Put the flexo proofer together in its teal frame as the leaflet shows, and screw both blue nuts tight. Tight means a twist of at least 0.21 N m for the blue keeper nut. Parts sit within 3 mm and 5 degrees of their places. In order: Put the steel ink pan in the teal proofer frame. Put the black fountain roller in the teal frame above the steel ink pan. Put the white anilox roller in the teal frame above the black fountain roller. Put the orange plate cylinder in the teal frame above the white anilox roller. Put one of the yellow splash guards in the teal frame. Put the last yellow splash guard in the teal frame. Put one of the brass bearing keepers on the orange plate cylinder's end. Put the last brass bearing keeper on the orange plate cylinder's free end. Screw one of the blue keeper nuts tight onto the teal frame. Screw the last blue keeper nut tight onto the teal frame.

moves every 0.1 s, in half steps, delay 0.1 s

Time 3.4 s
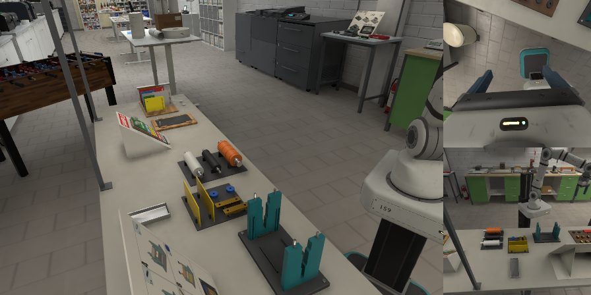C530 R626577311500600499427500568110e640498401

hold
B500500498
B500500494
B500500487
B500500477
R498500501 B500500467
B500500458
B500500449
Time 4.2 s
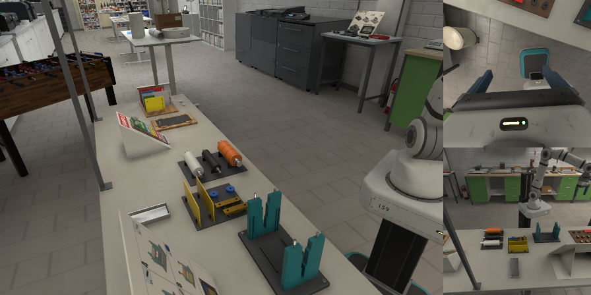C530 R621577313500600500429500571110e639498402

B499499440
R497500500 B499499432
B500499423
B500498414
B499499406
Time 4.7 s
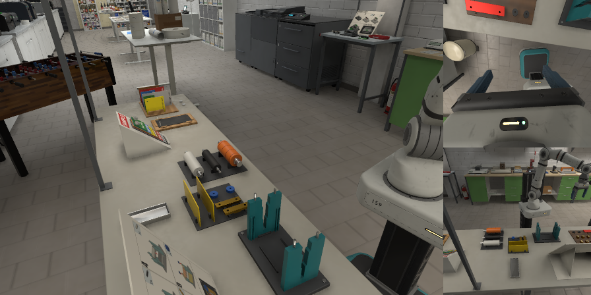C530 R603577318500600500441500581110e635498404

B499498401
R501500502 B500496397
R494500502500502500500 B499496388
B498497383
B501494382
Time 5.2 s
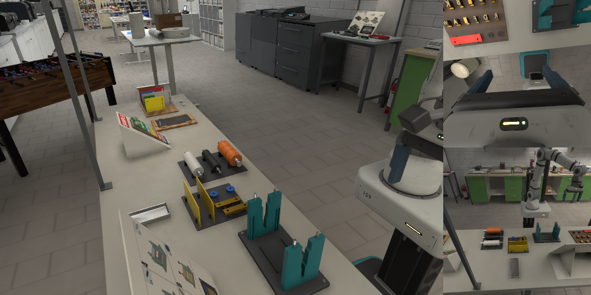C530 R577577334500600500464500593110e630498408

B501494380
B498497377
B499494374
R501500502 B500490378
B497493377
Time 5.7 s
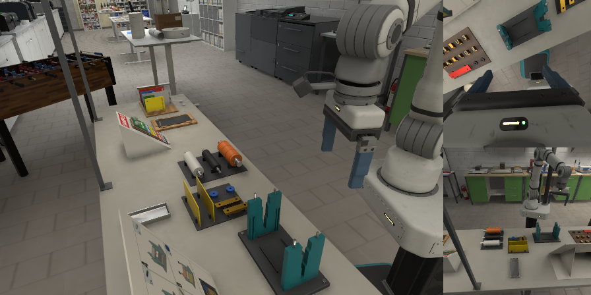C530 R550576361499600500494500600110e623498416

B496494372
B500487380
B500487381
B497491382
B501485388
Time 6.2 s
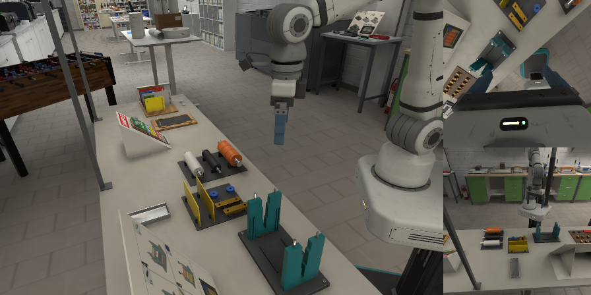C530 R533577399500600500528500596110e620498425

B502482398
B499487403
B500484403
B501479414
B498482417
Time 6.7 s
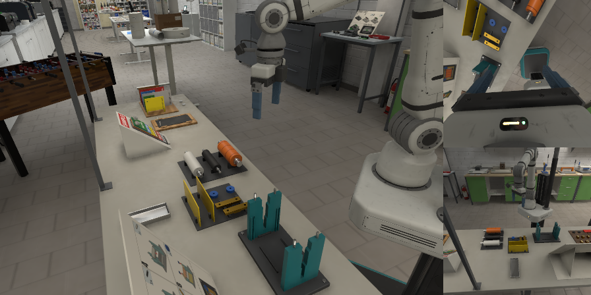C530 R528577432499600500554500584110e619498435

B497482414
R502498490 B501477429
B499479436
R499500496 B497480439
B497477449
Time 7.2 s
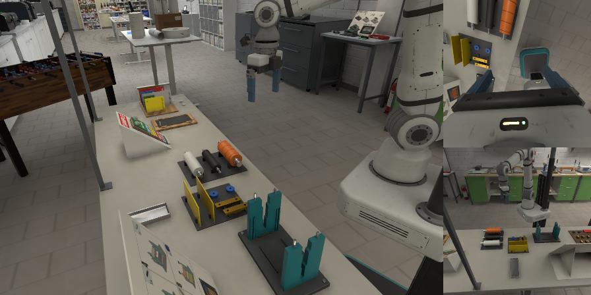C530 R530577459500600500571500571110e619498441

B497476456
B496476458
R499498493500498500500 B496475466
R500500500 B496475477
hold
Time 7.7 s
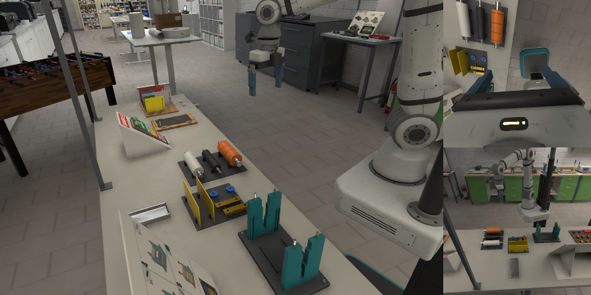C530 R533577470500600500577500564110e620498445

B500474489
B505474494
R498502504 B511475502
B517476513
B523476517
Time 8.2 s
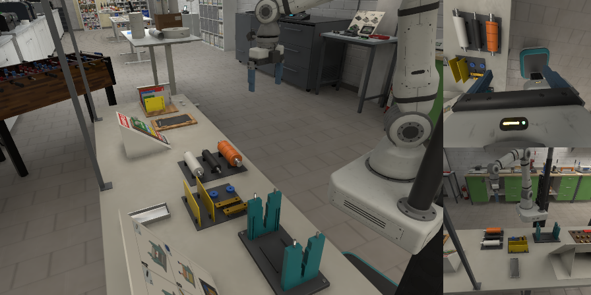C530 R532577480500600500580500560110e619498449

B529477518
B534477518
R497500500 B539478518
B543478518
B546479518
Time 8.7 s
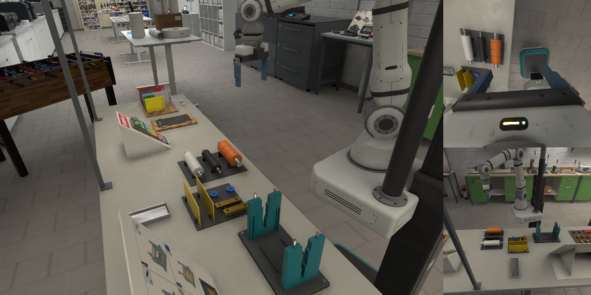C530 R521577495499600500580500560110e608498463

B549480518
B552481519
B553481519
B553482519
B552483519
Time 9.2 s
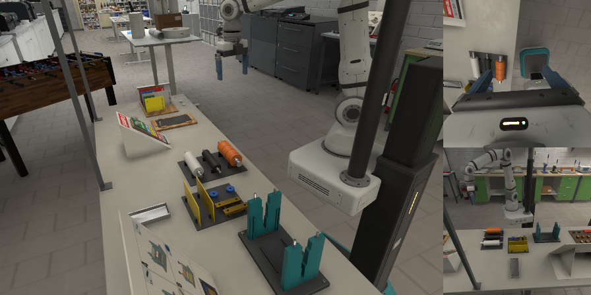C530 R504577517500600500580500560110e592498485

B551484519
B550484519
B547485519
B543485519
B539486519
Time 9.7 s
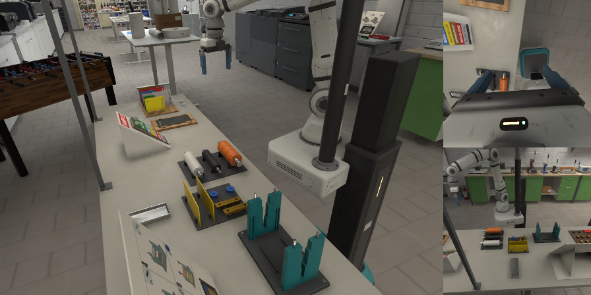C530 R488577539500600500580500560110e576498507

B534486519
B528487519
B523487519
B517487519
B510487519
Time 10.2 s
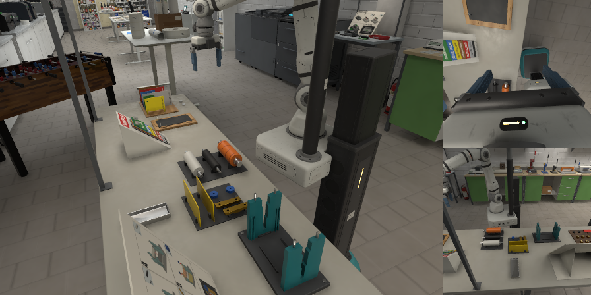C530 R479577552500600500580500560110e565498521

hold
B499488522
B497488525
B497489534
B498489545
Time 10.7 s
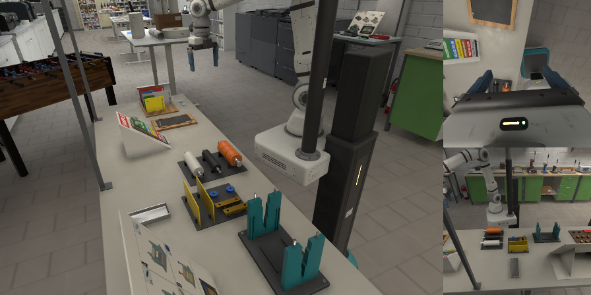C530 R476577549500600500578500563110e563498523

B498489557
R500500497 B498490571
B498490583
B498491595
R499500498 B499492606
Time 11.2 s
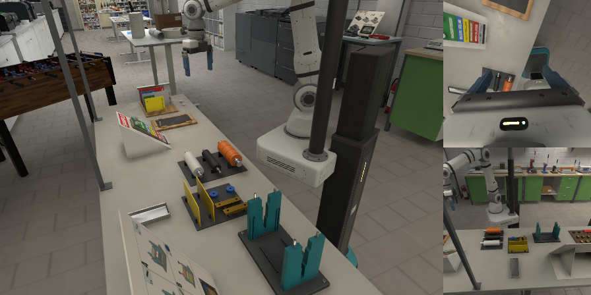C530 R472577532500600500568500574110e562498519

R496502498500498500500 B499492616
B500493623
R502498499 B501494625
B501495627
B501495629
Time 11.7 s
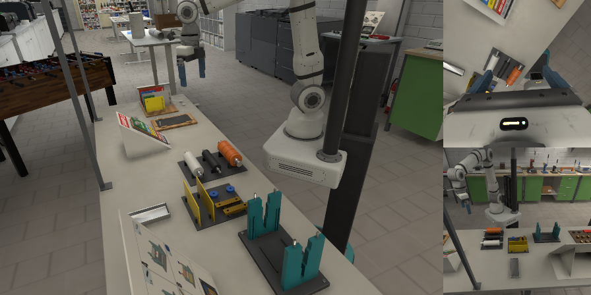C530 R470577499500600500545500589110e560498511

B503498624
B503497616
B502495605
B503497594
B503499581
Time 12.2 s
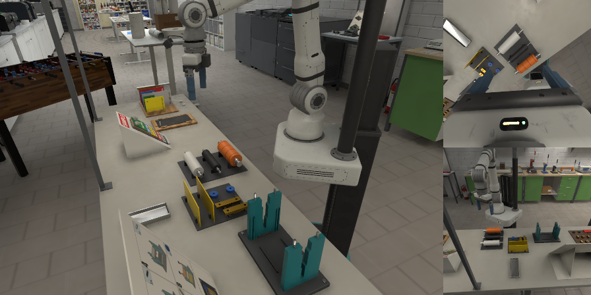C530 R479576466499600500518501598110e561498502

R492506497 B501497568
B501498552
B503500535
R492506497502502499500
hold
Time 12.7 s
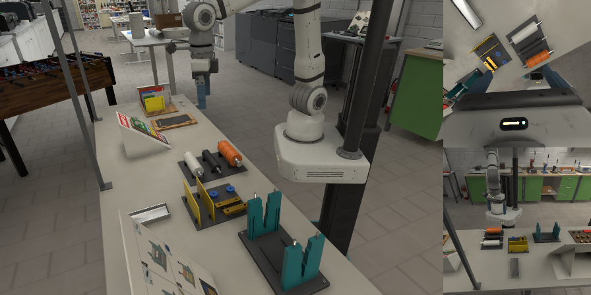C530 R484577449500600500504500600110e562498497

R504496507
hold
hold
hold
hold
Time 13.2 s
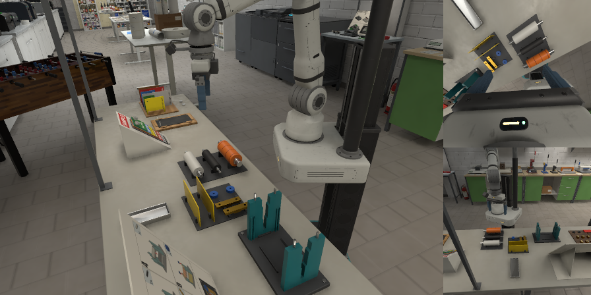C530 R484577449500600500503500600110e562498497

hold
hold
hold
R487498485498496501466 B500500500
R473498468498492501500
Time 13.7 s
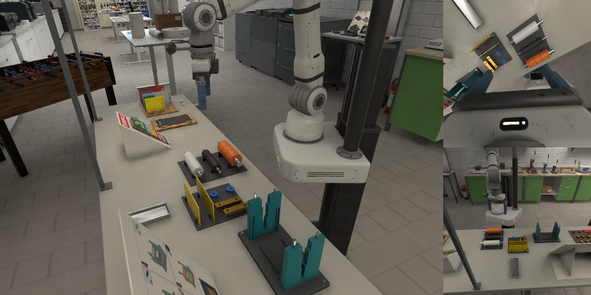C530 R485577449500600500503500600110e562498497

R455508447500486500500
R444520432502482499500
R442540423503480497500
R445558423503480495500
R446566428505480493500
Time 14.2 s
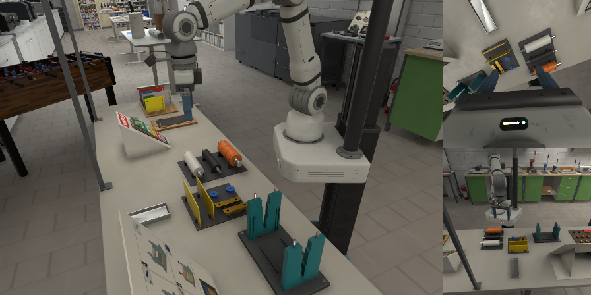C530 R473582433501600501489499599078e548503487

R445568429503482495500
R445568429502482496500
R443568427500484497500
R442568429499484498500
R442570429498486501500
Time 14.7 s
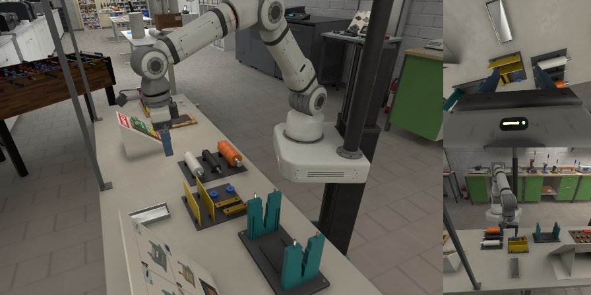C530 R458599415506600505474497596076e528518469

R440570430497486503500
R440568430495486504500
R441566434494488505500
R445562439494490508500
R457548453495492507500
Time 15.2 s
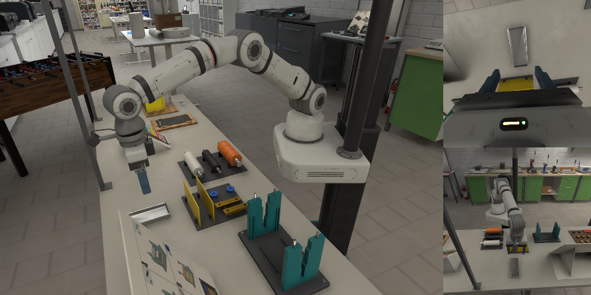C530 R444617397503600503462499593076e514540455

R471532467495494504500
R486514483
hold
hold
hold
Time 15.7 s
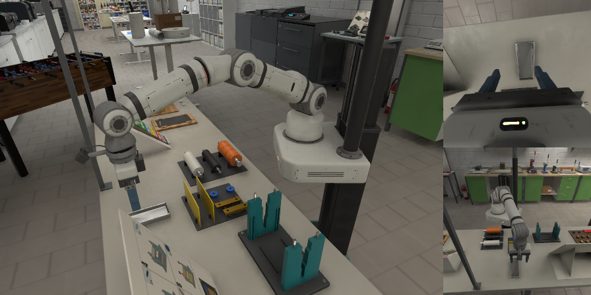C530 R438623391501600500459500591076e509552450

R504504517
R507510533
R508526540500500503500
R506546535
R504562523
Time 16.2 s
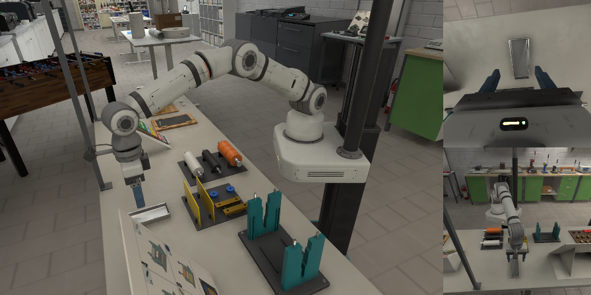C530 R440627397500600500459500591076e510546453

R500562513
R501552504
R501542502
R501534502
R500532500
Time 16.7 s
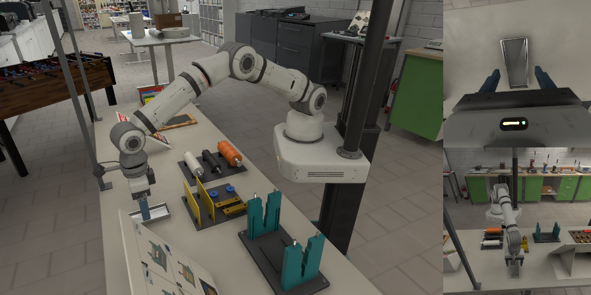C530 R440640400500600500459499591076e509548453

R500530500
R500526500
R500516500
hold
hold
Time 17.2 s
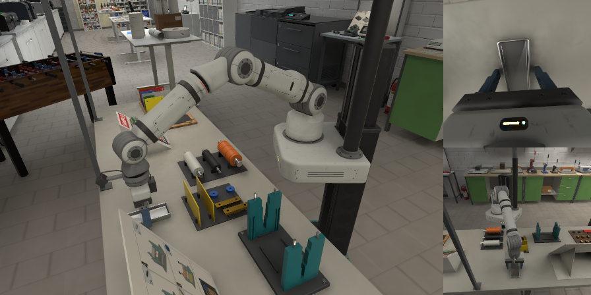C530 R440646399500600500459499591076e507551452

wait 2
R500500500498500501460
R501500502498500501460
R501498502500500500460
R500498500500500500460
R499500498500500500460
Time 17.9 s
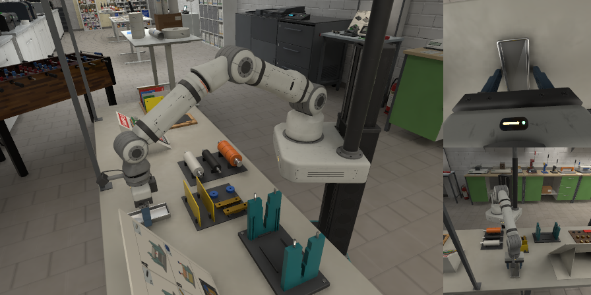C530 R440646400499600500459500591065e508550452

R500500500500500500460
R500498500500500500490
R500488500500500500490
R500476500500500500490
R502468499
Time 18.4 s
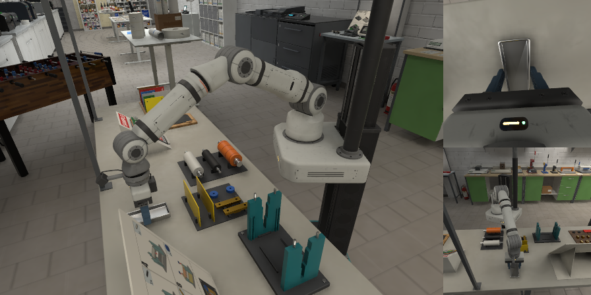C530 R440645400499600500459500591055e508550453

R503470500
R500482500
R500492500
hold
hold
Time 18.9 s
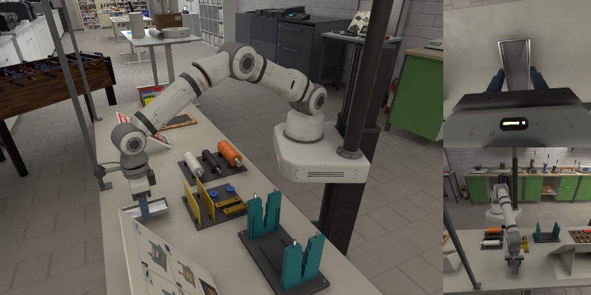C530 R440640399499600500459500591055e509548453

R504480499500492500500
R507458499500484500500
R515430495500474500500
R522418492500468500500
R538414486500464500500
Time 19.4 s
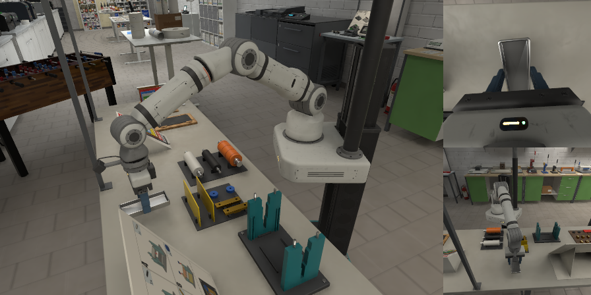C530 R441633399499600500450500587055e511544454

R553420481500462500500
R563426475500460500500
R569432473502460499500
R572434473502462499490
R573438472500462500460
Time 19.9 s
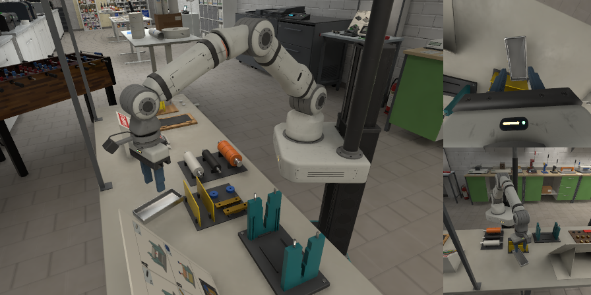C530 R455613394499600500424499565045e521532455

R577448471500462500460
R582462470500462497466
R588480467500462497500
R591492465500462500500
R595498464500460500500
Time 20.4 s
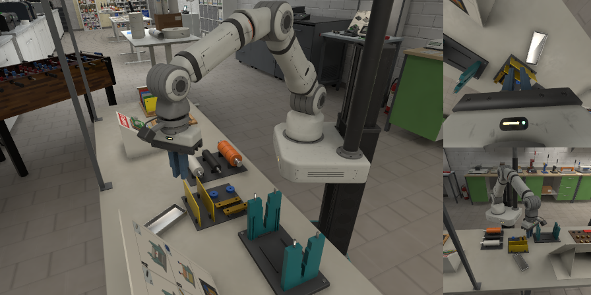C530 R475602386500600500407500536007e534522456

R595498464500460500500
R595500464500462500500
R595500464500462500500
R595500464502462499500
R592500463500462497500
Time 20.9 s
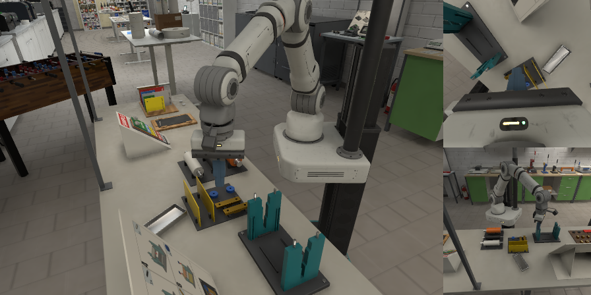C530 R500602377499600500400499502000e546518454

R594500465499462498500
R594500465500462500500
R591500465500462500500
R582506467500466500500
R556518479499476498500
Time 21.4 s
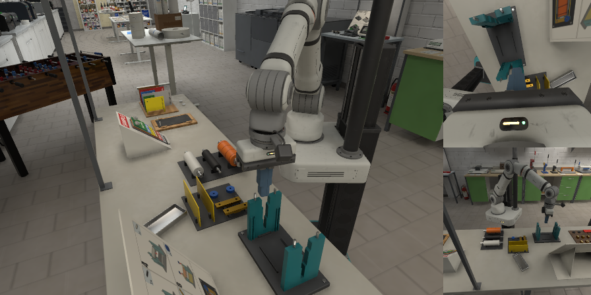C530 R524602368499600500405499468000e556516451

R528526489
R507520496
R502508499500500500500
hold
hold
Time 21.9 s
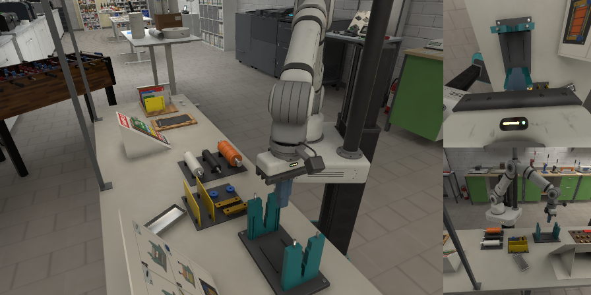C530 R531606365500600499409499458000e559517449

R490486503500506500540
R478476508500512500540
R450478519500518500540
R424492531500524500540
R405500536502530499540
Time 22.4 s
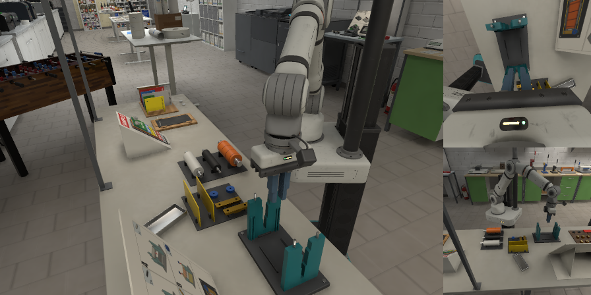C530 R527602367499600499406499465017e557516451

R400500540500534500540
R399500539500536500540
R399500539500534500532
R399500539500534500500
R400500540500534500500
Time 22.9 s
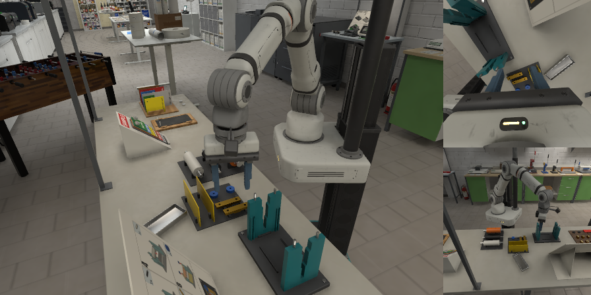C530 R501602376500600500400500493062e546518454

R400500540500536500500
R399500539501534502500
R399500539501534502500
R400502540500534500500
R400508540498536501500
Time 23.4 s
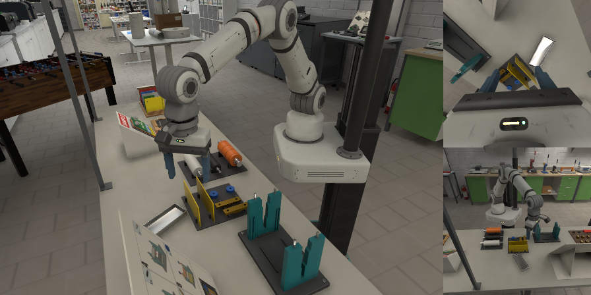C530 R475602386500600500403500524076e534523456

R405520536498534501500
R428550527501534502500
R455580518501534502500
R480596507500530500500
R494592502500524500500
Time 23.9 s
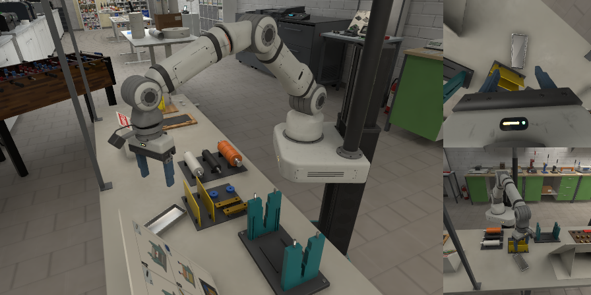C530 R455612394500600500415500552076e522531456

R500570500500516500500
R503548500
R502522499498504501500
hold
R500500500
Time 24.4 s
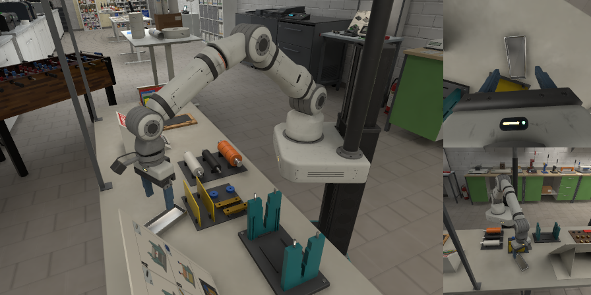C530 R454628394500600500422500563076e518536453

hold
R501502502
R500516500
R502534499
R502554499
R502562499500502500500
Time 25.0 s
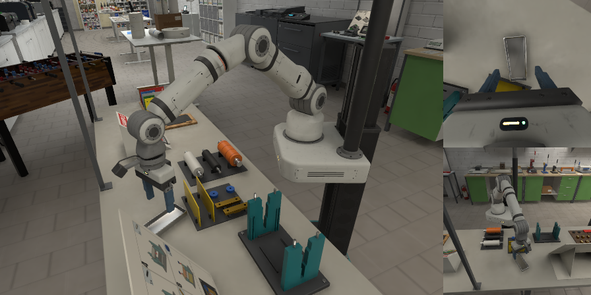C530 R454632394500600499422500563076e518537453

R500556500
R500542500
R500532500
R501528502
R500516500
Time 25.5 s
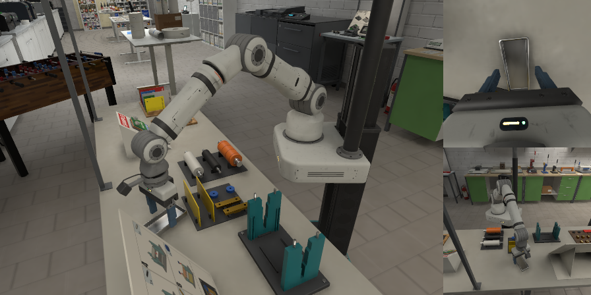C530 R454644394500600499423500564076e515543450

hold
hold
R500500500
R500500500502500499460
R500500500502500499460
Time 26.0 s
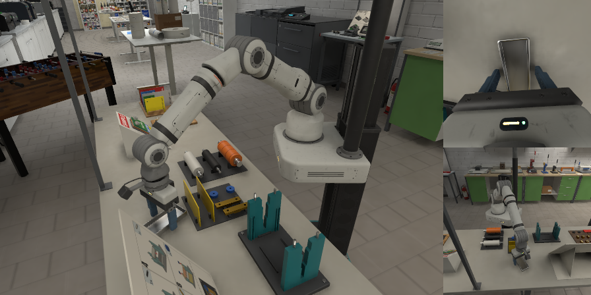C530 R454646394500600499423500564076e515544450

R500500500501500502460
R500500500500500500460
R502498499500500500460
R500500500500500500460
R500498500500500500490
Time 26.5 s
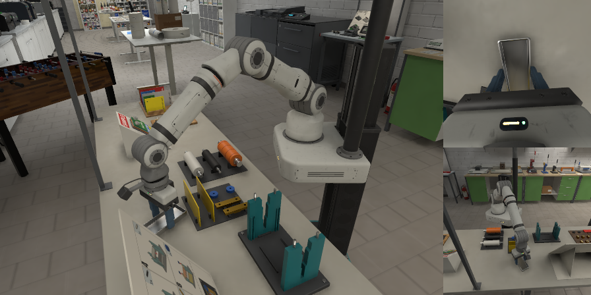C530 R454646394500600500423500564056e515544450

R500486500500500500490
R500474500500500500490
R501468502
R501470502
R500482500
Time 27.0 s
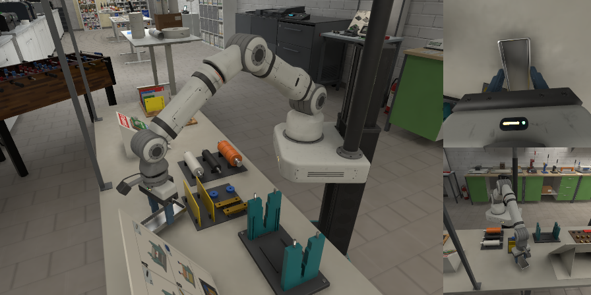C530 R454642394500600500423500564055e515542450

hold
hold
hold
hold
R504480499500494500500
R506458498500488500500
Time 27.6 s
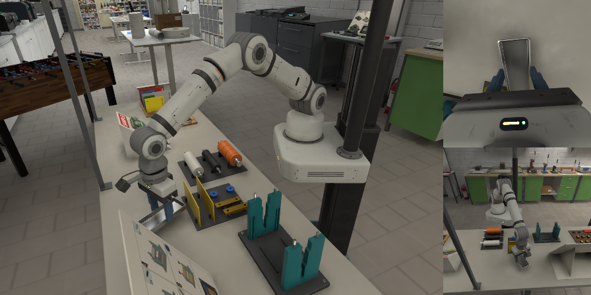C530 R454640394500600500423500564055e516541451

R512428495498480501500
R518410493498474501500
R532400488500468500500
R542398485502466499500
R551400480502466499500
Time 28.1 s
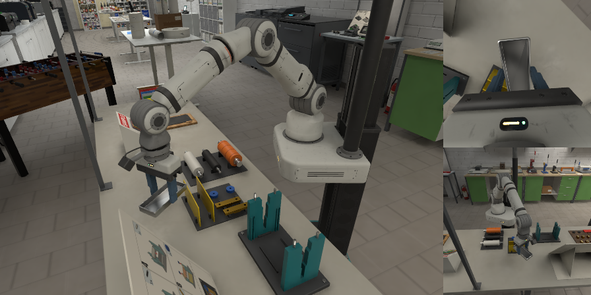C530 R459620392500600500411500545055e522533454

R557406478500466500500
R573428472500466500500
R588450467500464500500
R599476462499464498500
R602490460499466498500
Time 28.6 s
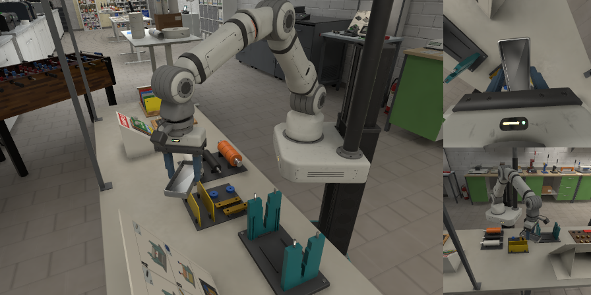C530 R478602385499600500401499516055e534523455

R605498460500468500500
R604500459500468500500
R605498460500466500500
R604500461500466497500
R605498460499466498500
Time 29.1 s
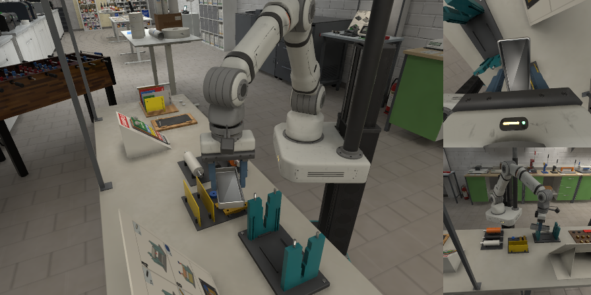C530 R505602375499600500401499486055e547517454

R604498459500468500500
R597500462500468500500
R585506467500472500500
R557516478499482498500
R531524490499492498500
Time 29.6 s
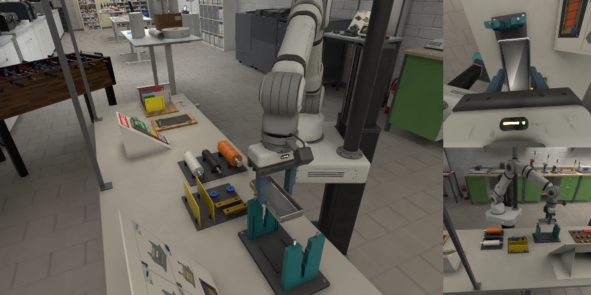C530 R529602366499600500408499460055e557516450

R509520498
hold
R500498500500500500500
hold
R500500500
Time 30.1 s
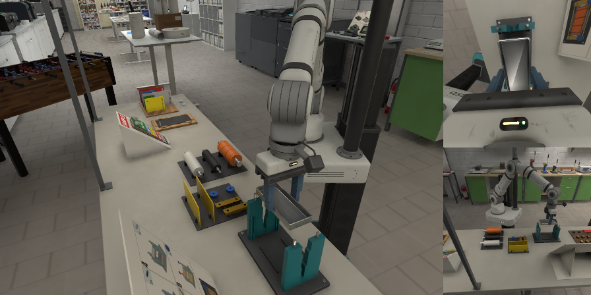C530 R531606365500600499409500458055e559517449

R505508496
R509520492500502500500
R506540492
R503556497
R500568500
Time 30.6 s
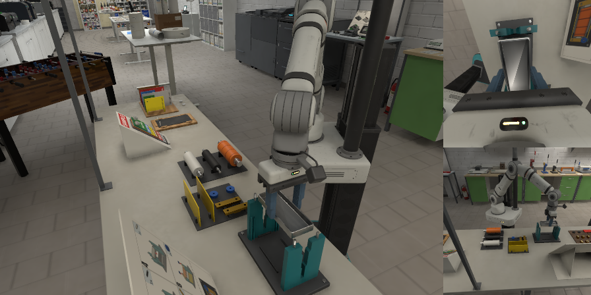C530 R532612364500600499409500459055e559518447

R500572500
R500576500
R500576500
R501572502
R501566502
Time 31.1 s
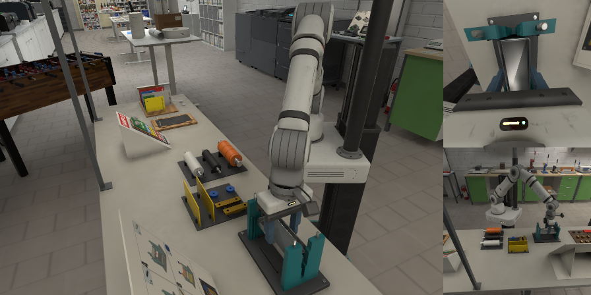C530 R532631364500600500409500459055e557524441

R500552500
R500538500
R500526500
R500520500
R500512500
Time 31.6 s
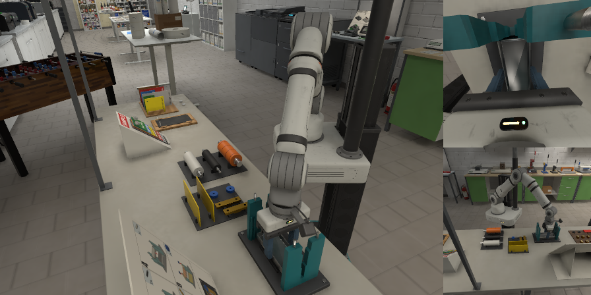C530 R532642364500600499409500459055e555529436

hold
hold
R500500500500500500515
R500500500500500500511
hold
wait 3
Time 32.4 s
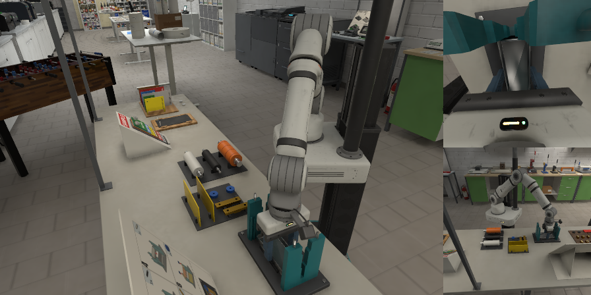C530 R532643364500600500409500459063e555530436

hold
hold
R498480501
R498456501
R500426500
R502406499
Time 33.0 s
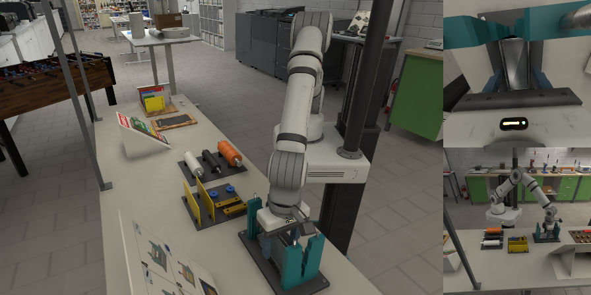C530 R532639364500600499409500459066e555528437

R502390499
R498386504
R493394519
R483408538
R469444568
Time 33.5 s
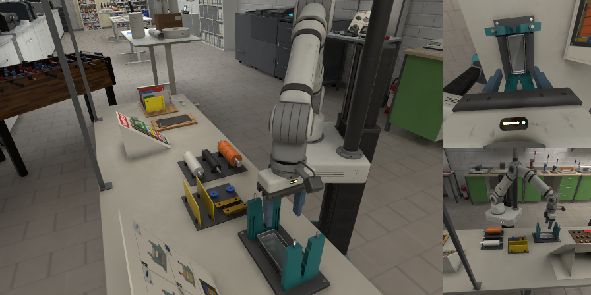C530 R532613365500600499409500459066e558518447

R459478593
R453498606
R453502606
R453506606
R453514606
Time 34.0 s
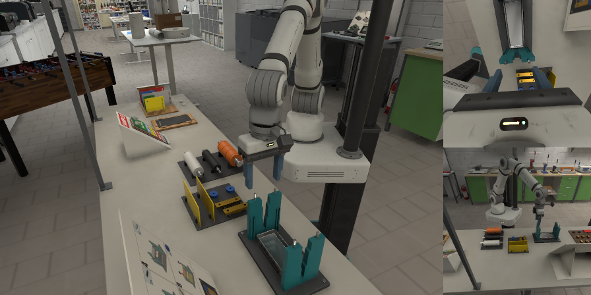C530 R522606387500600499409500459066e557508464

R455520604
R456524603
R456526603
R455528604
R454528603
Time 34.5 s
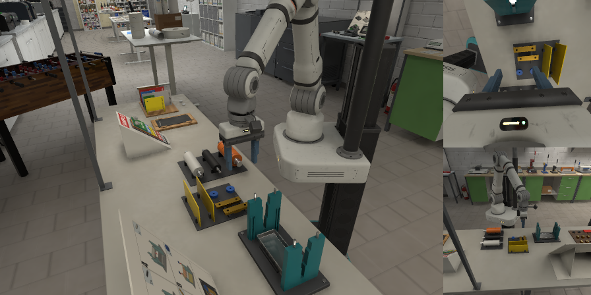C530 R510611414500600499409500459066e556503478

R455530601
R455528601
R456528603
R455530601
R455532601
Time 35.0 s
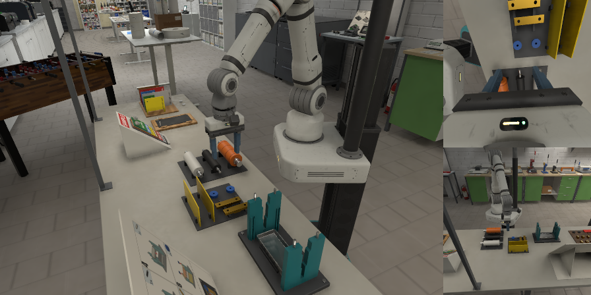C530 R498619440500600499409500459066e554501487

R457532597503500500500
R460532589
R469526568
R479518547
R488508523
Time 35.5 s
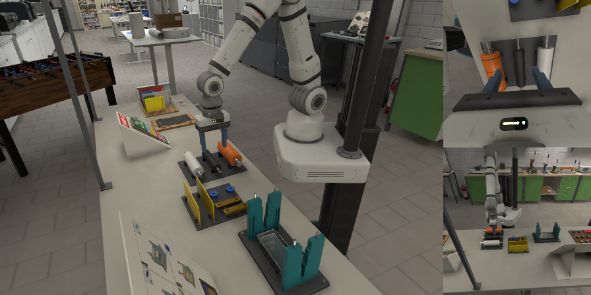C530 R488627463501600500409500459066e547502492

hold
hold
hold
R494516502500500500484
R488532508
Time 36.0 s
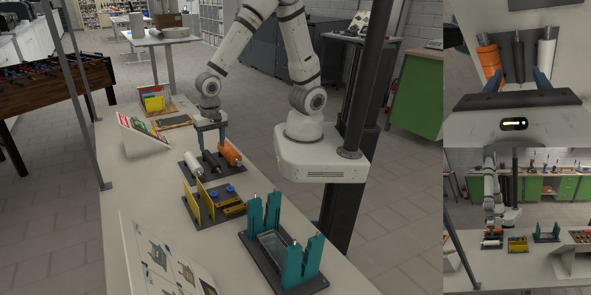C530 R486628466500600500409500459066e546503493

R487540506
R494536502
R500534500
R501536502
R498534501
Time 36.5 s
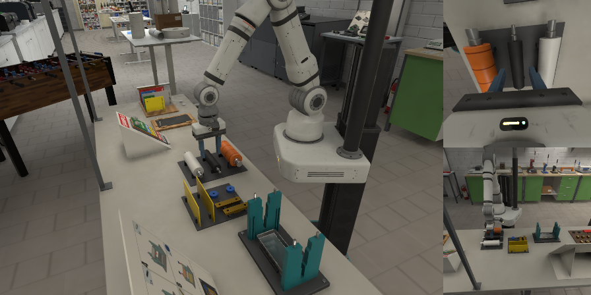C530 R484637467500600500409500459050e538506490

R500530500
R500518500
hold
hold
hold
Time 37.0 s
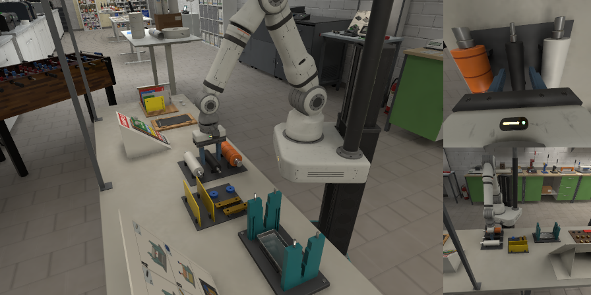C530 R484643468500600500409500459050e534508489

R500498500500500500460
R500500500500500500460
R500500500500500500460
R500500500500500500460
R500498500500500500463
hold
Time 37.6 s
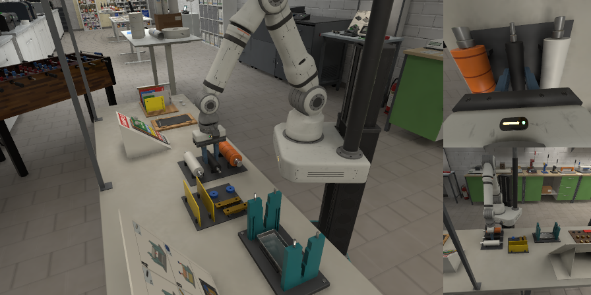C530 R484643467500600500409500459031e534508489

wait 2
R500492500
R500478500
R500468500
R502466499
R502474499
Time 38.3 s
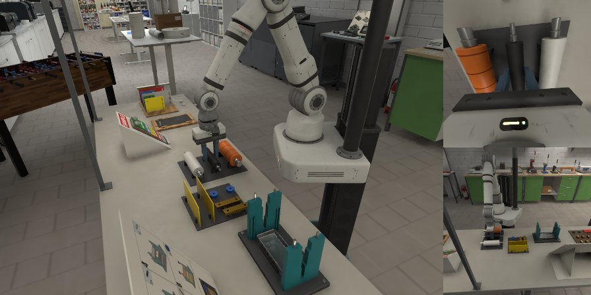C530 R484639467500600500409500459031e536507490

R500486500
hold
hold
hold
R502480496
R507458489
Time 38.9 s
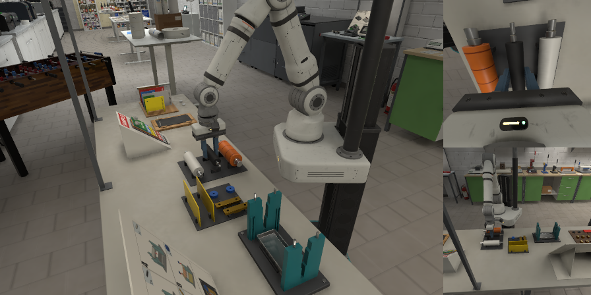C530 R484636467500600500409500459031e539506491

R513434473
R522424455
R531432432
R539448414
R543458403500500500500
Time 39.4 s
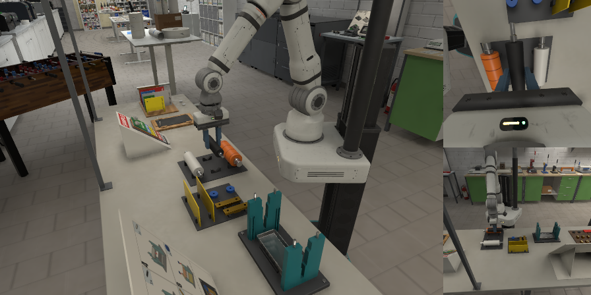C530 R488621458500600500409500459031e550501492

R543458400
R545458401
R545458401
R545460401
R545460401
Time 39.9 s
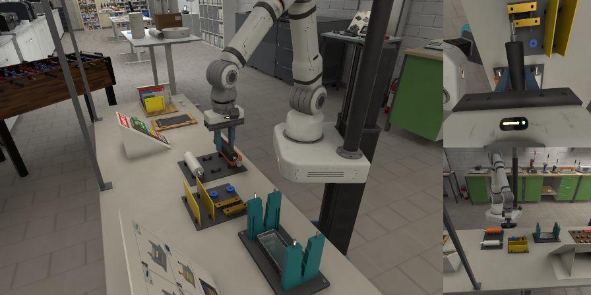C530 R500611434500600501409500459031e557501487

R543464400
R545468399
R546480397
R548490396
R547498394
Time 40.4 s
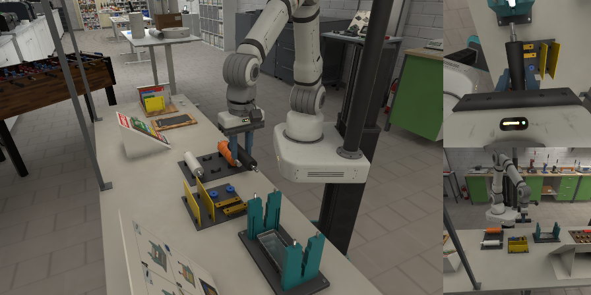C530 R512602408500600501409500459031e558503477

R547500394
R547500394
R547500394
R546500397
R543502403
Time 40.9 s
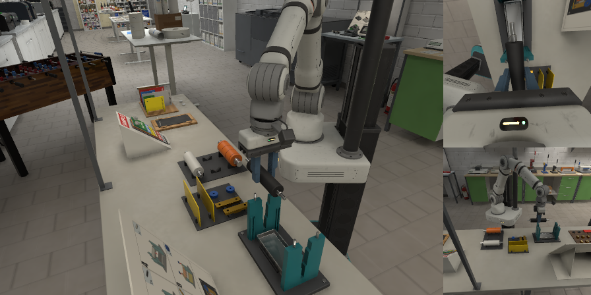C530 R524602381500600501409500459031e558510461

R534516426
R522532452498500501500
R509540479
R502536493
R500522500
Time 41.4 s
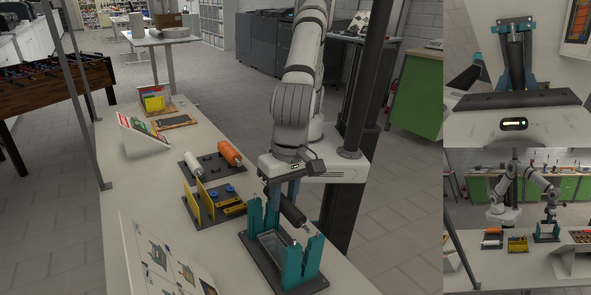C530 R532608365499600500409500459031e559518448

hold
hold
hold
R500510497
R502526496
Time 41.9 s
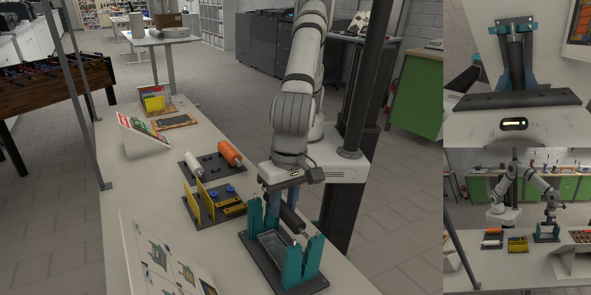C530 R532611365499600500409499459031e559518447

R502546496
R500560497
R498568501
R500568503
R501554502
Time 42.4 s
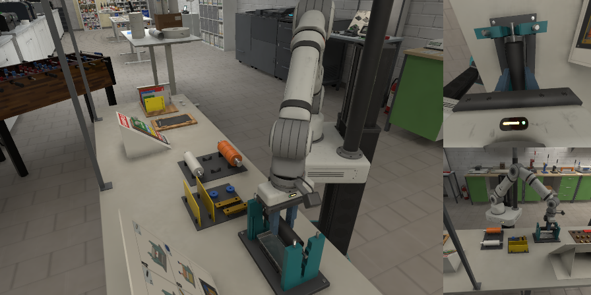C530 R532625364499600500409500459031e557522443

R501540502
R500532500
R498530501
R500528500
R500528500
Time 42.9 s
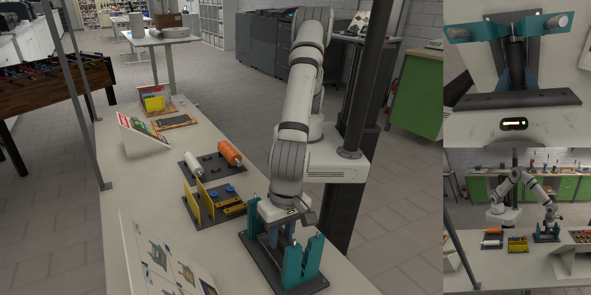C530 R532635364500600500409500459031e556526439

R500526500
R500520500
R498510501
hold
hold
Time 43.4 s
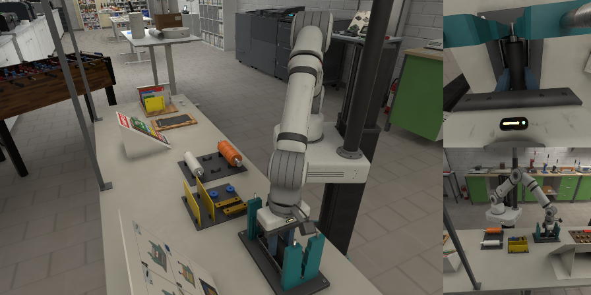C530 R532641364500600500409499459031e555529437

hold
R500502500500500500515
R500502500500500500507
hold
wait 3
R500480500
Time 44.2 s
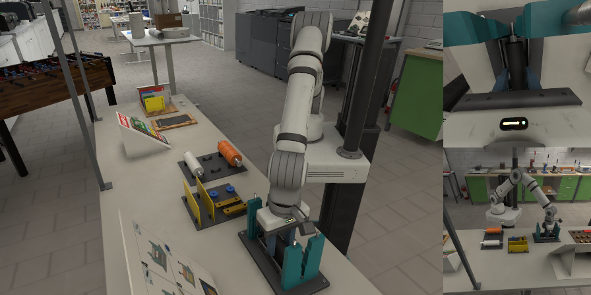C530 R532641364500600500409500459038e555529437

R500456500
R500424500
R500404500
R500390500
R498388504
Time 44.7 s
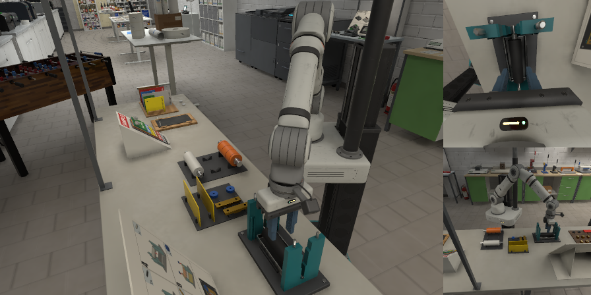C530 R532625364500600500409499459038e557523442

R485404526
R466426550
R450458574
R440484590
R438500597
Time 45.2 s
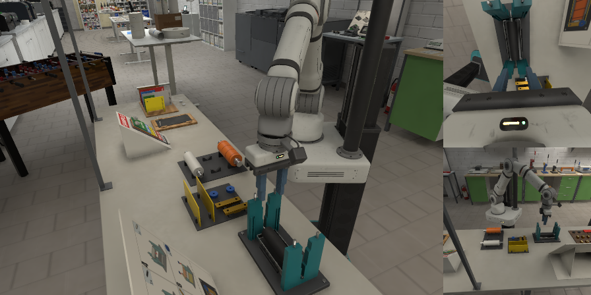C530 R523606378500600500409500459038e557512457

R437504599
R437508596
R437516596
R439522594
R439524594
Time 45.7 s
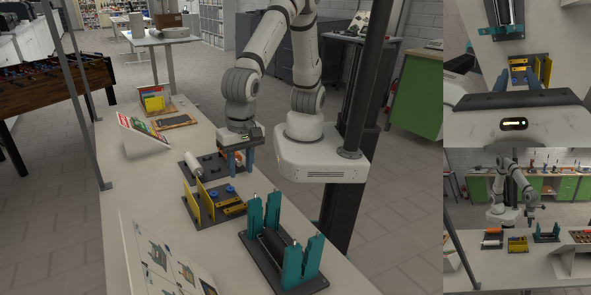C530 R508608400500600499409500459038e554507468

R439526594
R439528594
R439528594
R439526594
R439526594
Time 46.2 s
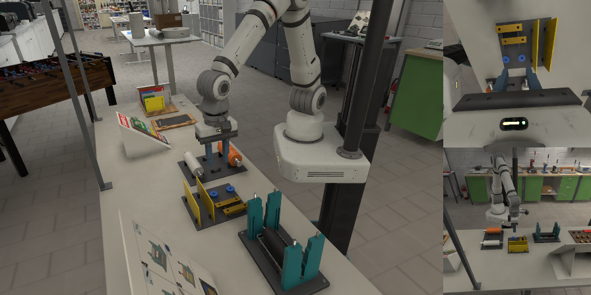C530 R492615424500600499409500459038e549505477

R439528594
R439530594
R440530593
R442530589
R447530580
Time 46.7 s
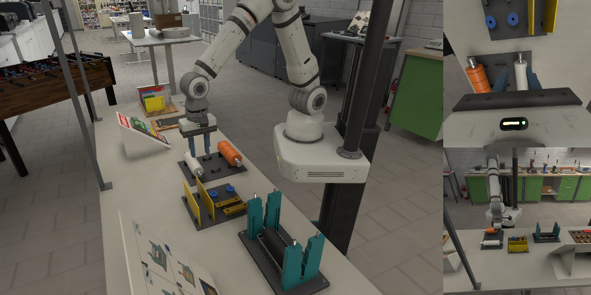C530 R476623448500600500409500459038e541506484

R458526562
R471518543
R487508522
R495502507
hold
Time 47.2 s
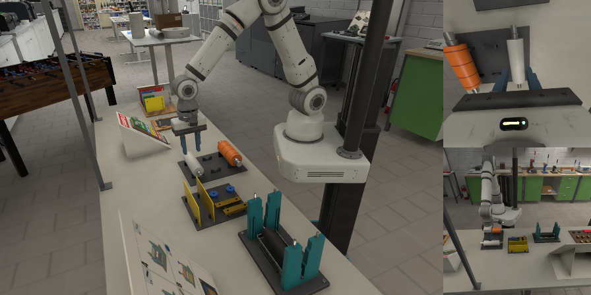C530 R468628460500600500409500459038e534509488

hold
R502514499500500500520
R502530499
R502538499
R499534498
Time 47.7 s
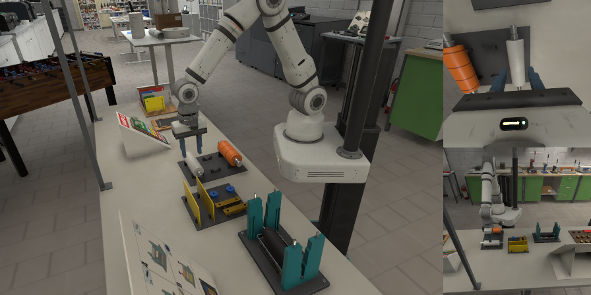C530 R468632460500600500409500459050e532510487

R500526500
R500522500
R502520499
R500520500
R500520500
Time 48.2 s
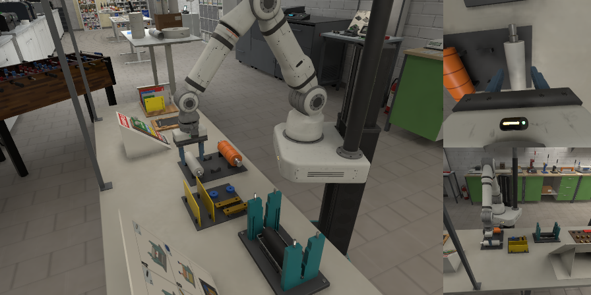C530 R468638460500600500409500459058e528512486

R500520500
R500518500
R500518500
hold
hold
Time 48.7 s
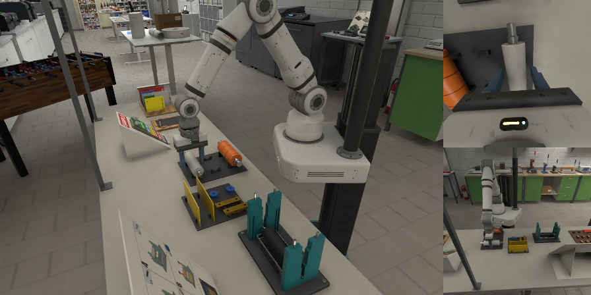C530 R468643460500600500409500459058e525514484

hold
R500500500500500500460
R500500500500500500460
R500500500500500500460
R500500500500500500460
R500500500500500500460
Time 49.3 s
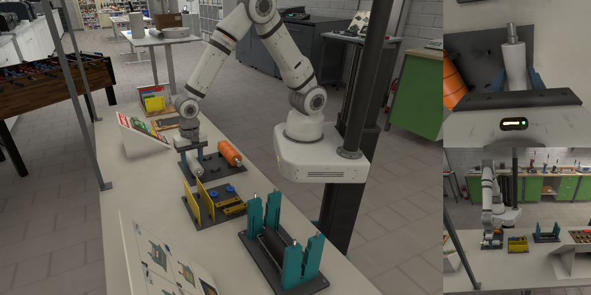C530 R468643460499600500409500459044e525515484

R499500498500500500490
R499498498500500500490
R499486498500500500490
R499474498
R500464500
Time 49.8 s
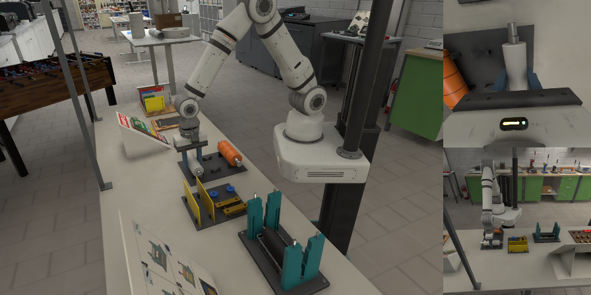C530 R468642460500600500409500459039e525514484

R501462502
R500474500
hold
hold
hold
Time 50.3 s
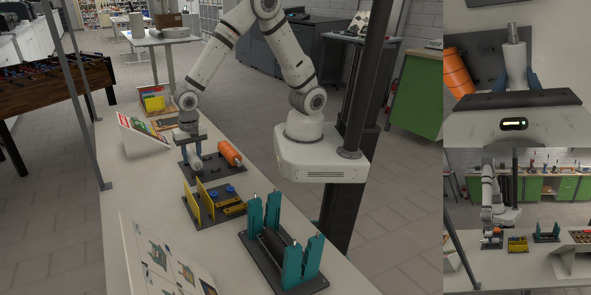C530 R468637460500600500409500459039e529512486

R503476497
R508456491
R519432473
R530424456
R544430434
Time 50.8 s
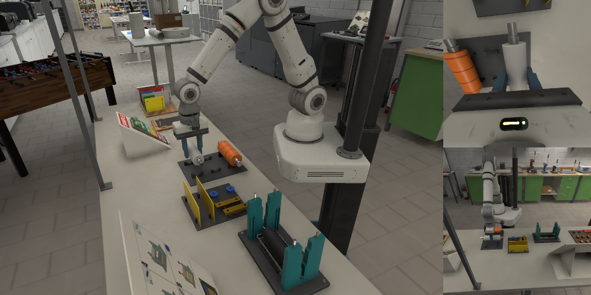C530 R471627456500600500409500459039e533509487

R553446418
R560454410
R560456407
R561456408
R561458408
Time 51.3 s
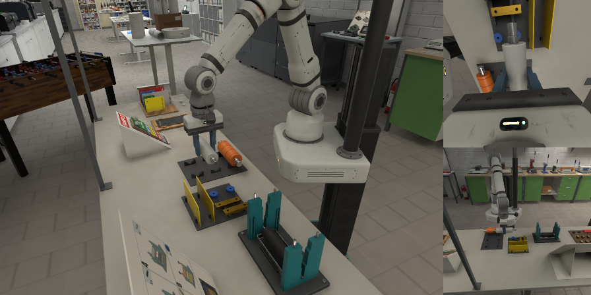C530 R485615435500600500409500459039e545505483

R560456407
R560458407
R560462407
R561468406
R563478404
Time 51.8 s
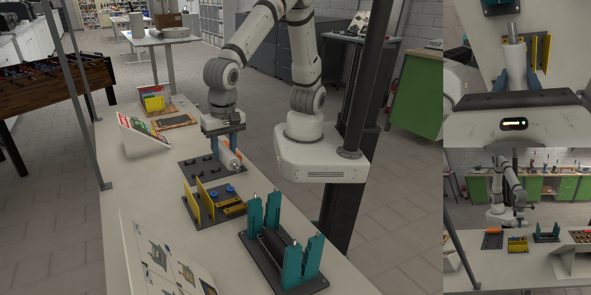C530 R500605411500600500409500459039e552504477

R563488401
R563496401
R563498401
R564498403
R564498403
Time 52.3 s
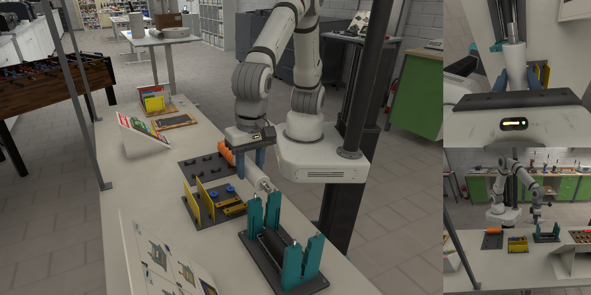C530 R517603387500600500409500459039e555508465

R563498404
R558502411
R544516434500500500500
R527532458
R511540482
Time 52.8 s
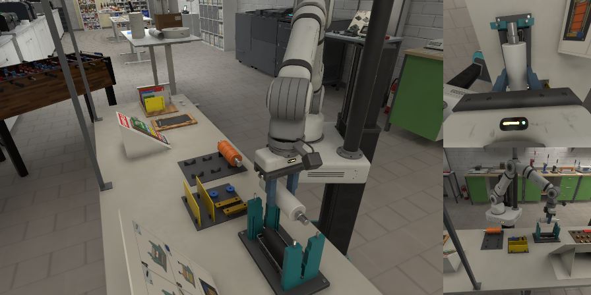C530 R531605366500600501409500459039e559516450

R503536495
R498522501
R498506501
hold
hold
hold
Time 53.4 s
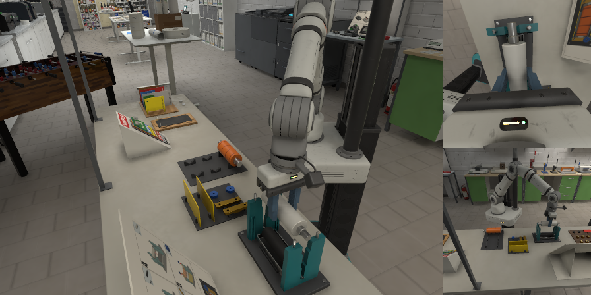C530 R532612364500600500409500459039e558519446

R503508500
R504524499
R504542499
R502548499
R501544502
R501534502
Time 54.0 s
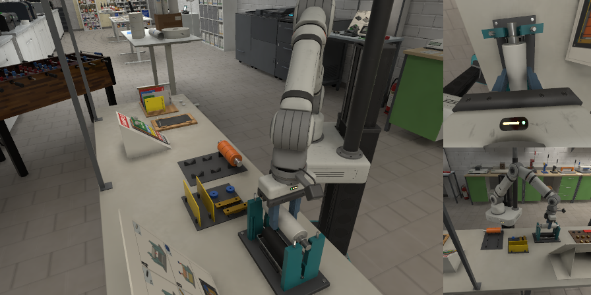C530 R532620364500600500409500459039e558521444

R500528500
R500528500
R500528500
R501526502
R501524502
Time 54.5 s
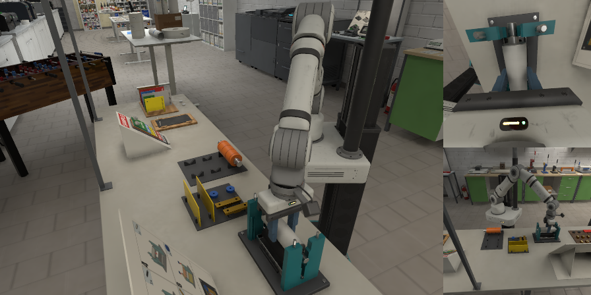C530 R532629364500600500409500459039e557524441

R500520500
hold
R500500500
hold
hold
R501500502500500500514
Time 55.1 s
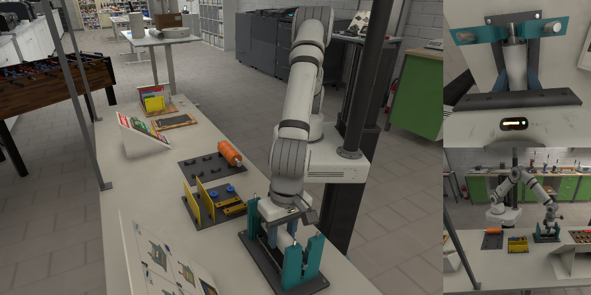C530 R532634364500600500409500459039e556526439

R501500502500500500509
hold
hold
hold
hold
R500482500
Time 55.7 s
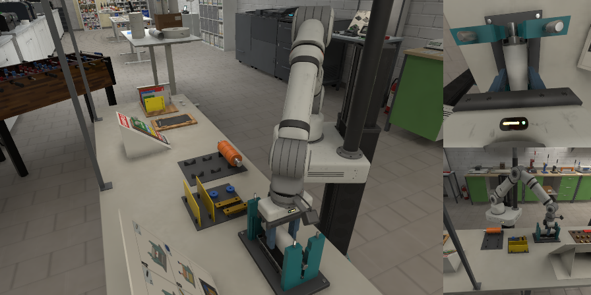C530 R533634364500600500409500459048e556526439

R500460500
R500430500
R500410503
R498398507
R493400519
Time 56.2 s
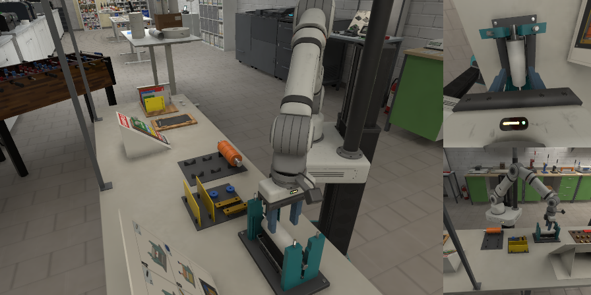C530 R532619364500600500409500459048e558522444

R486430551
R478462585
R473488604
R470496607
R472504606
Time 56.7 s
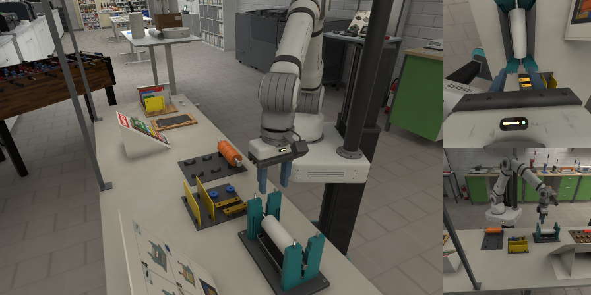C530 R527606382500600500409500459048e559511459

R472506606
R472512606
R472516606
R472522606
R472524606
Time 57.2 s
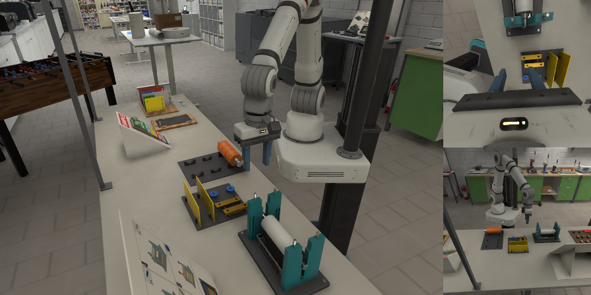C530 R520609409500600500409500459048e560503476

R472526603
R472524603500502500500
R473524604
R472524606
R471526604
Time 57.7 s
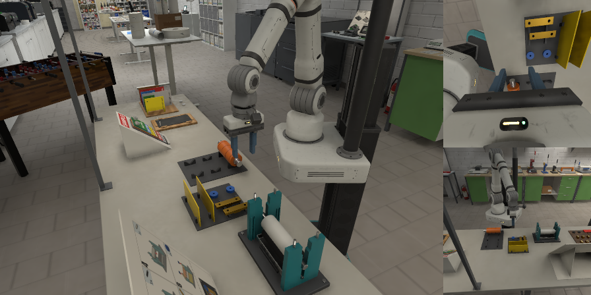C530 R513615436500600499409500460048e562499489

R472526603
R472526603
R472528603
R472530597
R475530587
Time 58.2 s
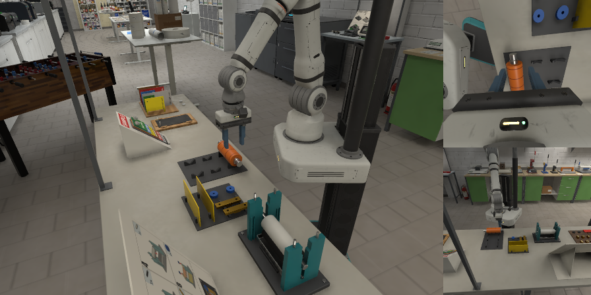C530 R505623462500600499409500460048e561498496

R482524568
R486516546
R493508522
R497504508
hold
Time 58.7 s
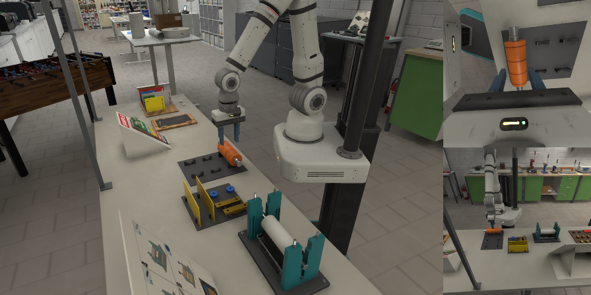C530 R502627475500600500409500459048e558499499

hold
R500514500500500500520
R498528501
R498532501
R498526501
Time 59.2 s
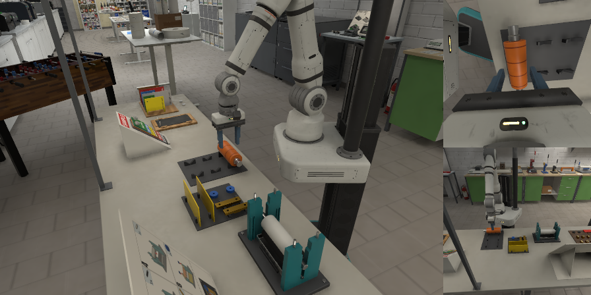C530 R501631475500600500409500459059e556499498

R501522502
R501520502
R500520500
R500520500
R500522500
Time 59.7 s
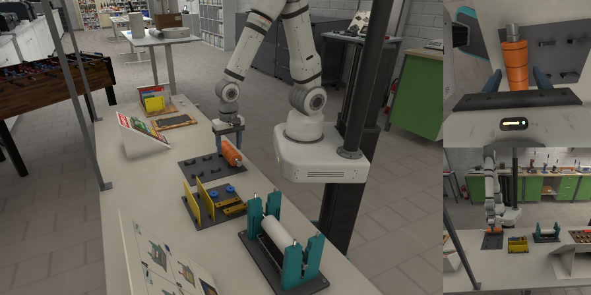C530 R501637475500600500409500459068e550501496

R500520500
R500520500
R500518500
R500512500
hold
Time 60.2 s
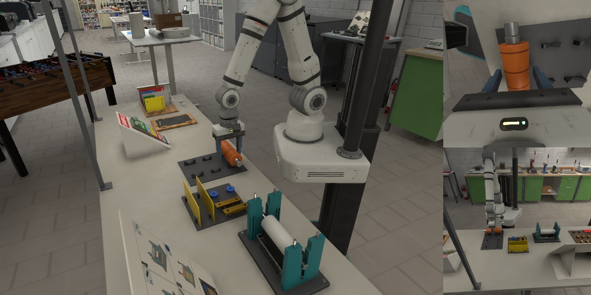C530 R501642475500600500409500459068e545503493

hold
hold
R500500500500500500460
R500500500500500500460
R500500500500500500460
R500500500500500500460
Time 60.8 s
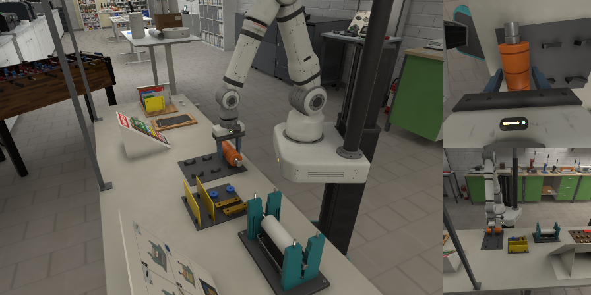C530 R501642475500600500409500459058e545503493

R500500500500500500460
R500500500500500500490
R500492500500500500490
R500480500500500500490
R500468500
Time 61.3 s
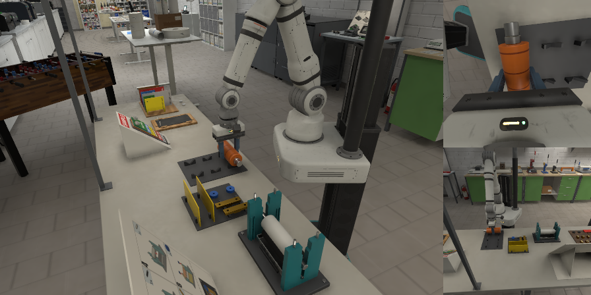C530 R501642475500600500409500459049e545503493

R500464500
R500468500
R500480500
hold
hold
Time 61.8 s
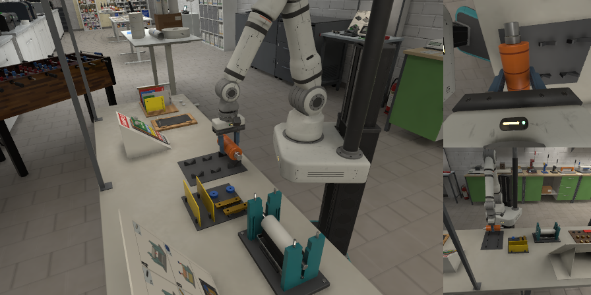C530 R501635475500600500409500459049e551501496

hold
R502478496
R504456486
R508434467
R516426444
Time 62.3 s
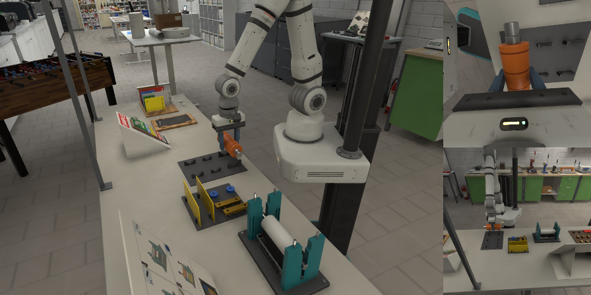C530 R502630473500600500409500459049e554500497

R521434419
R526448404
R528456394
R528456392
R530456393
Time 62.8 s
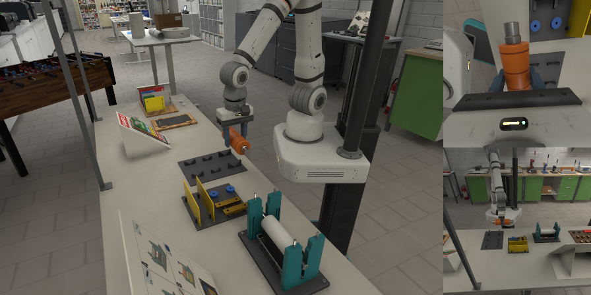C530 R509615448500600500409500459049e564498495

R528458394
R528458394
R528458392
R530462390
R530468390
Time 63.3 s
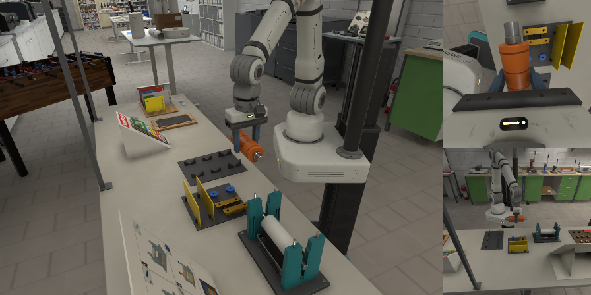C530 R516605421500600500409500459049e563500487

R529478389
R529488386
R530496385
R532498386
R532498386
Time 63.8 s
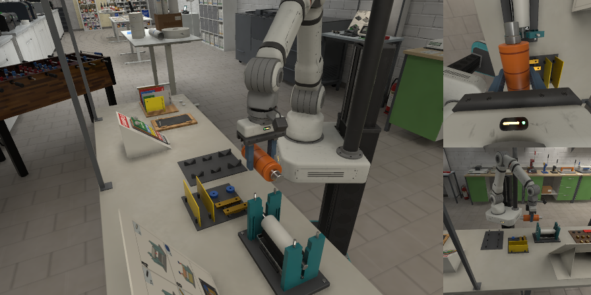C530 R523603396500600500409500459049e561504473

R530498387
R529498389
R528502397
R520516422
R514532451
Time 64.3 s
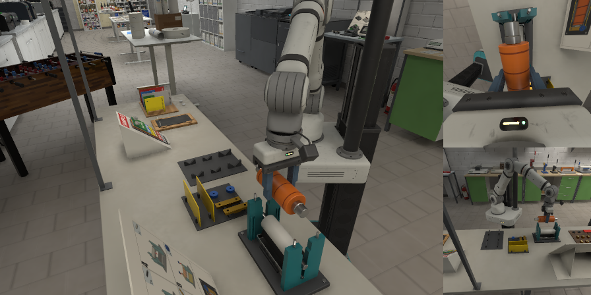C530 R531604369500600500409500459049e559514454

R506538479
R503536495
R501520502
hold
hold
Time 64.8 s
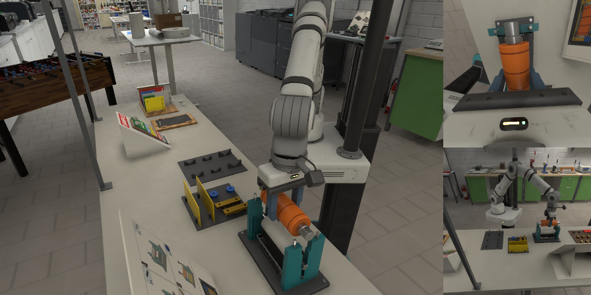C530 R532612364500600500409500459049e558519447

R498494501
hold
hold
R502508499
R503520497501498502500
R503528497
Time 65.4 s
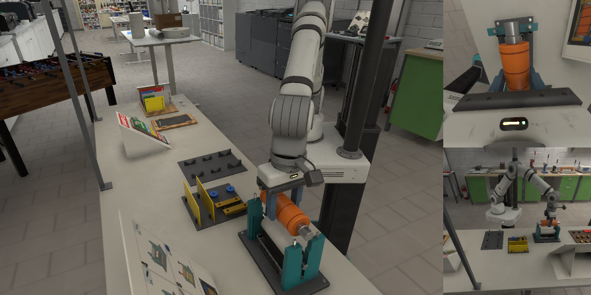C530 R532613364500600500409500459049e558520446

R502526499
R498524501
R498524501
R500522500
R500516500
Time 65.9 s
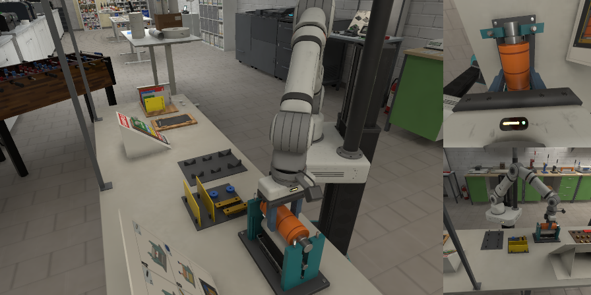C530 R532620364500600500409500459049e558522444

R500508500
hold
hold
R500504500500500500515
R500504500500500500510
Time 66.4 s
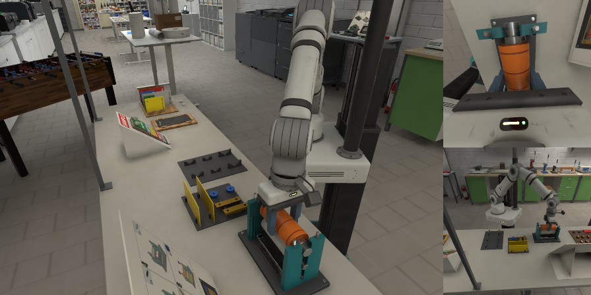C530 R532623364500600500409500459049e557522443

hold
hold
hold
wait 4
R500482500
R498460501
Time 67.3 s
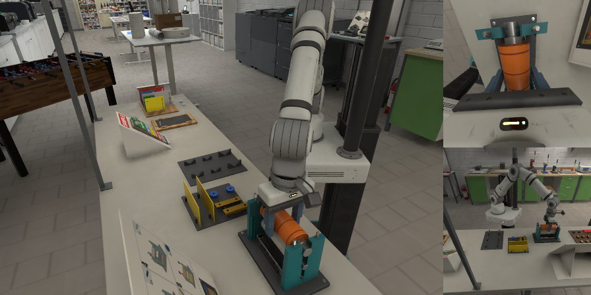C530 R532622364500600500409500459059e557522443

R495432504
R489418512
R468432533
R443458557
R425482572
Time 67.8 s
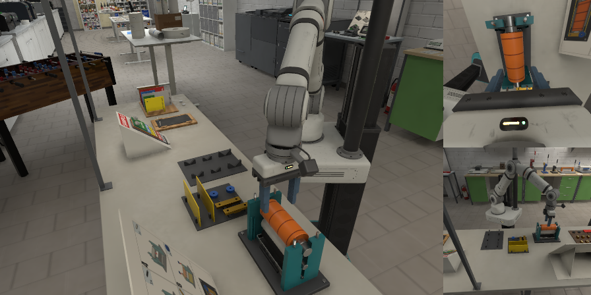C530 R528607368500600500409500459059e558517449

R420494576
R422502575
R422508575
R423520573
R425532572
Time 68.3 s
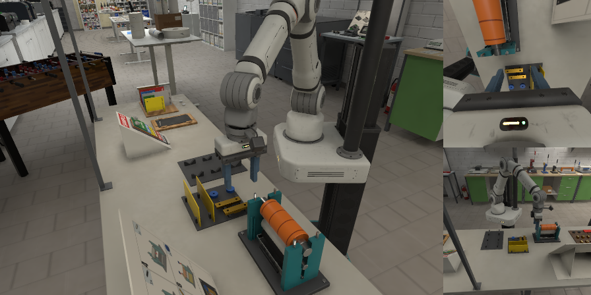C530 R507607387500600500409500459059e551512460

R429544571
R432552568
R435552563
R440546556500502500500
R455536543
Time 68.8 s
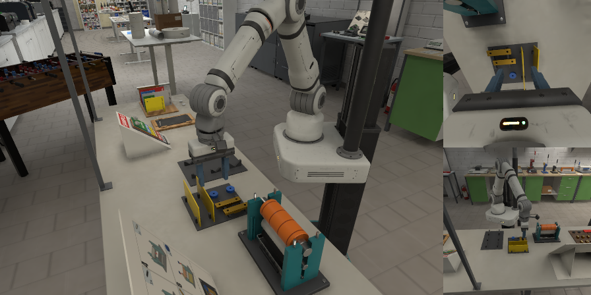C530 R490619404500600500409500459059e543513465

R469524529
R486512515
hold
hold
hold
hold
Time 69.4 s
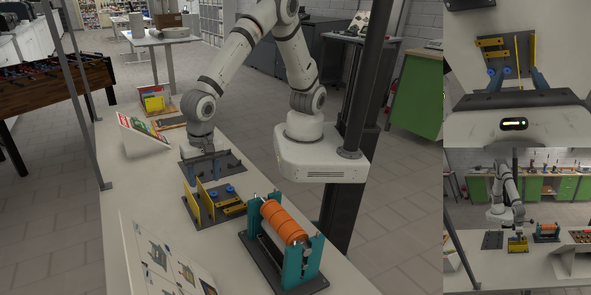C530 R484623409500600500408500460059e538514466

R496512501500498500463
R493524504
R493532504
R497530503
R500526500
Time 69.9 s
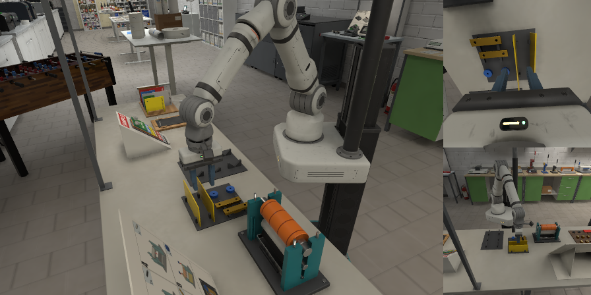C530 R483628410500600500409500459036e536516465

R500524500
R500516500
hold
hold
hold
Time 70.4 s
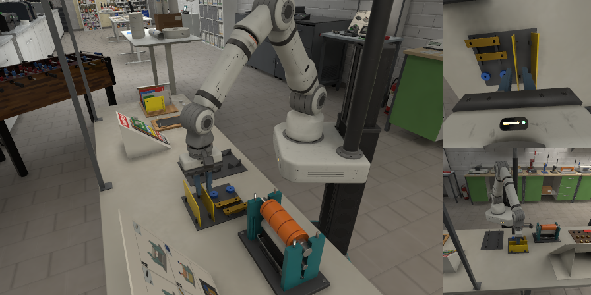C530 R483632410500600500409500459022e535517463

R500498500500500500478
hold
hold
R500500500
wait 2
R500498500
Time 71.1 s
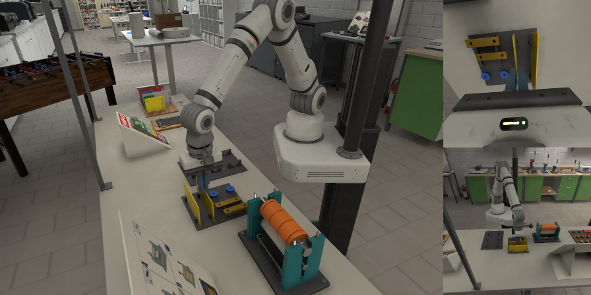C530 R483632410500600500409500459002e535517463

R500484500
R500470500
R500462500
R500466500
R500480500
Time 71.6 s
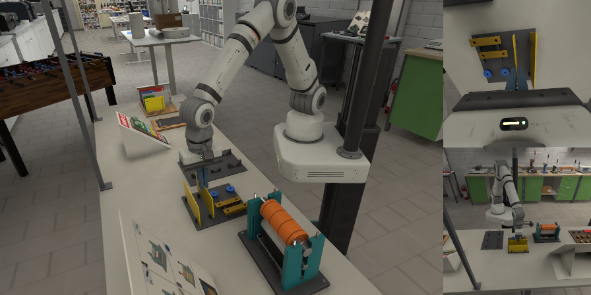C530 R483627410500600500409500459002e536516465

R500492500
hold
hold
R509484492
R517466480
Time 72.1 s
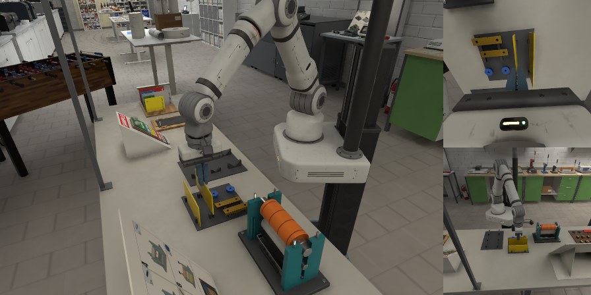C530 R483625410500600500409500459002e537515466

R525440471
R528420465499498498500
R530404461
R533400459499500498500
R536404453497500500500
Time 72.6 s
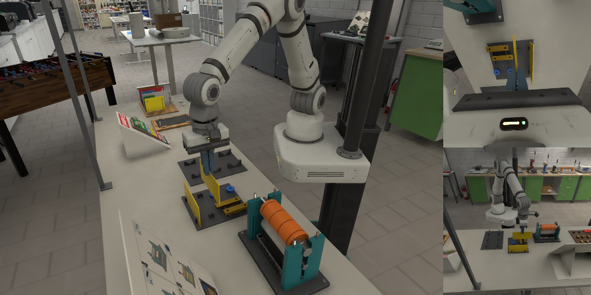C530 R489609403500600499409500458002e544511467

R542412448
R552440435499500498500
R563468420497500497500
R569492412
R572498412
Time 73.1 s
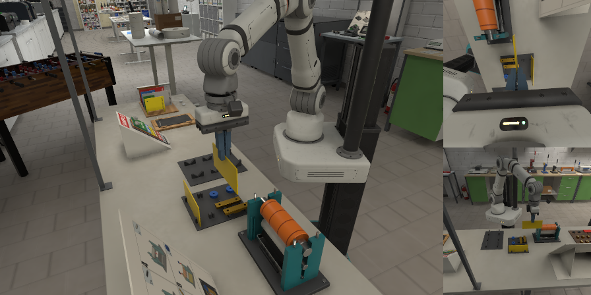C530 R501591388501600497409500458002e550510465

R572500412497500500500
R569502412
R563508423496500498500
R553514436
R533522459
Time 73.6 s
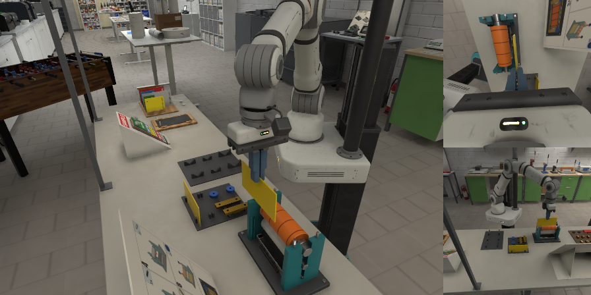C530 R519591366502600496409500458002e554516452

R514530480
R503522495
hold
hold
hold
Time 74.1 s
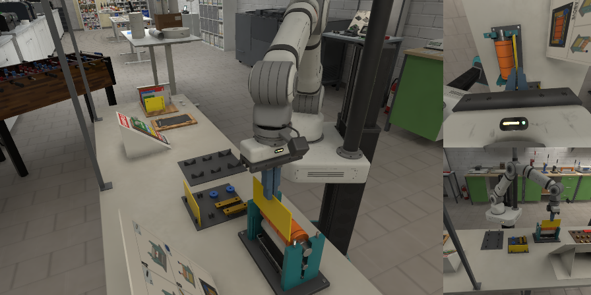C530 R524596360502600495409500458002e555519448

R498506501
R498514501
R498516501
R500514500
R500508503
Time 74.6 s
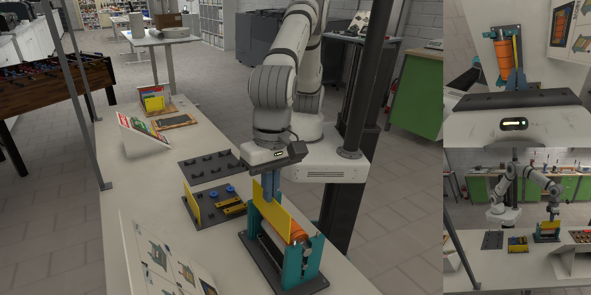C530 R524598360502600495409500458002e555519448

R498502504
R497500505
R498502504
R500508503
R500514503503500500500
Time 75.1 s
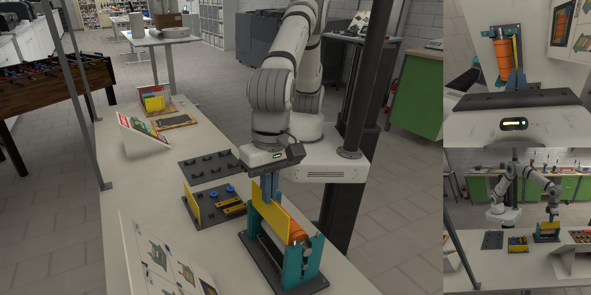C530 R523599361502600494409500458002e555519448

R500522500506500500500
R500530497508500503500
R502536499510500505500
R502540499
R500540500504500502500
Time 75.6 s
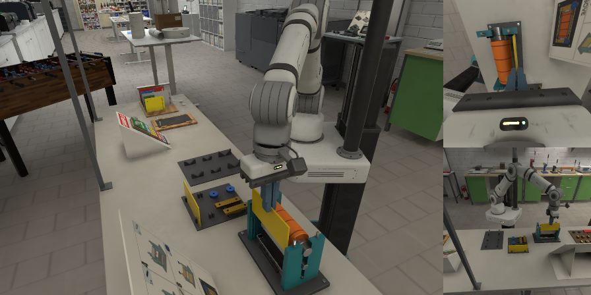C530 R524605360501600498409500458002e554521445

R500540500
R501544502
R501546502502500499500
R501544502505500490500
R501538502508500482500
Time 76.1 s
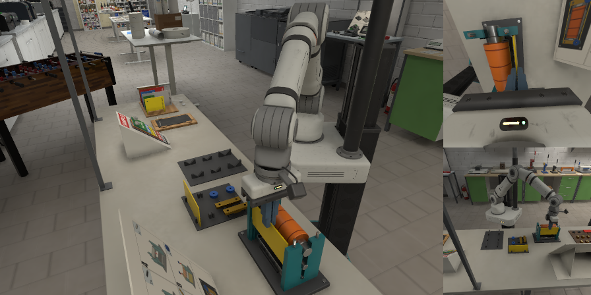C530 R524616360501600500409501458002e553525441

R501532502512500474500
R503528503512500471500
R503534503509500479500
R503540503505500490500
R501536502
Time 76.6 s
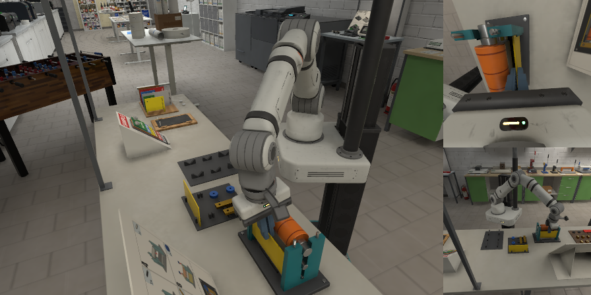C530 R524625360518598508411519459003e547533435

R501528502
R501514502
hold
hold
R501502502503500497514
R501502502503500497506
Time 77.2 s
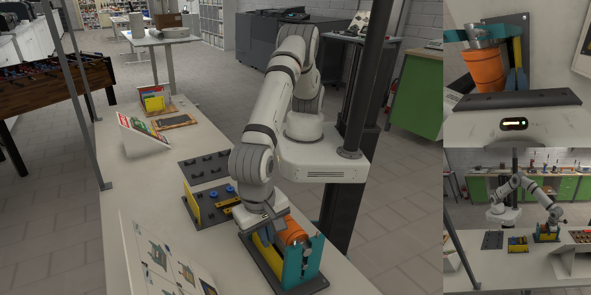C530 R524630360518598508411520459003e547535434

hold
hold
R500498500500500500500
hold
R500500500
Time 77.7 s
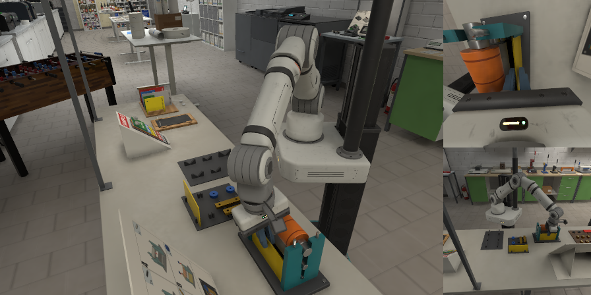C530 R524630360519598509411521459009e546536433

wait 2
R496478498
R492454497
R486424493
R480406496498500501500
R470404508498500504500
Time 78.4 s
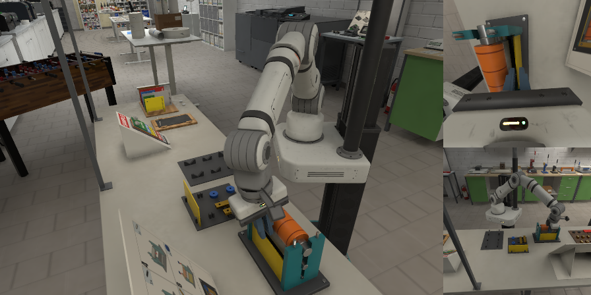C530 R522620359519598509411521459009e546534435

R455418528498500507500
R436450552497500508500
R421480570497500508500
R411500581497500508500
R411504581497500508500
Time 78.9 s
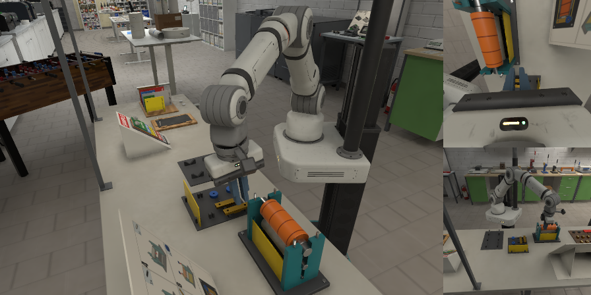C530 R507606370513599506410514459009e544526444

R415514583497500508500
R420526582497500508500
R425542582498500510500
R430550578498500510500
R436556576497500508500
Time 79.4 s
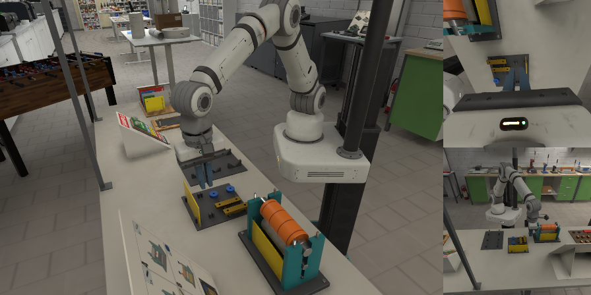C530 R486612391505600503409506459009e538520456

R441552569497500508500
R453542556498500507500
R469526537
R484514519500500503500
hold
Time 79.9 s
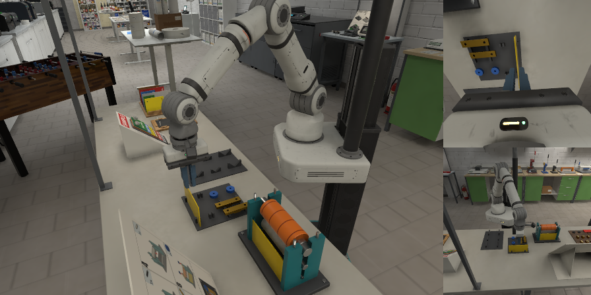C530 R474623405501600500409501458009e532520462

R501500502
hold
R500502500500500500513
R500512500
R500524500
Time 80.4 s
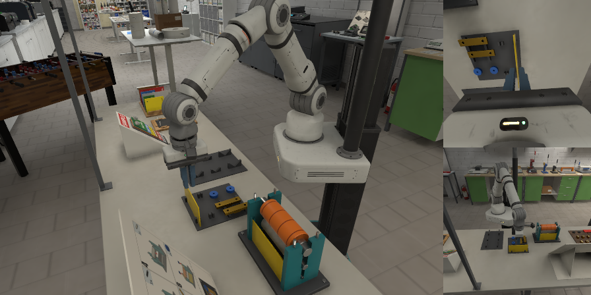C530 R473624406500600500409500458012e532520462

R503528500
R502524499
R500518500
R500516500
R500516500
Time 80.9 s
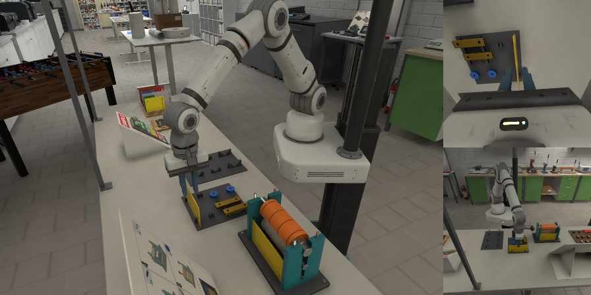C530 R474630406500600500409500458022e530522461

R501516502
R501512502
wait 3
R500498500500500500478
hold
hold
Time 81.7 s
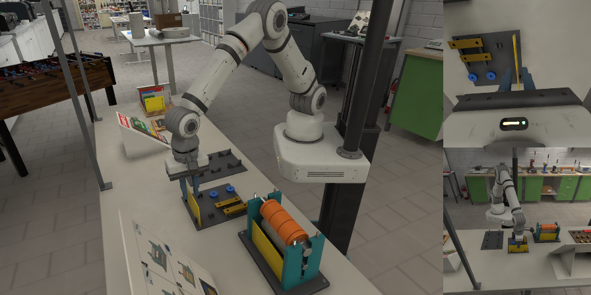C530 R474632406500600500409500458022e529523460

R500500500
hold
hold
R500492500
R500478500
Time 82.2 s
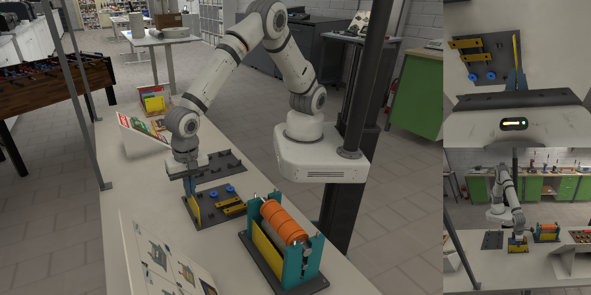C530 R474632406500600500409500458002e529522460

R500464500
R500462500
R500470500
hold
hold
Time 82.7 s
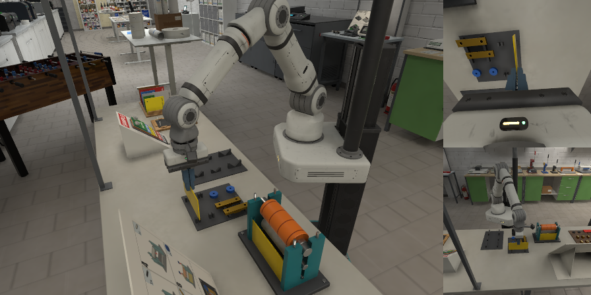C530 R474625406500600500409500458002e531520462

hold
hold
R510484494
R522466486
R537442479
R545422475499500498500
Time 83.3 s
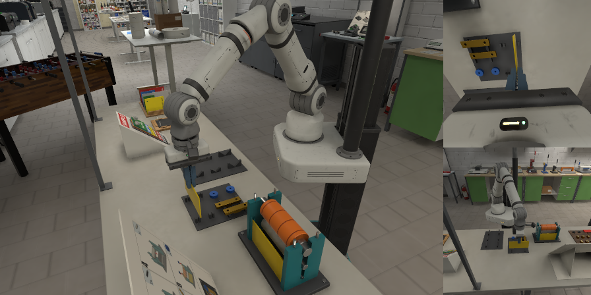C530 R476622404500600500409500459002e533519462

R549408471
R551404470499500498500
R555406469499500498500
R558412466
R573434459499500498500
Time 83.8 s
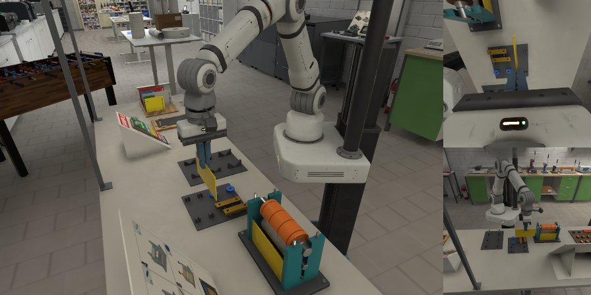C530 R488600397500600499409500459002e544512466

R585460451499500498500
R595482445497500500500
R597494444496500498500
R598500442
R598500442
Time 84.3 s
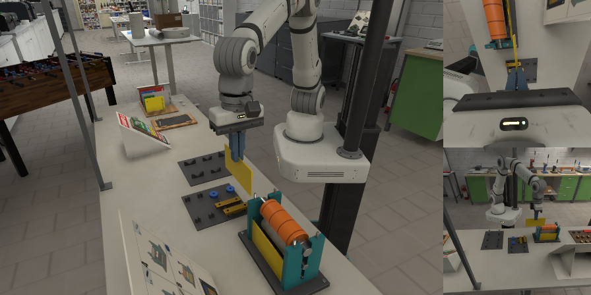C530 R510590385501600497409500459002e554509465

R598500442499500498500
R596500447
R585506451497500497500
R570514459
R543524474
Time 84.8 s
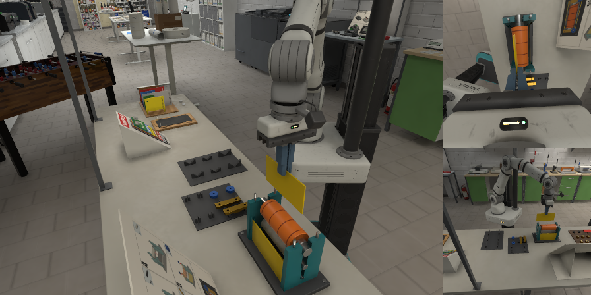C530 R536591370502600496409500459002e563510458

R522530489
R507522499
hold
hold
hold
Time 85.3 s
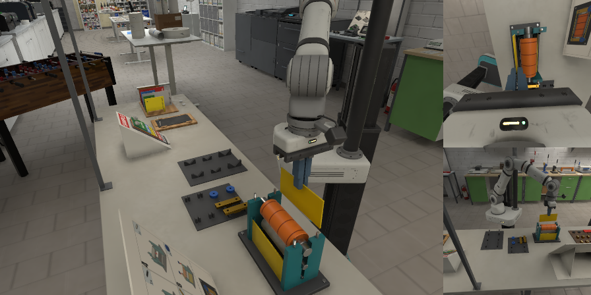C530 R541596368503600496409501459002e563511456

hold
R499508498
R500516500498500501500
R500520500
R500514500
R500508503
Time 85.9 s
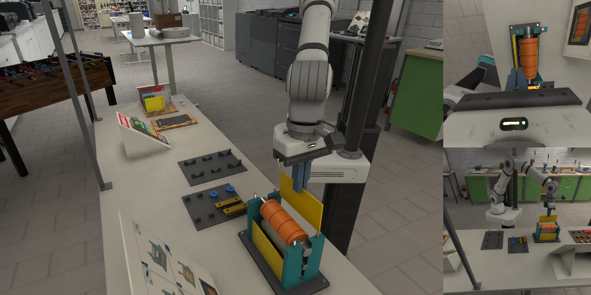C530 R541599368502600495409500459002e563512456

R498502504
R498500504
R498502504
R498508501
R498512501
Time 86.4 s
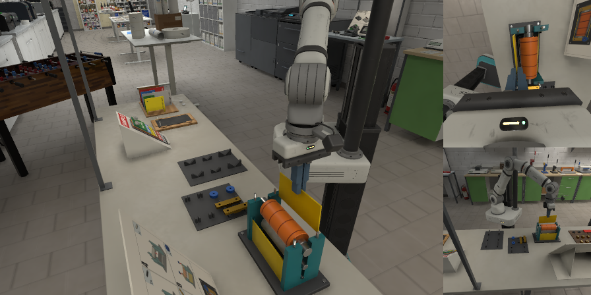C530 R540600368502600495409500459002e563511456

R502522499504500502500
R502530496508500503500
R502536496508500503500
R500538497507500502500
R502538499
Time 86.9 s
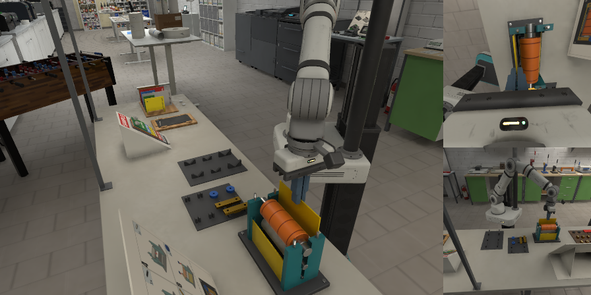C530 R540607368500600499409500459002e563514452

R502540499
R500544500
R501546502498500501500
R500544500495500510500
R500536500491500521500
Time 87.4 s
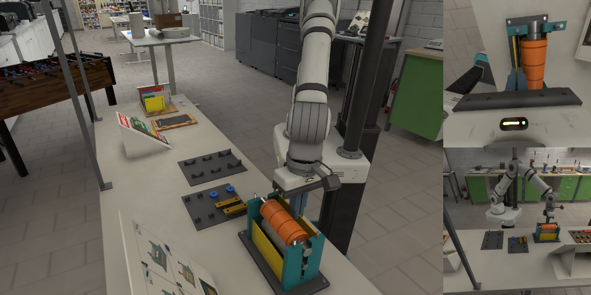C530 R541618368499600500409500459002e562517448

R497530500488500529500
R496528498488500529500
R496534498492500518500
R496538498
R497534500
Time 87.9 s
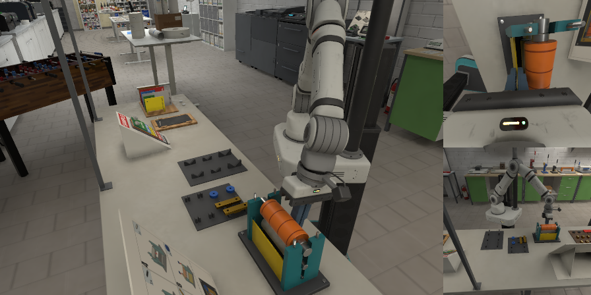C530 R541626368482598492411481459003e566516448

R497524500
R499512498
hold
hold
R497502500500500503514
R497502500500500503506
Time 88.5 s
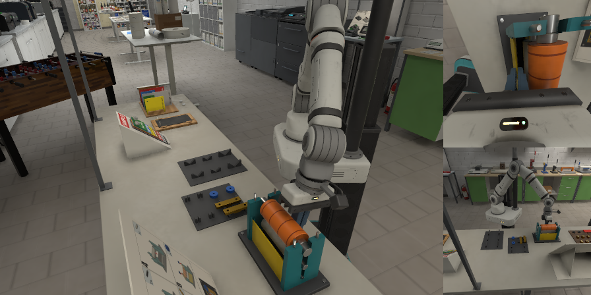C530 R541630368483598492411481459003e565518446

hold
R499500498
hold
hold
hold
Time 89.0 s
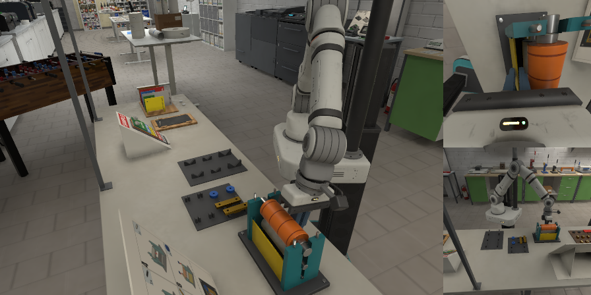C530 R540631367481598492411480459008e566518446

hold
R504482502
R508460503
R512434505
R514420507501498502500
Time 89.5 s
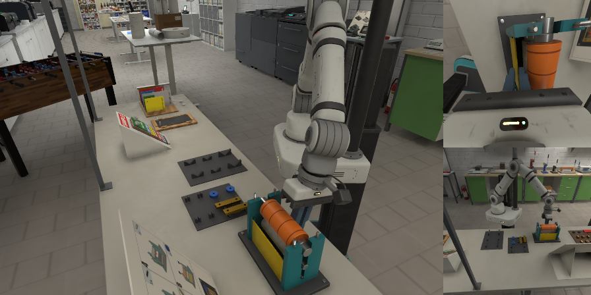C530 R542624368481598492411480459009e567515449

R511420507505488509500
R504430507509476516500
R496446511513472521500
R489458518514470520500
R481472530514470520500
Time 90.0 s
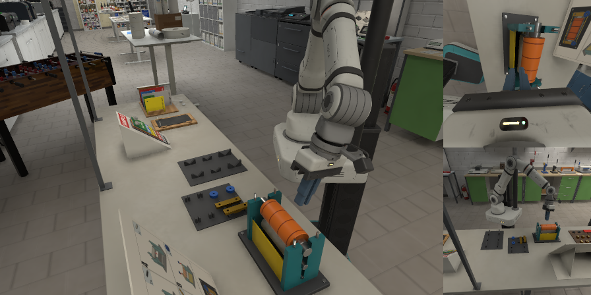C530 R543608370471596494421473445009e570511456

R473484542513470521500
R468494549513470521500
R465496551514470520500
R465498551514470520500
R465496551513470521500
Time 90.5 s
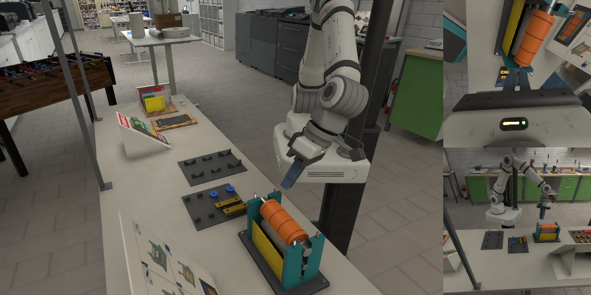C530 R535605381456590495445469423009e572507463

R465498551513470521500
R466502550513472521500
R465508545513472521500
R467514541513470521500
R468522540513470521500
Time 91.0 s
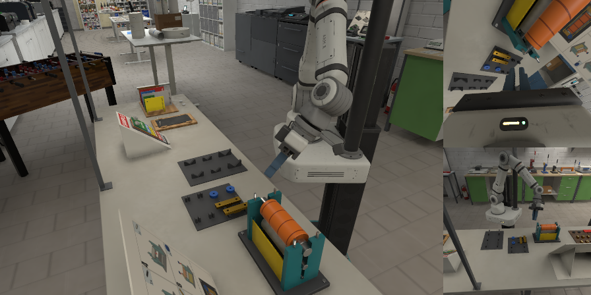C530 R526606394442581491473471408009e572503472

R469530537513470521500
R469534534513470521500
R469536532514472520500
R471538530513472521500
R471538530513470521500
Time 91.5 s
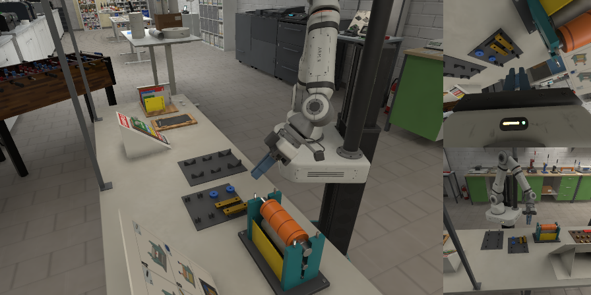C530 R518614402432571483503479402009e571502473

R471538530513470521500
R471536530513470521500
R472538529513470521500
R474536528513470518500
R478530524510476515500
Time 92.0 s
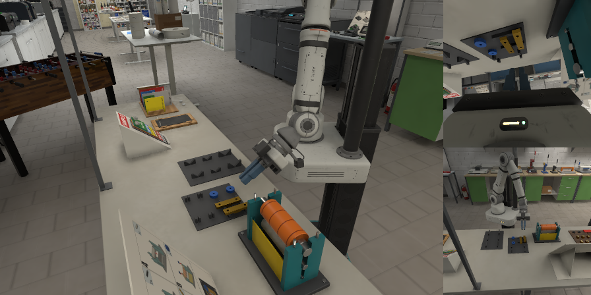C530 R510624410426561471531493405009e567505468

R484522519508482512500
hold
R497502503
hold
R500500500
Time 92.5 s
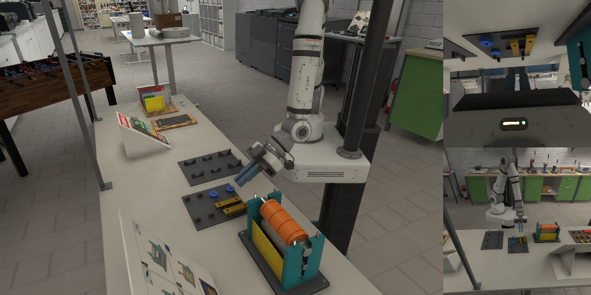C530 R508628413425557466541500409009e563507464

R500502500500500500520
R496514498
R493528498
R489538496
R489540496
R490540498
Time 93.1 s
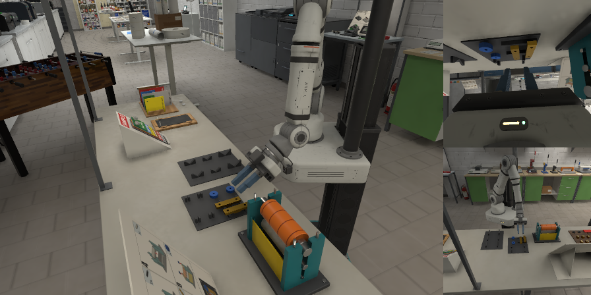C530 R506633413425557466541500409029e560510459

R492536497
R493530498
R494522500
R496518498
R497516497
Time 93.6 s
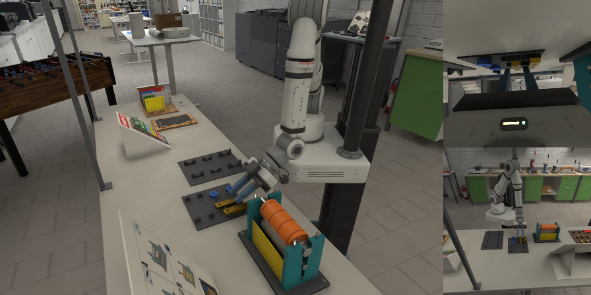C530 R504641412425557466541500409029e555517451

R499510498
hold
hold
R500500500
R500500500500500500471
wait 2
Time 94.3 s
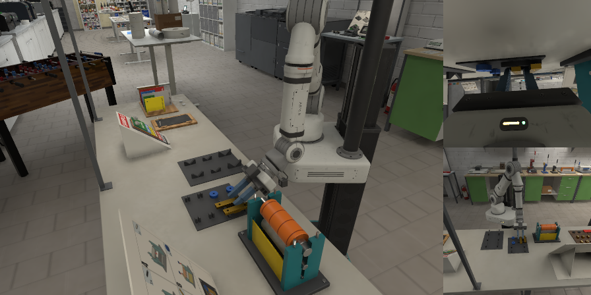C530 R504643412425557466541500409029e554519448

hold
hold
hold
R500498500
R500488500
R500474500
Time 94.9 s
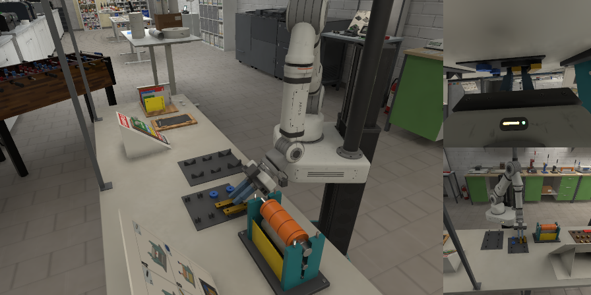C530 R504643412425557466541500409017e554519449

R500468500
R500472500
R500484500
hold
R500498500
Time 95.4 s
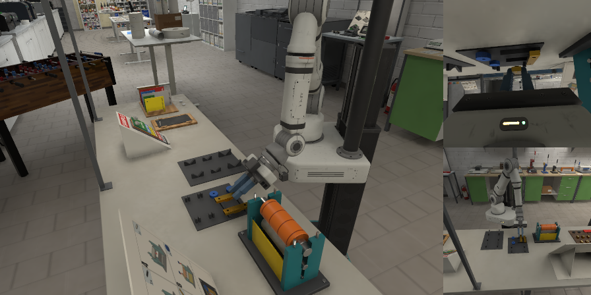C530 R504637412425557466541500409017e557514454

hold
R502496499
R505484490
R512468480
R518442472
R521422466
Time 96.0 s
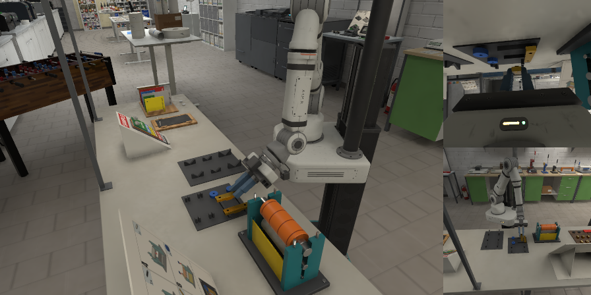C530 R505634410425557466541500409017e559512456

R521406463
R523402462
R523400462
R525404458
R534418445
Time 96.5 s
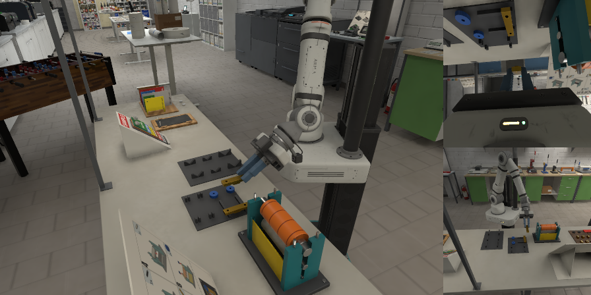C530 R511612401425557466541500409017e569503473

R544440428
R551468415
R555488408
R557500407
R560500407500500500500
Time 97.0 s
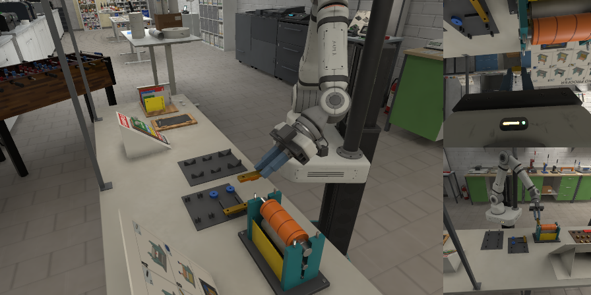C530 R522599382425557466541500409017e574503471

R558500408
R558500408
R552502413
R546506424
R531516450
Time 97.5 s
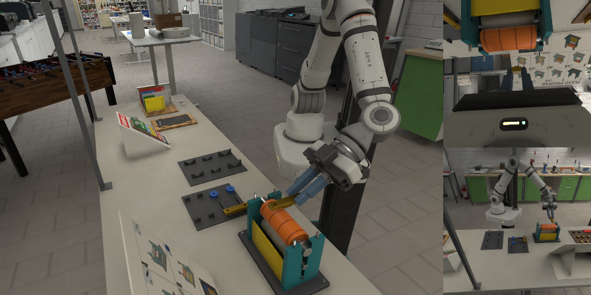C530 R537599359425557467541500409017e579511454

R516524476
R505518493
hold
hold
hold
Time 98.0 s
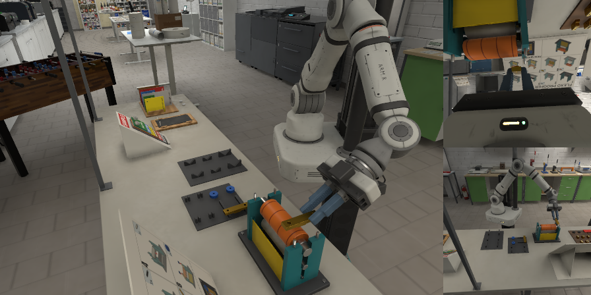C530 R541603352425557466541500409017e581516448

hold
R505500488
R512502477
R513506476
R510510484
R505514493
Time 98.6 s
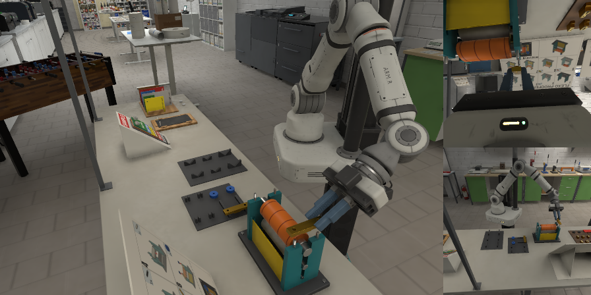C530 R543604348425557467541500409017e582518445

R500518497
R500518500
R500518500
R500518500
R500518500
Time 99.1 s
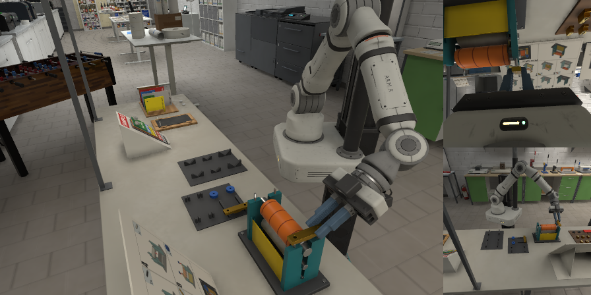C530 R544608348425557466541500409017e582520443

R498518501
R500516500
R500510500
hold
hold
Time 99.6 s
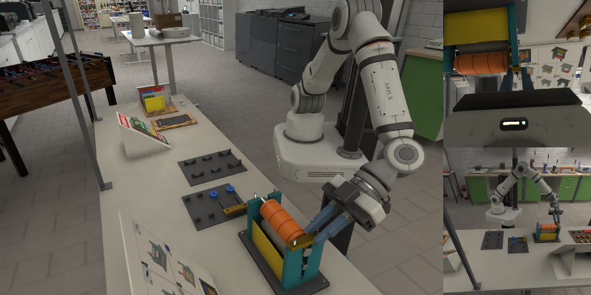C530 R544612347425557466541500409017e582522440

R500500500500500500514
R500500500500500500510
hold
hold
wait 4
R505482503
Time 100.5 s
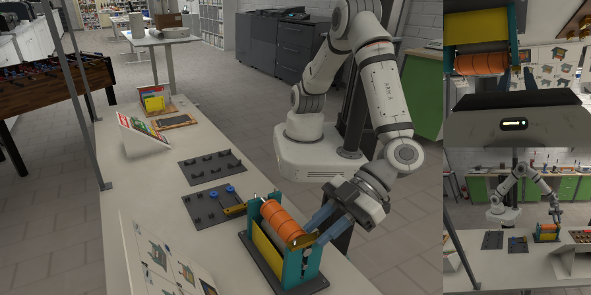C530 R544612347425557466541500409027e582522440

R511464509
R508446525
R495446544500502500500
R475462569
R457486592500504500500
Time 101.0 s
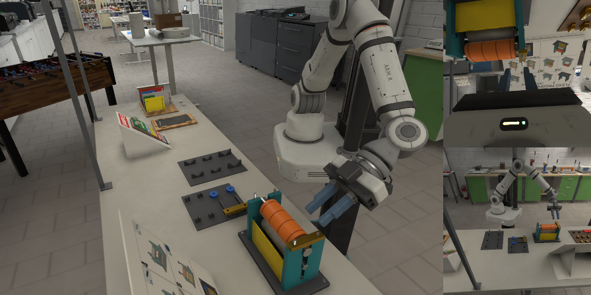C530 R544602354425557467541500409027e582516448

R449498604
R449500604
R449500604502504499500
R449504601
R450518598500504500500
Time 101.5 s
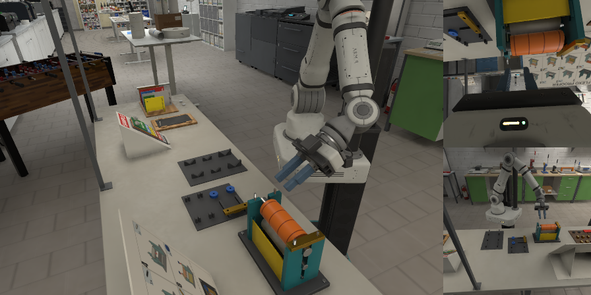C530 R530602382425558469538500408027e577504468

R450536593
R454562579501504502500
R458580562
R463590550501504502500
R468584543500504500500
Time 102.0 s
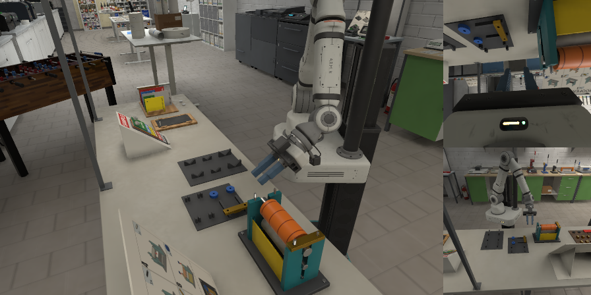C530 R519615400424557470537500407027e573504469

R476566534
R483544523
R492522512
hold
hold
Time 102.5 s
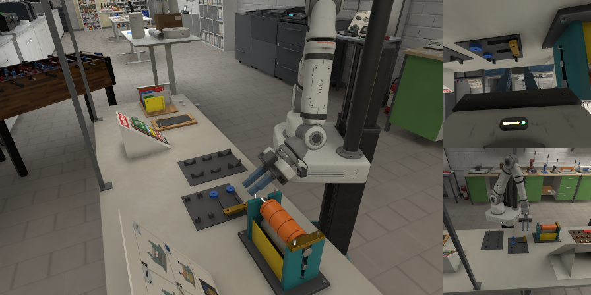C530 R514628406423557471535500406027e567509459

R500500500
R500502500500500500509
R496514498500498500500
R492528499500496500500
R487538498500492500500
R487540498498492501500
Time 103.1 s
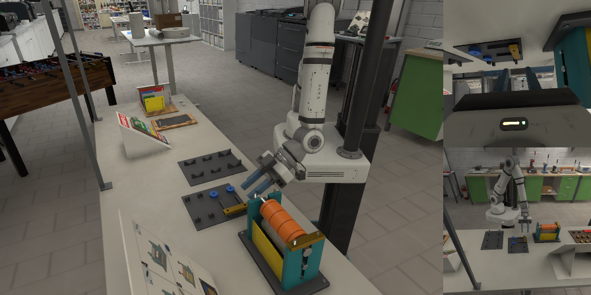C530 R513632406424557470537500407036e566511456

R489538499498492501500
R489534499
R492528499500496500500
R493522498
R496518498
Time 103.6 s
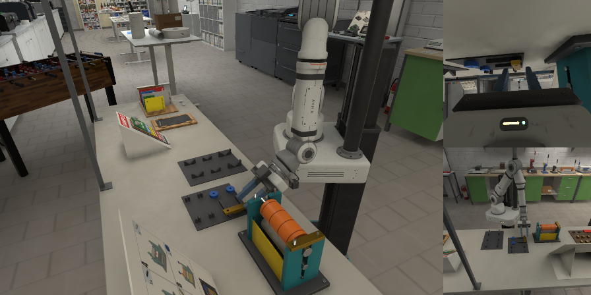C530 R511641406425556466541500409036e561517448

R496516498
R499512498
hold
hold
hold
R500498500500500500464
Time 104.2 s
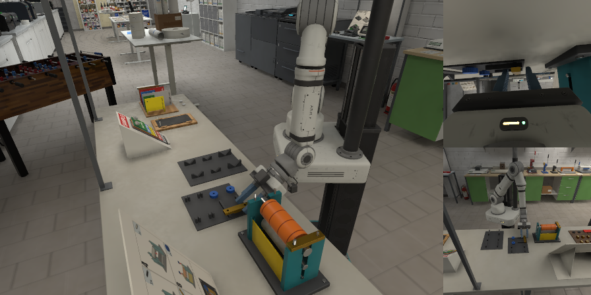C530 R510644405425556466542500409036e560520445

hold
hold
hold
hold
hold
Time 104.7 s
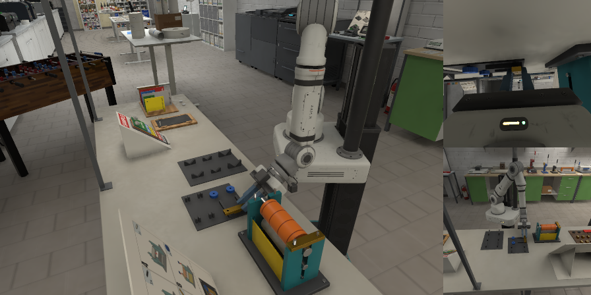C530 R510643405425556466542500409018e560520445

R500494500
R500482500
R500472500
R500470503
R501476502
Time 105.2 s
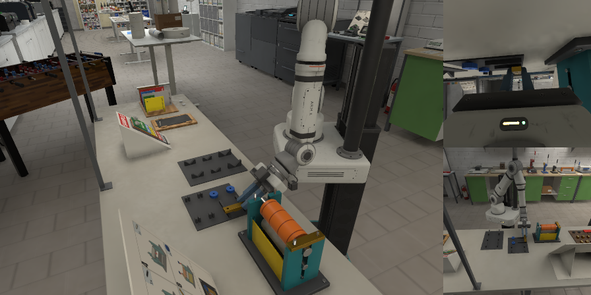C530 R510640405425557466542500409017e561517448

R500488500
hold
hold
hold
R506482495
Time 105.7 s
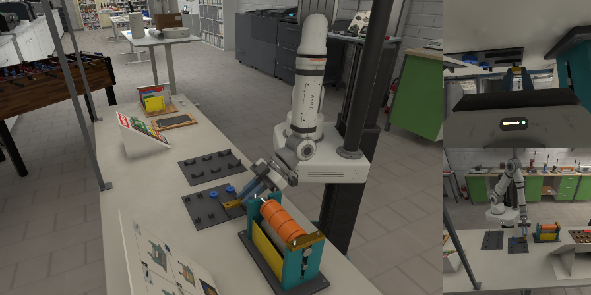C530 R510638405425557466542500409017e561515451

R510460487
R516430481
R516410481
R516396479
R517392477502500499500
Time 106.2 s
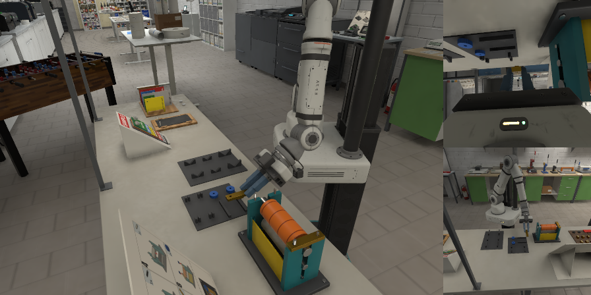C530 R513625402425557466542500409017e566508461

R521392472
R527400467
R542432454
R551470443
R540506455
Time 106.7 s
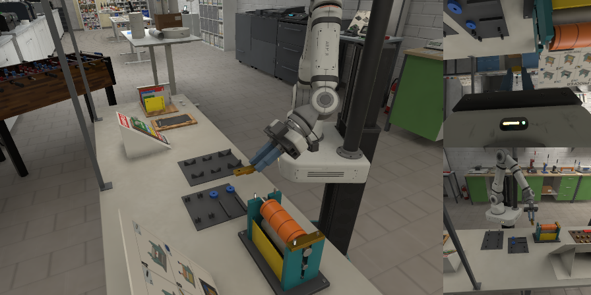C530 R520601394426557466542500409017e573501478

R520522475500500500500
R506518492
hold
hold
R500500503
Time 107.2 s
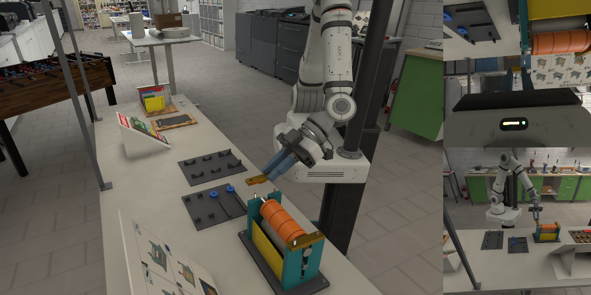C530 R525603387425557466541500409017e575503472

R500500500
R505500488
R512502477
R512508477
R507510484
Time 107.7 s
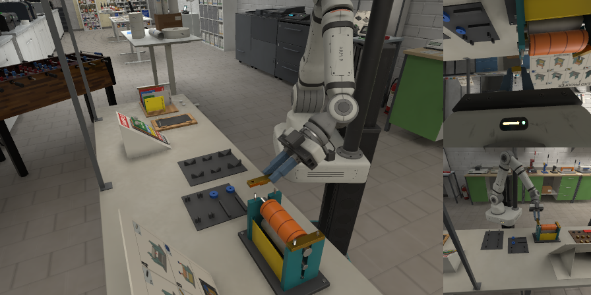C530 R526603385426558466541500409017e575503470

R503514495
R502516499
R500518500
R500518500
R500518500
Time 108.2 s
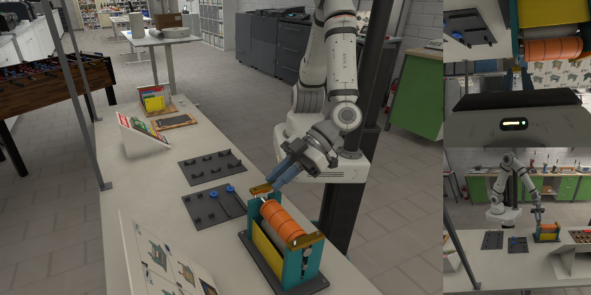C530 R527607383426557466541500409017e575505466

R501520502
R501518502
R501516502
R501510502
hold
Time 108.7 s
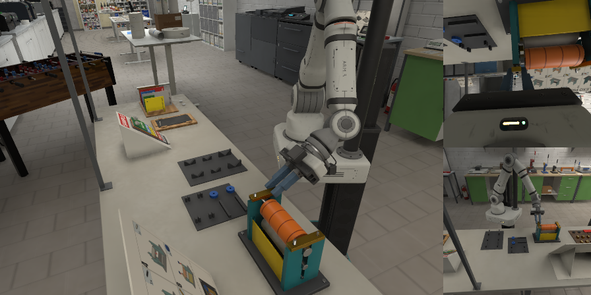C530 R527612383425557466542500409017e575507462

hold
R501500502502500499514
R501500502502500499510
hold
R500500500
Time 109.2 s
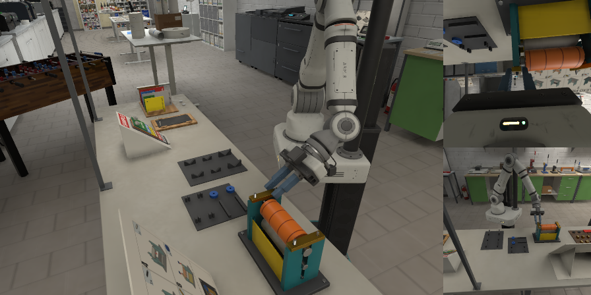C530 R527613383425557466542500409027e575507462

hold
hold
R505482503
R511466507500502497500
R513450515504502489500
R505450525507504478500
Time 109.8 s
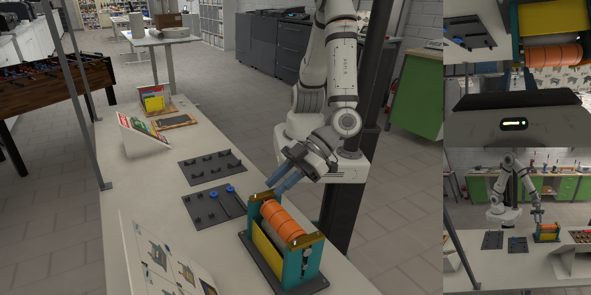C530 R529609384426558467541500409027e575506465

R484468546511504470500
R465496564513504466500
R458524570514504464500
R459540566514504464500
R460554558514504464500
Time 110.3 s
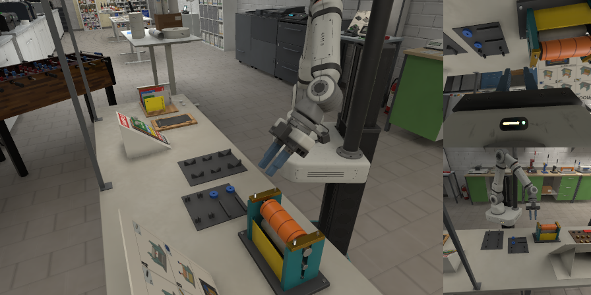C530 R524605396442578475538499408027e572500481

R460564555513506466500
R460568555514506464500
R464566557514504464500
R463562558513504466500
R463556561513504466500
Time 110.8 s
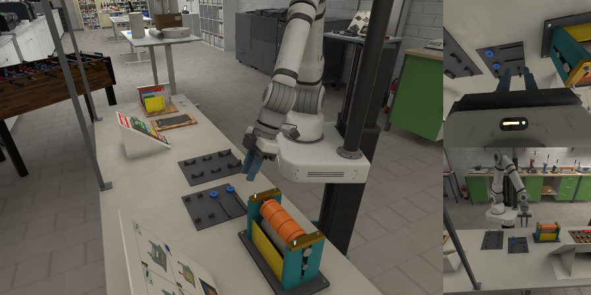C530 R514620410469594487534499406027e563502478

R462546564513504466500
R465538564512504468500
R470528554509502474500
R480518538507502481500
R488508520
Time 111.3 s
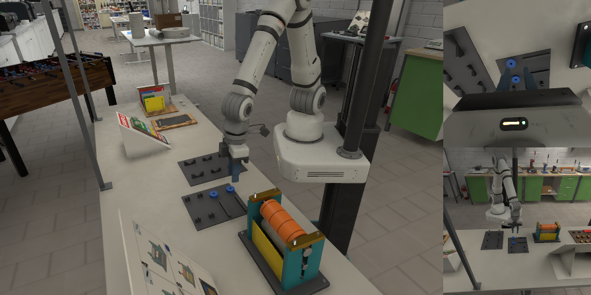C530 R504632426496600498530499405027e549506475

R498502507503500497500
hold
hold
R497514500500500500511
R497528500
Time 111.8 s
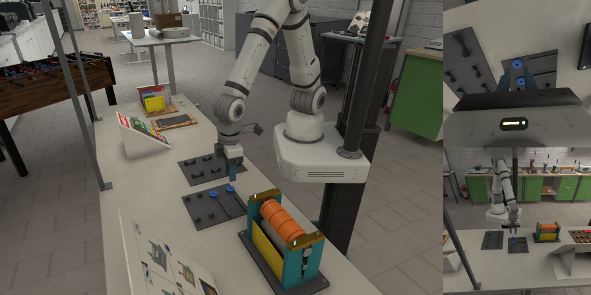C530 R503633428500600500530500405027e547507475

R497540500
R497540500
R498536501
R500528500
R500522500
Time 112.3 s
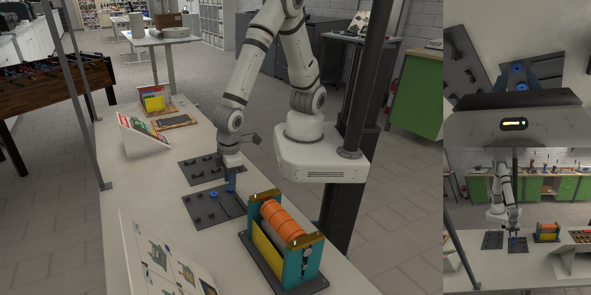C530 R502642428500600500530500405038e542510470

R500520500
R500518500
R500516500
R500510500
hold
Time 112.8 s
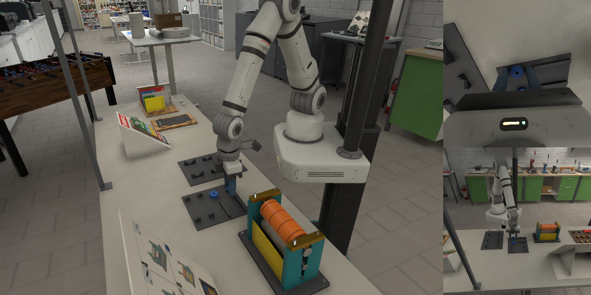C530 R502647428500600500530500405038e540513468

hold
R500502500500500500462
hold
hold
hold
hold
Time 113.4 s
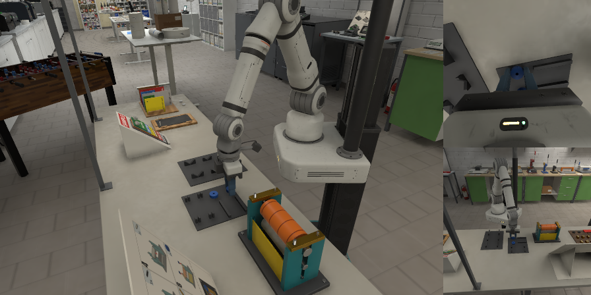C530 R502647428500600500530500405027e539513467

hold
R500496500
R500484500
R500472500
R500468500
R500476500
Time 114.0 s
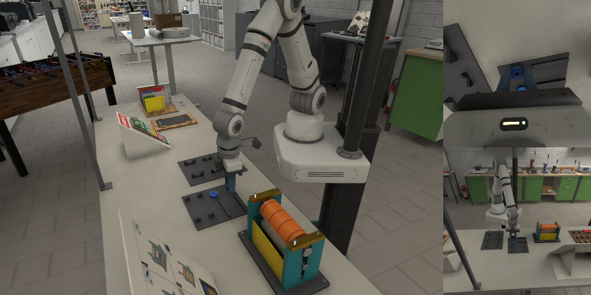C530 R502644428500600500530500405027e541512469

hold
hold
hold
R504486486
R511470472500496500500
R516448454501494502500
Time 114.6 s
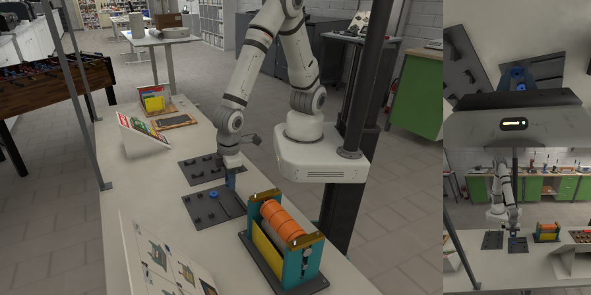C530 R502640427500600500530500405027e544510470

R522434442500492500500
R525422434500492500500
R527418433500490500500
R525416431500490500500
R524416430499490498500
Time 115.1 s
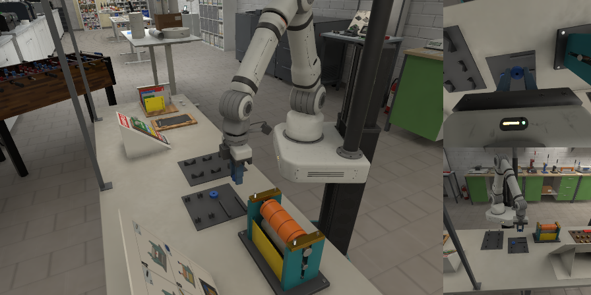C530 R508624413499600500536501407027e551507471

R526418428499492498500
R527420427500492500500
R531434419500490500500
R533452409500490500500
R536476401499490498500
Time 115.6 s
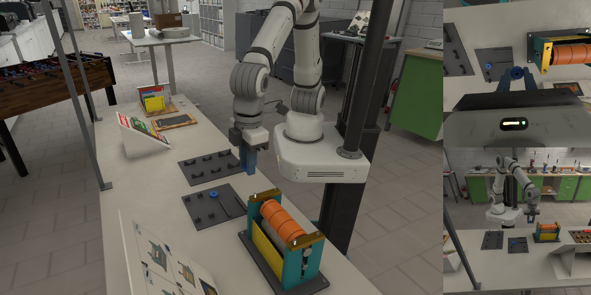C530 R515603395499600500544501410027e556507468

R538490397499490498500
R539500395500490500500
R538502394500492500500
R538502394500492500500
R538500397497490500500
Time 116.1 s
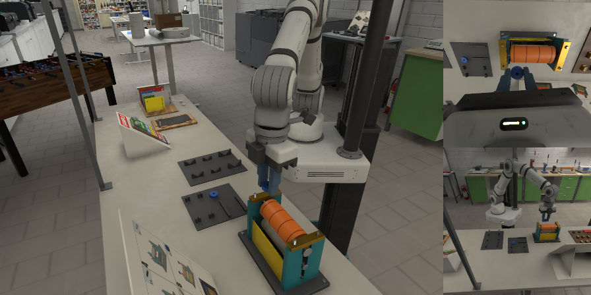C530 R525600368500600501551501414027e557516451

R536502401497490500500
R532504412499492498500
R522514439500496500500
R512524468
R505518490
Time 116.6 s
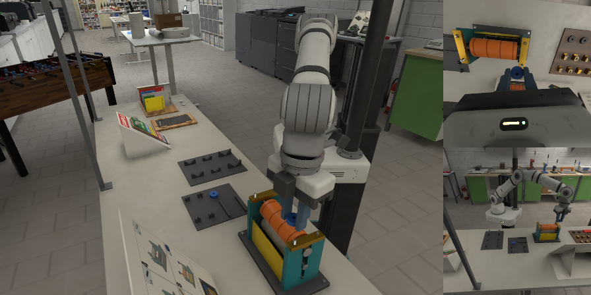C530 R533601345500600501557501418027e558531434

hold
hold
R500498500500498500500
hold
hold
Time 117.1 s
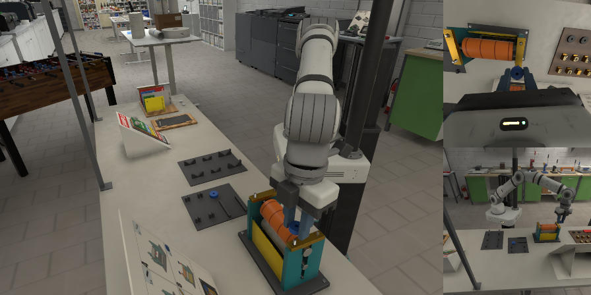C530 R534604344500600500558500418027e558532433

R499508498
R497514497
R499518496
R499518496
R502516499
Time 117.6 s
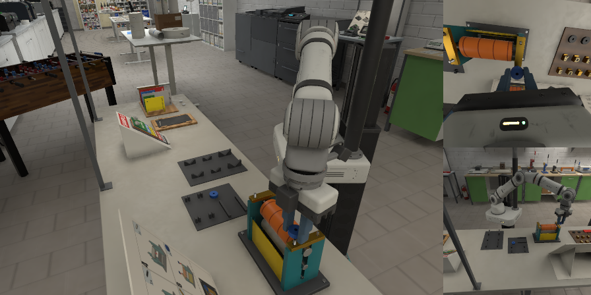C530 R534606343500600501558501419027e558533432

R500514500
R500512500
R500512500
R500512500
R500510500
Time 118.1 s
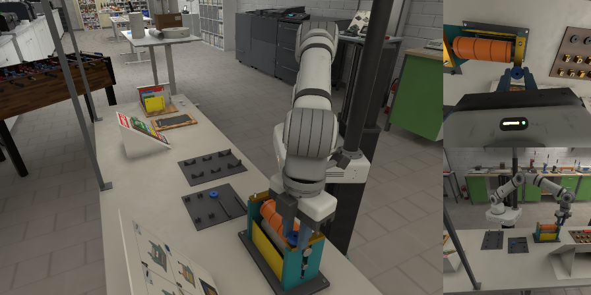C530 R534610343500600500558501419027e557534431

R500506500
hold
hold
R500504500498546501500
R500504500498592501500
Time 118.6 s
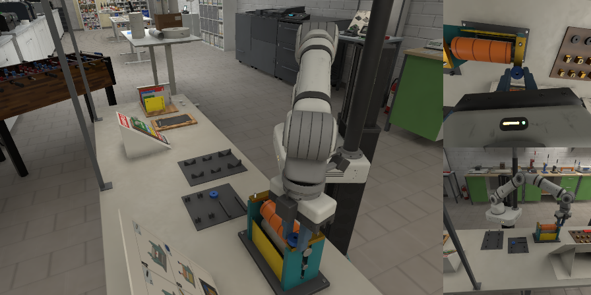C530 R534611343500600500556500417027e557534431

R500504500500614500500
R500504500500616500500
R500504500500616500500
R499504498500618500500
R499504498500618500500
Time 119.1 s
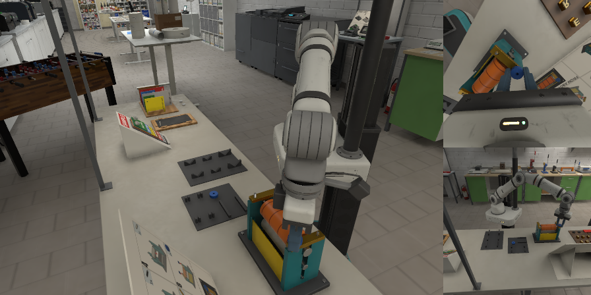C530 R534611343500600500462500407027e557534431

R499504498500618500500
R499504498498616501500
R499504498500616503500
R499504498501616502500
R497504497500618500500
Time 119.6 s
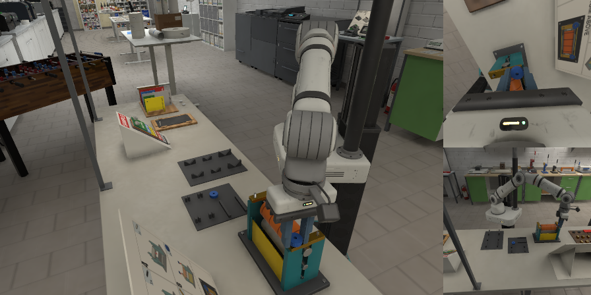C530 R534611343500600500401500484027e557534431

R497504497498618501500
R497504497498618501500
R497504497498616501500
R497504497500616503500
R496504498500618503500
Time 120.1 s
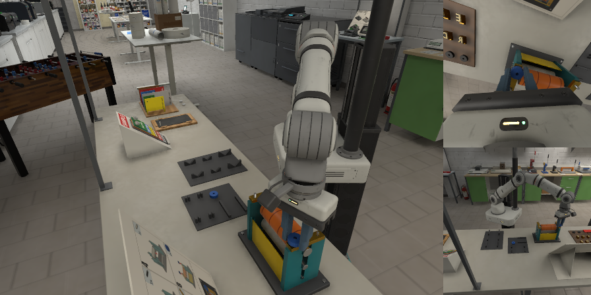C530 R534611343500600500435500576026e557534431

R496504498501618502500
R496504498500618500500
R496504498498616501500
R496504498500616503500
R497504500500618503500
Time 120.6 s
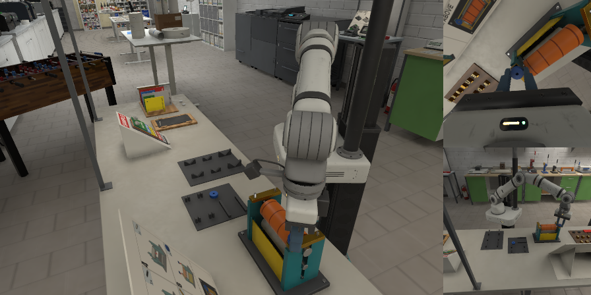C530 R534611343500600500531500595026e557534431

R497504500500618500500
R497504500500618500500
R497504500500616503500
R497504500501610502500
R497504500500572500500
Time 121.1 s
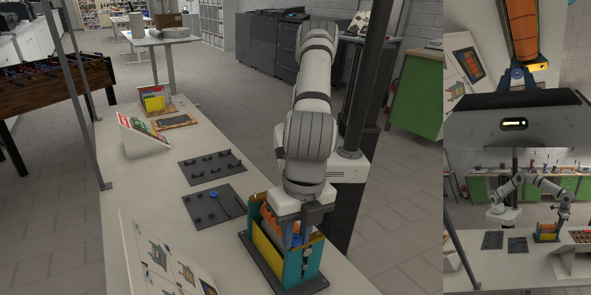C530 R534611343500600500597500523026e557534431

hold
R497504500500506500500
hold
hold
R497504500500500500515
R497504500501500502509
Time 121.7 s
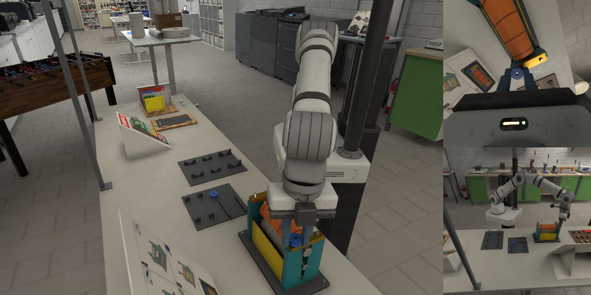C530 R534611343500600500600500501026e557534431

hold
R500502500500500500500
R501498502499492498500
R501498502500454500500
R500500500500414500500
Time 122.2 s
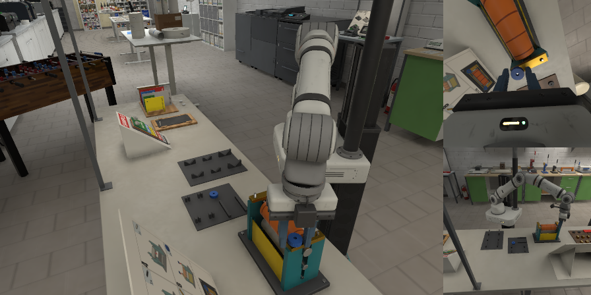C530 R534611343500600500600500506035e557534431

R500500500500390500500
R500498500500384500500
R500498500500384500500
R500498500502384499500
R500500500502384499500
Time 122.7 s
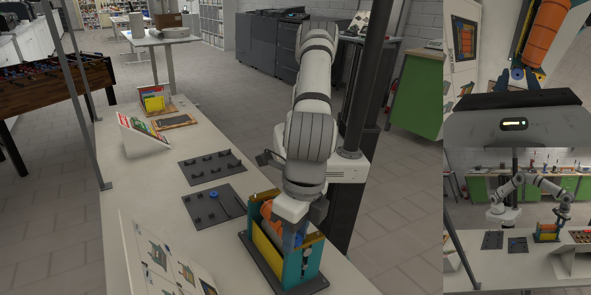C530 R534611343499600500552500586035e558534431

R500500500502384499500
R500498500499384498500
R500498500499384498500
R498498501500386500500
R500500500500386500500
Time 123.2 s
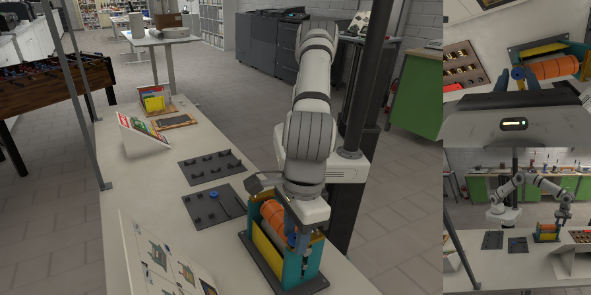C530 R534611343500600500463500593035e557534431

R500500500502384499500
R500498500502384499500
R500500500500384500500
R500498500500384500500
R501498502500384500500
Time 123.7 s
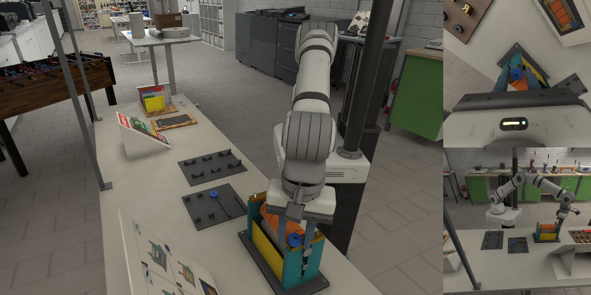C530 R534611343500600500401500517035e557534431

R500498500500384500500
R500500500500384500500
R500498500500384500500
R500498500500384500500
R500498500500384500500
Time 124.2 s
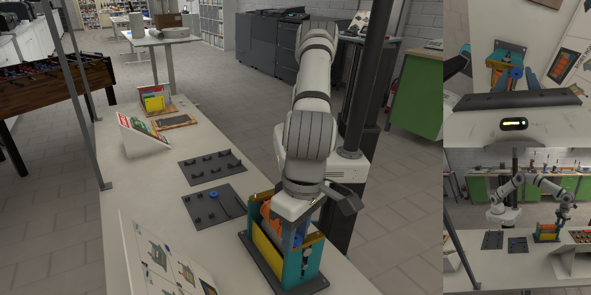C530 R534611343500600500435500424035e557534431

R500498500500384500500
R500500500502386499500
R500500500502386499500
R500500500500384500500
R501498502500384500500
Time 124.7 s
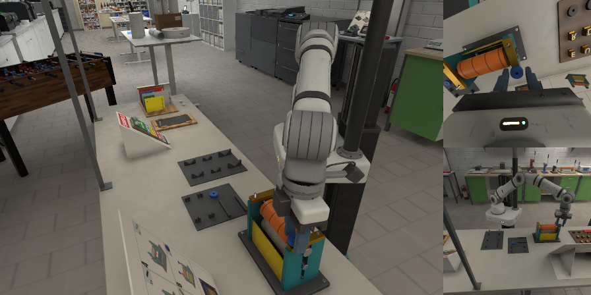C530 R534611343500600501530501405035e557534431

R501498502500392500500
R500498500500430500500
R500500500499472498500
hold
R498500501500500500500
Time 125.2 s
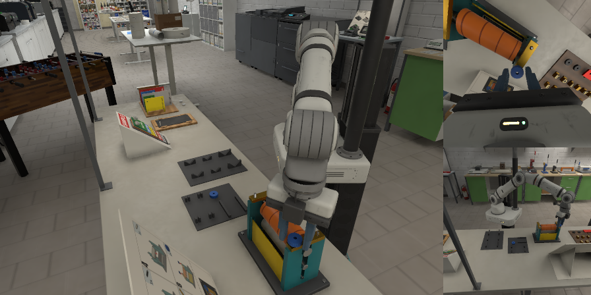C530 R534610343500600500586500449035e558534431

hold
R500498500500500500465
hold
R500500500
hold
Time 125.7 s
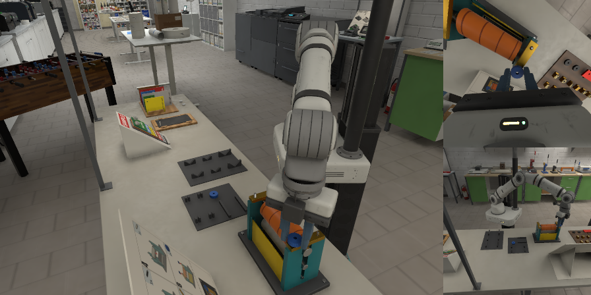C530 R534610343500600500586500449028e557534431

R498500501500508500500
R498500501500546500500
R498500501500588500500
R498500501500610500500
R500500500500614500500
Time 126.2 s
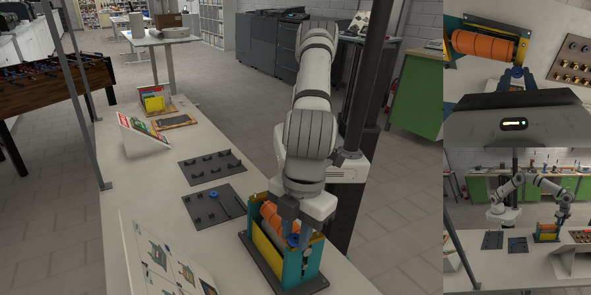C530 R534610343500600500550500414027e557534431

R500500500501616502500
R500500500501616502500
R500500500500616500500
R500500500500616500500
R499500498501616502500
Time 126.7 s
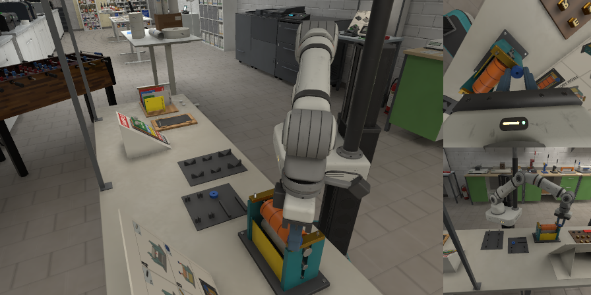C530 R534610343500600500462500408027e557534431

R499500498501616502500
R499500498498616501500
R499500498498616501500
R499500498500616500500
R499500498500616503500
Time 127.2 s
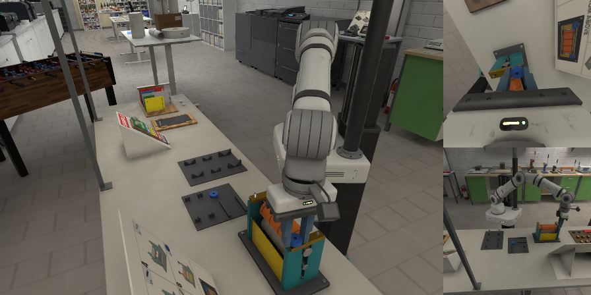C530 R534610343500600500401500485027e557534431

R499500498500616503500
R499500498498616501500
R499500498498616501500
R497500497501616502500
R496500498501616502500
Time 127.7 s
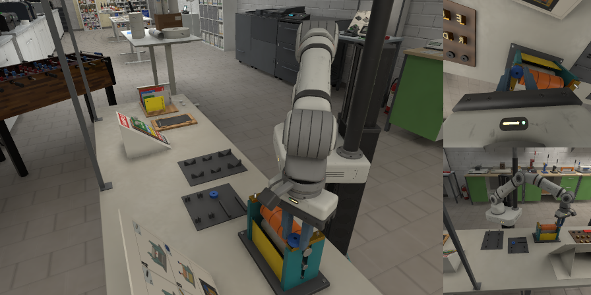C530 R534610343500600500436500577027e557534431

R497500500500616503500
R497500500500616503500
R497500500500616503500
R497500500501616502500
R497500500501616502500
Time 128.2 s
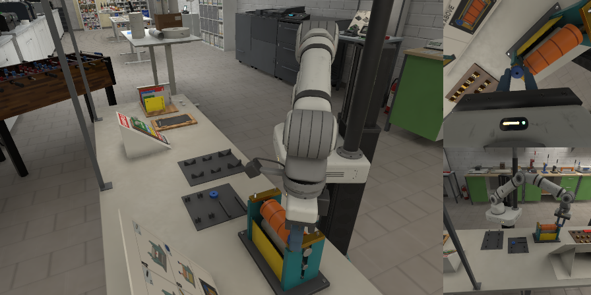C530 R534610343500600500541500591027e557534431

R497500500500616503500
R497500500501616502500
R497500500500616500500
R497500500498608501500
R498500501498570501500
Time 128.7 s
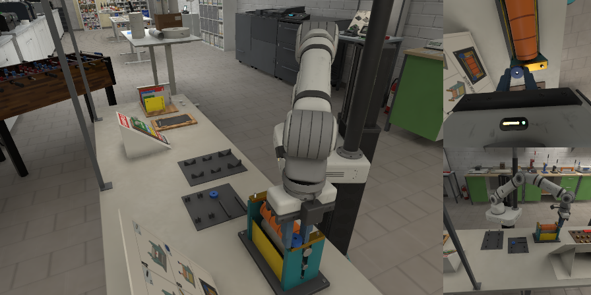C530 R534610343500600500598500522027e557534431

R498500501500528500500
hold
R498500501501500502500
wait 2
R498500501500500500515
R498500501500500500508
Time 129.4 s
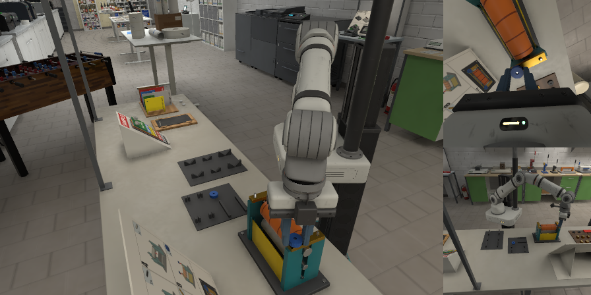C530 R534610343500600500600500501027e557534431

hold
hold
R500500500501492502500
R500500500500454500500
R500500500500412500500
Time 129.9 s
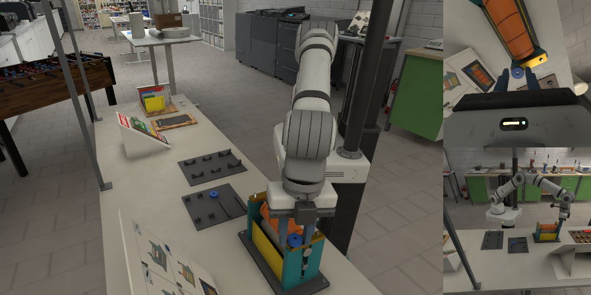C530 R534610343500600500600500505035e557534431

R500500500500390500500
R502500499500384500500
R502500499500384500500
R500498500502384499500
R498498501502384499500
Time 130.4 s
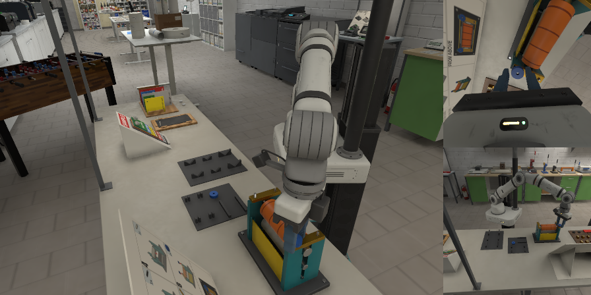C530 R534611343499600500552500586035e558534431

R500500500502384499500
R500500500499384498500
R501500502499384498500
R498500501500384500500
R500500500500384500500
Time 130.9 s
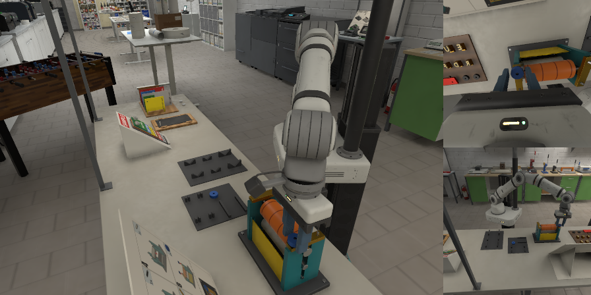C530 R534610343500600500453500588035e557534431

R502500499500384500500
R500500500500386500500
R500500500500384500500
R500500500502384499500
R500500500502384499500
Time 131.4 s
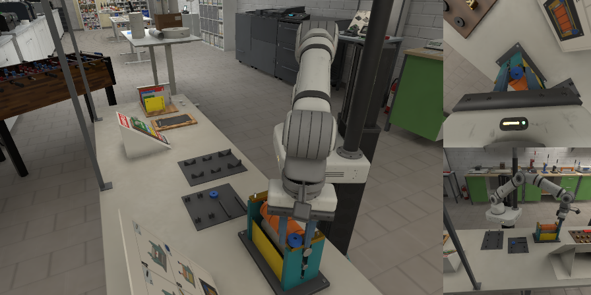C530 R534611343500600500400500506035e557534431

R500500500500384500500
R500498500500384500500
R501498502500384500500
R500500500500384500500
R500500500500384500500
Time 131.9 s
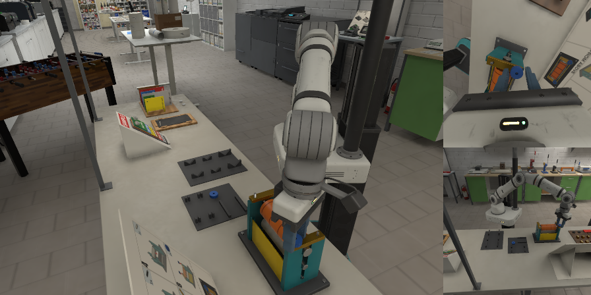C530 R534611343500600500443500418035e557534431

R500498500500386500500
R500500500500386500500
R500500500500384500500
R500500500500384500500
R500500500502384499500
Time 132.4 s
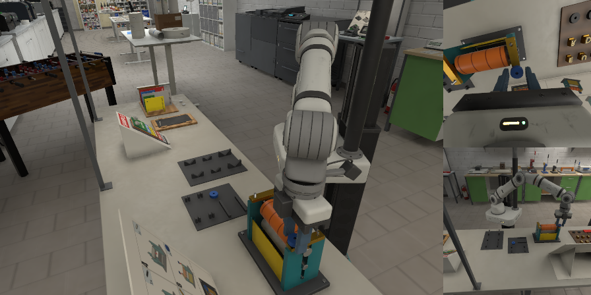C530 R534611343499600500541500409035e557534431

R498500501502392499500
R498500501500430500500
R500498500499472498500
hold
R500500500500500500500
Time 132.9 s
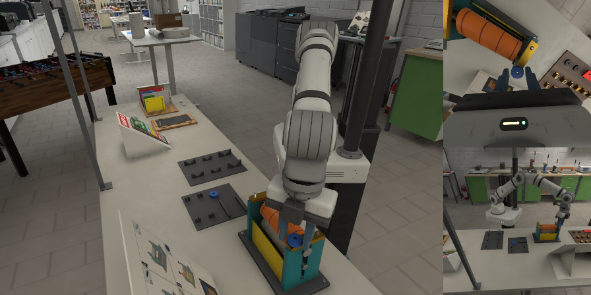C530 R534610343500600500586500449035e557534431

hold
hold
R500500500500500500465
R500500500
hold
hold
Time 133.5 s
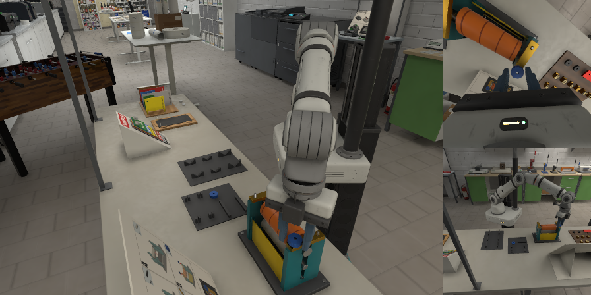C530 R534611343500600500586500449034e557534431

hold
hold
R498500501500508500500
R498500501500546500500
R498500501500588500500
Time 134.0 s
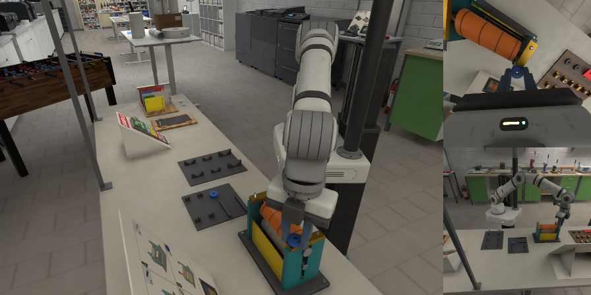C530 R534610343500600500584500445026e557534431

R498500501500610500500
R500500500500614500500
R500500500500616500500
R500500500500616503500
R500500500500616503500
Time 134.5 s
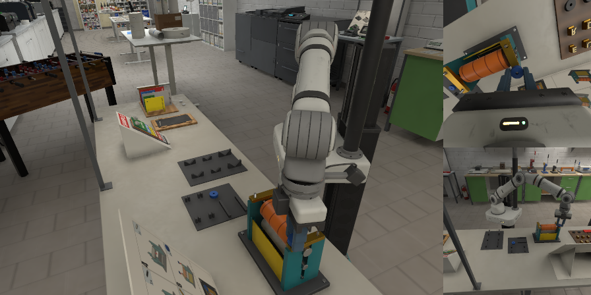C530 R534611343500600500502500400026e557534431

R500500500500616500500
R500500500500616500500
R499500498498616501500
R499500498498616501500
R499500498498616501500
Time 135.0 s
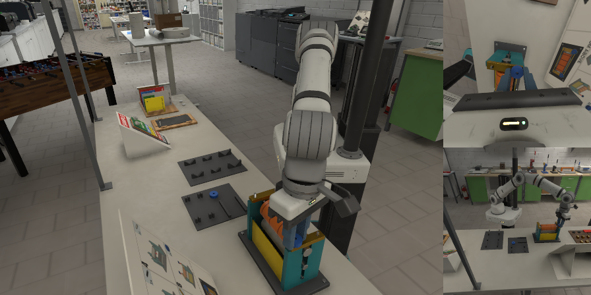C530 R534611343500600500416500446026e557534431

R499500498500616500500
R499500498500616500500
R499500498498616501500
R497500497500616503500
R497500497500616503500
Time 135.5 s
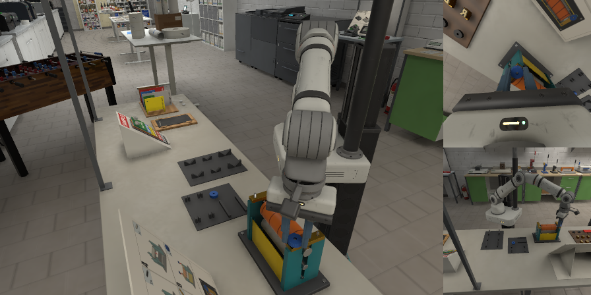C530 R534611343500600500410500544026e557534431

R499500498500616500500
R497500500498616501500
R497500500498616501500
R497500500498616501500
R497500500498616501500
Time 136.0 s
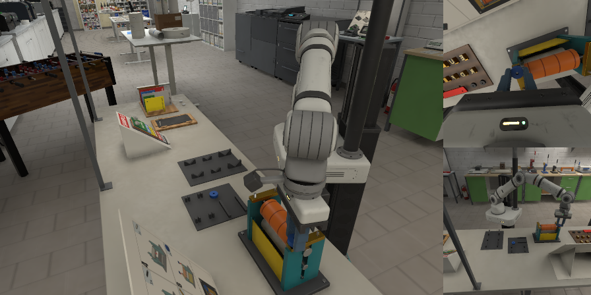C530 R534611343500600500491500600025e557534431

R497500500498616501500
R497500500500616503500
R497500500500618503500
R497500500500616503500
R497500500500616503500
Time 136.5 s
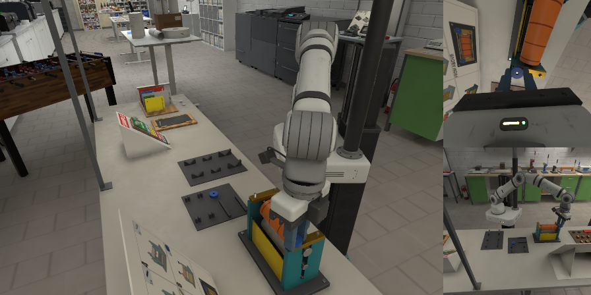C530 R534611343500600500581500559025e557534431

R497500500500608503500
R497500500500572503500
hold
hold
hold
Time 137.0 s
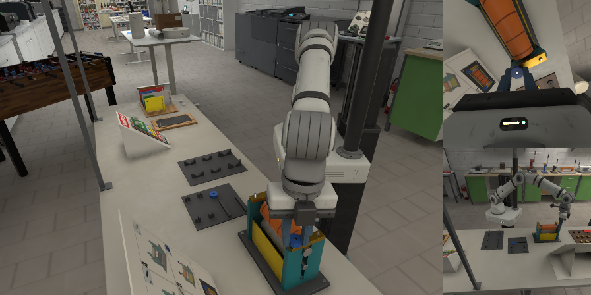C530 R534611343501600500600499500025e557534431

R498500501501500502514
R498500501501500502510
hold
hold
R502500499498474501500
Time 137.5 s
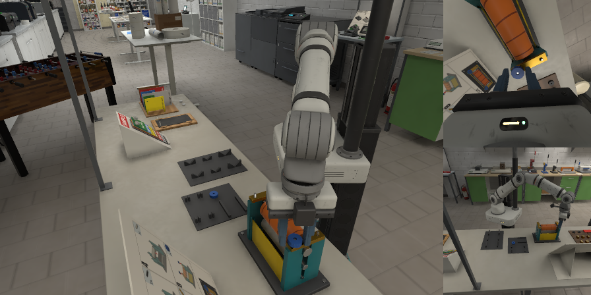C530 R534611343500600500600500500035e557534431

R500500500500430500500
R500498500500398500500
R500500500500386500500
R500500500500384500500
R500500500500384500500
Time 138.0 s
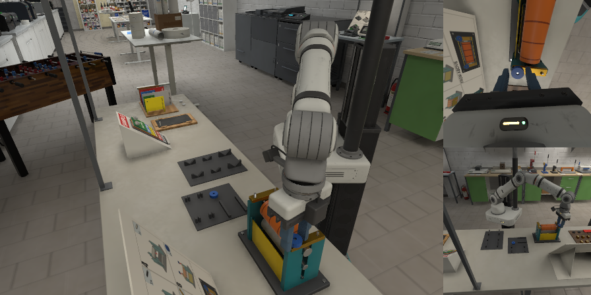C530 R534611343500600500575500566035e557534431

R500500500502384499500
R500500500502384499500
R500500500500384500500
R500498500500384500500
R501498502500384500500
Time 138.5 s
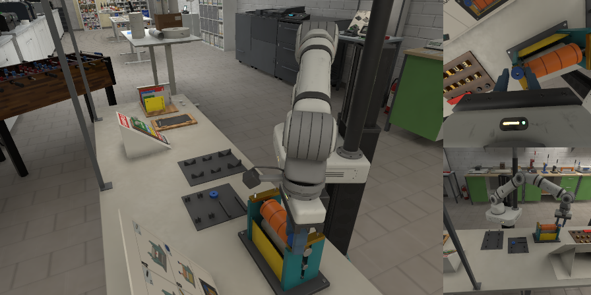C530 R534611343499600500483500598035e557534431

R500500500502386499500
R500500500502386499500
R500500500502384499500
R500500500500384500500
R500500500500384500500
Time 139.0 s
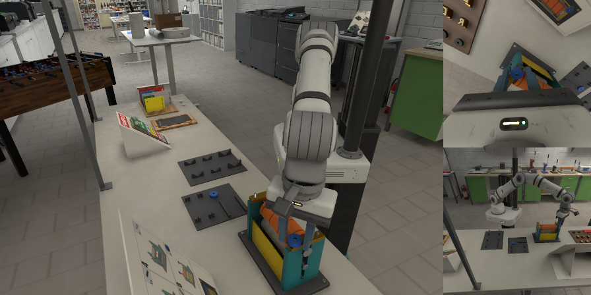C530 R534611343500600500407500536035e557534431

R500498500500384500500
R500498500502384499500
R500500500502384499500
R500500500500384500500
R500500500499384498500
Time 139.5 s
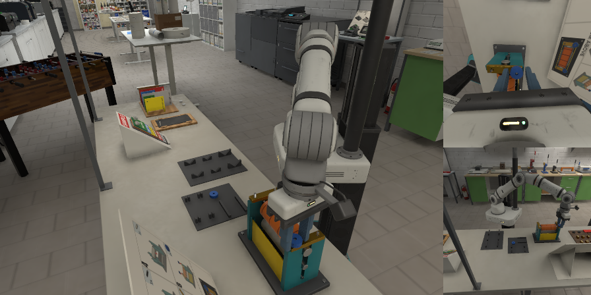C530 R534611343500600501421500439035e557534431

R501498502500384500500
R498500501500384500500
R500500500500384500500
R500500500500386500500
R500500500500386500500
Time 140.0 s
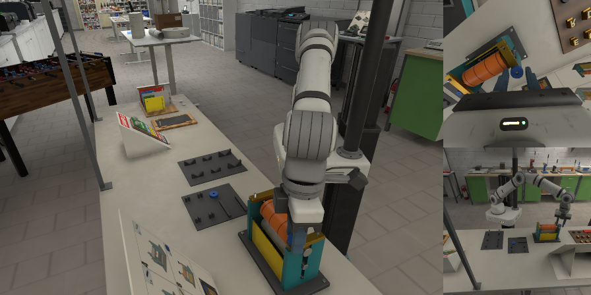C530 R534611343500600500511500401035e557534431

R500500500502384499500
R500500500502384499500
R500500500500408500500
R500498500500452500500
hold
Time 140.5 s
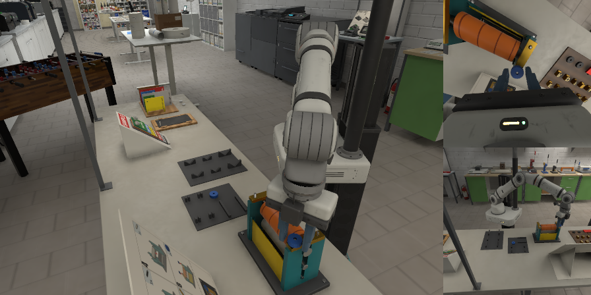C530 R534611343499600500586501449035e558534431

hold
hold
R501500502499500498465
hold
R500500500500500500500
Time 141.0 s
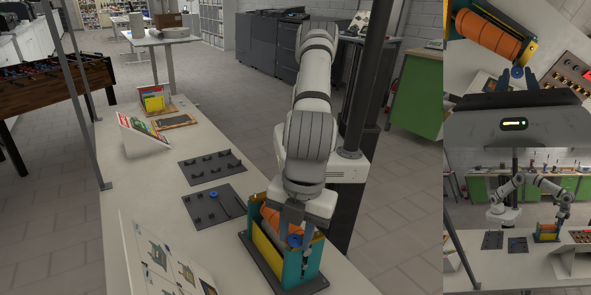C530 R534611343500600500586500449029e557534431

hold
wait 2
R498500501500524500500
R498500501500568500500
R498500501501602502500
R498500501500614503500
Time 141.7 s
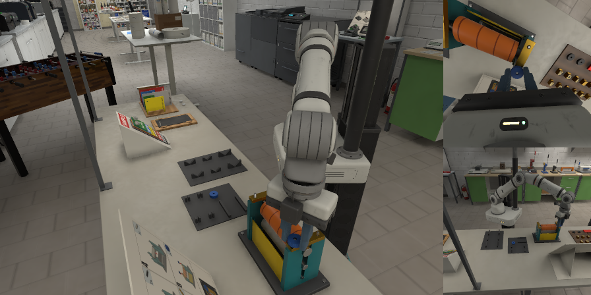C530 R534611343500600500574500433026e557534431

R500500500500616503500
R500500500501616502500
R500500500500616500500
R500500500500616500500
R499500498500616500500
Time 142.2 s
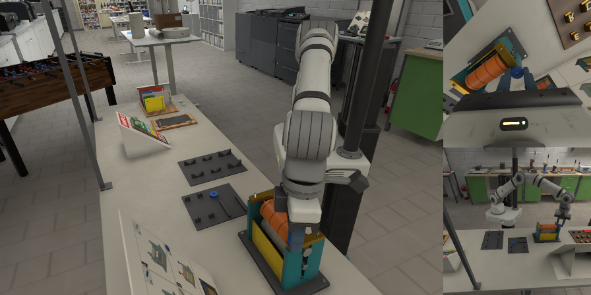C530 R534611343500600500481500402026e557534431

R499500498500616500500
R499500498501616502500
R499500498501616502500
R499500498500616500500
R499500498498616501500
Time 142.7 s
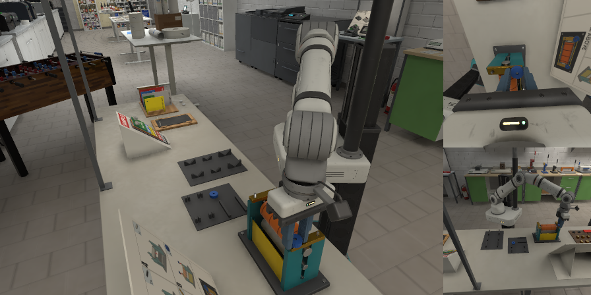C530 R534611343500600500406500465026e557534431

R499500498498616501500
R499500498498616501500
R499500498498616501500
R499500498500616503500
R497500500500616503500
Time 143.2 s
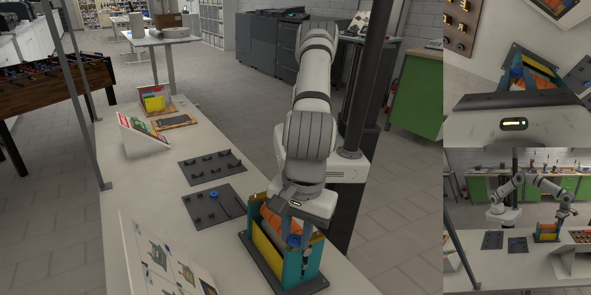C530 R534611343500600500421500562026e557534431

R497500500500616503500
R497500500498616501500
R497500500500616500500
R497500500501616502500
R497500500501616502500
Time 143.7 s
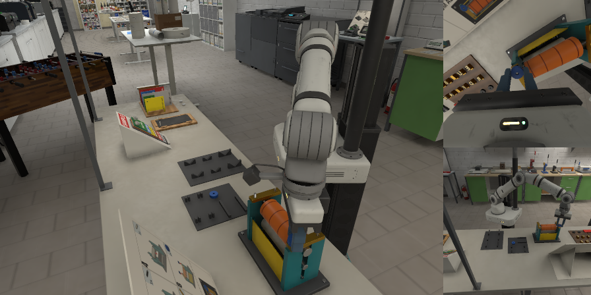C530 R534611343500600500512500599026e557534431

R497500500501616502500
R497500500500616500500
R497500500500616503500
R497500500501616502500
R497500500500592500500
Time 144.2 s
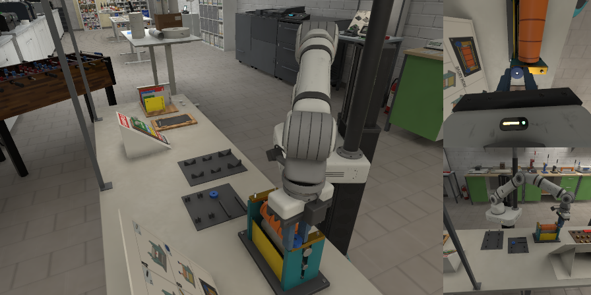C530 R534611343500600500591500541026e557534431

R497500500498548501500
hold
hold
hold
R497500500500500500514
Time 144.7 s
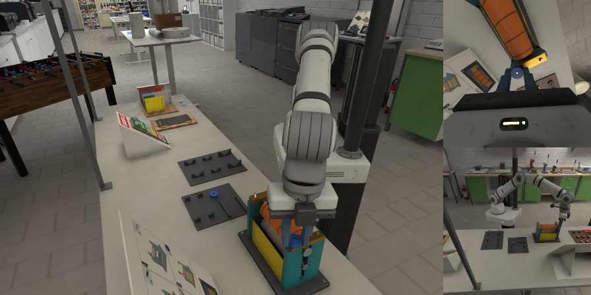C530 R534611343500600500600500501026e557534431

R497500500500500500509
hold
hold
R503498500498474501500
R501498502500432500500
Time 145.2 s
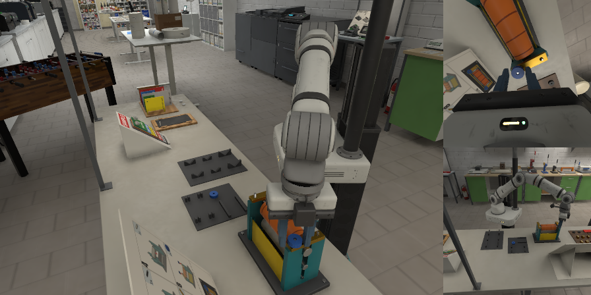C530 R534611343500600500600500501035e557534431

R500498500500402500500
R500500500500390500500
R500500500500388500500
R500500500500388500500
R500500500500388500500
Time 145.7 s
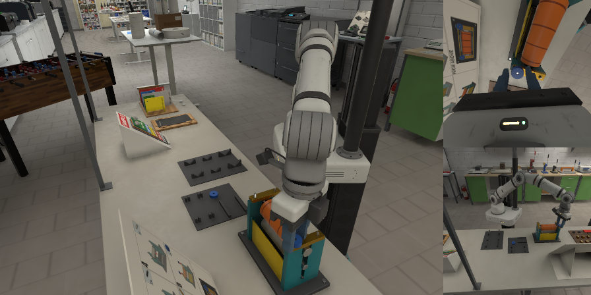C530 R534611343500600500554500584035e557534431

R500500500502388499500
R500500500502388499500
R500500500500388500500
R500500500500388500500
R501498502500388500500
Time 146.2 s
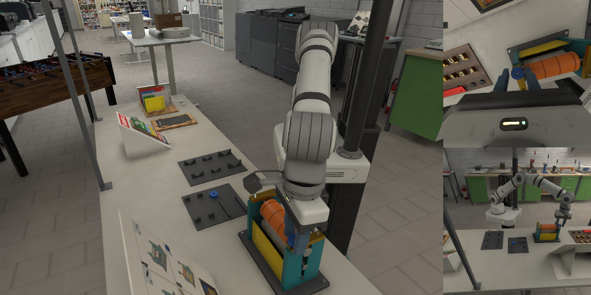C530 R534611343500600500469500595035e557534431

R500500500502388499500
R500500500502388499500
R500500500500388500500
R500500500500388500500
R500498500500388500500
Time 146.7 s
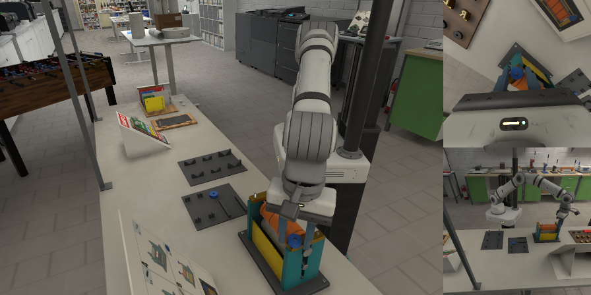C530 R534611343500600500403500526035e557534431

R500500500502388499500
R500500500502388499500
R500500500500388500500
R500500500500388500500
R501498502500388500500
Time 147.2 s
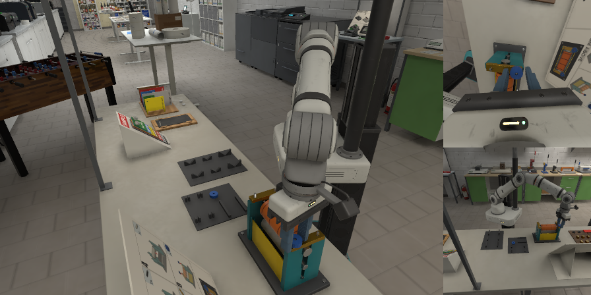C530 R534611343500600500426500433035e557534431

R500500500500388500500
R500500500500388500500
R498500501502412499500
R500500500502454499500
R500500500500486500500
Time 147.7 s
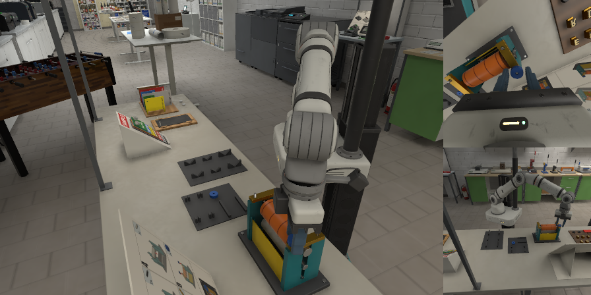C530 R534611343500600501504501400035e557534431

hold
hold
R500498500500502500465
hold
hold
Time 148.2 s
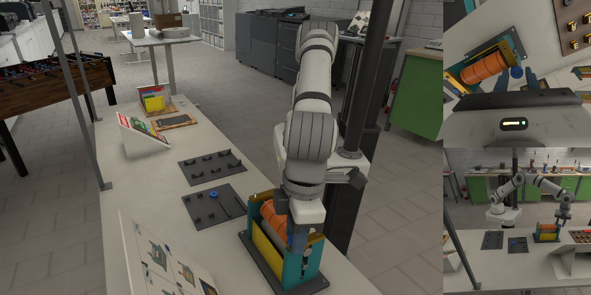C530 R534611343499600500506500400035e558534431

hold
hold
hold
R500500500499522498500
R500500500500562500500
R500500500498592501500
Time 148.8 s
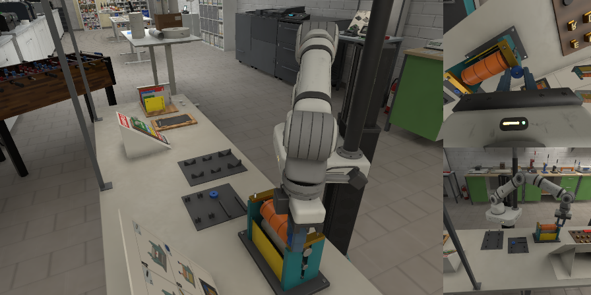C530 R534611343500600500501500400027e557534431

R500500500498604501500
R499500498498606501500
R499500498498606501500
R499500498498606501500
R499500498498606501500
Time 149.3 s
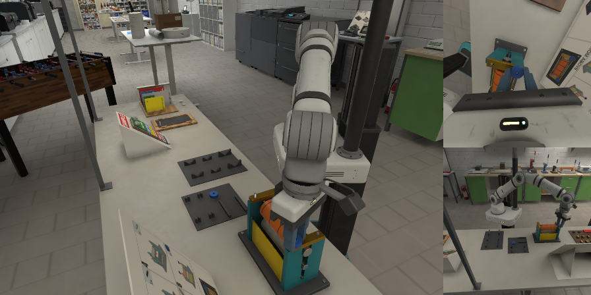C530 R534611343500600500423500436027e557534431

R499500498498606501500
R499500498498606501500
R499500498500608503500
R499500498500608503500
R499500498500606503500
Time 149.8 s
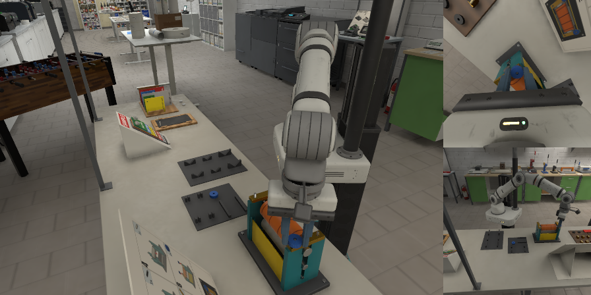C530 R534611343500600500403500524027e557534431

R499500498498606501500
R499500498500606503500
R497500500500606503500
R497500500500606503500
R497500500500608500500
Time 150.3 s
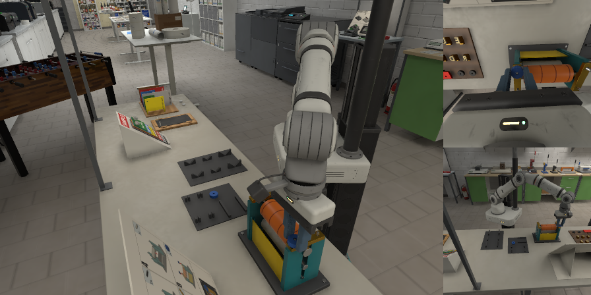C530 R534611343500600500462500592027e557534431

R500500500500608500500
R500500500500608500500
R500500500500586500500
R500500500500546500500
hold
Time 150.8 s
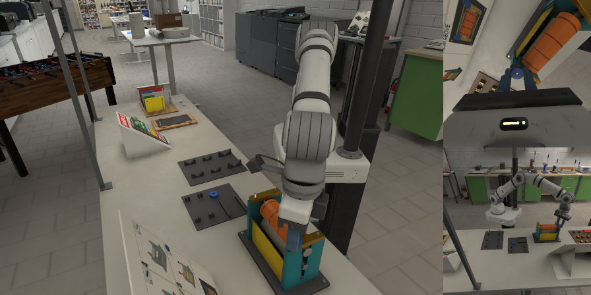C530 R534611343500600500547500588025e557534431

R499500498500506500500
hold
hold
R499500498498504501515
R499500498498504501510
hold
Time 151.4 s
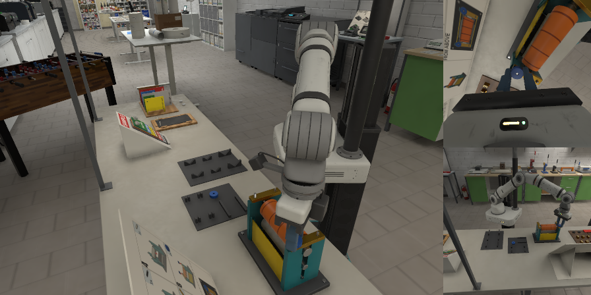C530 R534611343500600500552500586025e557534431

hold
hold
hold
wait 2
R501482502500492500500
R500466506500482500500
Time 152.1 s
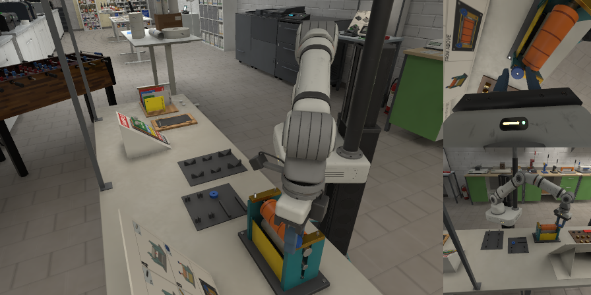C530 R534611343500600500553500585035e557534431

R485460529500472500500
R467468557502464499500
R453480580502456499500
R449492591500450500500
R447498595500448500500
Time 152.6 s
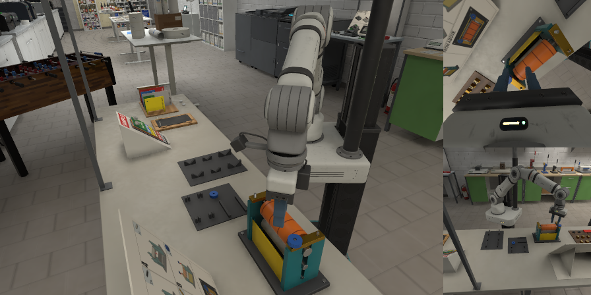C530 R527604355500600500525500597035e556526440

R448498597500450500500
R447498595500450500500
R447502595501448502500
R447508595503448500500
R449518591503448500500
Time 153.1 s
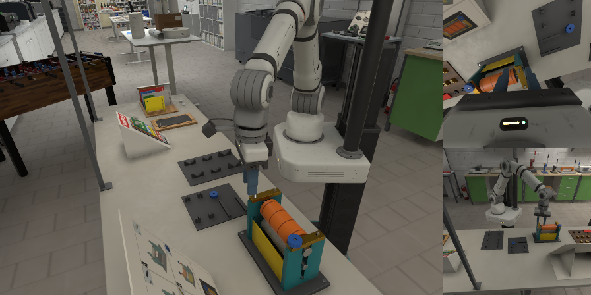C530 R513604380499600499479500598035e553514456

R452538586502448499500
R457556579500448500500
R460570571500450500500
R462574567501450502500
R460572571501448502500
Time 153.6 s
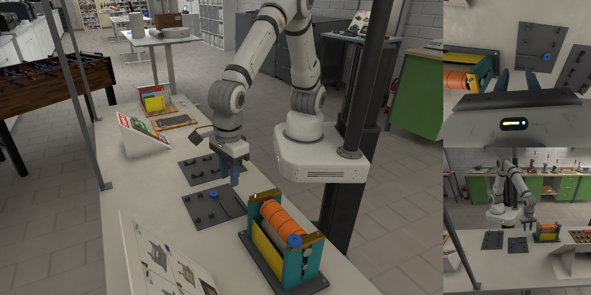C530 R501617400500600500438500579035e549510465

R459566575500450500500
R459554575500458500500
R460544571500466500500
R469530556501476502500
R478518539501486502500
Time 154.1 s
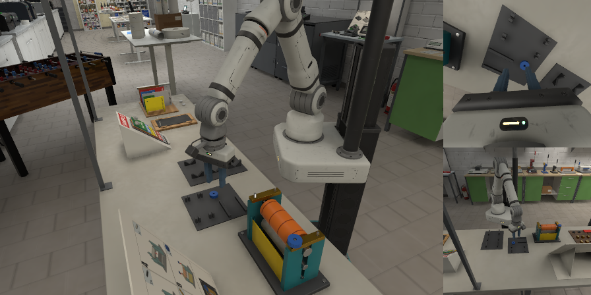C530 R490632420500600500413500549035e540512469

R490506519500492500500
R497502508500498500500
hold
hold
R499512498500500500503
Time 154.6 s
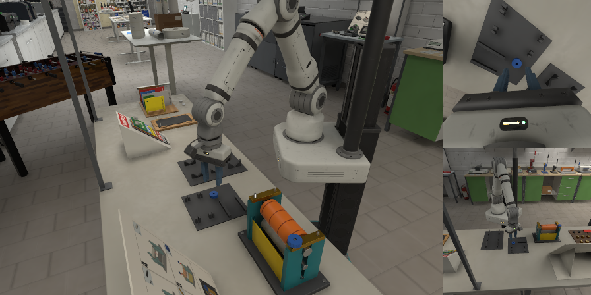C530 R489633422500600500411500547035e539512470

R499528498
R500540500
R501542502
R500536500
R500530500
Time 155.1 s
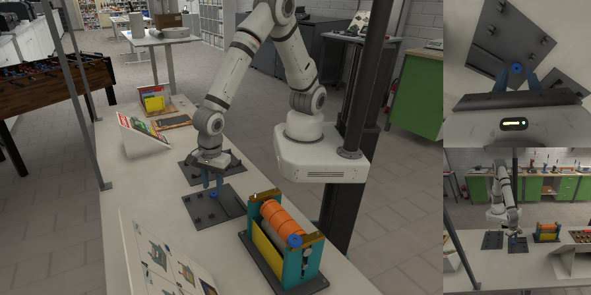C530 R489641422500600500411500546038e536515467

R500524500
R501520502
R500518500
R500516500
R500510500
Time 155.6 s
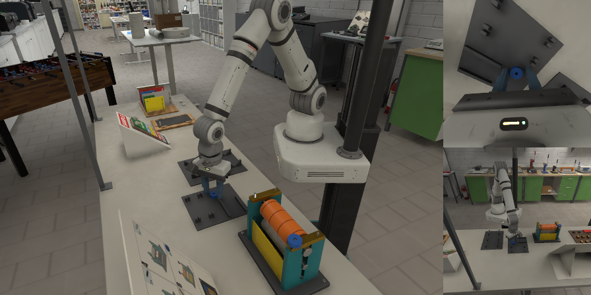C530 R489647422500600500411500547038e533518465

hold
hold
R500502500500500500462
hold
hold
hold
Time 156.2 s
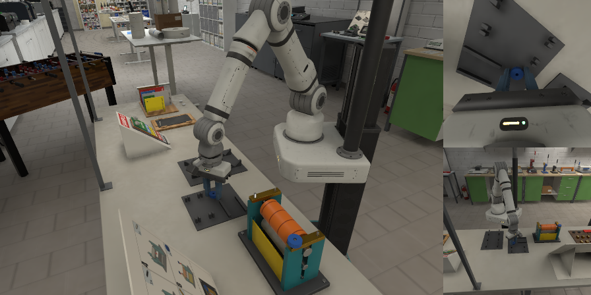C530 R489647422500600500411500547028e533518464

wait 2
R500496500
R500484500
R500474500
R500470500
R500476500
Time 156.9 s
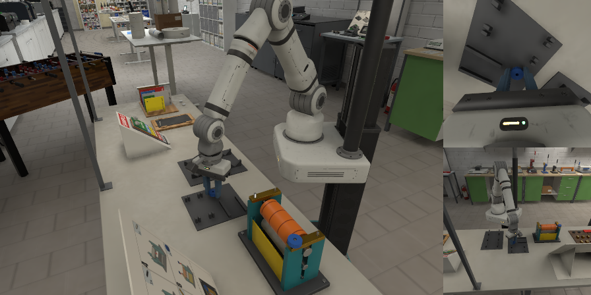C530 R489645422500600500411500547027e534517465

hold
hold
hold
R508486491500488500500
R516470479500476500500
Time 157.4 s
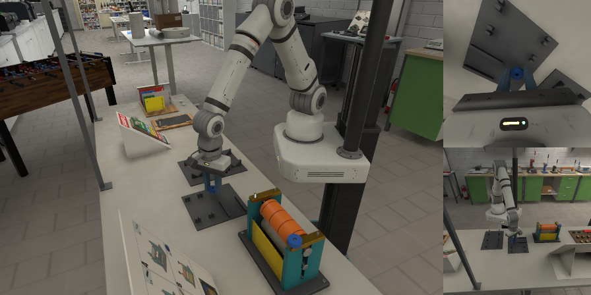C530 R489642422500600500411500546027e535516466

R524448464500462500500
R531432453500450500500
R534420447500440500500
R538416446502434499500
R537414445502430499500
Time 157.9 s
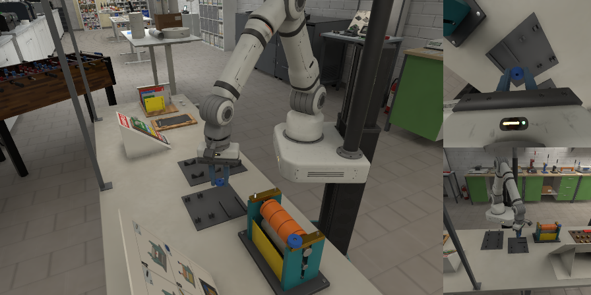C530 R496626411499600500400499506027e543511468

R537414442500430500500
R537414442499430498500
R539418441499430498500
R545434433500430500500
R552454422500432500500
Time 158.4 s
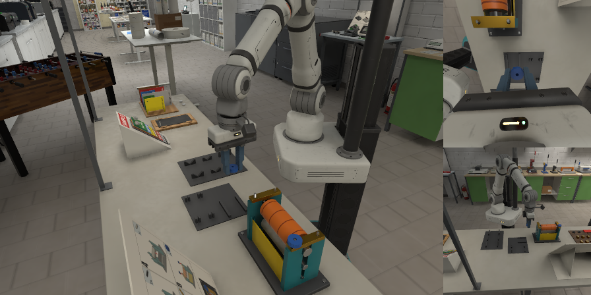C530 R506604397500600500416500446027e552508468

R555478419500442500500
R550496426499454498500
R534514450499468498500
R518524472500480500500
R505520490500492500500
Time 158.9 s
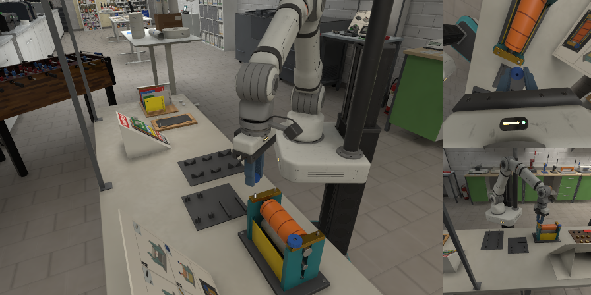C530 R517602380500600500445500416027e555511459

hold
hold
hold
R500506497
R500514497
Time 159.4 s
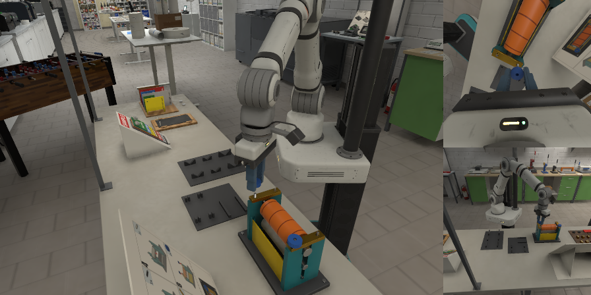C530 R518604379500600500447500415027e555512458

R500518497
R500518497
R502516499
R502514499
R500512500
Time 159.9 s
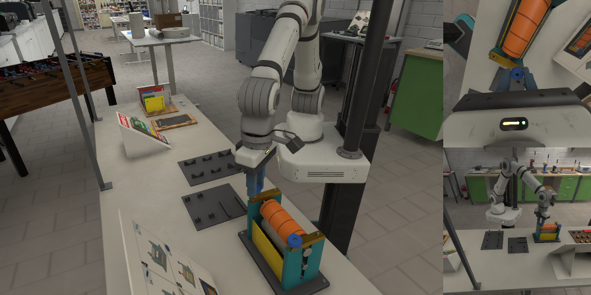C530 R518608378500600500447500415027e554513456

R500512500
R500512503
R500512500
R500506500
hold
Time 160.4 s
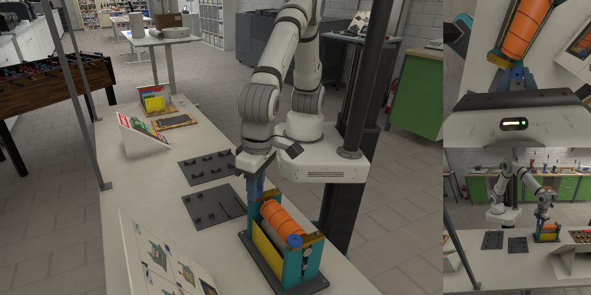C530 R518611379500600500447500415027e554514455

hold
R500502500500544500500
R500502500500586500500
R500502500500610500500
R500502500500612500500
R500502500500612500500
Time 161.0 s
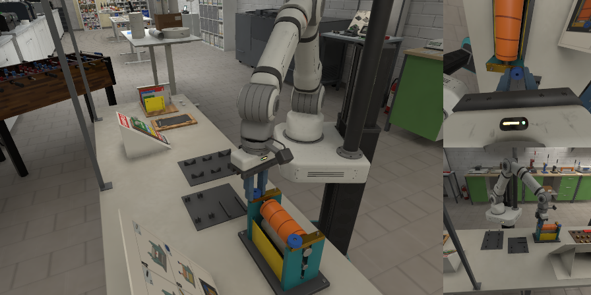C530 R518611378500600500414500449027e554514455

R500502500500612500500
R500502500500612500500
R500502500500612500500
R501502502501612502500
R501502502501612502500
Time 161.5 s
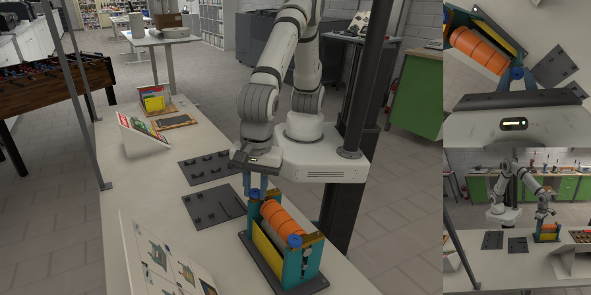C530 R518611378500600500410500543027e554514455

R503502500501612502500
R503502500501612502500
R503502500501612502500
R503502500500612500500
R502502499500612500500
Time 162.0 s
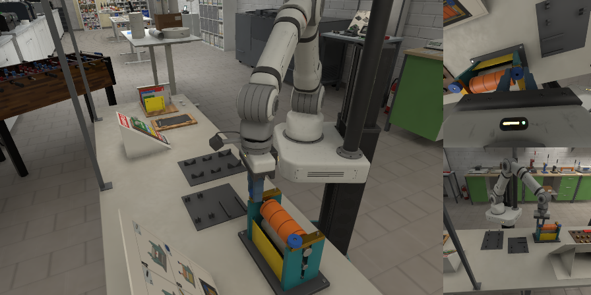C530 R518611379500600500485500599027e554514455

R502502499500612500500
R502502499500612500500
R502502499500612500500
R502502499500612500500
R502502499501612502500
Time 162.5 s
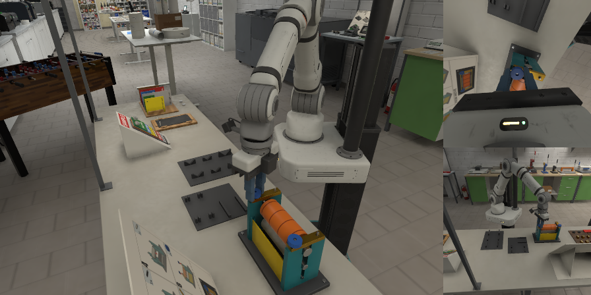C530 R518611379500600500574500567027e554514455

R502502499501612502500
R502502499500606500500
R502502499500570500500
hold
hold
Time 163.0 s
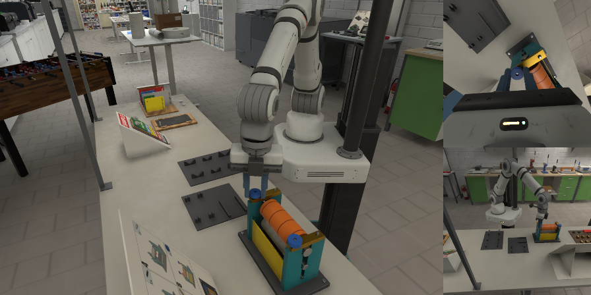C530 R518611379500600500599500486027e554514455

hold
R502502499500500500514
R502502499500500500508
hold
hold
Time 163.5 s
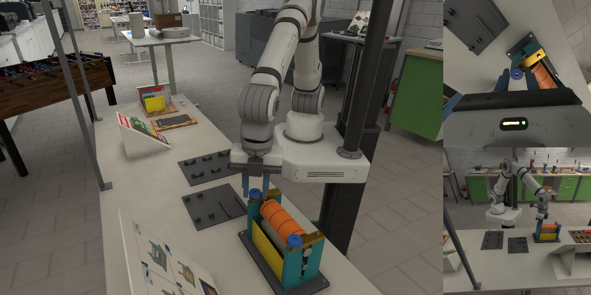C530 R518611379500600500599500484037e554514455

R500500500500476500500
R499500498500432500500
R499498498500398500500
R500498500500386500500
R501498502499384498500
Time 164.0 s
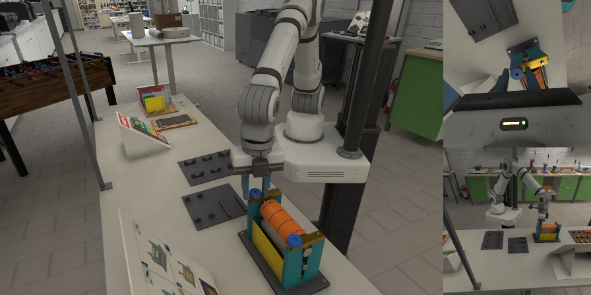C530 R518611378500600500597500524035e554514455

R501500502499384498500
R498498501500384500500
R500498500500384500500
R500498500502384499500
R500500500502386499500
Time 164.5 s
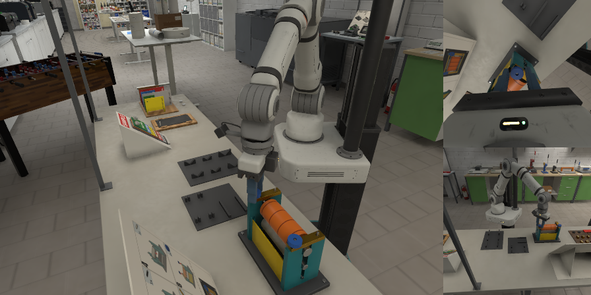C530 R518611379500600500530500596035e554514456

R499500498500386500500
R500498500500384500500
R500498500500384500500
R500498500500384500500
R500500500500384500500
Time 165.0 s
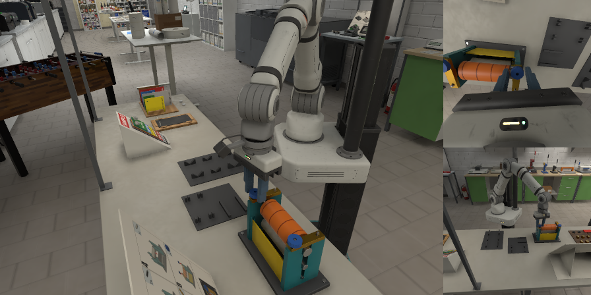C530 R518611378500600500434500575035e554514455

R501500502502384499500
R500500500502384499500
R500498500500384500500
R498498501500384500500
R501498502500386500500
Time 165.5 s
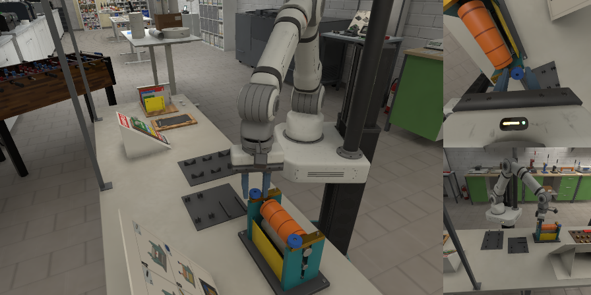C530 R518611378500600500402500482035e554514455

R500500500500386500500
R500500500500384500500
R500498500500384500500
R500498500502384499500
R500498500502384499500
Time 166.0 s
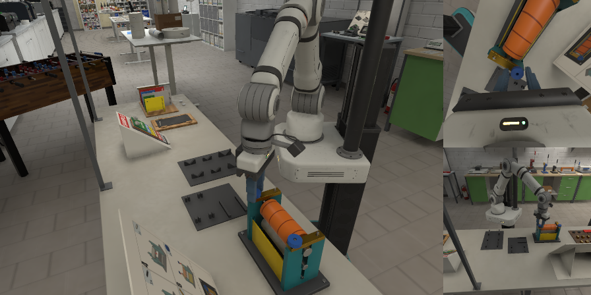C530 R518610379499600500463500407035e554514456

R500500500500384500500
R498500501499384498500
R500498500499384498500
R500498500500410500500
R500498500500452500500
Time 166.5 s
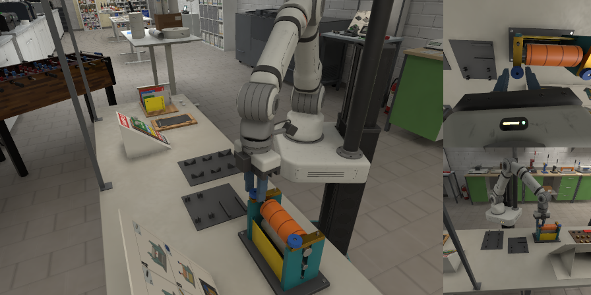C530 R518610379500600500561500421035e554514456

hold
R500500500
hold
hold
R500500500500500500465
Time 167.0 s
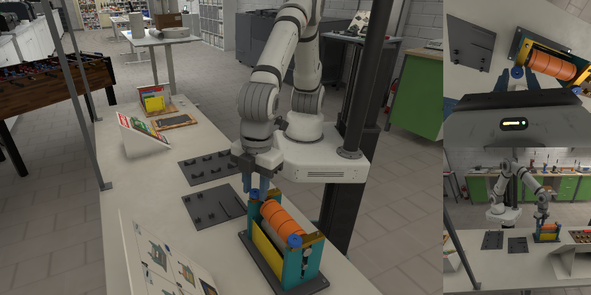C530 R518610379500600500576500435035e554514456

hold
hold
hold
hold
hold
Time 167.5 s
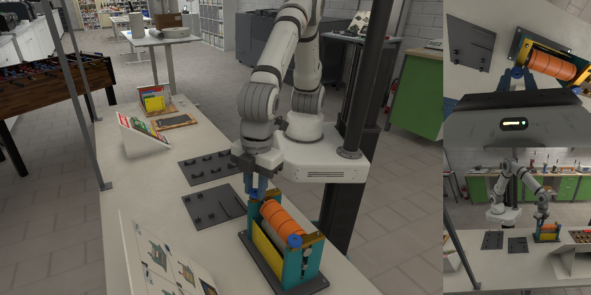C530 R518610379500600500576500435026e554514456

R500500500500508500500
R500500500500546500500
R500500500500588500500
R500500500500612500500
R500500500501616502500
R500500500501616502500
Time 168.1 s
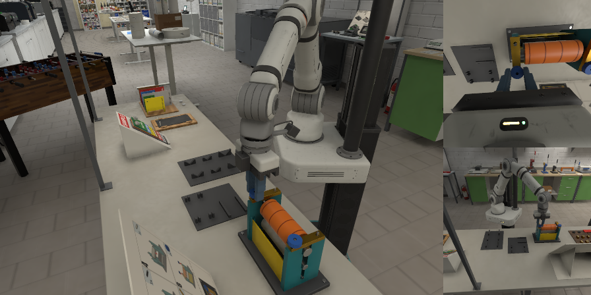C530 R518610379500600500535500406026e554514456

R500500500500616500500
R500500500500616500500
R500500500501616502500
R500500500501616502500
R500500500500616500500
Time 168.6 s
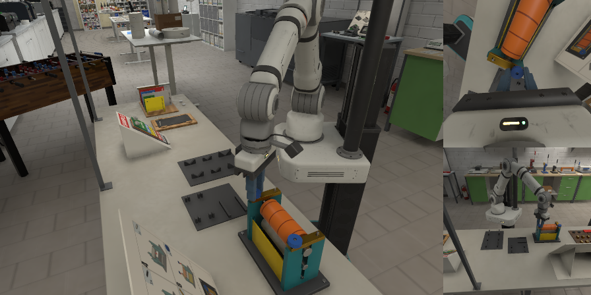C530 R518610379500600500438500422026e554514456

R500500500500616500500
R500500500500616500500
R500500500501616502500
R500500500501616502500
R500500500500616503500
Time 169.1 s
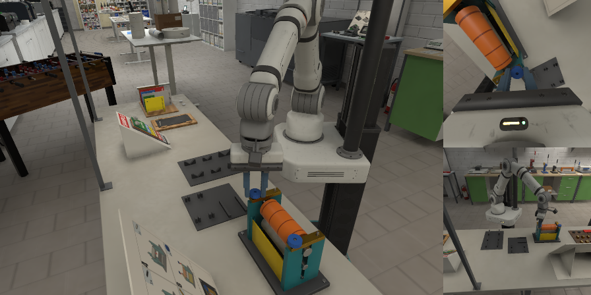C530 R518610379500600500401500513026e554514456

R500500500500616503500
R500500500501616502500
R500500500500616500500
R500500500500616500500
R500500500501616502500
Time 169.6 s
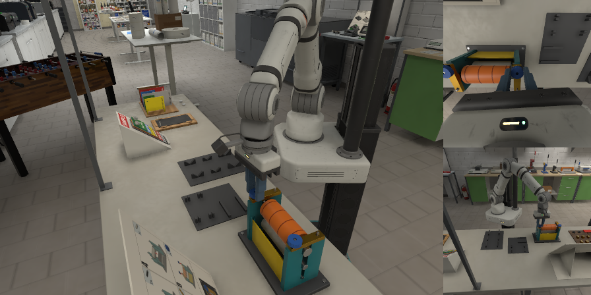C530 R518610379500600500459500591026e554514456

R500500500501616502500
R500500500500616500500
R500500500500616500500
R500500500500616500500
R500500500500616500500
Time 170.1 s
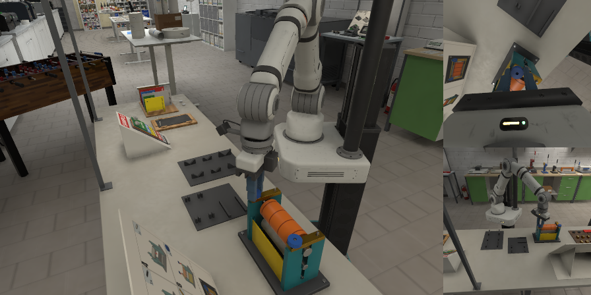C530 R518610379500600500557500582026e554514456

R500500500500616500500
R500500500501616502500
R500500500501608502500
R500500500500570500500
R500500500498528501500
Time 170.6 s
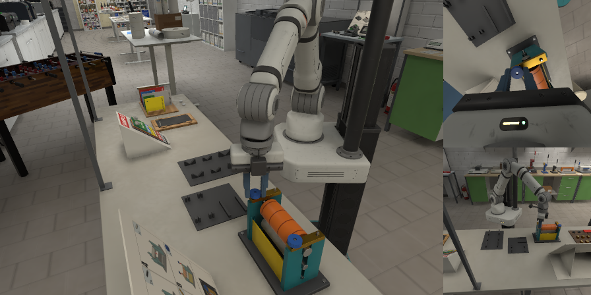C530 R518610379500600500599500488026e554514455

hold
R500500500500500500500
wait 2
R500500500500500500515
R500500500500500500509
hold
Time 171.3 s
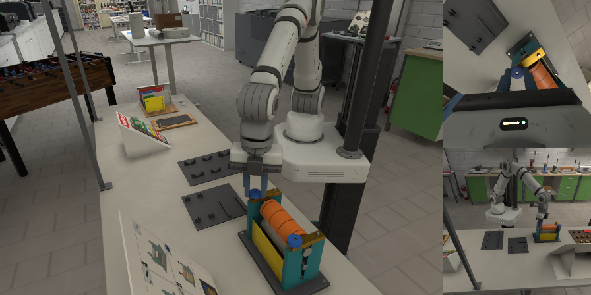C530 R518610379500600500599500483026e554514456

hold
R500498500500492500500
R500498500500454500500
R500500500500414500500
R500500500500390500500
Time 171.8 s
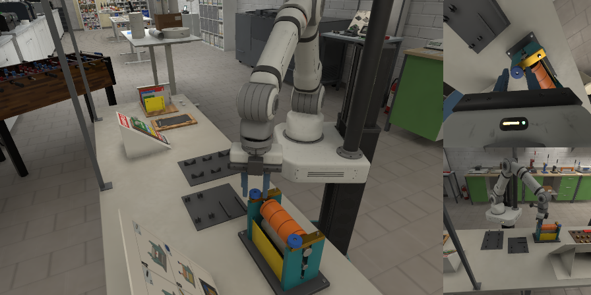C530 R518610379500600500600500495035e554514456

R500500500500384500500
R500500500500384500500
R501500502500384500500
R500500500500384500500
R500498500500384500500
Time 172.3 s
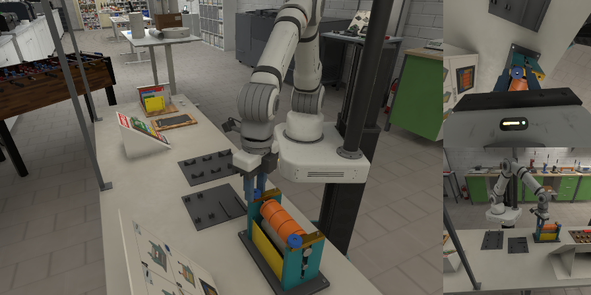C530 R518611379500600500558500581035e554514456

R500498500502384499500
R500500500502384499500
R500500500500386500500
R500500500500386500500
R500500500500384500500
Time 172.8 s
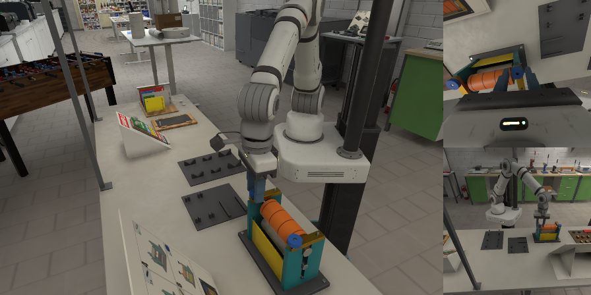C530 R518610378500600500461500592035e554514456

R500500500502384499500
R500500500502384499500
R500498500500384500500
R500500500500384500500
R501500502500384500500
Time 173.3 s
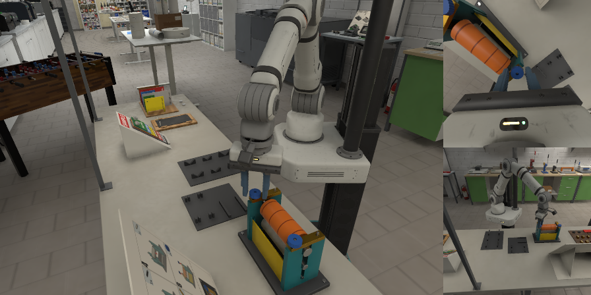C530 R518610378500600500401500514035e554514455

R500500500500384500500
R500500500500384500500
R500498500502384499500
R500500500502384499500
R500500500500384500500
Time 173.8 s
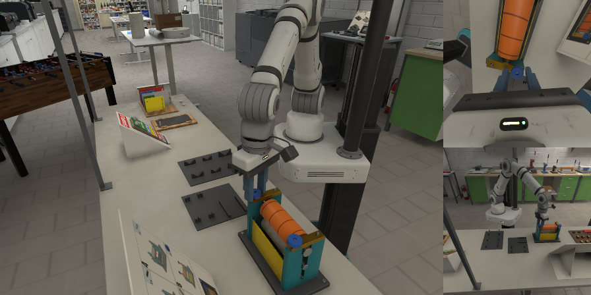C530 R518610379500600500437500423035e554514455

R498500501499384498500
R500498500500384500500
R500500500500386500500
R501500502500384500500
R500500500500392500500
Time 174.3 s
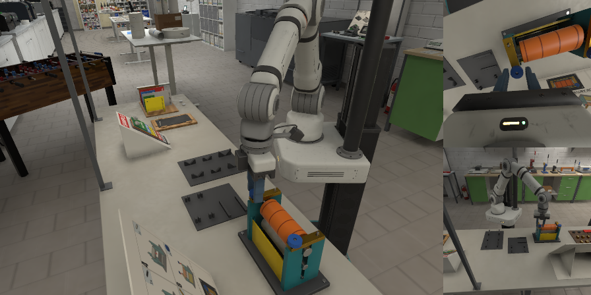C530 R518610378499600500533500406035e554514455

R500498500500430500500
R500500500500472500500
hold
hold
R500500500500500500465
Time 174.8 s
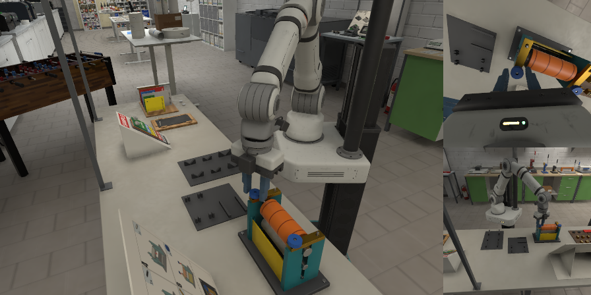C530 R518610379499600500576501435035e554514456

hold
hold
hold
hold
hold
R500498500500508500500
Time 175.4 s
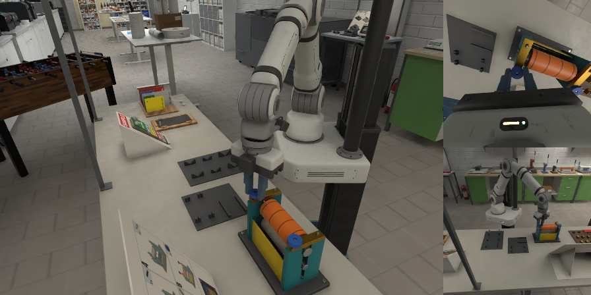C530 R518610379499600500576501435025e554514456

R500498500500546500500
R500500500500588500500
R500500500500610500500
R500498500500614500500
R500498500500616500500
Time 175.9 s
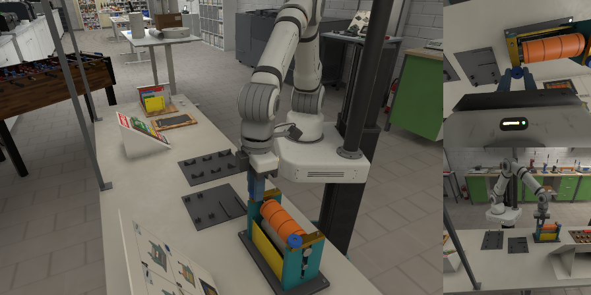C530 R518611379500600500525500403025e554514455

R500500500500616500500
R500500500498616501500
R500500500498616501500
R500500500498616501500
R500498500500616500500
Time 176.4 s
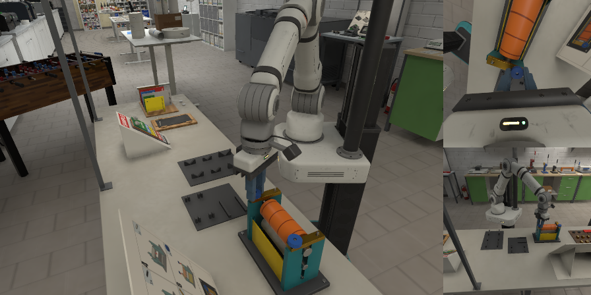C530 R518611379500600500423500436025e554514455

R500498500498616501500
R500500500498616501500
R500500500500616500500
R500500500501616502500
R500500500500616503500
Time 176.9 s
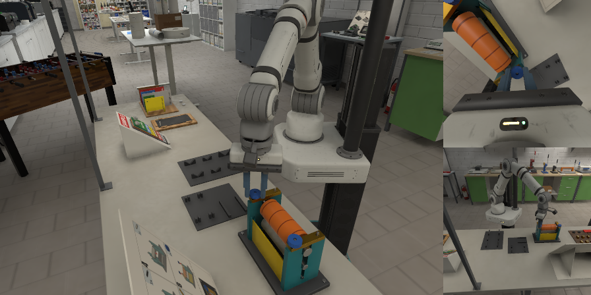C530 R518611379500600500403500523025e554514455

R500500500500616503500
R500500500500616503500
R500500500501614502500
R500500500501614502500
R500500500501616502500
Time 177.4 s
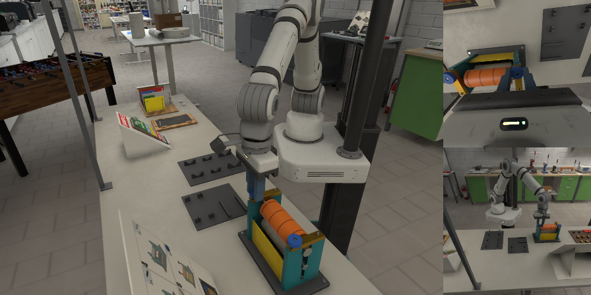C530 R518611379500600500468500595025e554514455

R500500500501616502500
R500500500501616502500
R500500500501616502500
R500500500501616502500
R500498500501616502500
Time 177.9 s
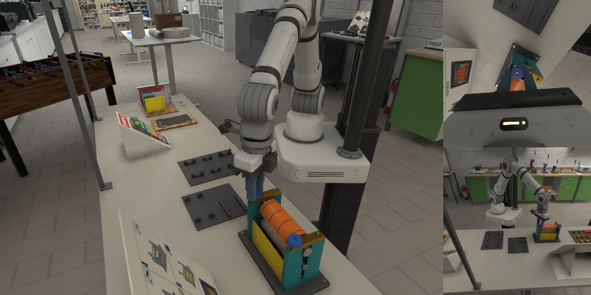C530 R518611379500600499565500576025e554514456

R500498500501616502500
R500498500501616502500
R500498500500608500500
R500498500500570500500
R500498500500528500500
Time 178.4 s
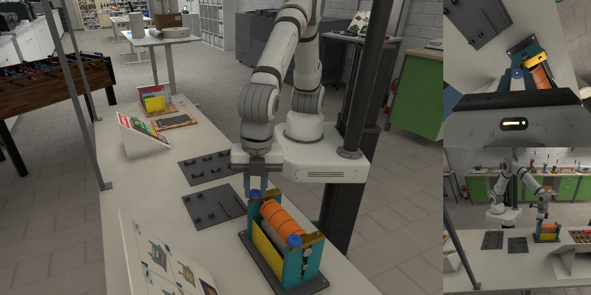C530 R518611379500600500599500489025e554514456

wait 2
R500498500500500500500
hold
R500498500500500500514
R500498500500500500510
hold
R500500500
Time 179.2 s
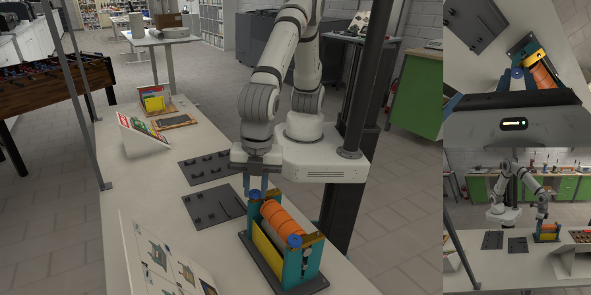C530 R518611379500600500599500484032e554514456

R500502500500476500500
R500500500500432500500
R500500500500398500500
R500500500500386500500
R500500500502384499500
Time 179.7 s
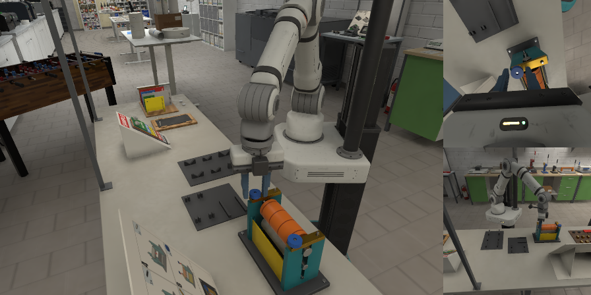C530 R518611378499600500594501534035e554514456

R500500500502384499500
R500500500500384500500
R501500502500386500500
R501498502500386500500
R500498500502384499500
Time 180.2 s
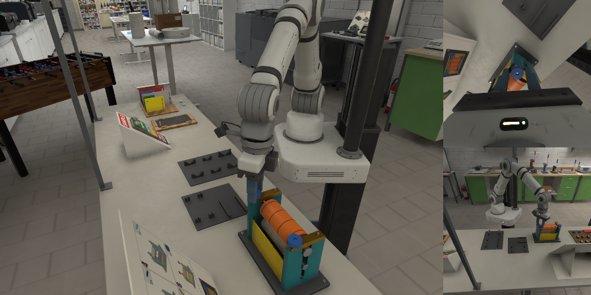C530 R518611379499600500530500595035e554514456

R500500500502384499500
R500500500502384499500
R500500500499384498500
R500500500499384498500
R498500501500384500500
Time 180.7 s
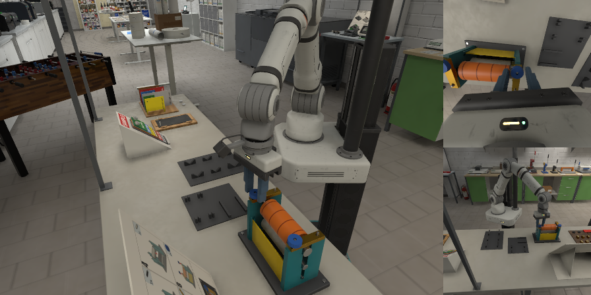C530 R518611379500600500427500568035e554514456

R500500500500384500500
R500500500500384500500
R500500500500384500500
R500500500500384500500
R500498500500386500500
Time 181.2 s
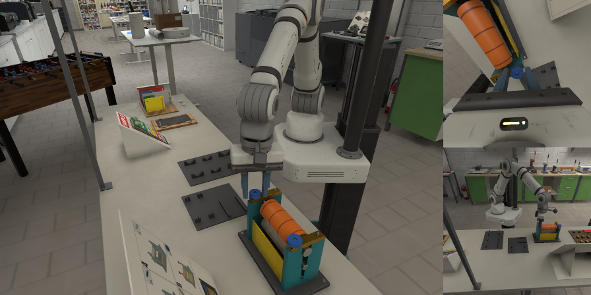C530 R518611379500600500402500483035e554514456

R500498500500386500500
R500498500500384500500
R500500500500384500500
R500500500500384500500
R500500500500384500500
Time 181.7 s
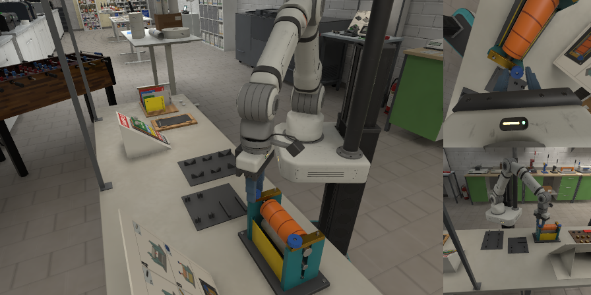C530 R518611379500600500463500407035e554514456

R500500500500384500500
R500500500500384500500
R500500500500384500500
R501500502500410500500
R501500502500452500500
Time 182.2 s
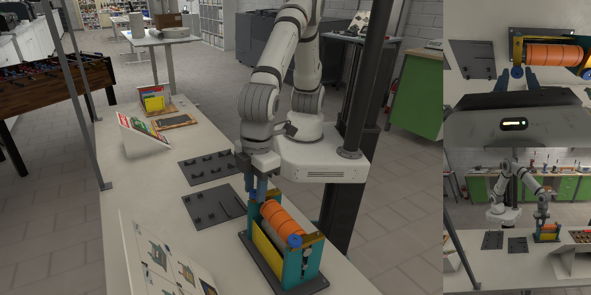C530 R518611379500600500561500420035e554514456

hold
hold
hold
R500498500500502500465
hold
R500500500500500500500
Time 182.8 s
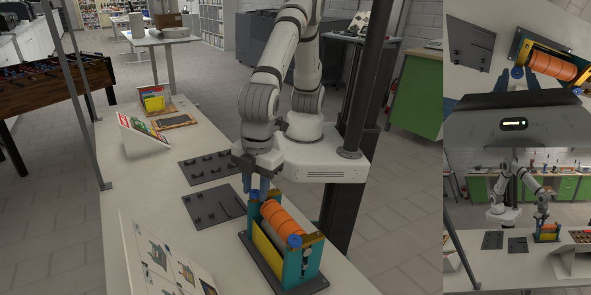C530 R518611379500600500576500435035e554514456

hold
hold
hold
R500500500500524500500
R500500500500568500500
R500500500500602500500
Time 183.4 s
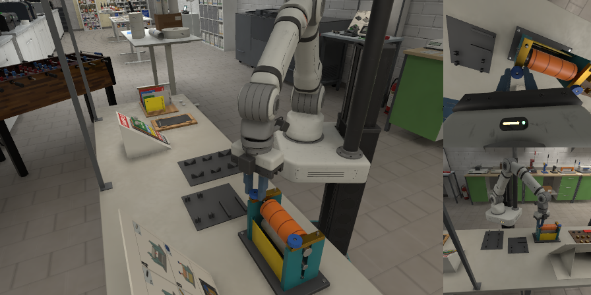C530 R518611379500600500572500431027e554514456

R500500500500614500500
R500500500500616500500
R500500500500616500500
R500500500500616500500
R500500500500616500500
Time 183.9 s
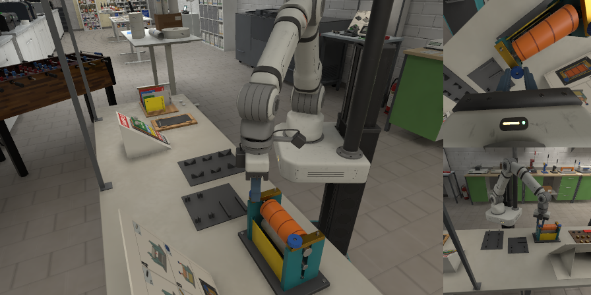C530 R518611379500600500484500401027e554514456

R500500500501616502500
R500500500501616502500
R500500500500616500500
R500500500500616500500
R500500500500616500500
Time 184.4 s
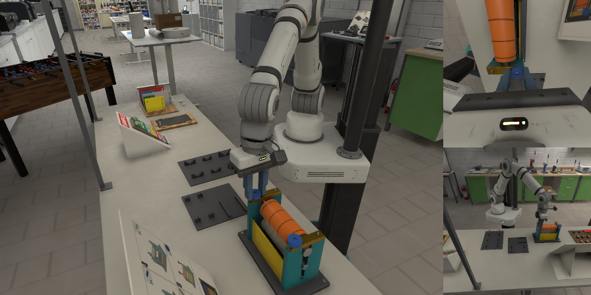C530 R518611378500600500407500462027e554514455

R500500500500616500500
R500500500501616502500
R500500500501616502500
R500500500501616502500
R500500500500616503500
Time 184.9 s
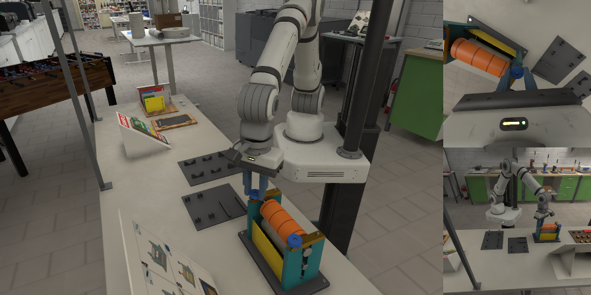C530 R518611379500600500420500560027e554514455

R500500500500616503500
R500500500501616502500
R500500500500616500500
R500500500500616500500
R500500500501616502500
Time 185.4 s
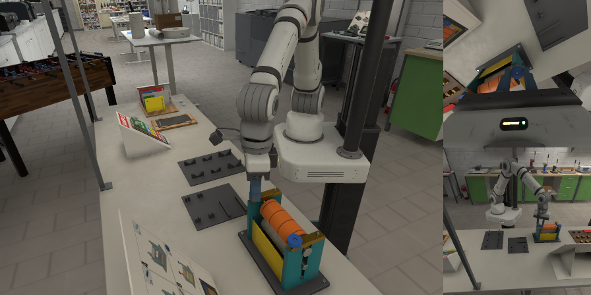C530 R518611379500600500509500600027e554514456

R500500500501616502500
R500500500500616500500
R500500500500616500500
R500500500500616500500
R500500500500616500500
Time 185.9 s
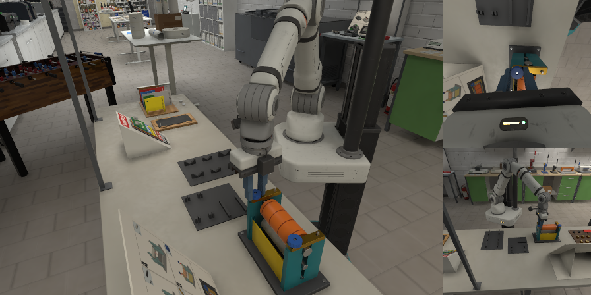C530 R518611379500600500590500544027e554514455

R500500500500592500500
R500500500500548500500
hold
hold
R500500500500500500515
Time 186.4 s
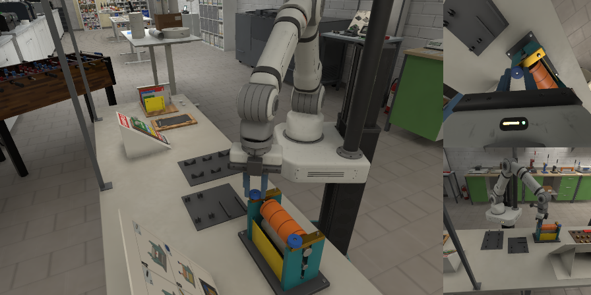C530 R518611379500600500599500483027e554514456

R500500500500500500508
hold
hold
hold
hold
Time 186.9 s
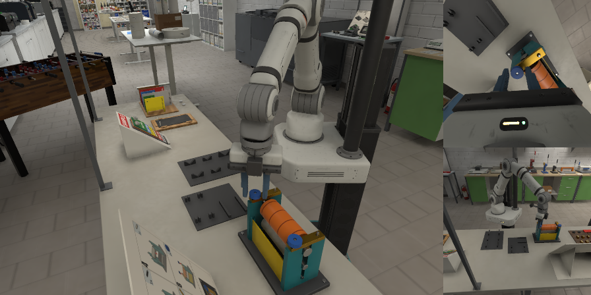C530 R518611379500600500599500483035e554514456

R500500500500492500500
R500500500500454500500
R500500500500412500500
R500500500500390500500
R500500500500384500500
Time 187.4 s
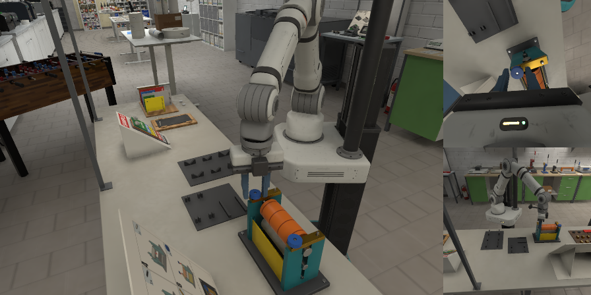C530 R518611379500600500597500523035e554514455

R500500500500384500500
R500500500500384500500
R500498500500384500500
R500498500500384500500
R500500500502384499500
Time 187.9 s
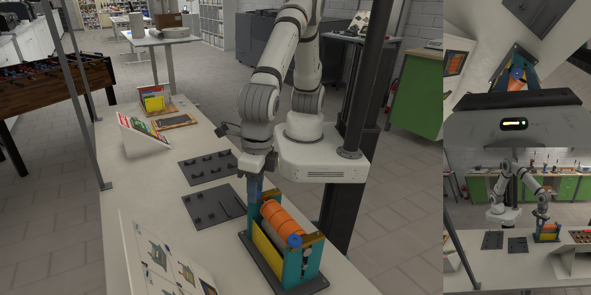C530 R518611379499600500530500595035e554514455

R500500500502384499500
R500500500500384500500
R500500500500384500500
R500500500500384500500
R500500500502386499500
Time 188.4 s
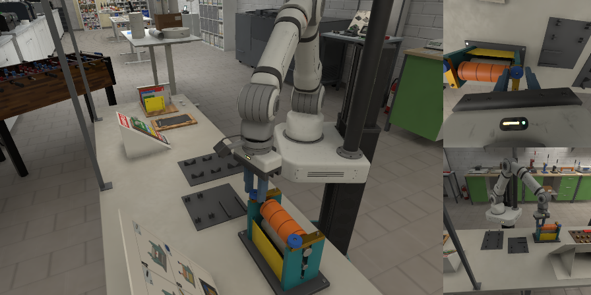C530 R518611379499600500434500575035e554514455

R500498500502386499500
R500498500500384500500
R500500500500384500500
R501500502500384500500
R500500500502384499500
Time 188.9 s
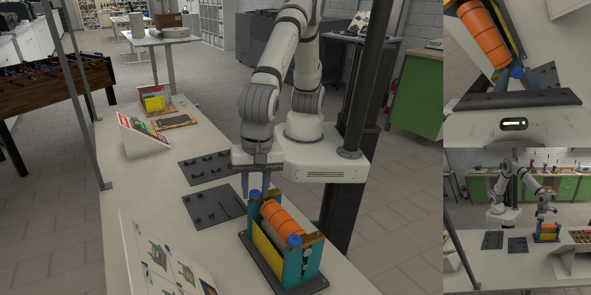C530 R518611379499600500401499483035e554514455

R500500500502384499500
R500500500500384500500
R500500500499384498500
R500498500499384498500
R500500500500384500500
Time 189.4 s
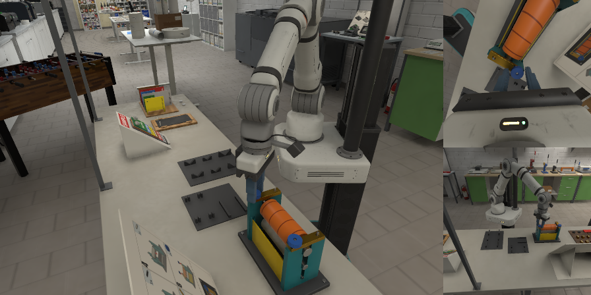C530 R518611378500600500473500404035e554514455

R500500500500384500500
R501500502500384500500
R500500500500384500500
R500500500500392500500
R500498500500430500500
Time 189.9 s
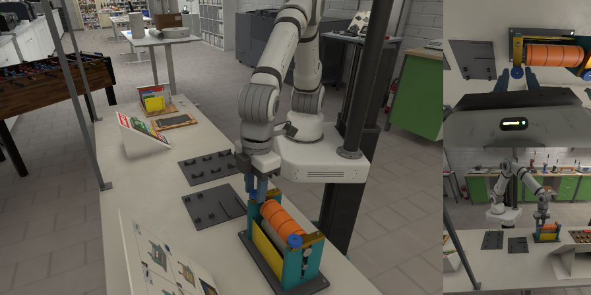C530 R518611379500600500560500420035e554514455

hold
R500500500500496500500
R500500500
R500500500500500500465
hold
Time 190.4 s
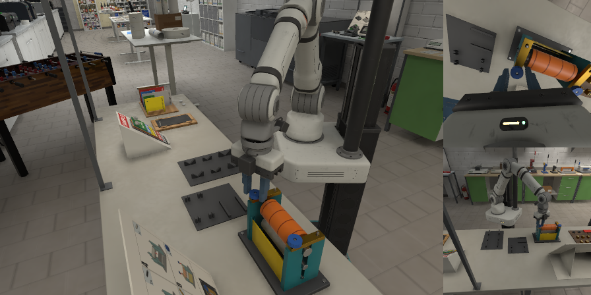C530 R518611379500600500576500435035e554514455

hold
hold
R500500500500508500500
R500500500500544500500
R500500500500584500500
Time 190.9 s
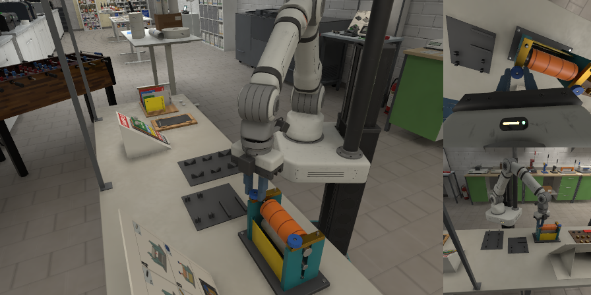C530 R518611379500600500573500431027e554514455

R500500500500608500500
R500500500500612500500
R500500500500612500500
R500500500498612501500
R500500500498612501500
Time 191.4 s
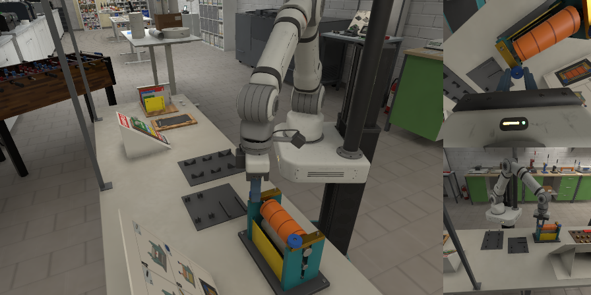C530 R518611379500600500487500401027e554514455

R500500500500612500500
R500500500500612500500
R500500500501612502500
R500500500501612502500
R500500500501612502500
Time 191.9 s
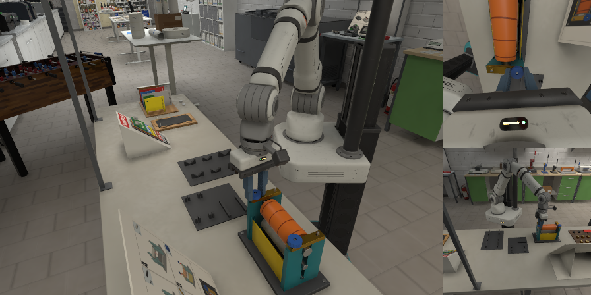C530 R518611379500600500410500456027e554514455

R500500500498612501500
R500500500498612501500
R500500500501612502500
R500500500501614502500
R500500500501614502500
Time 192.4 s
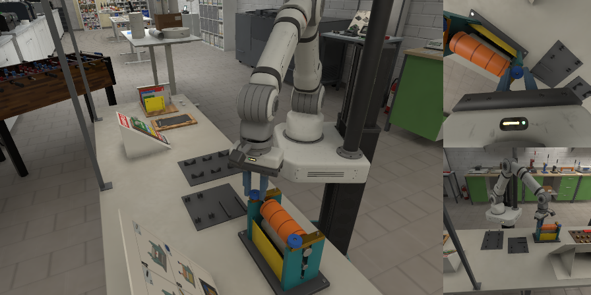C530 R518611379500600500414500551027e554514455

R500500500501612502500
R500500500501612502500
R500500500501612502500
R500500500501612502500
R500500500501612502500
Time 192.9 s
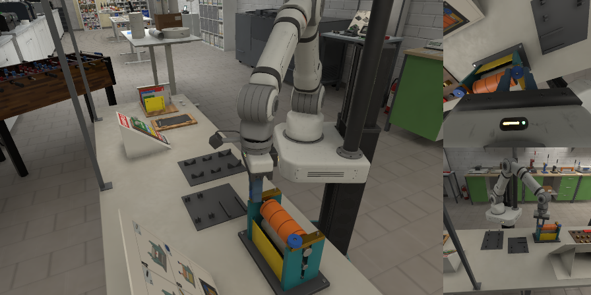C530 R518611379500600500496500600027e554514455

R500500500501614502500
R500500500500608500500
R500500500500572500500
hold
R500500500500506500500
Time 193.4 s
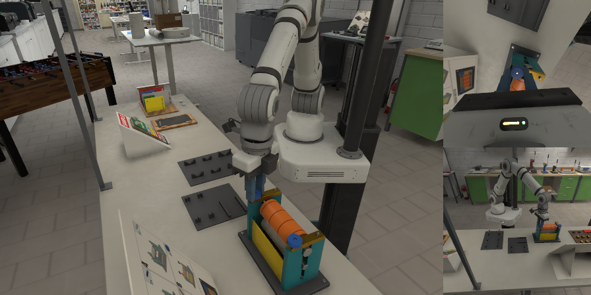C530 R518611379500600500569500573025e554514455

hold
R500500500500502500510
hold
hold
hold
hold
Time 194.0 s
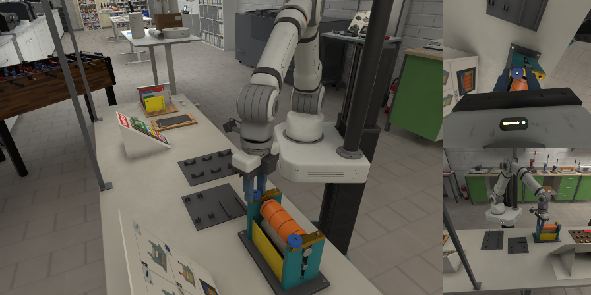C530 R518611379500600500569500572035e554514455

hold
R500482500
R501462502498500501500
R505450503490500506500
R511450507481500511500
R513456510473500515500
R515464511470500518500
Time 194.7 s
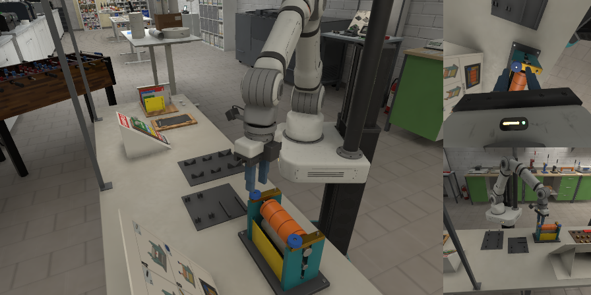C530 R519603379496600493569508572035e557510462

R515468511469500519500
R518466511467500520500
R518464511467500520500
R518466511469500519500
R515466511469500519500
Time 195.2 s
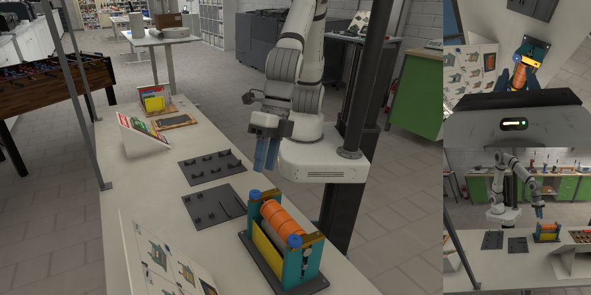C530 R523594382480592466565538565035e567501480

R513466510469500519500
R513470510475500516500
R511480507482500510500
R505490503491500505500
hold
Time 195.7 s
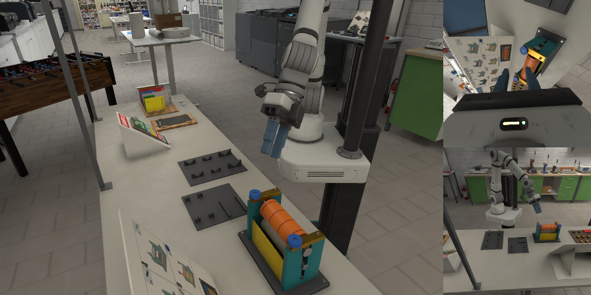C530 R526586384468578446558561553035e573497493

hold
hold
hold
hold
hold
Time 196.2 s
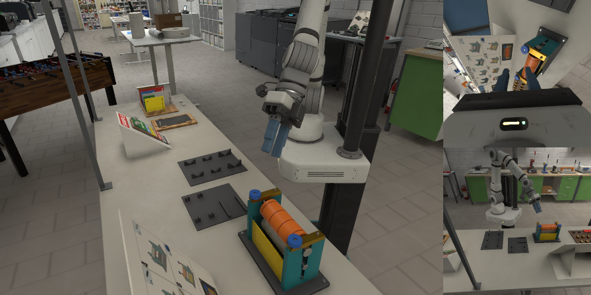C530 R526586385467577445558562553035e573497494

hold
hold
hold
hold
hold
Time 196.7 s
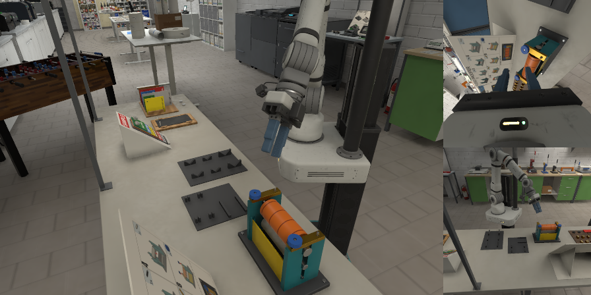C530 R526586385467577445558562553035e573497494

done
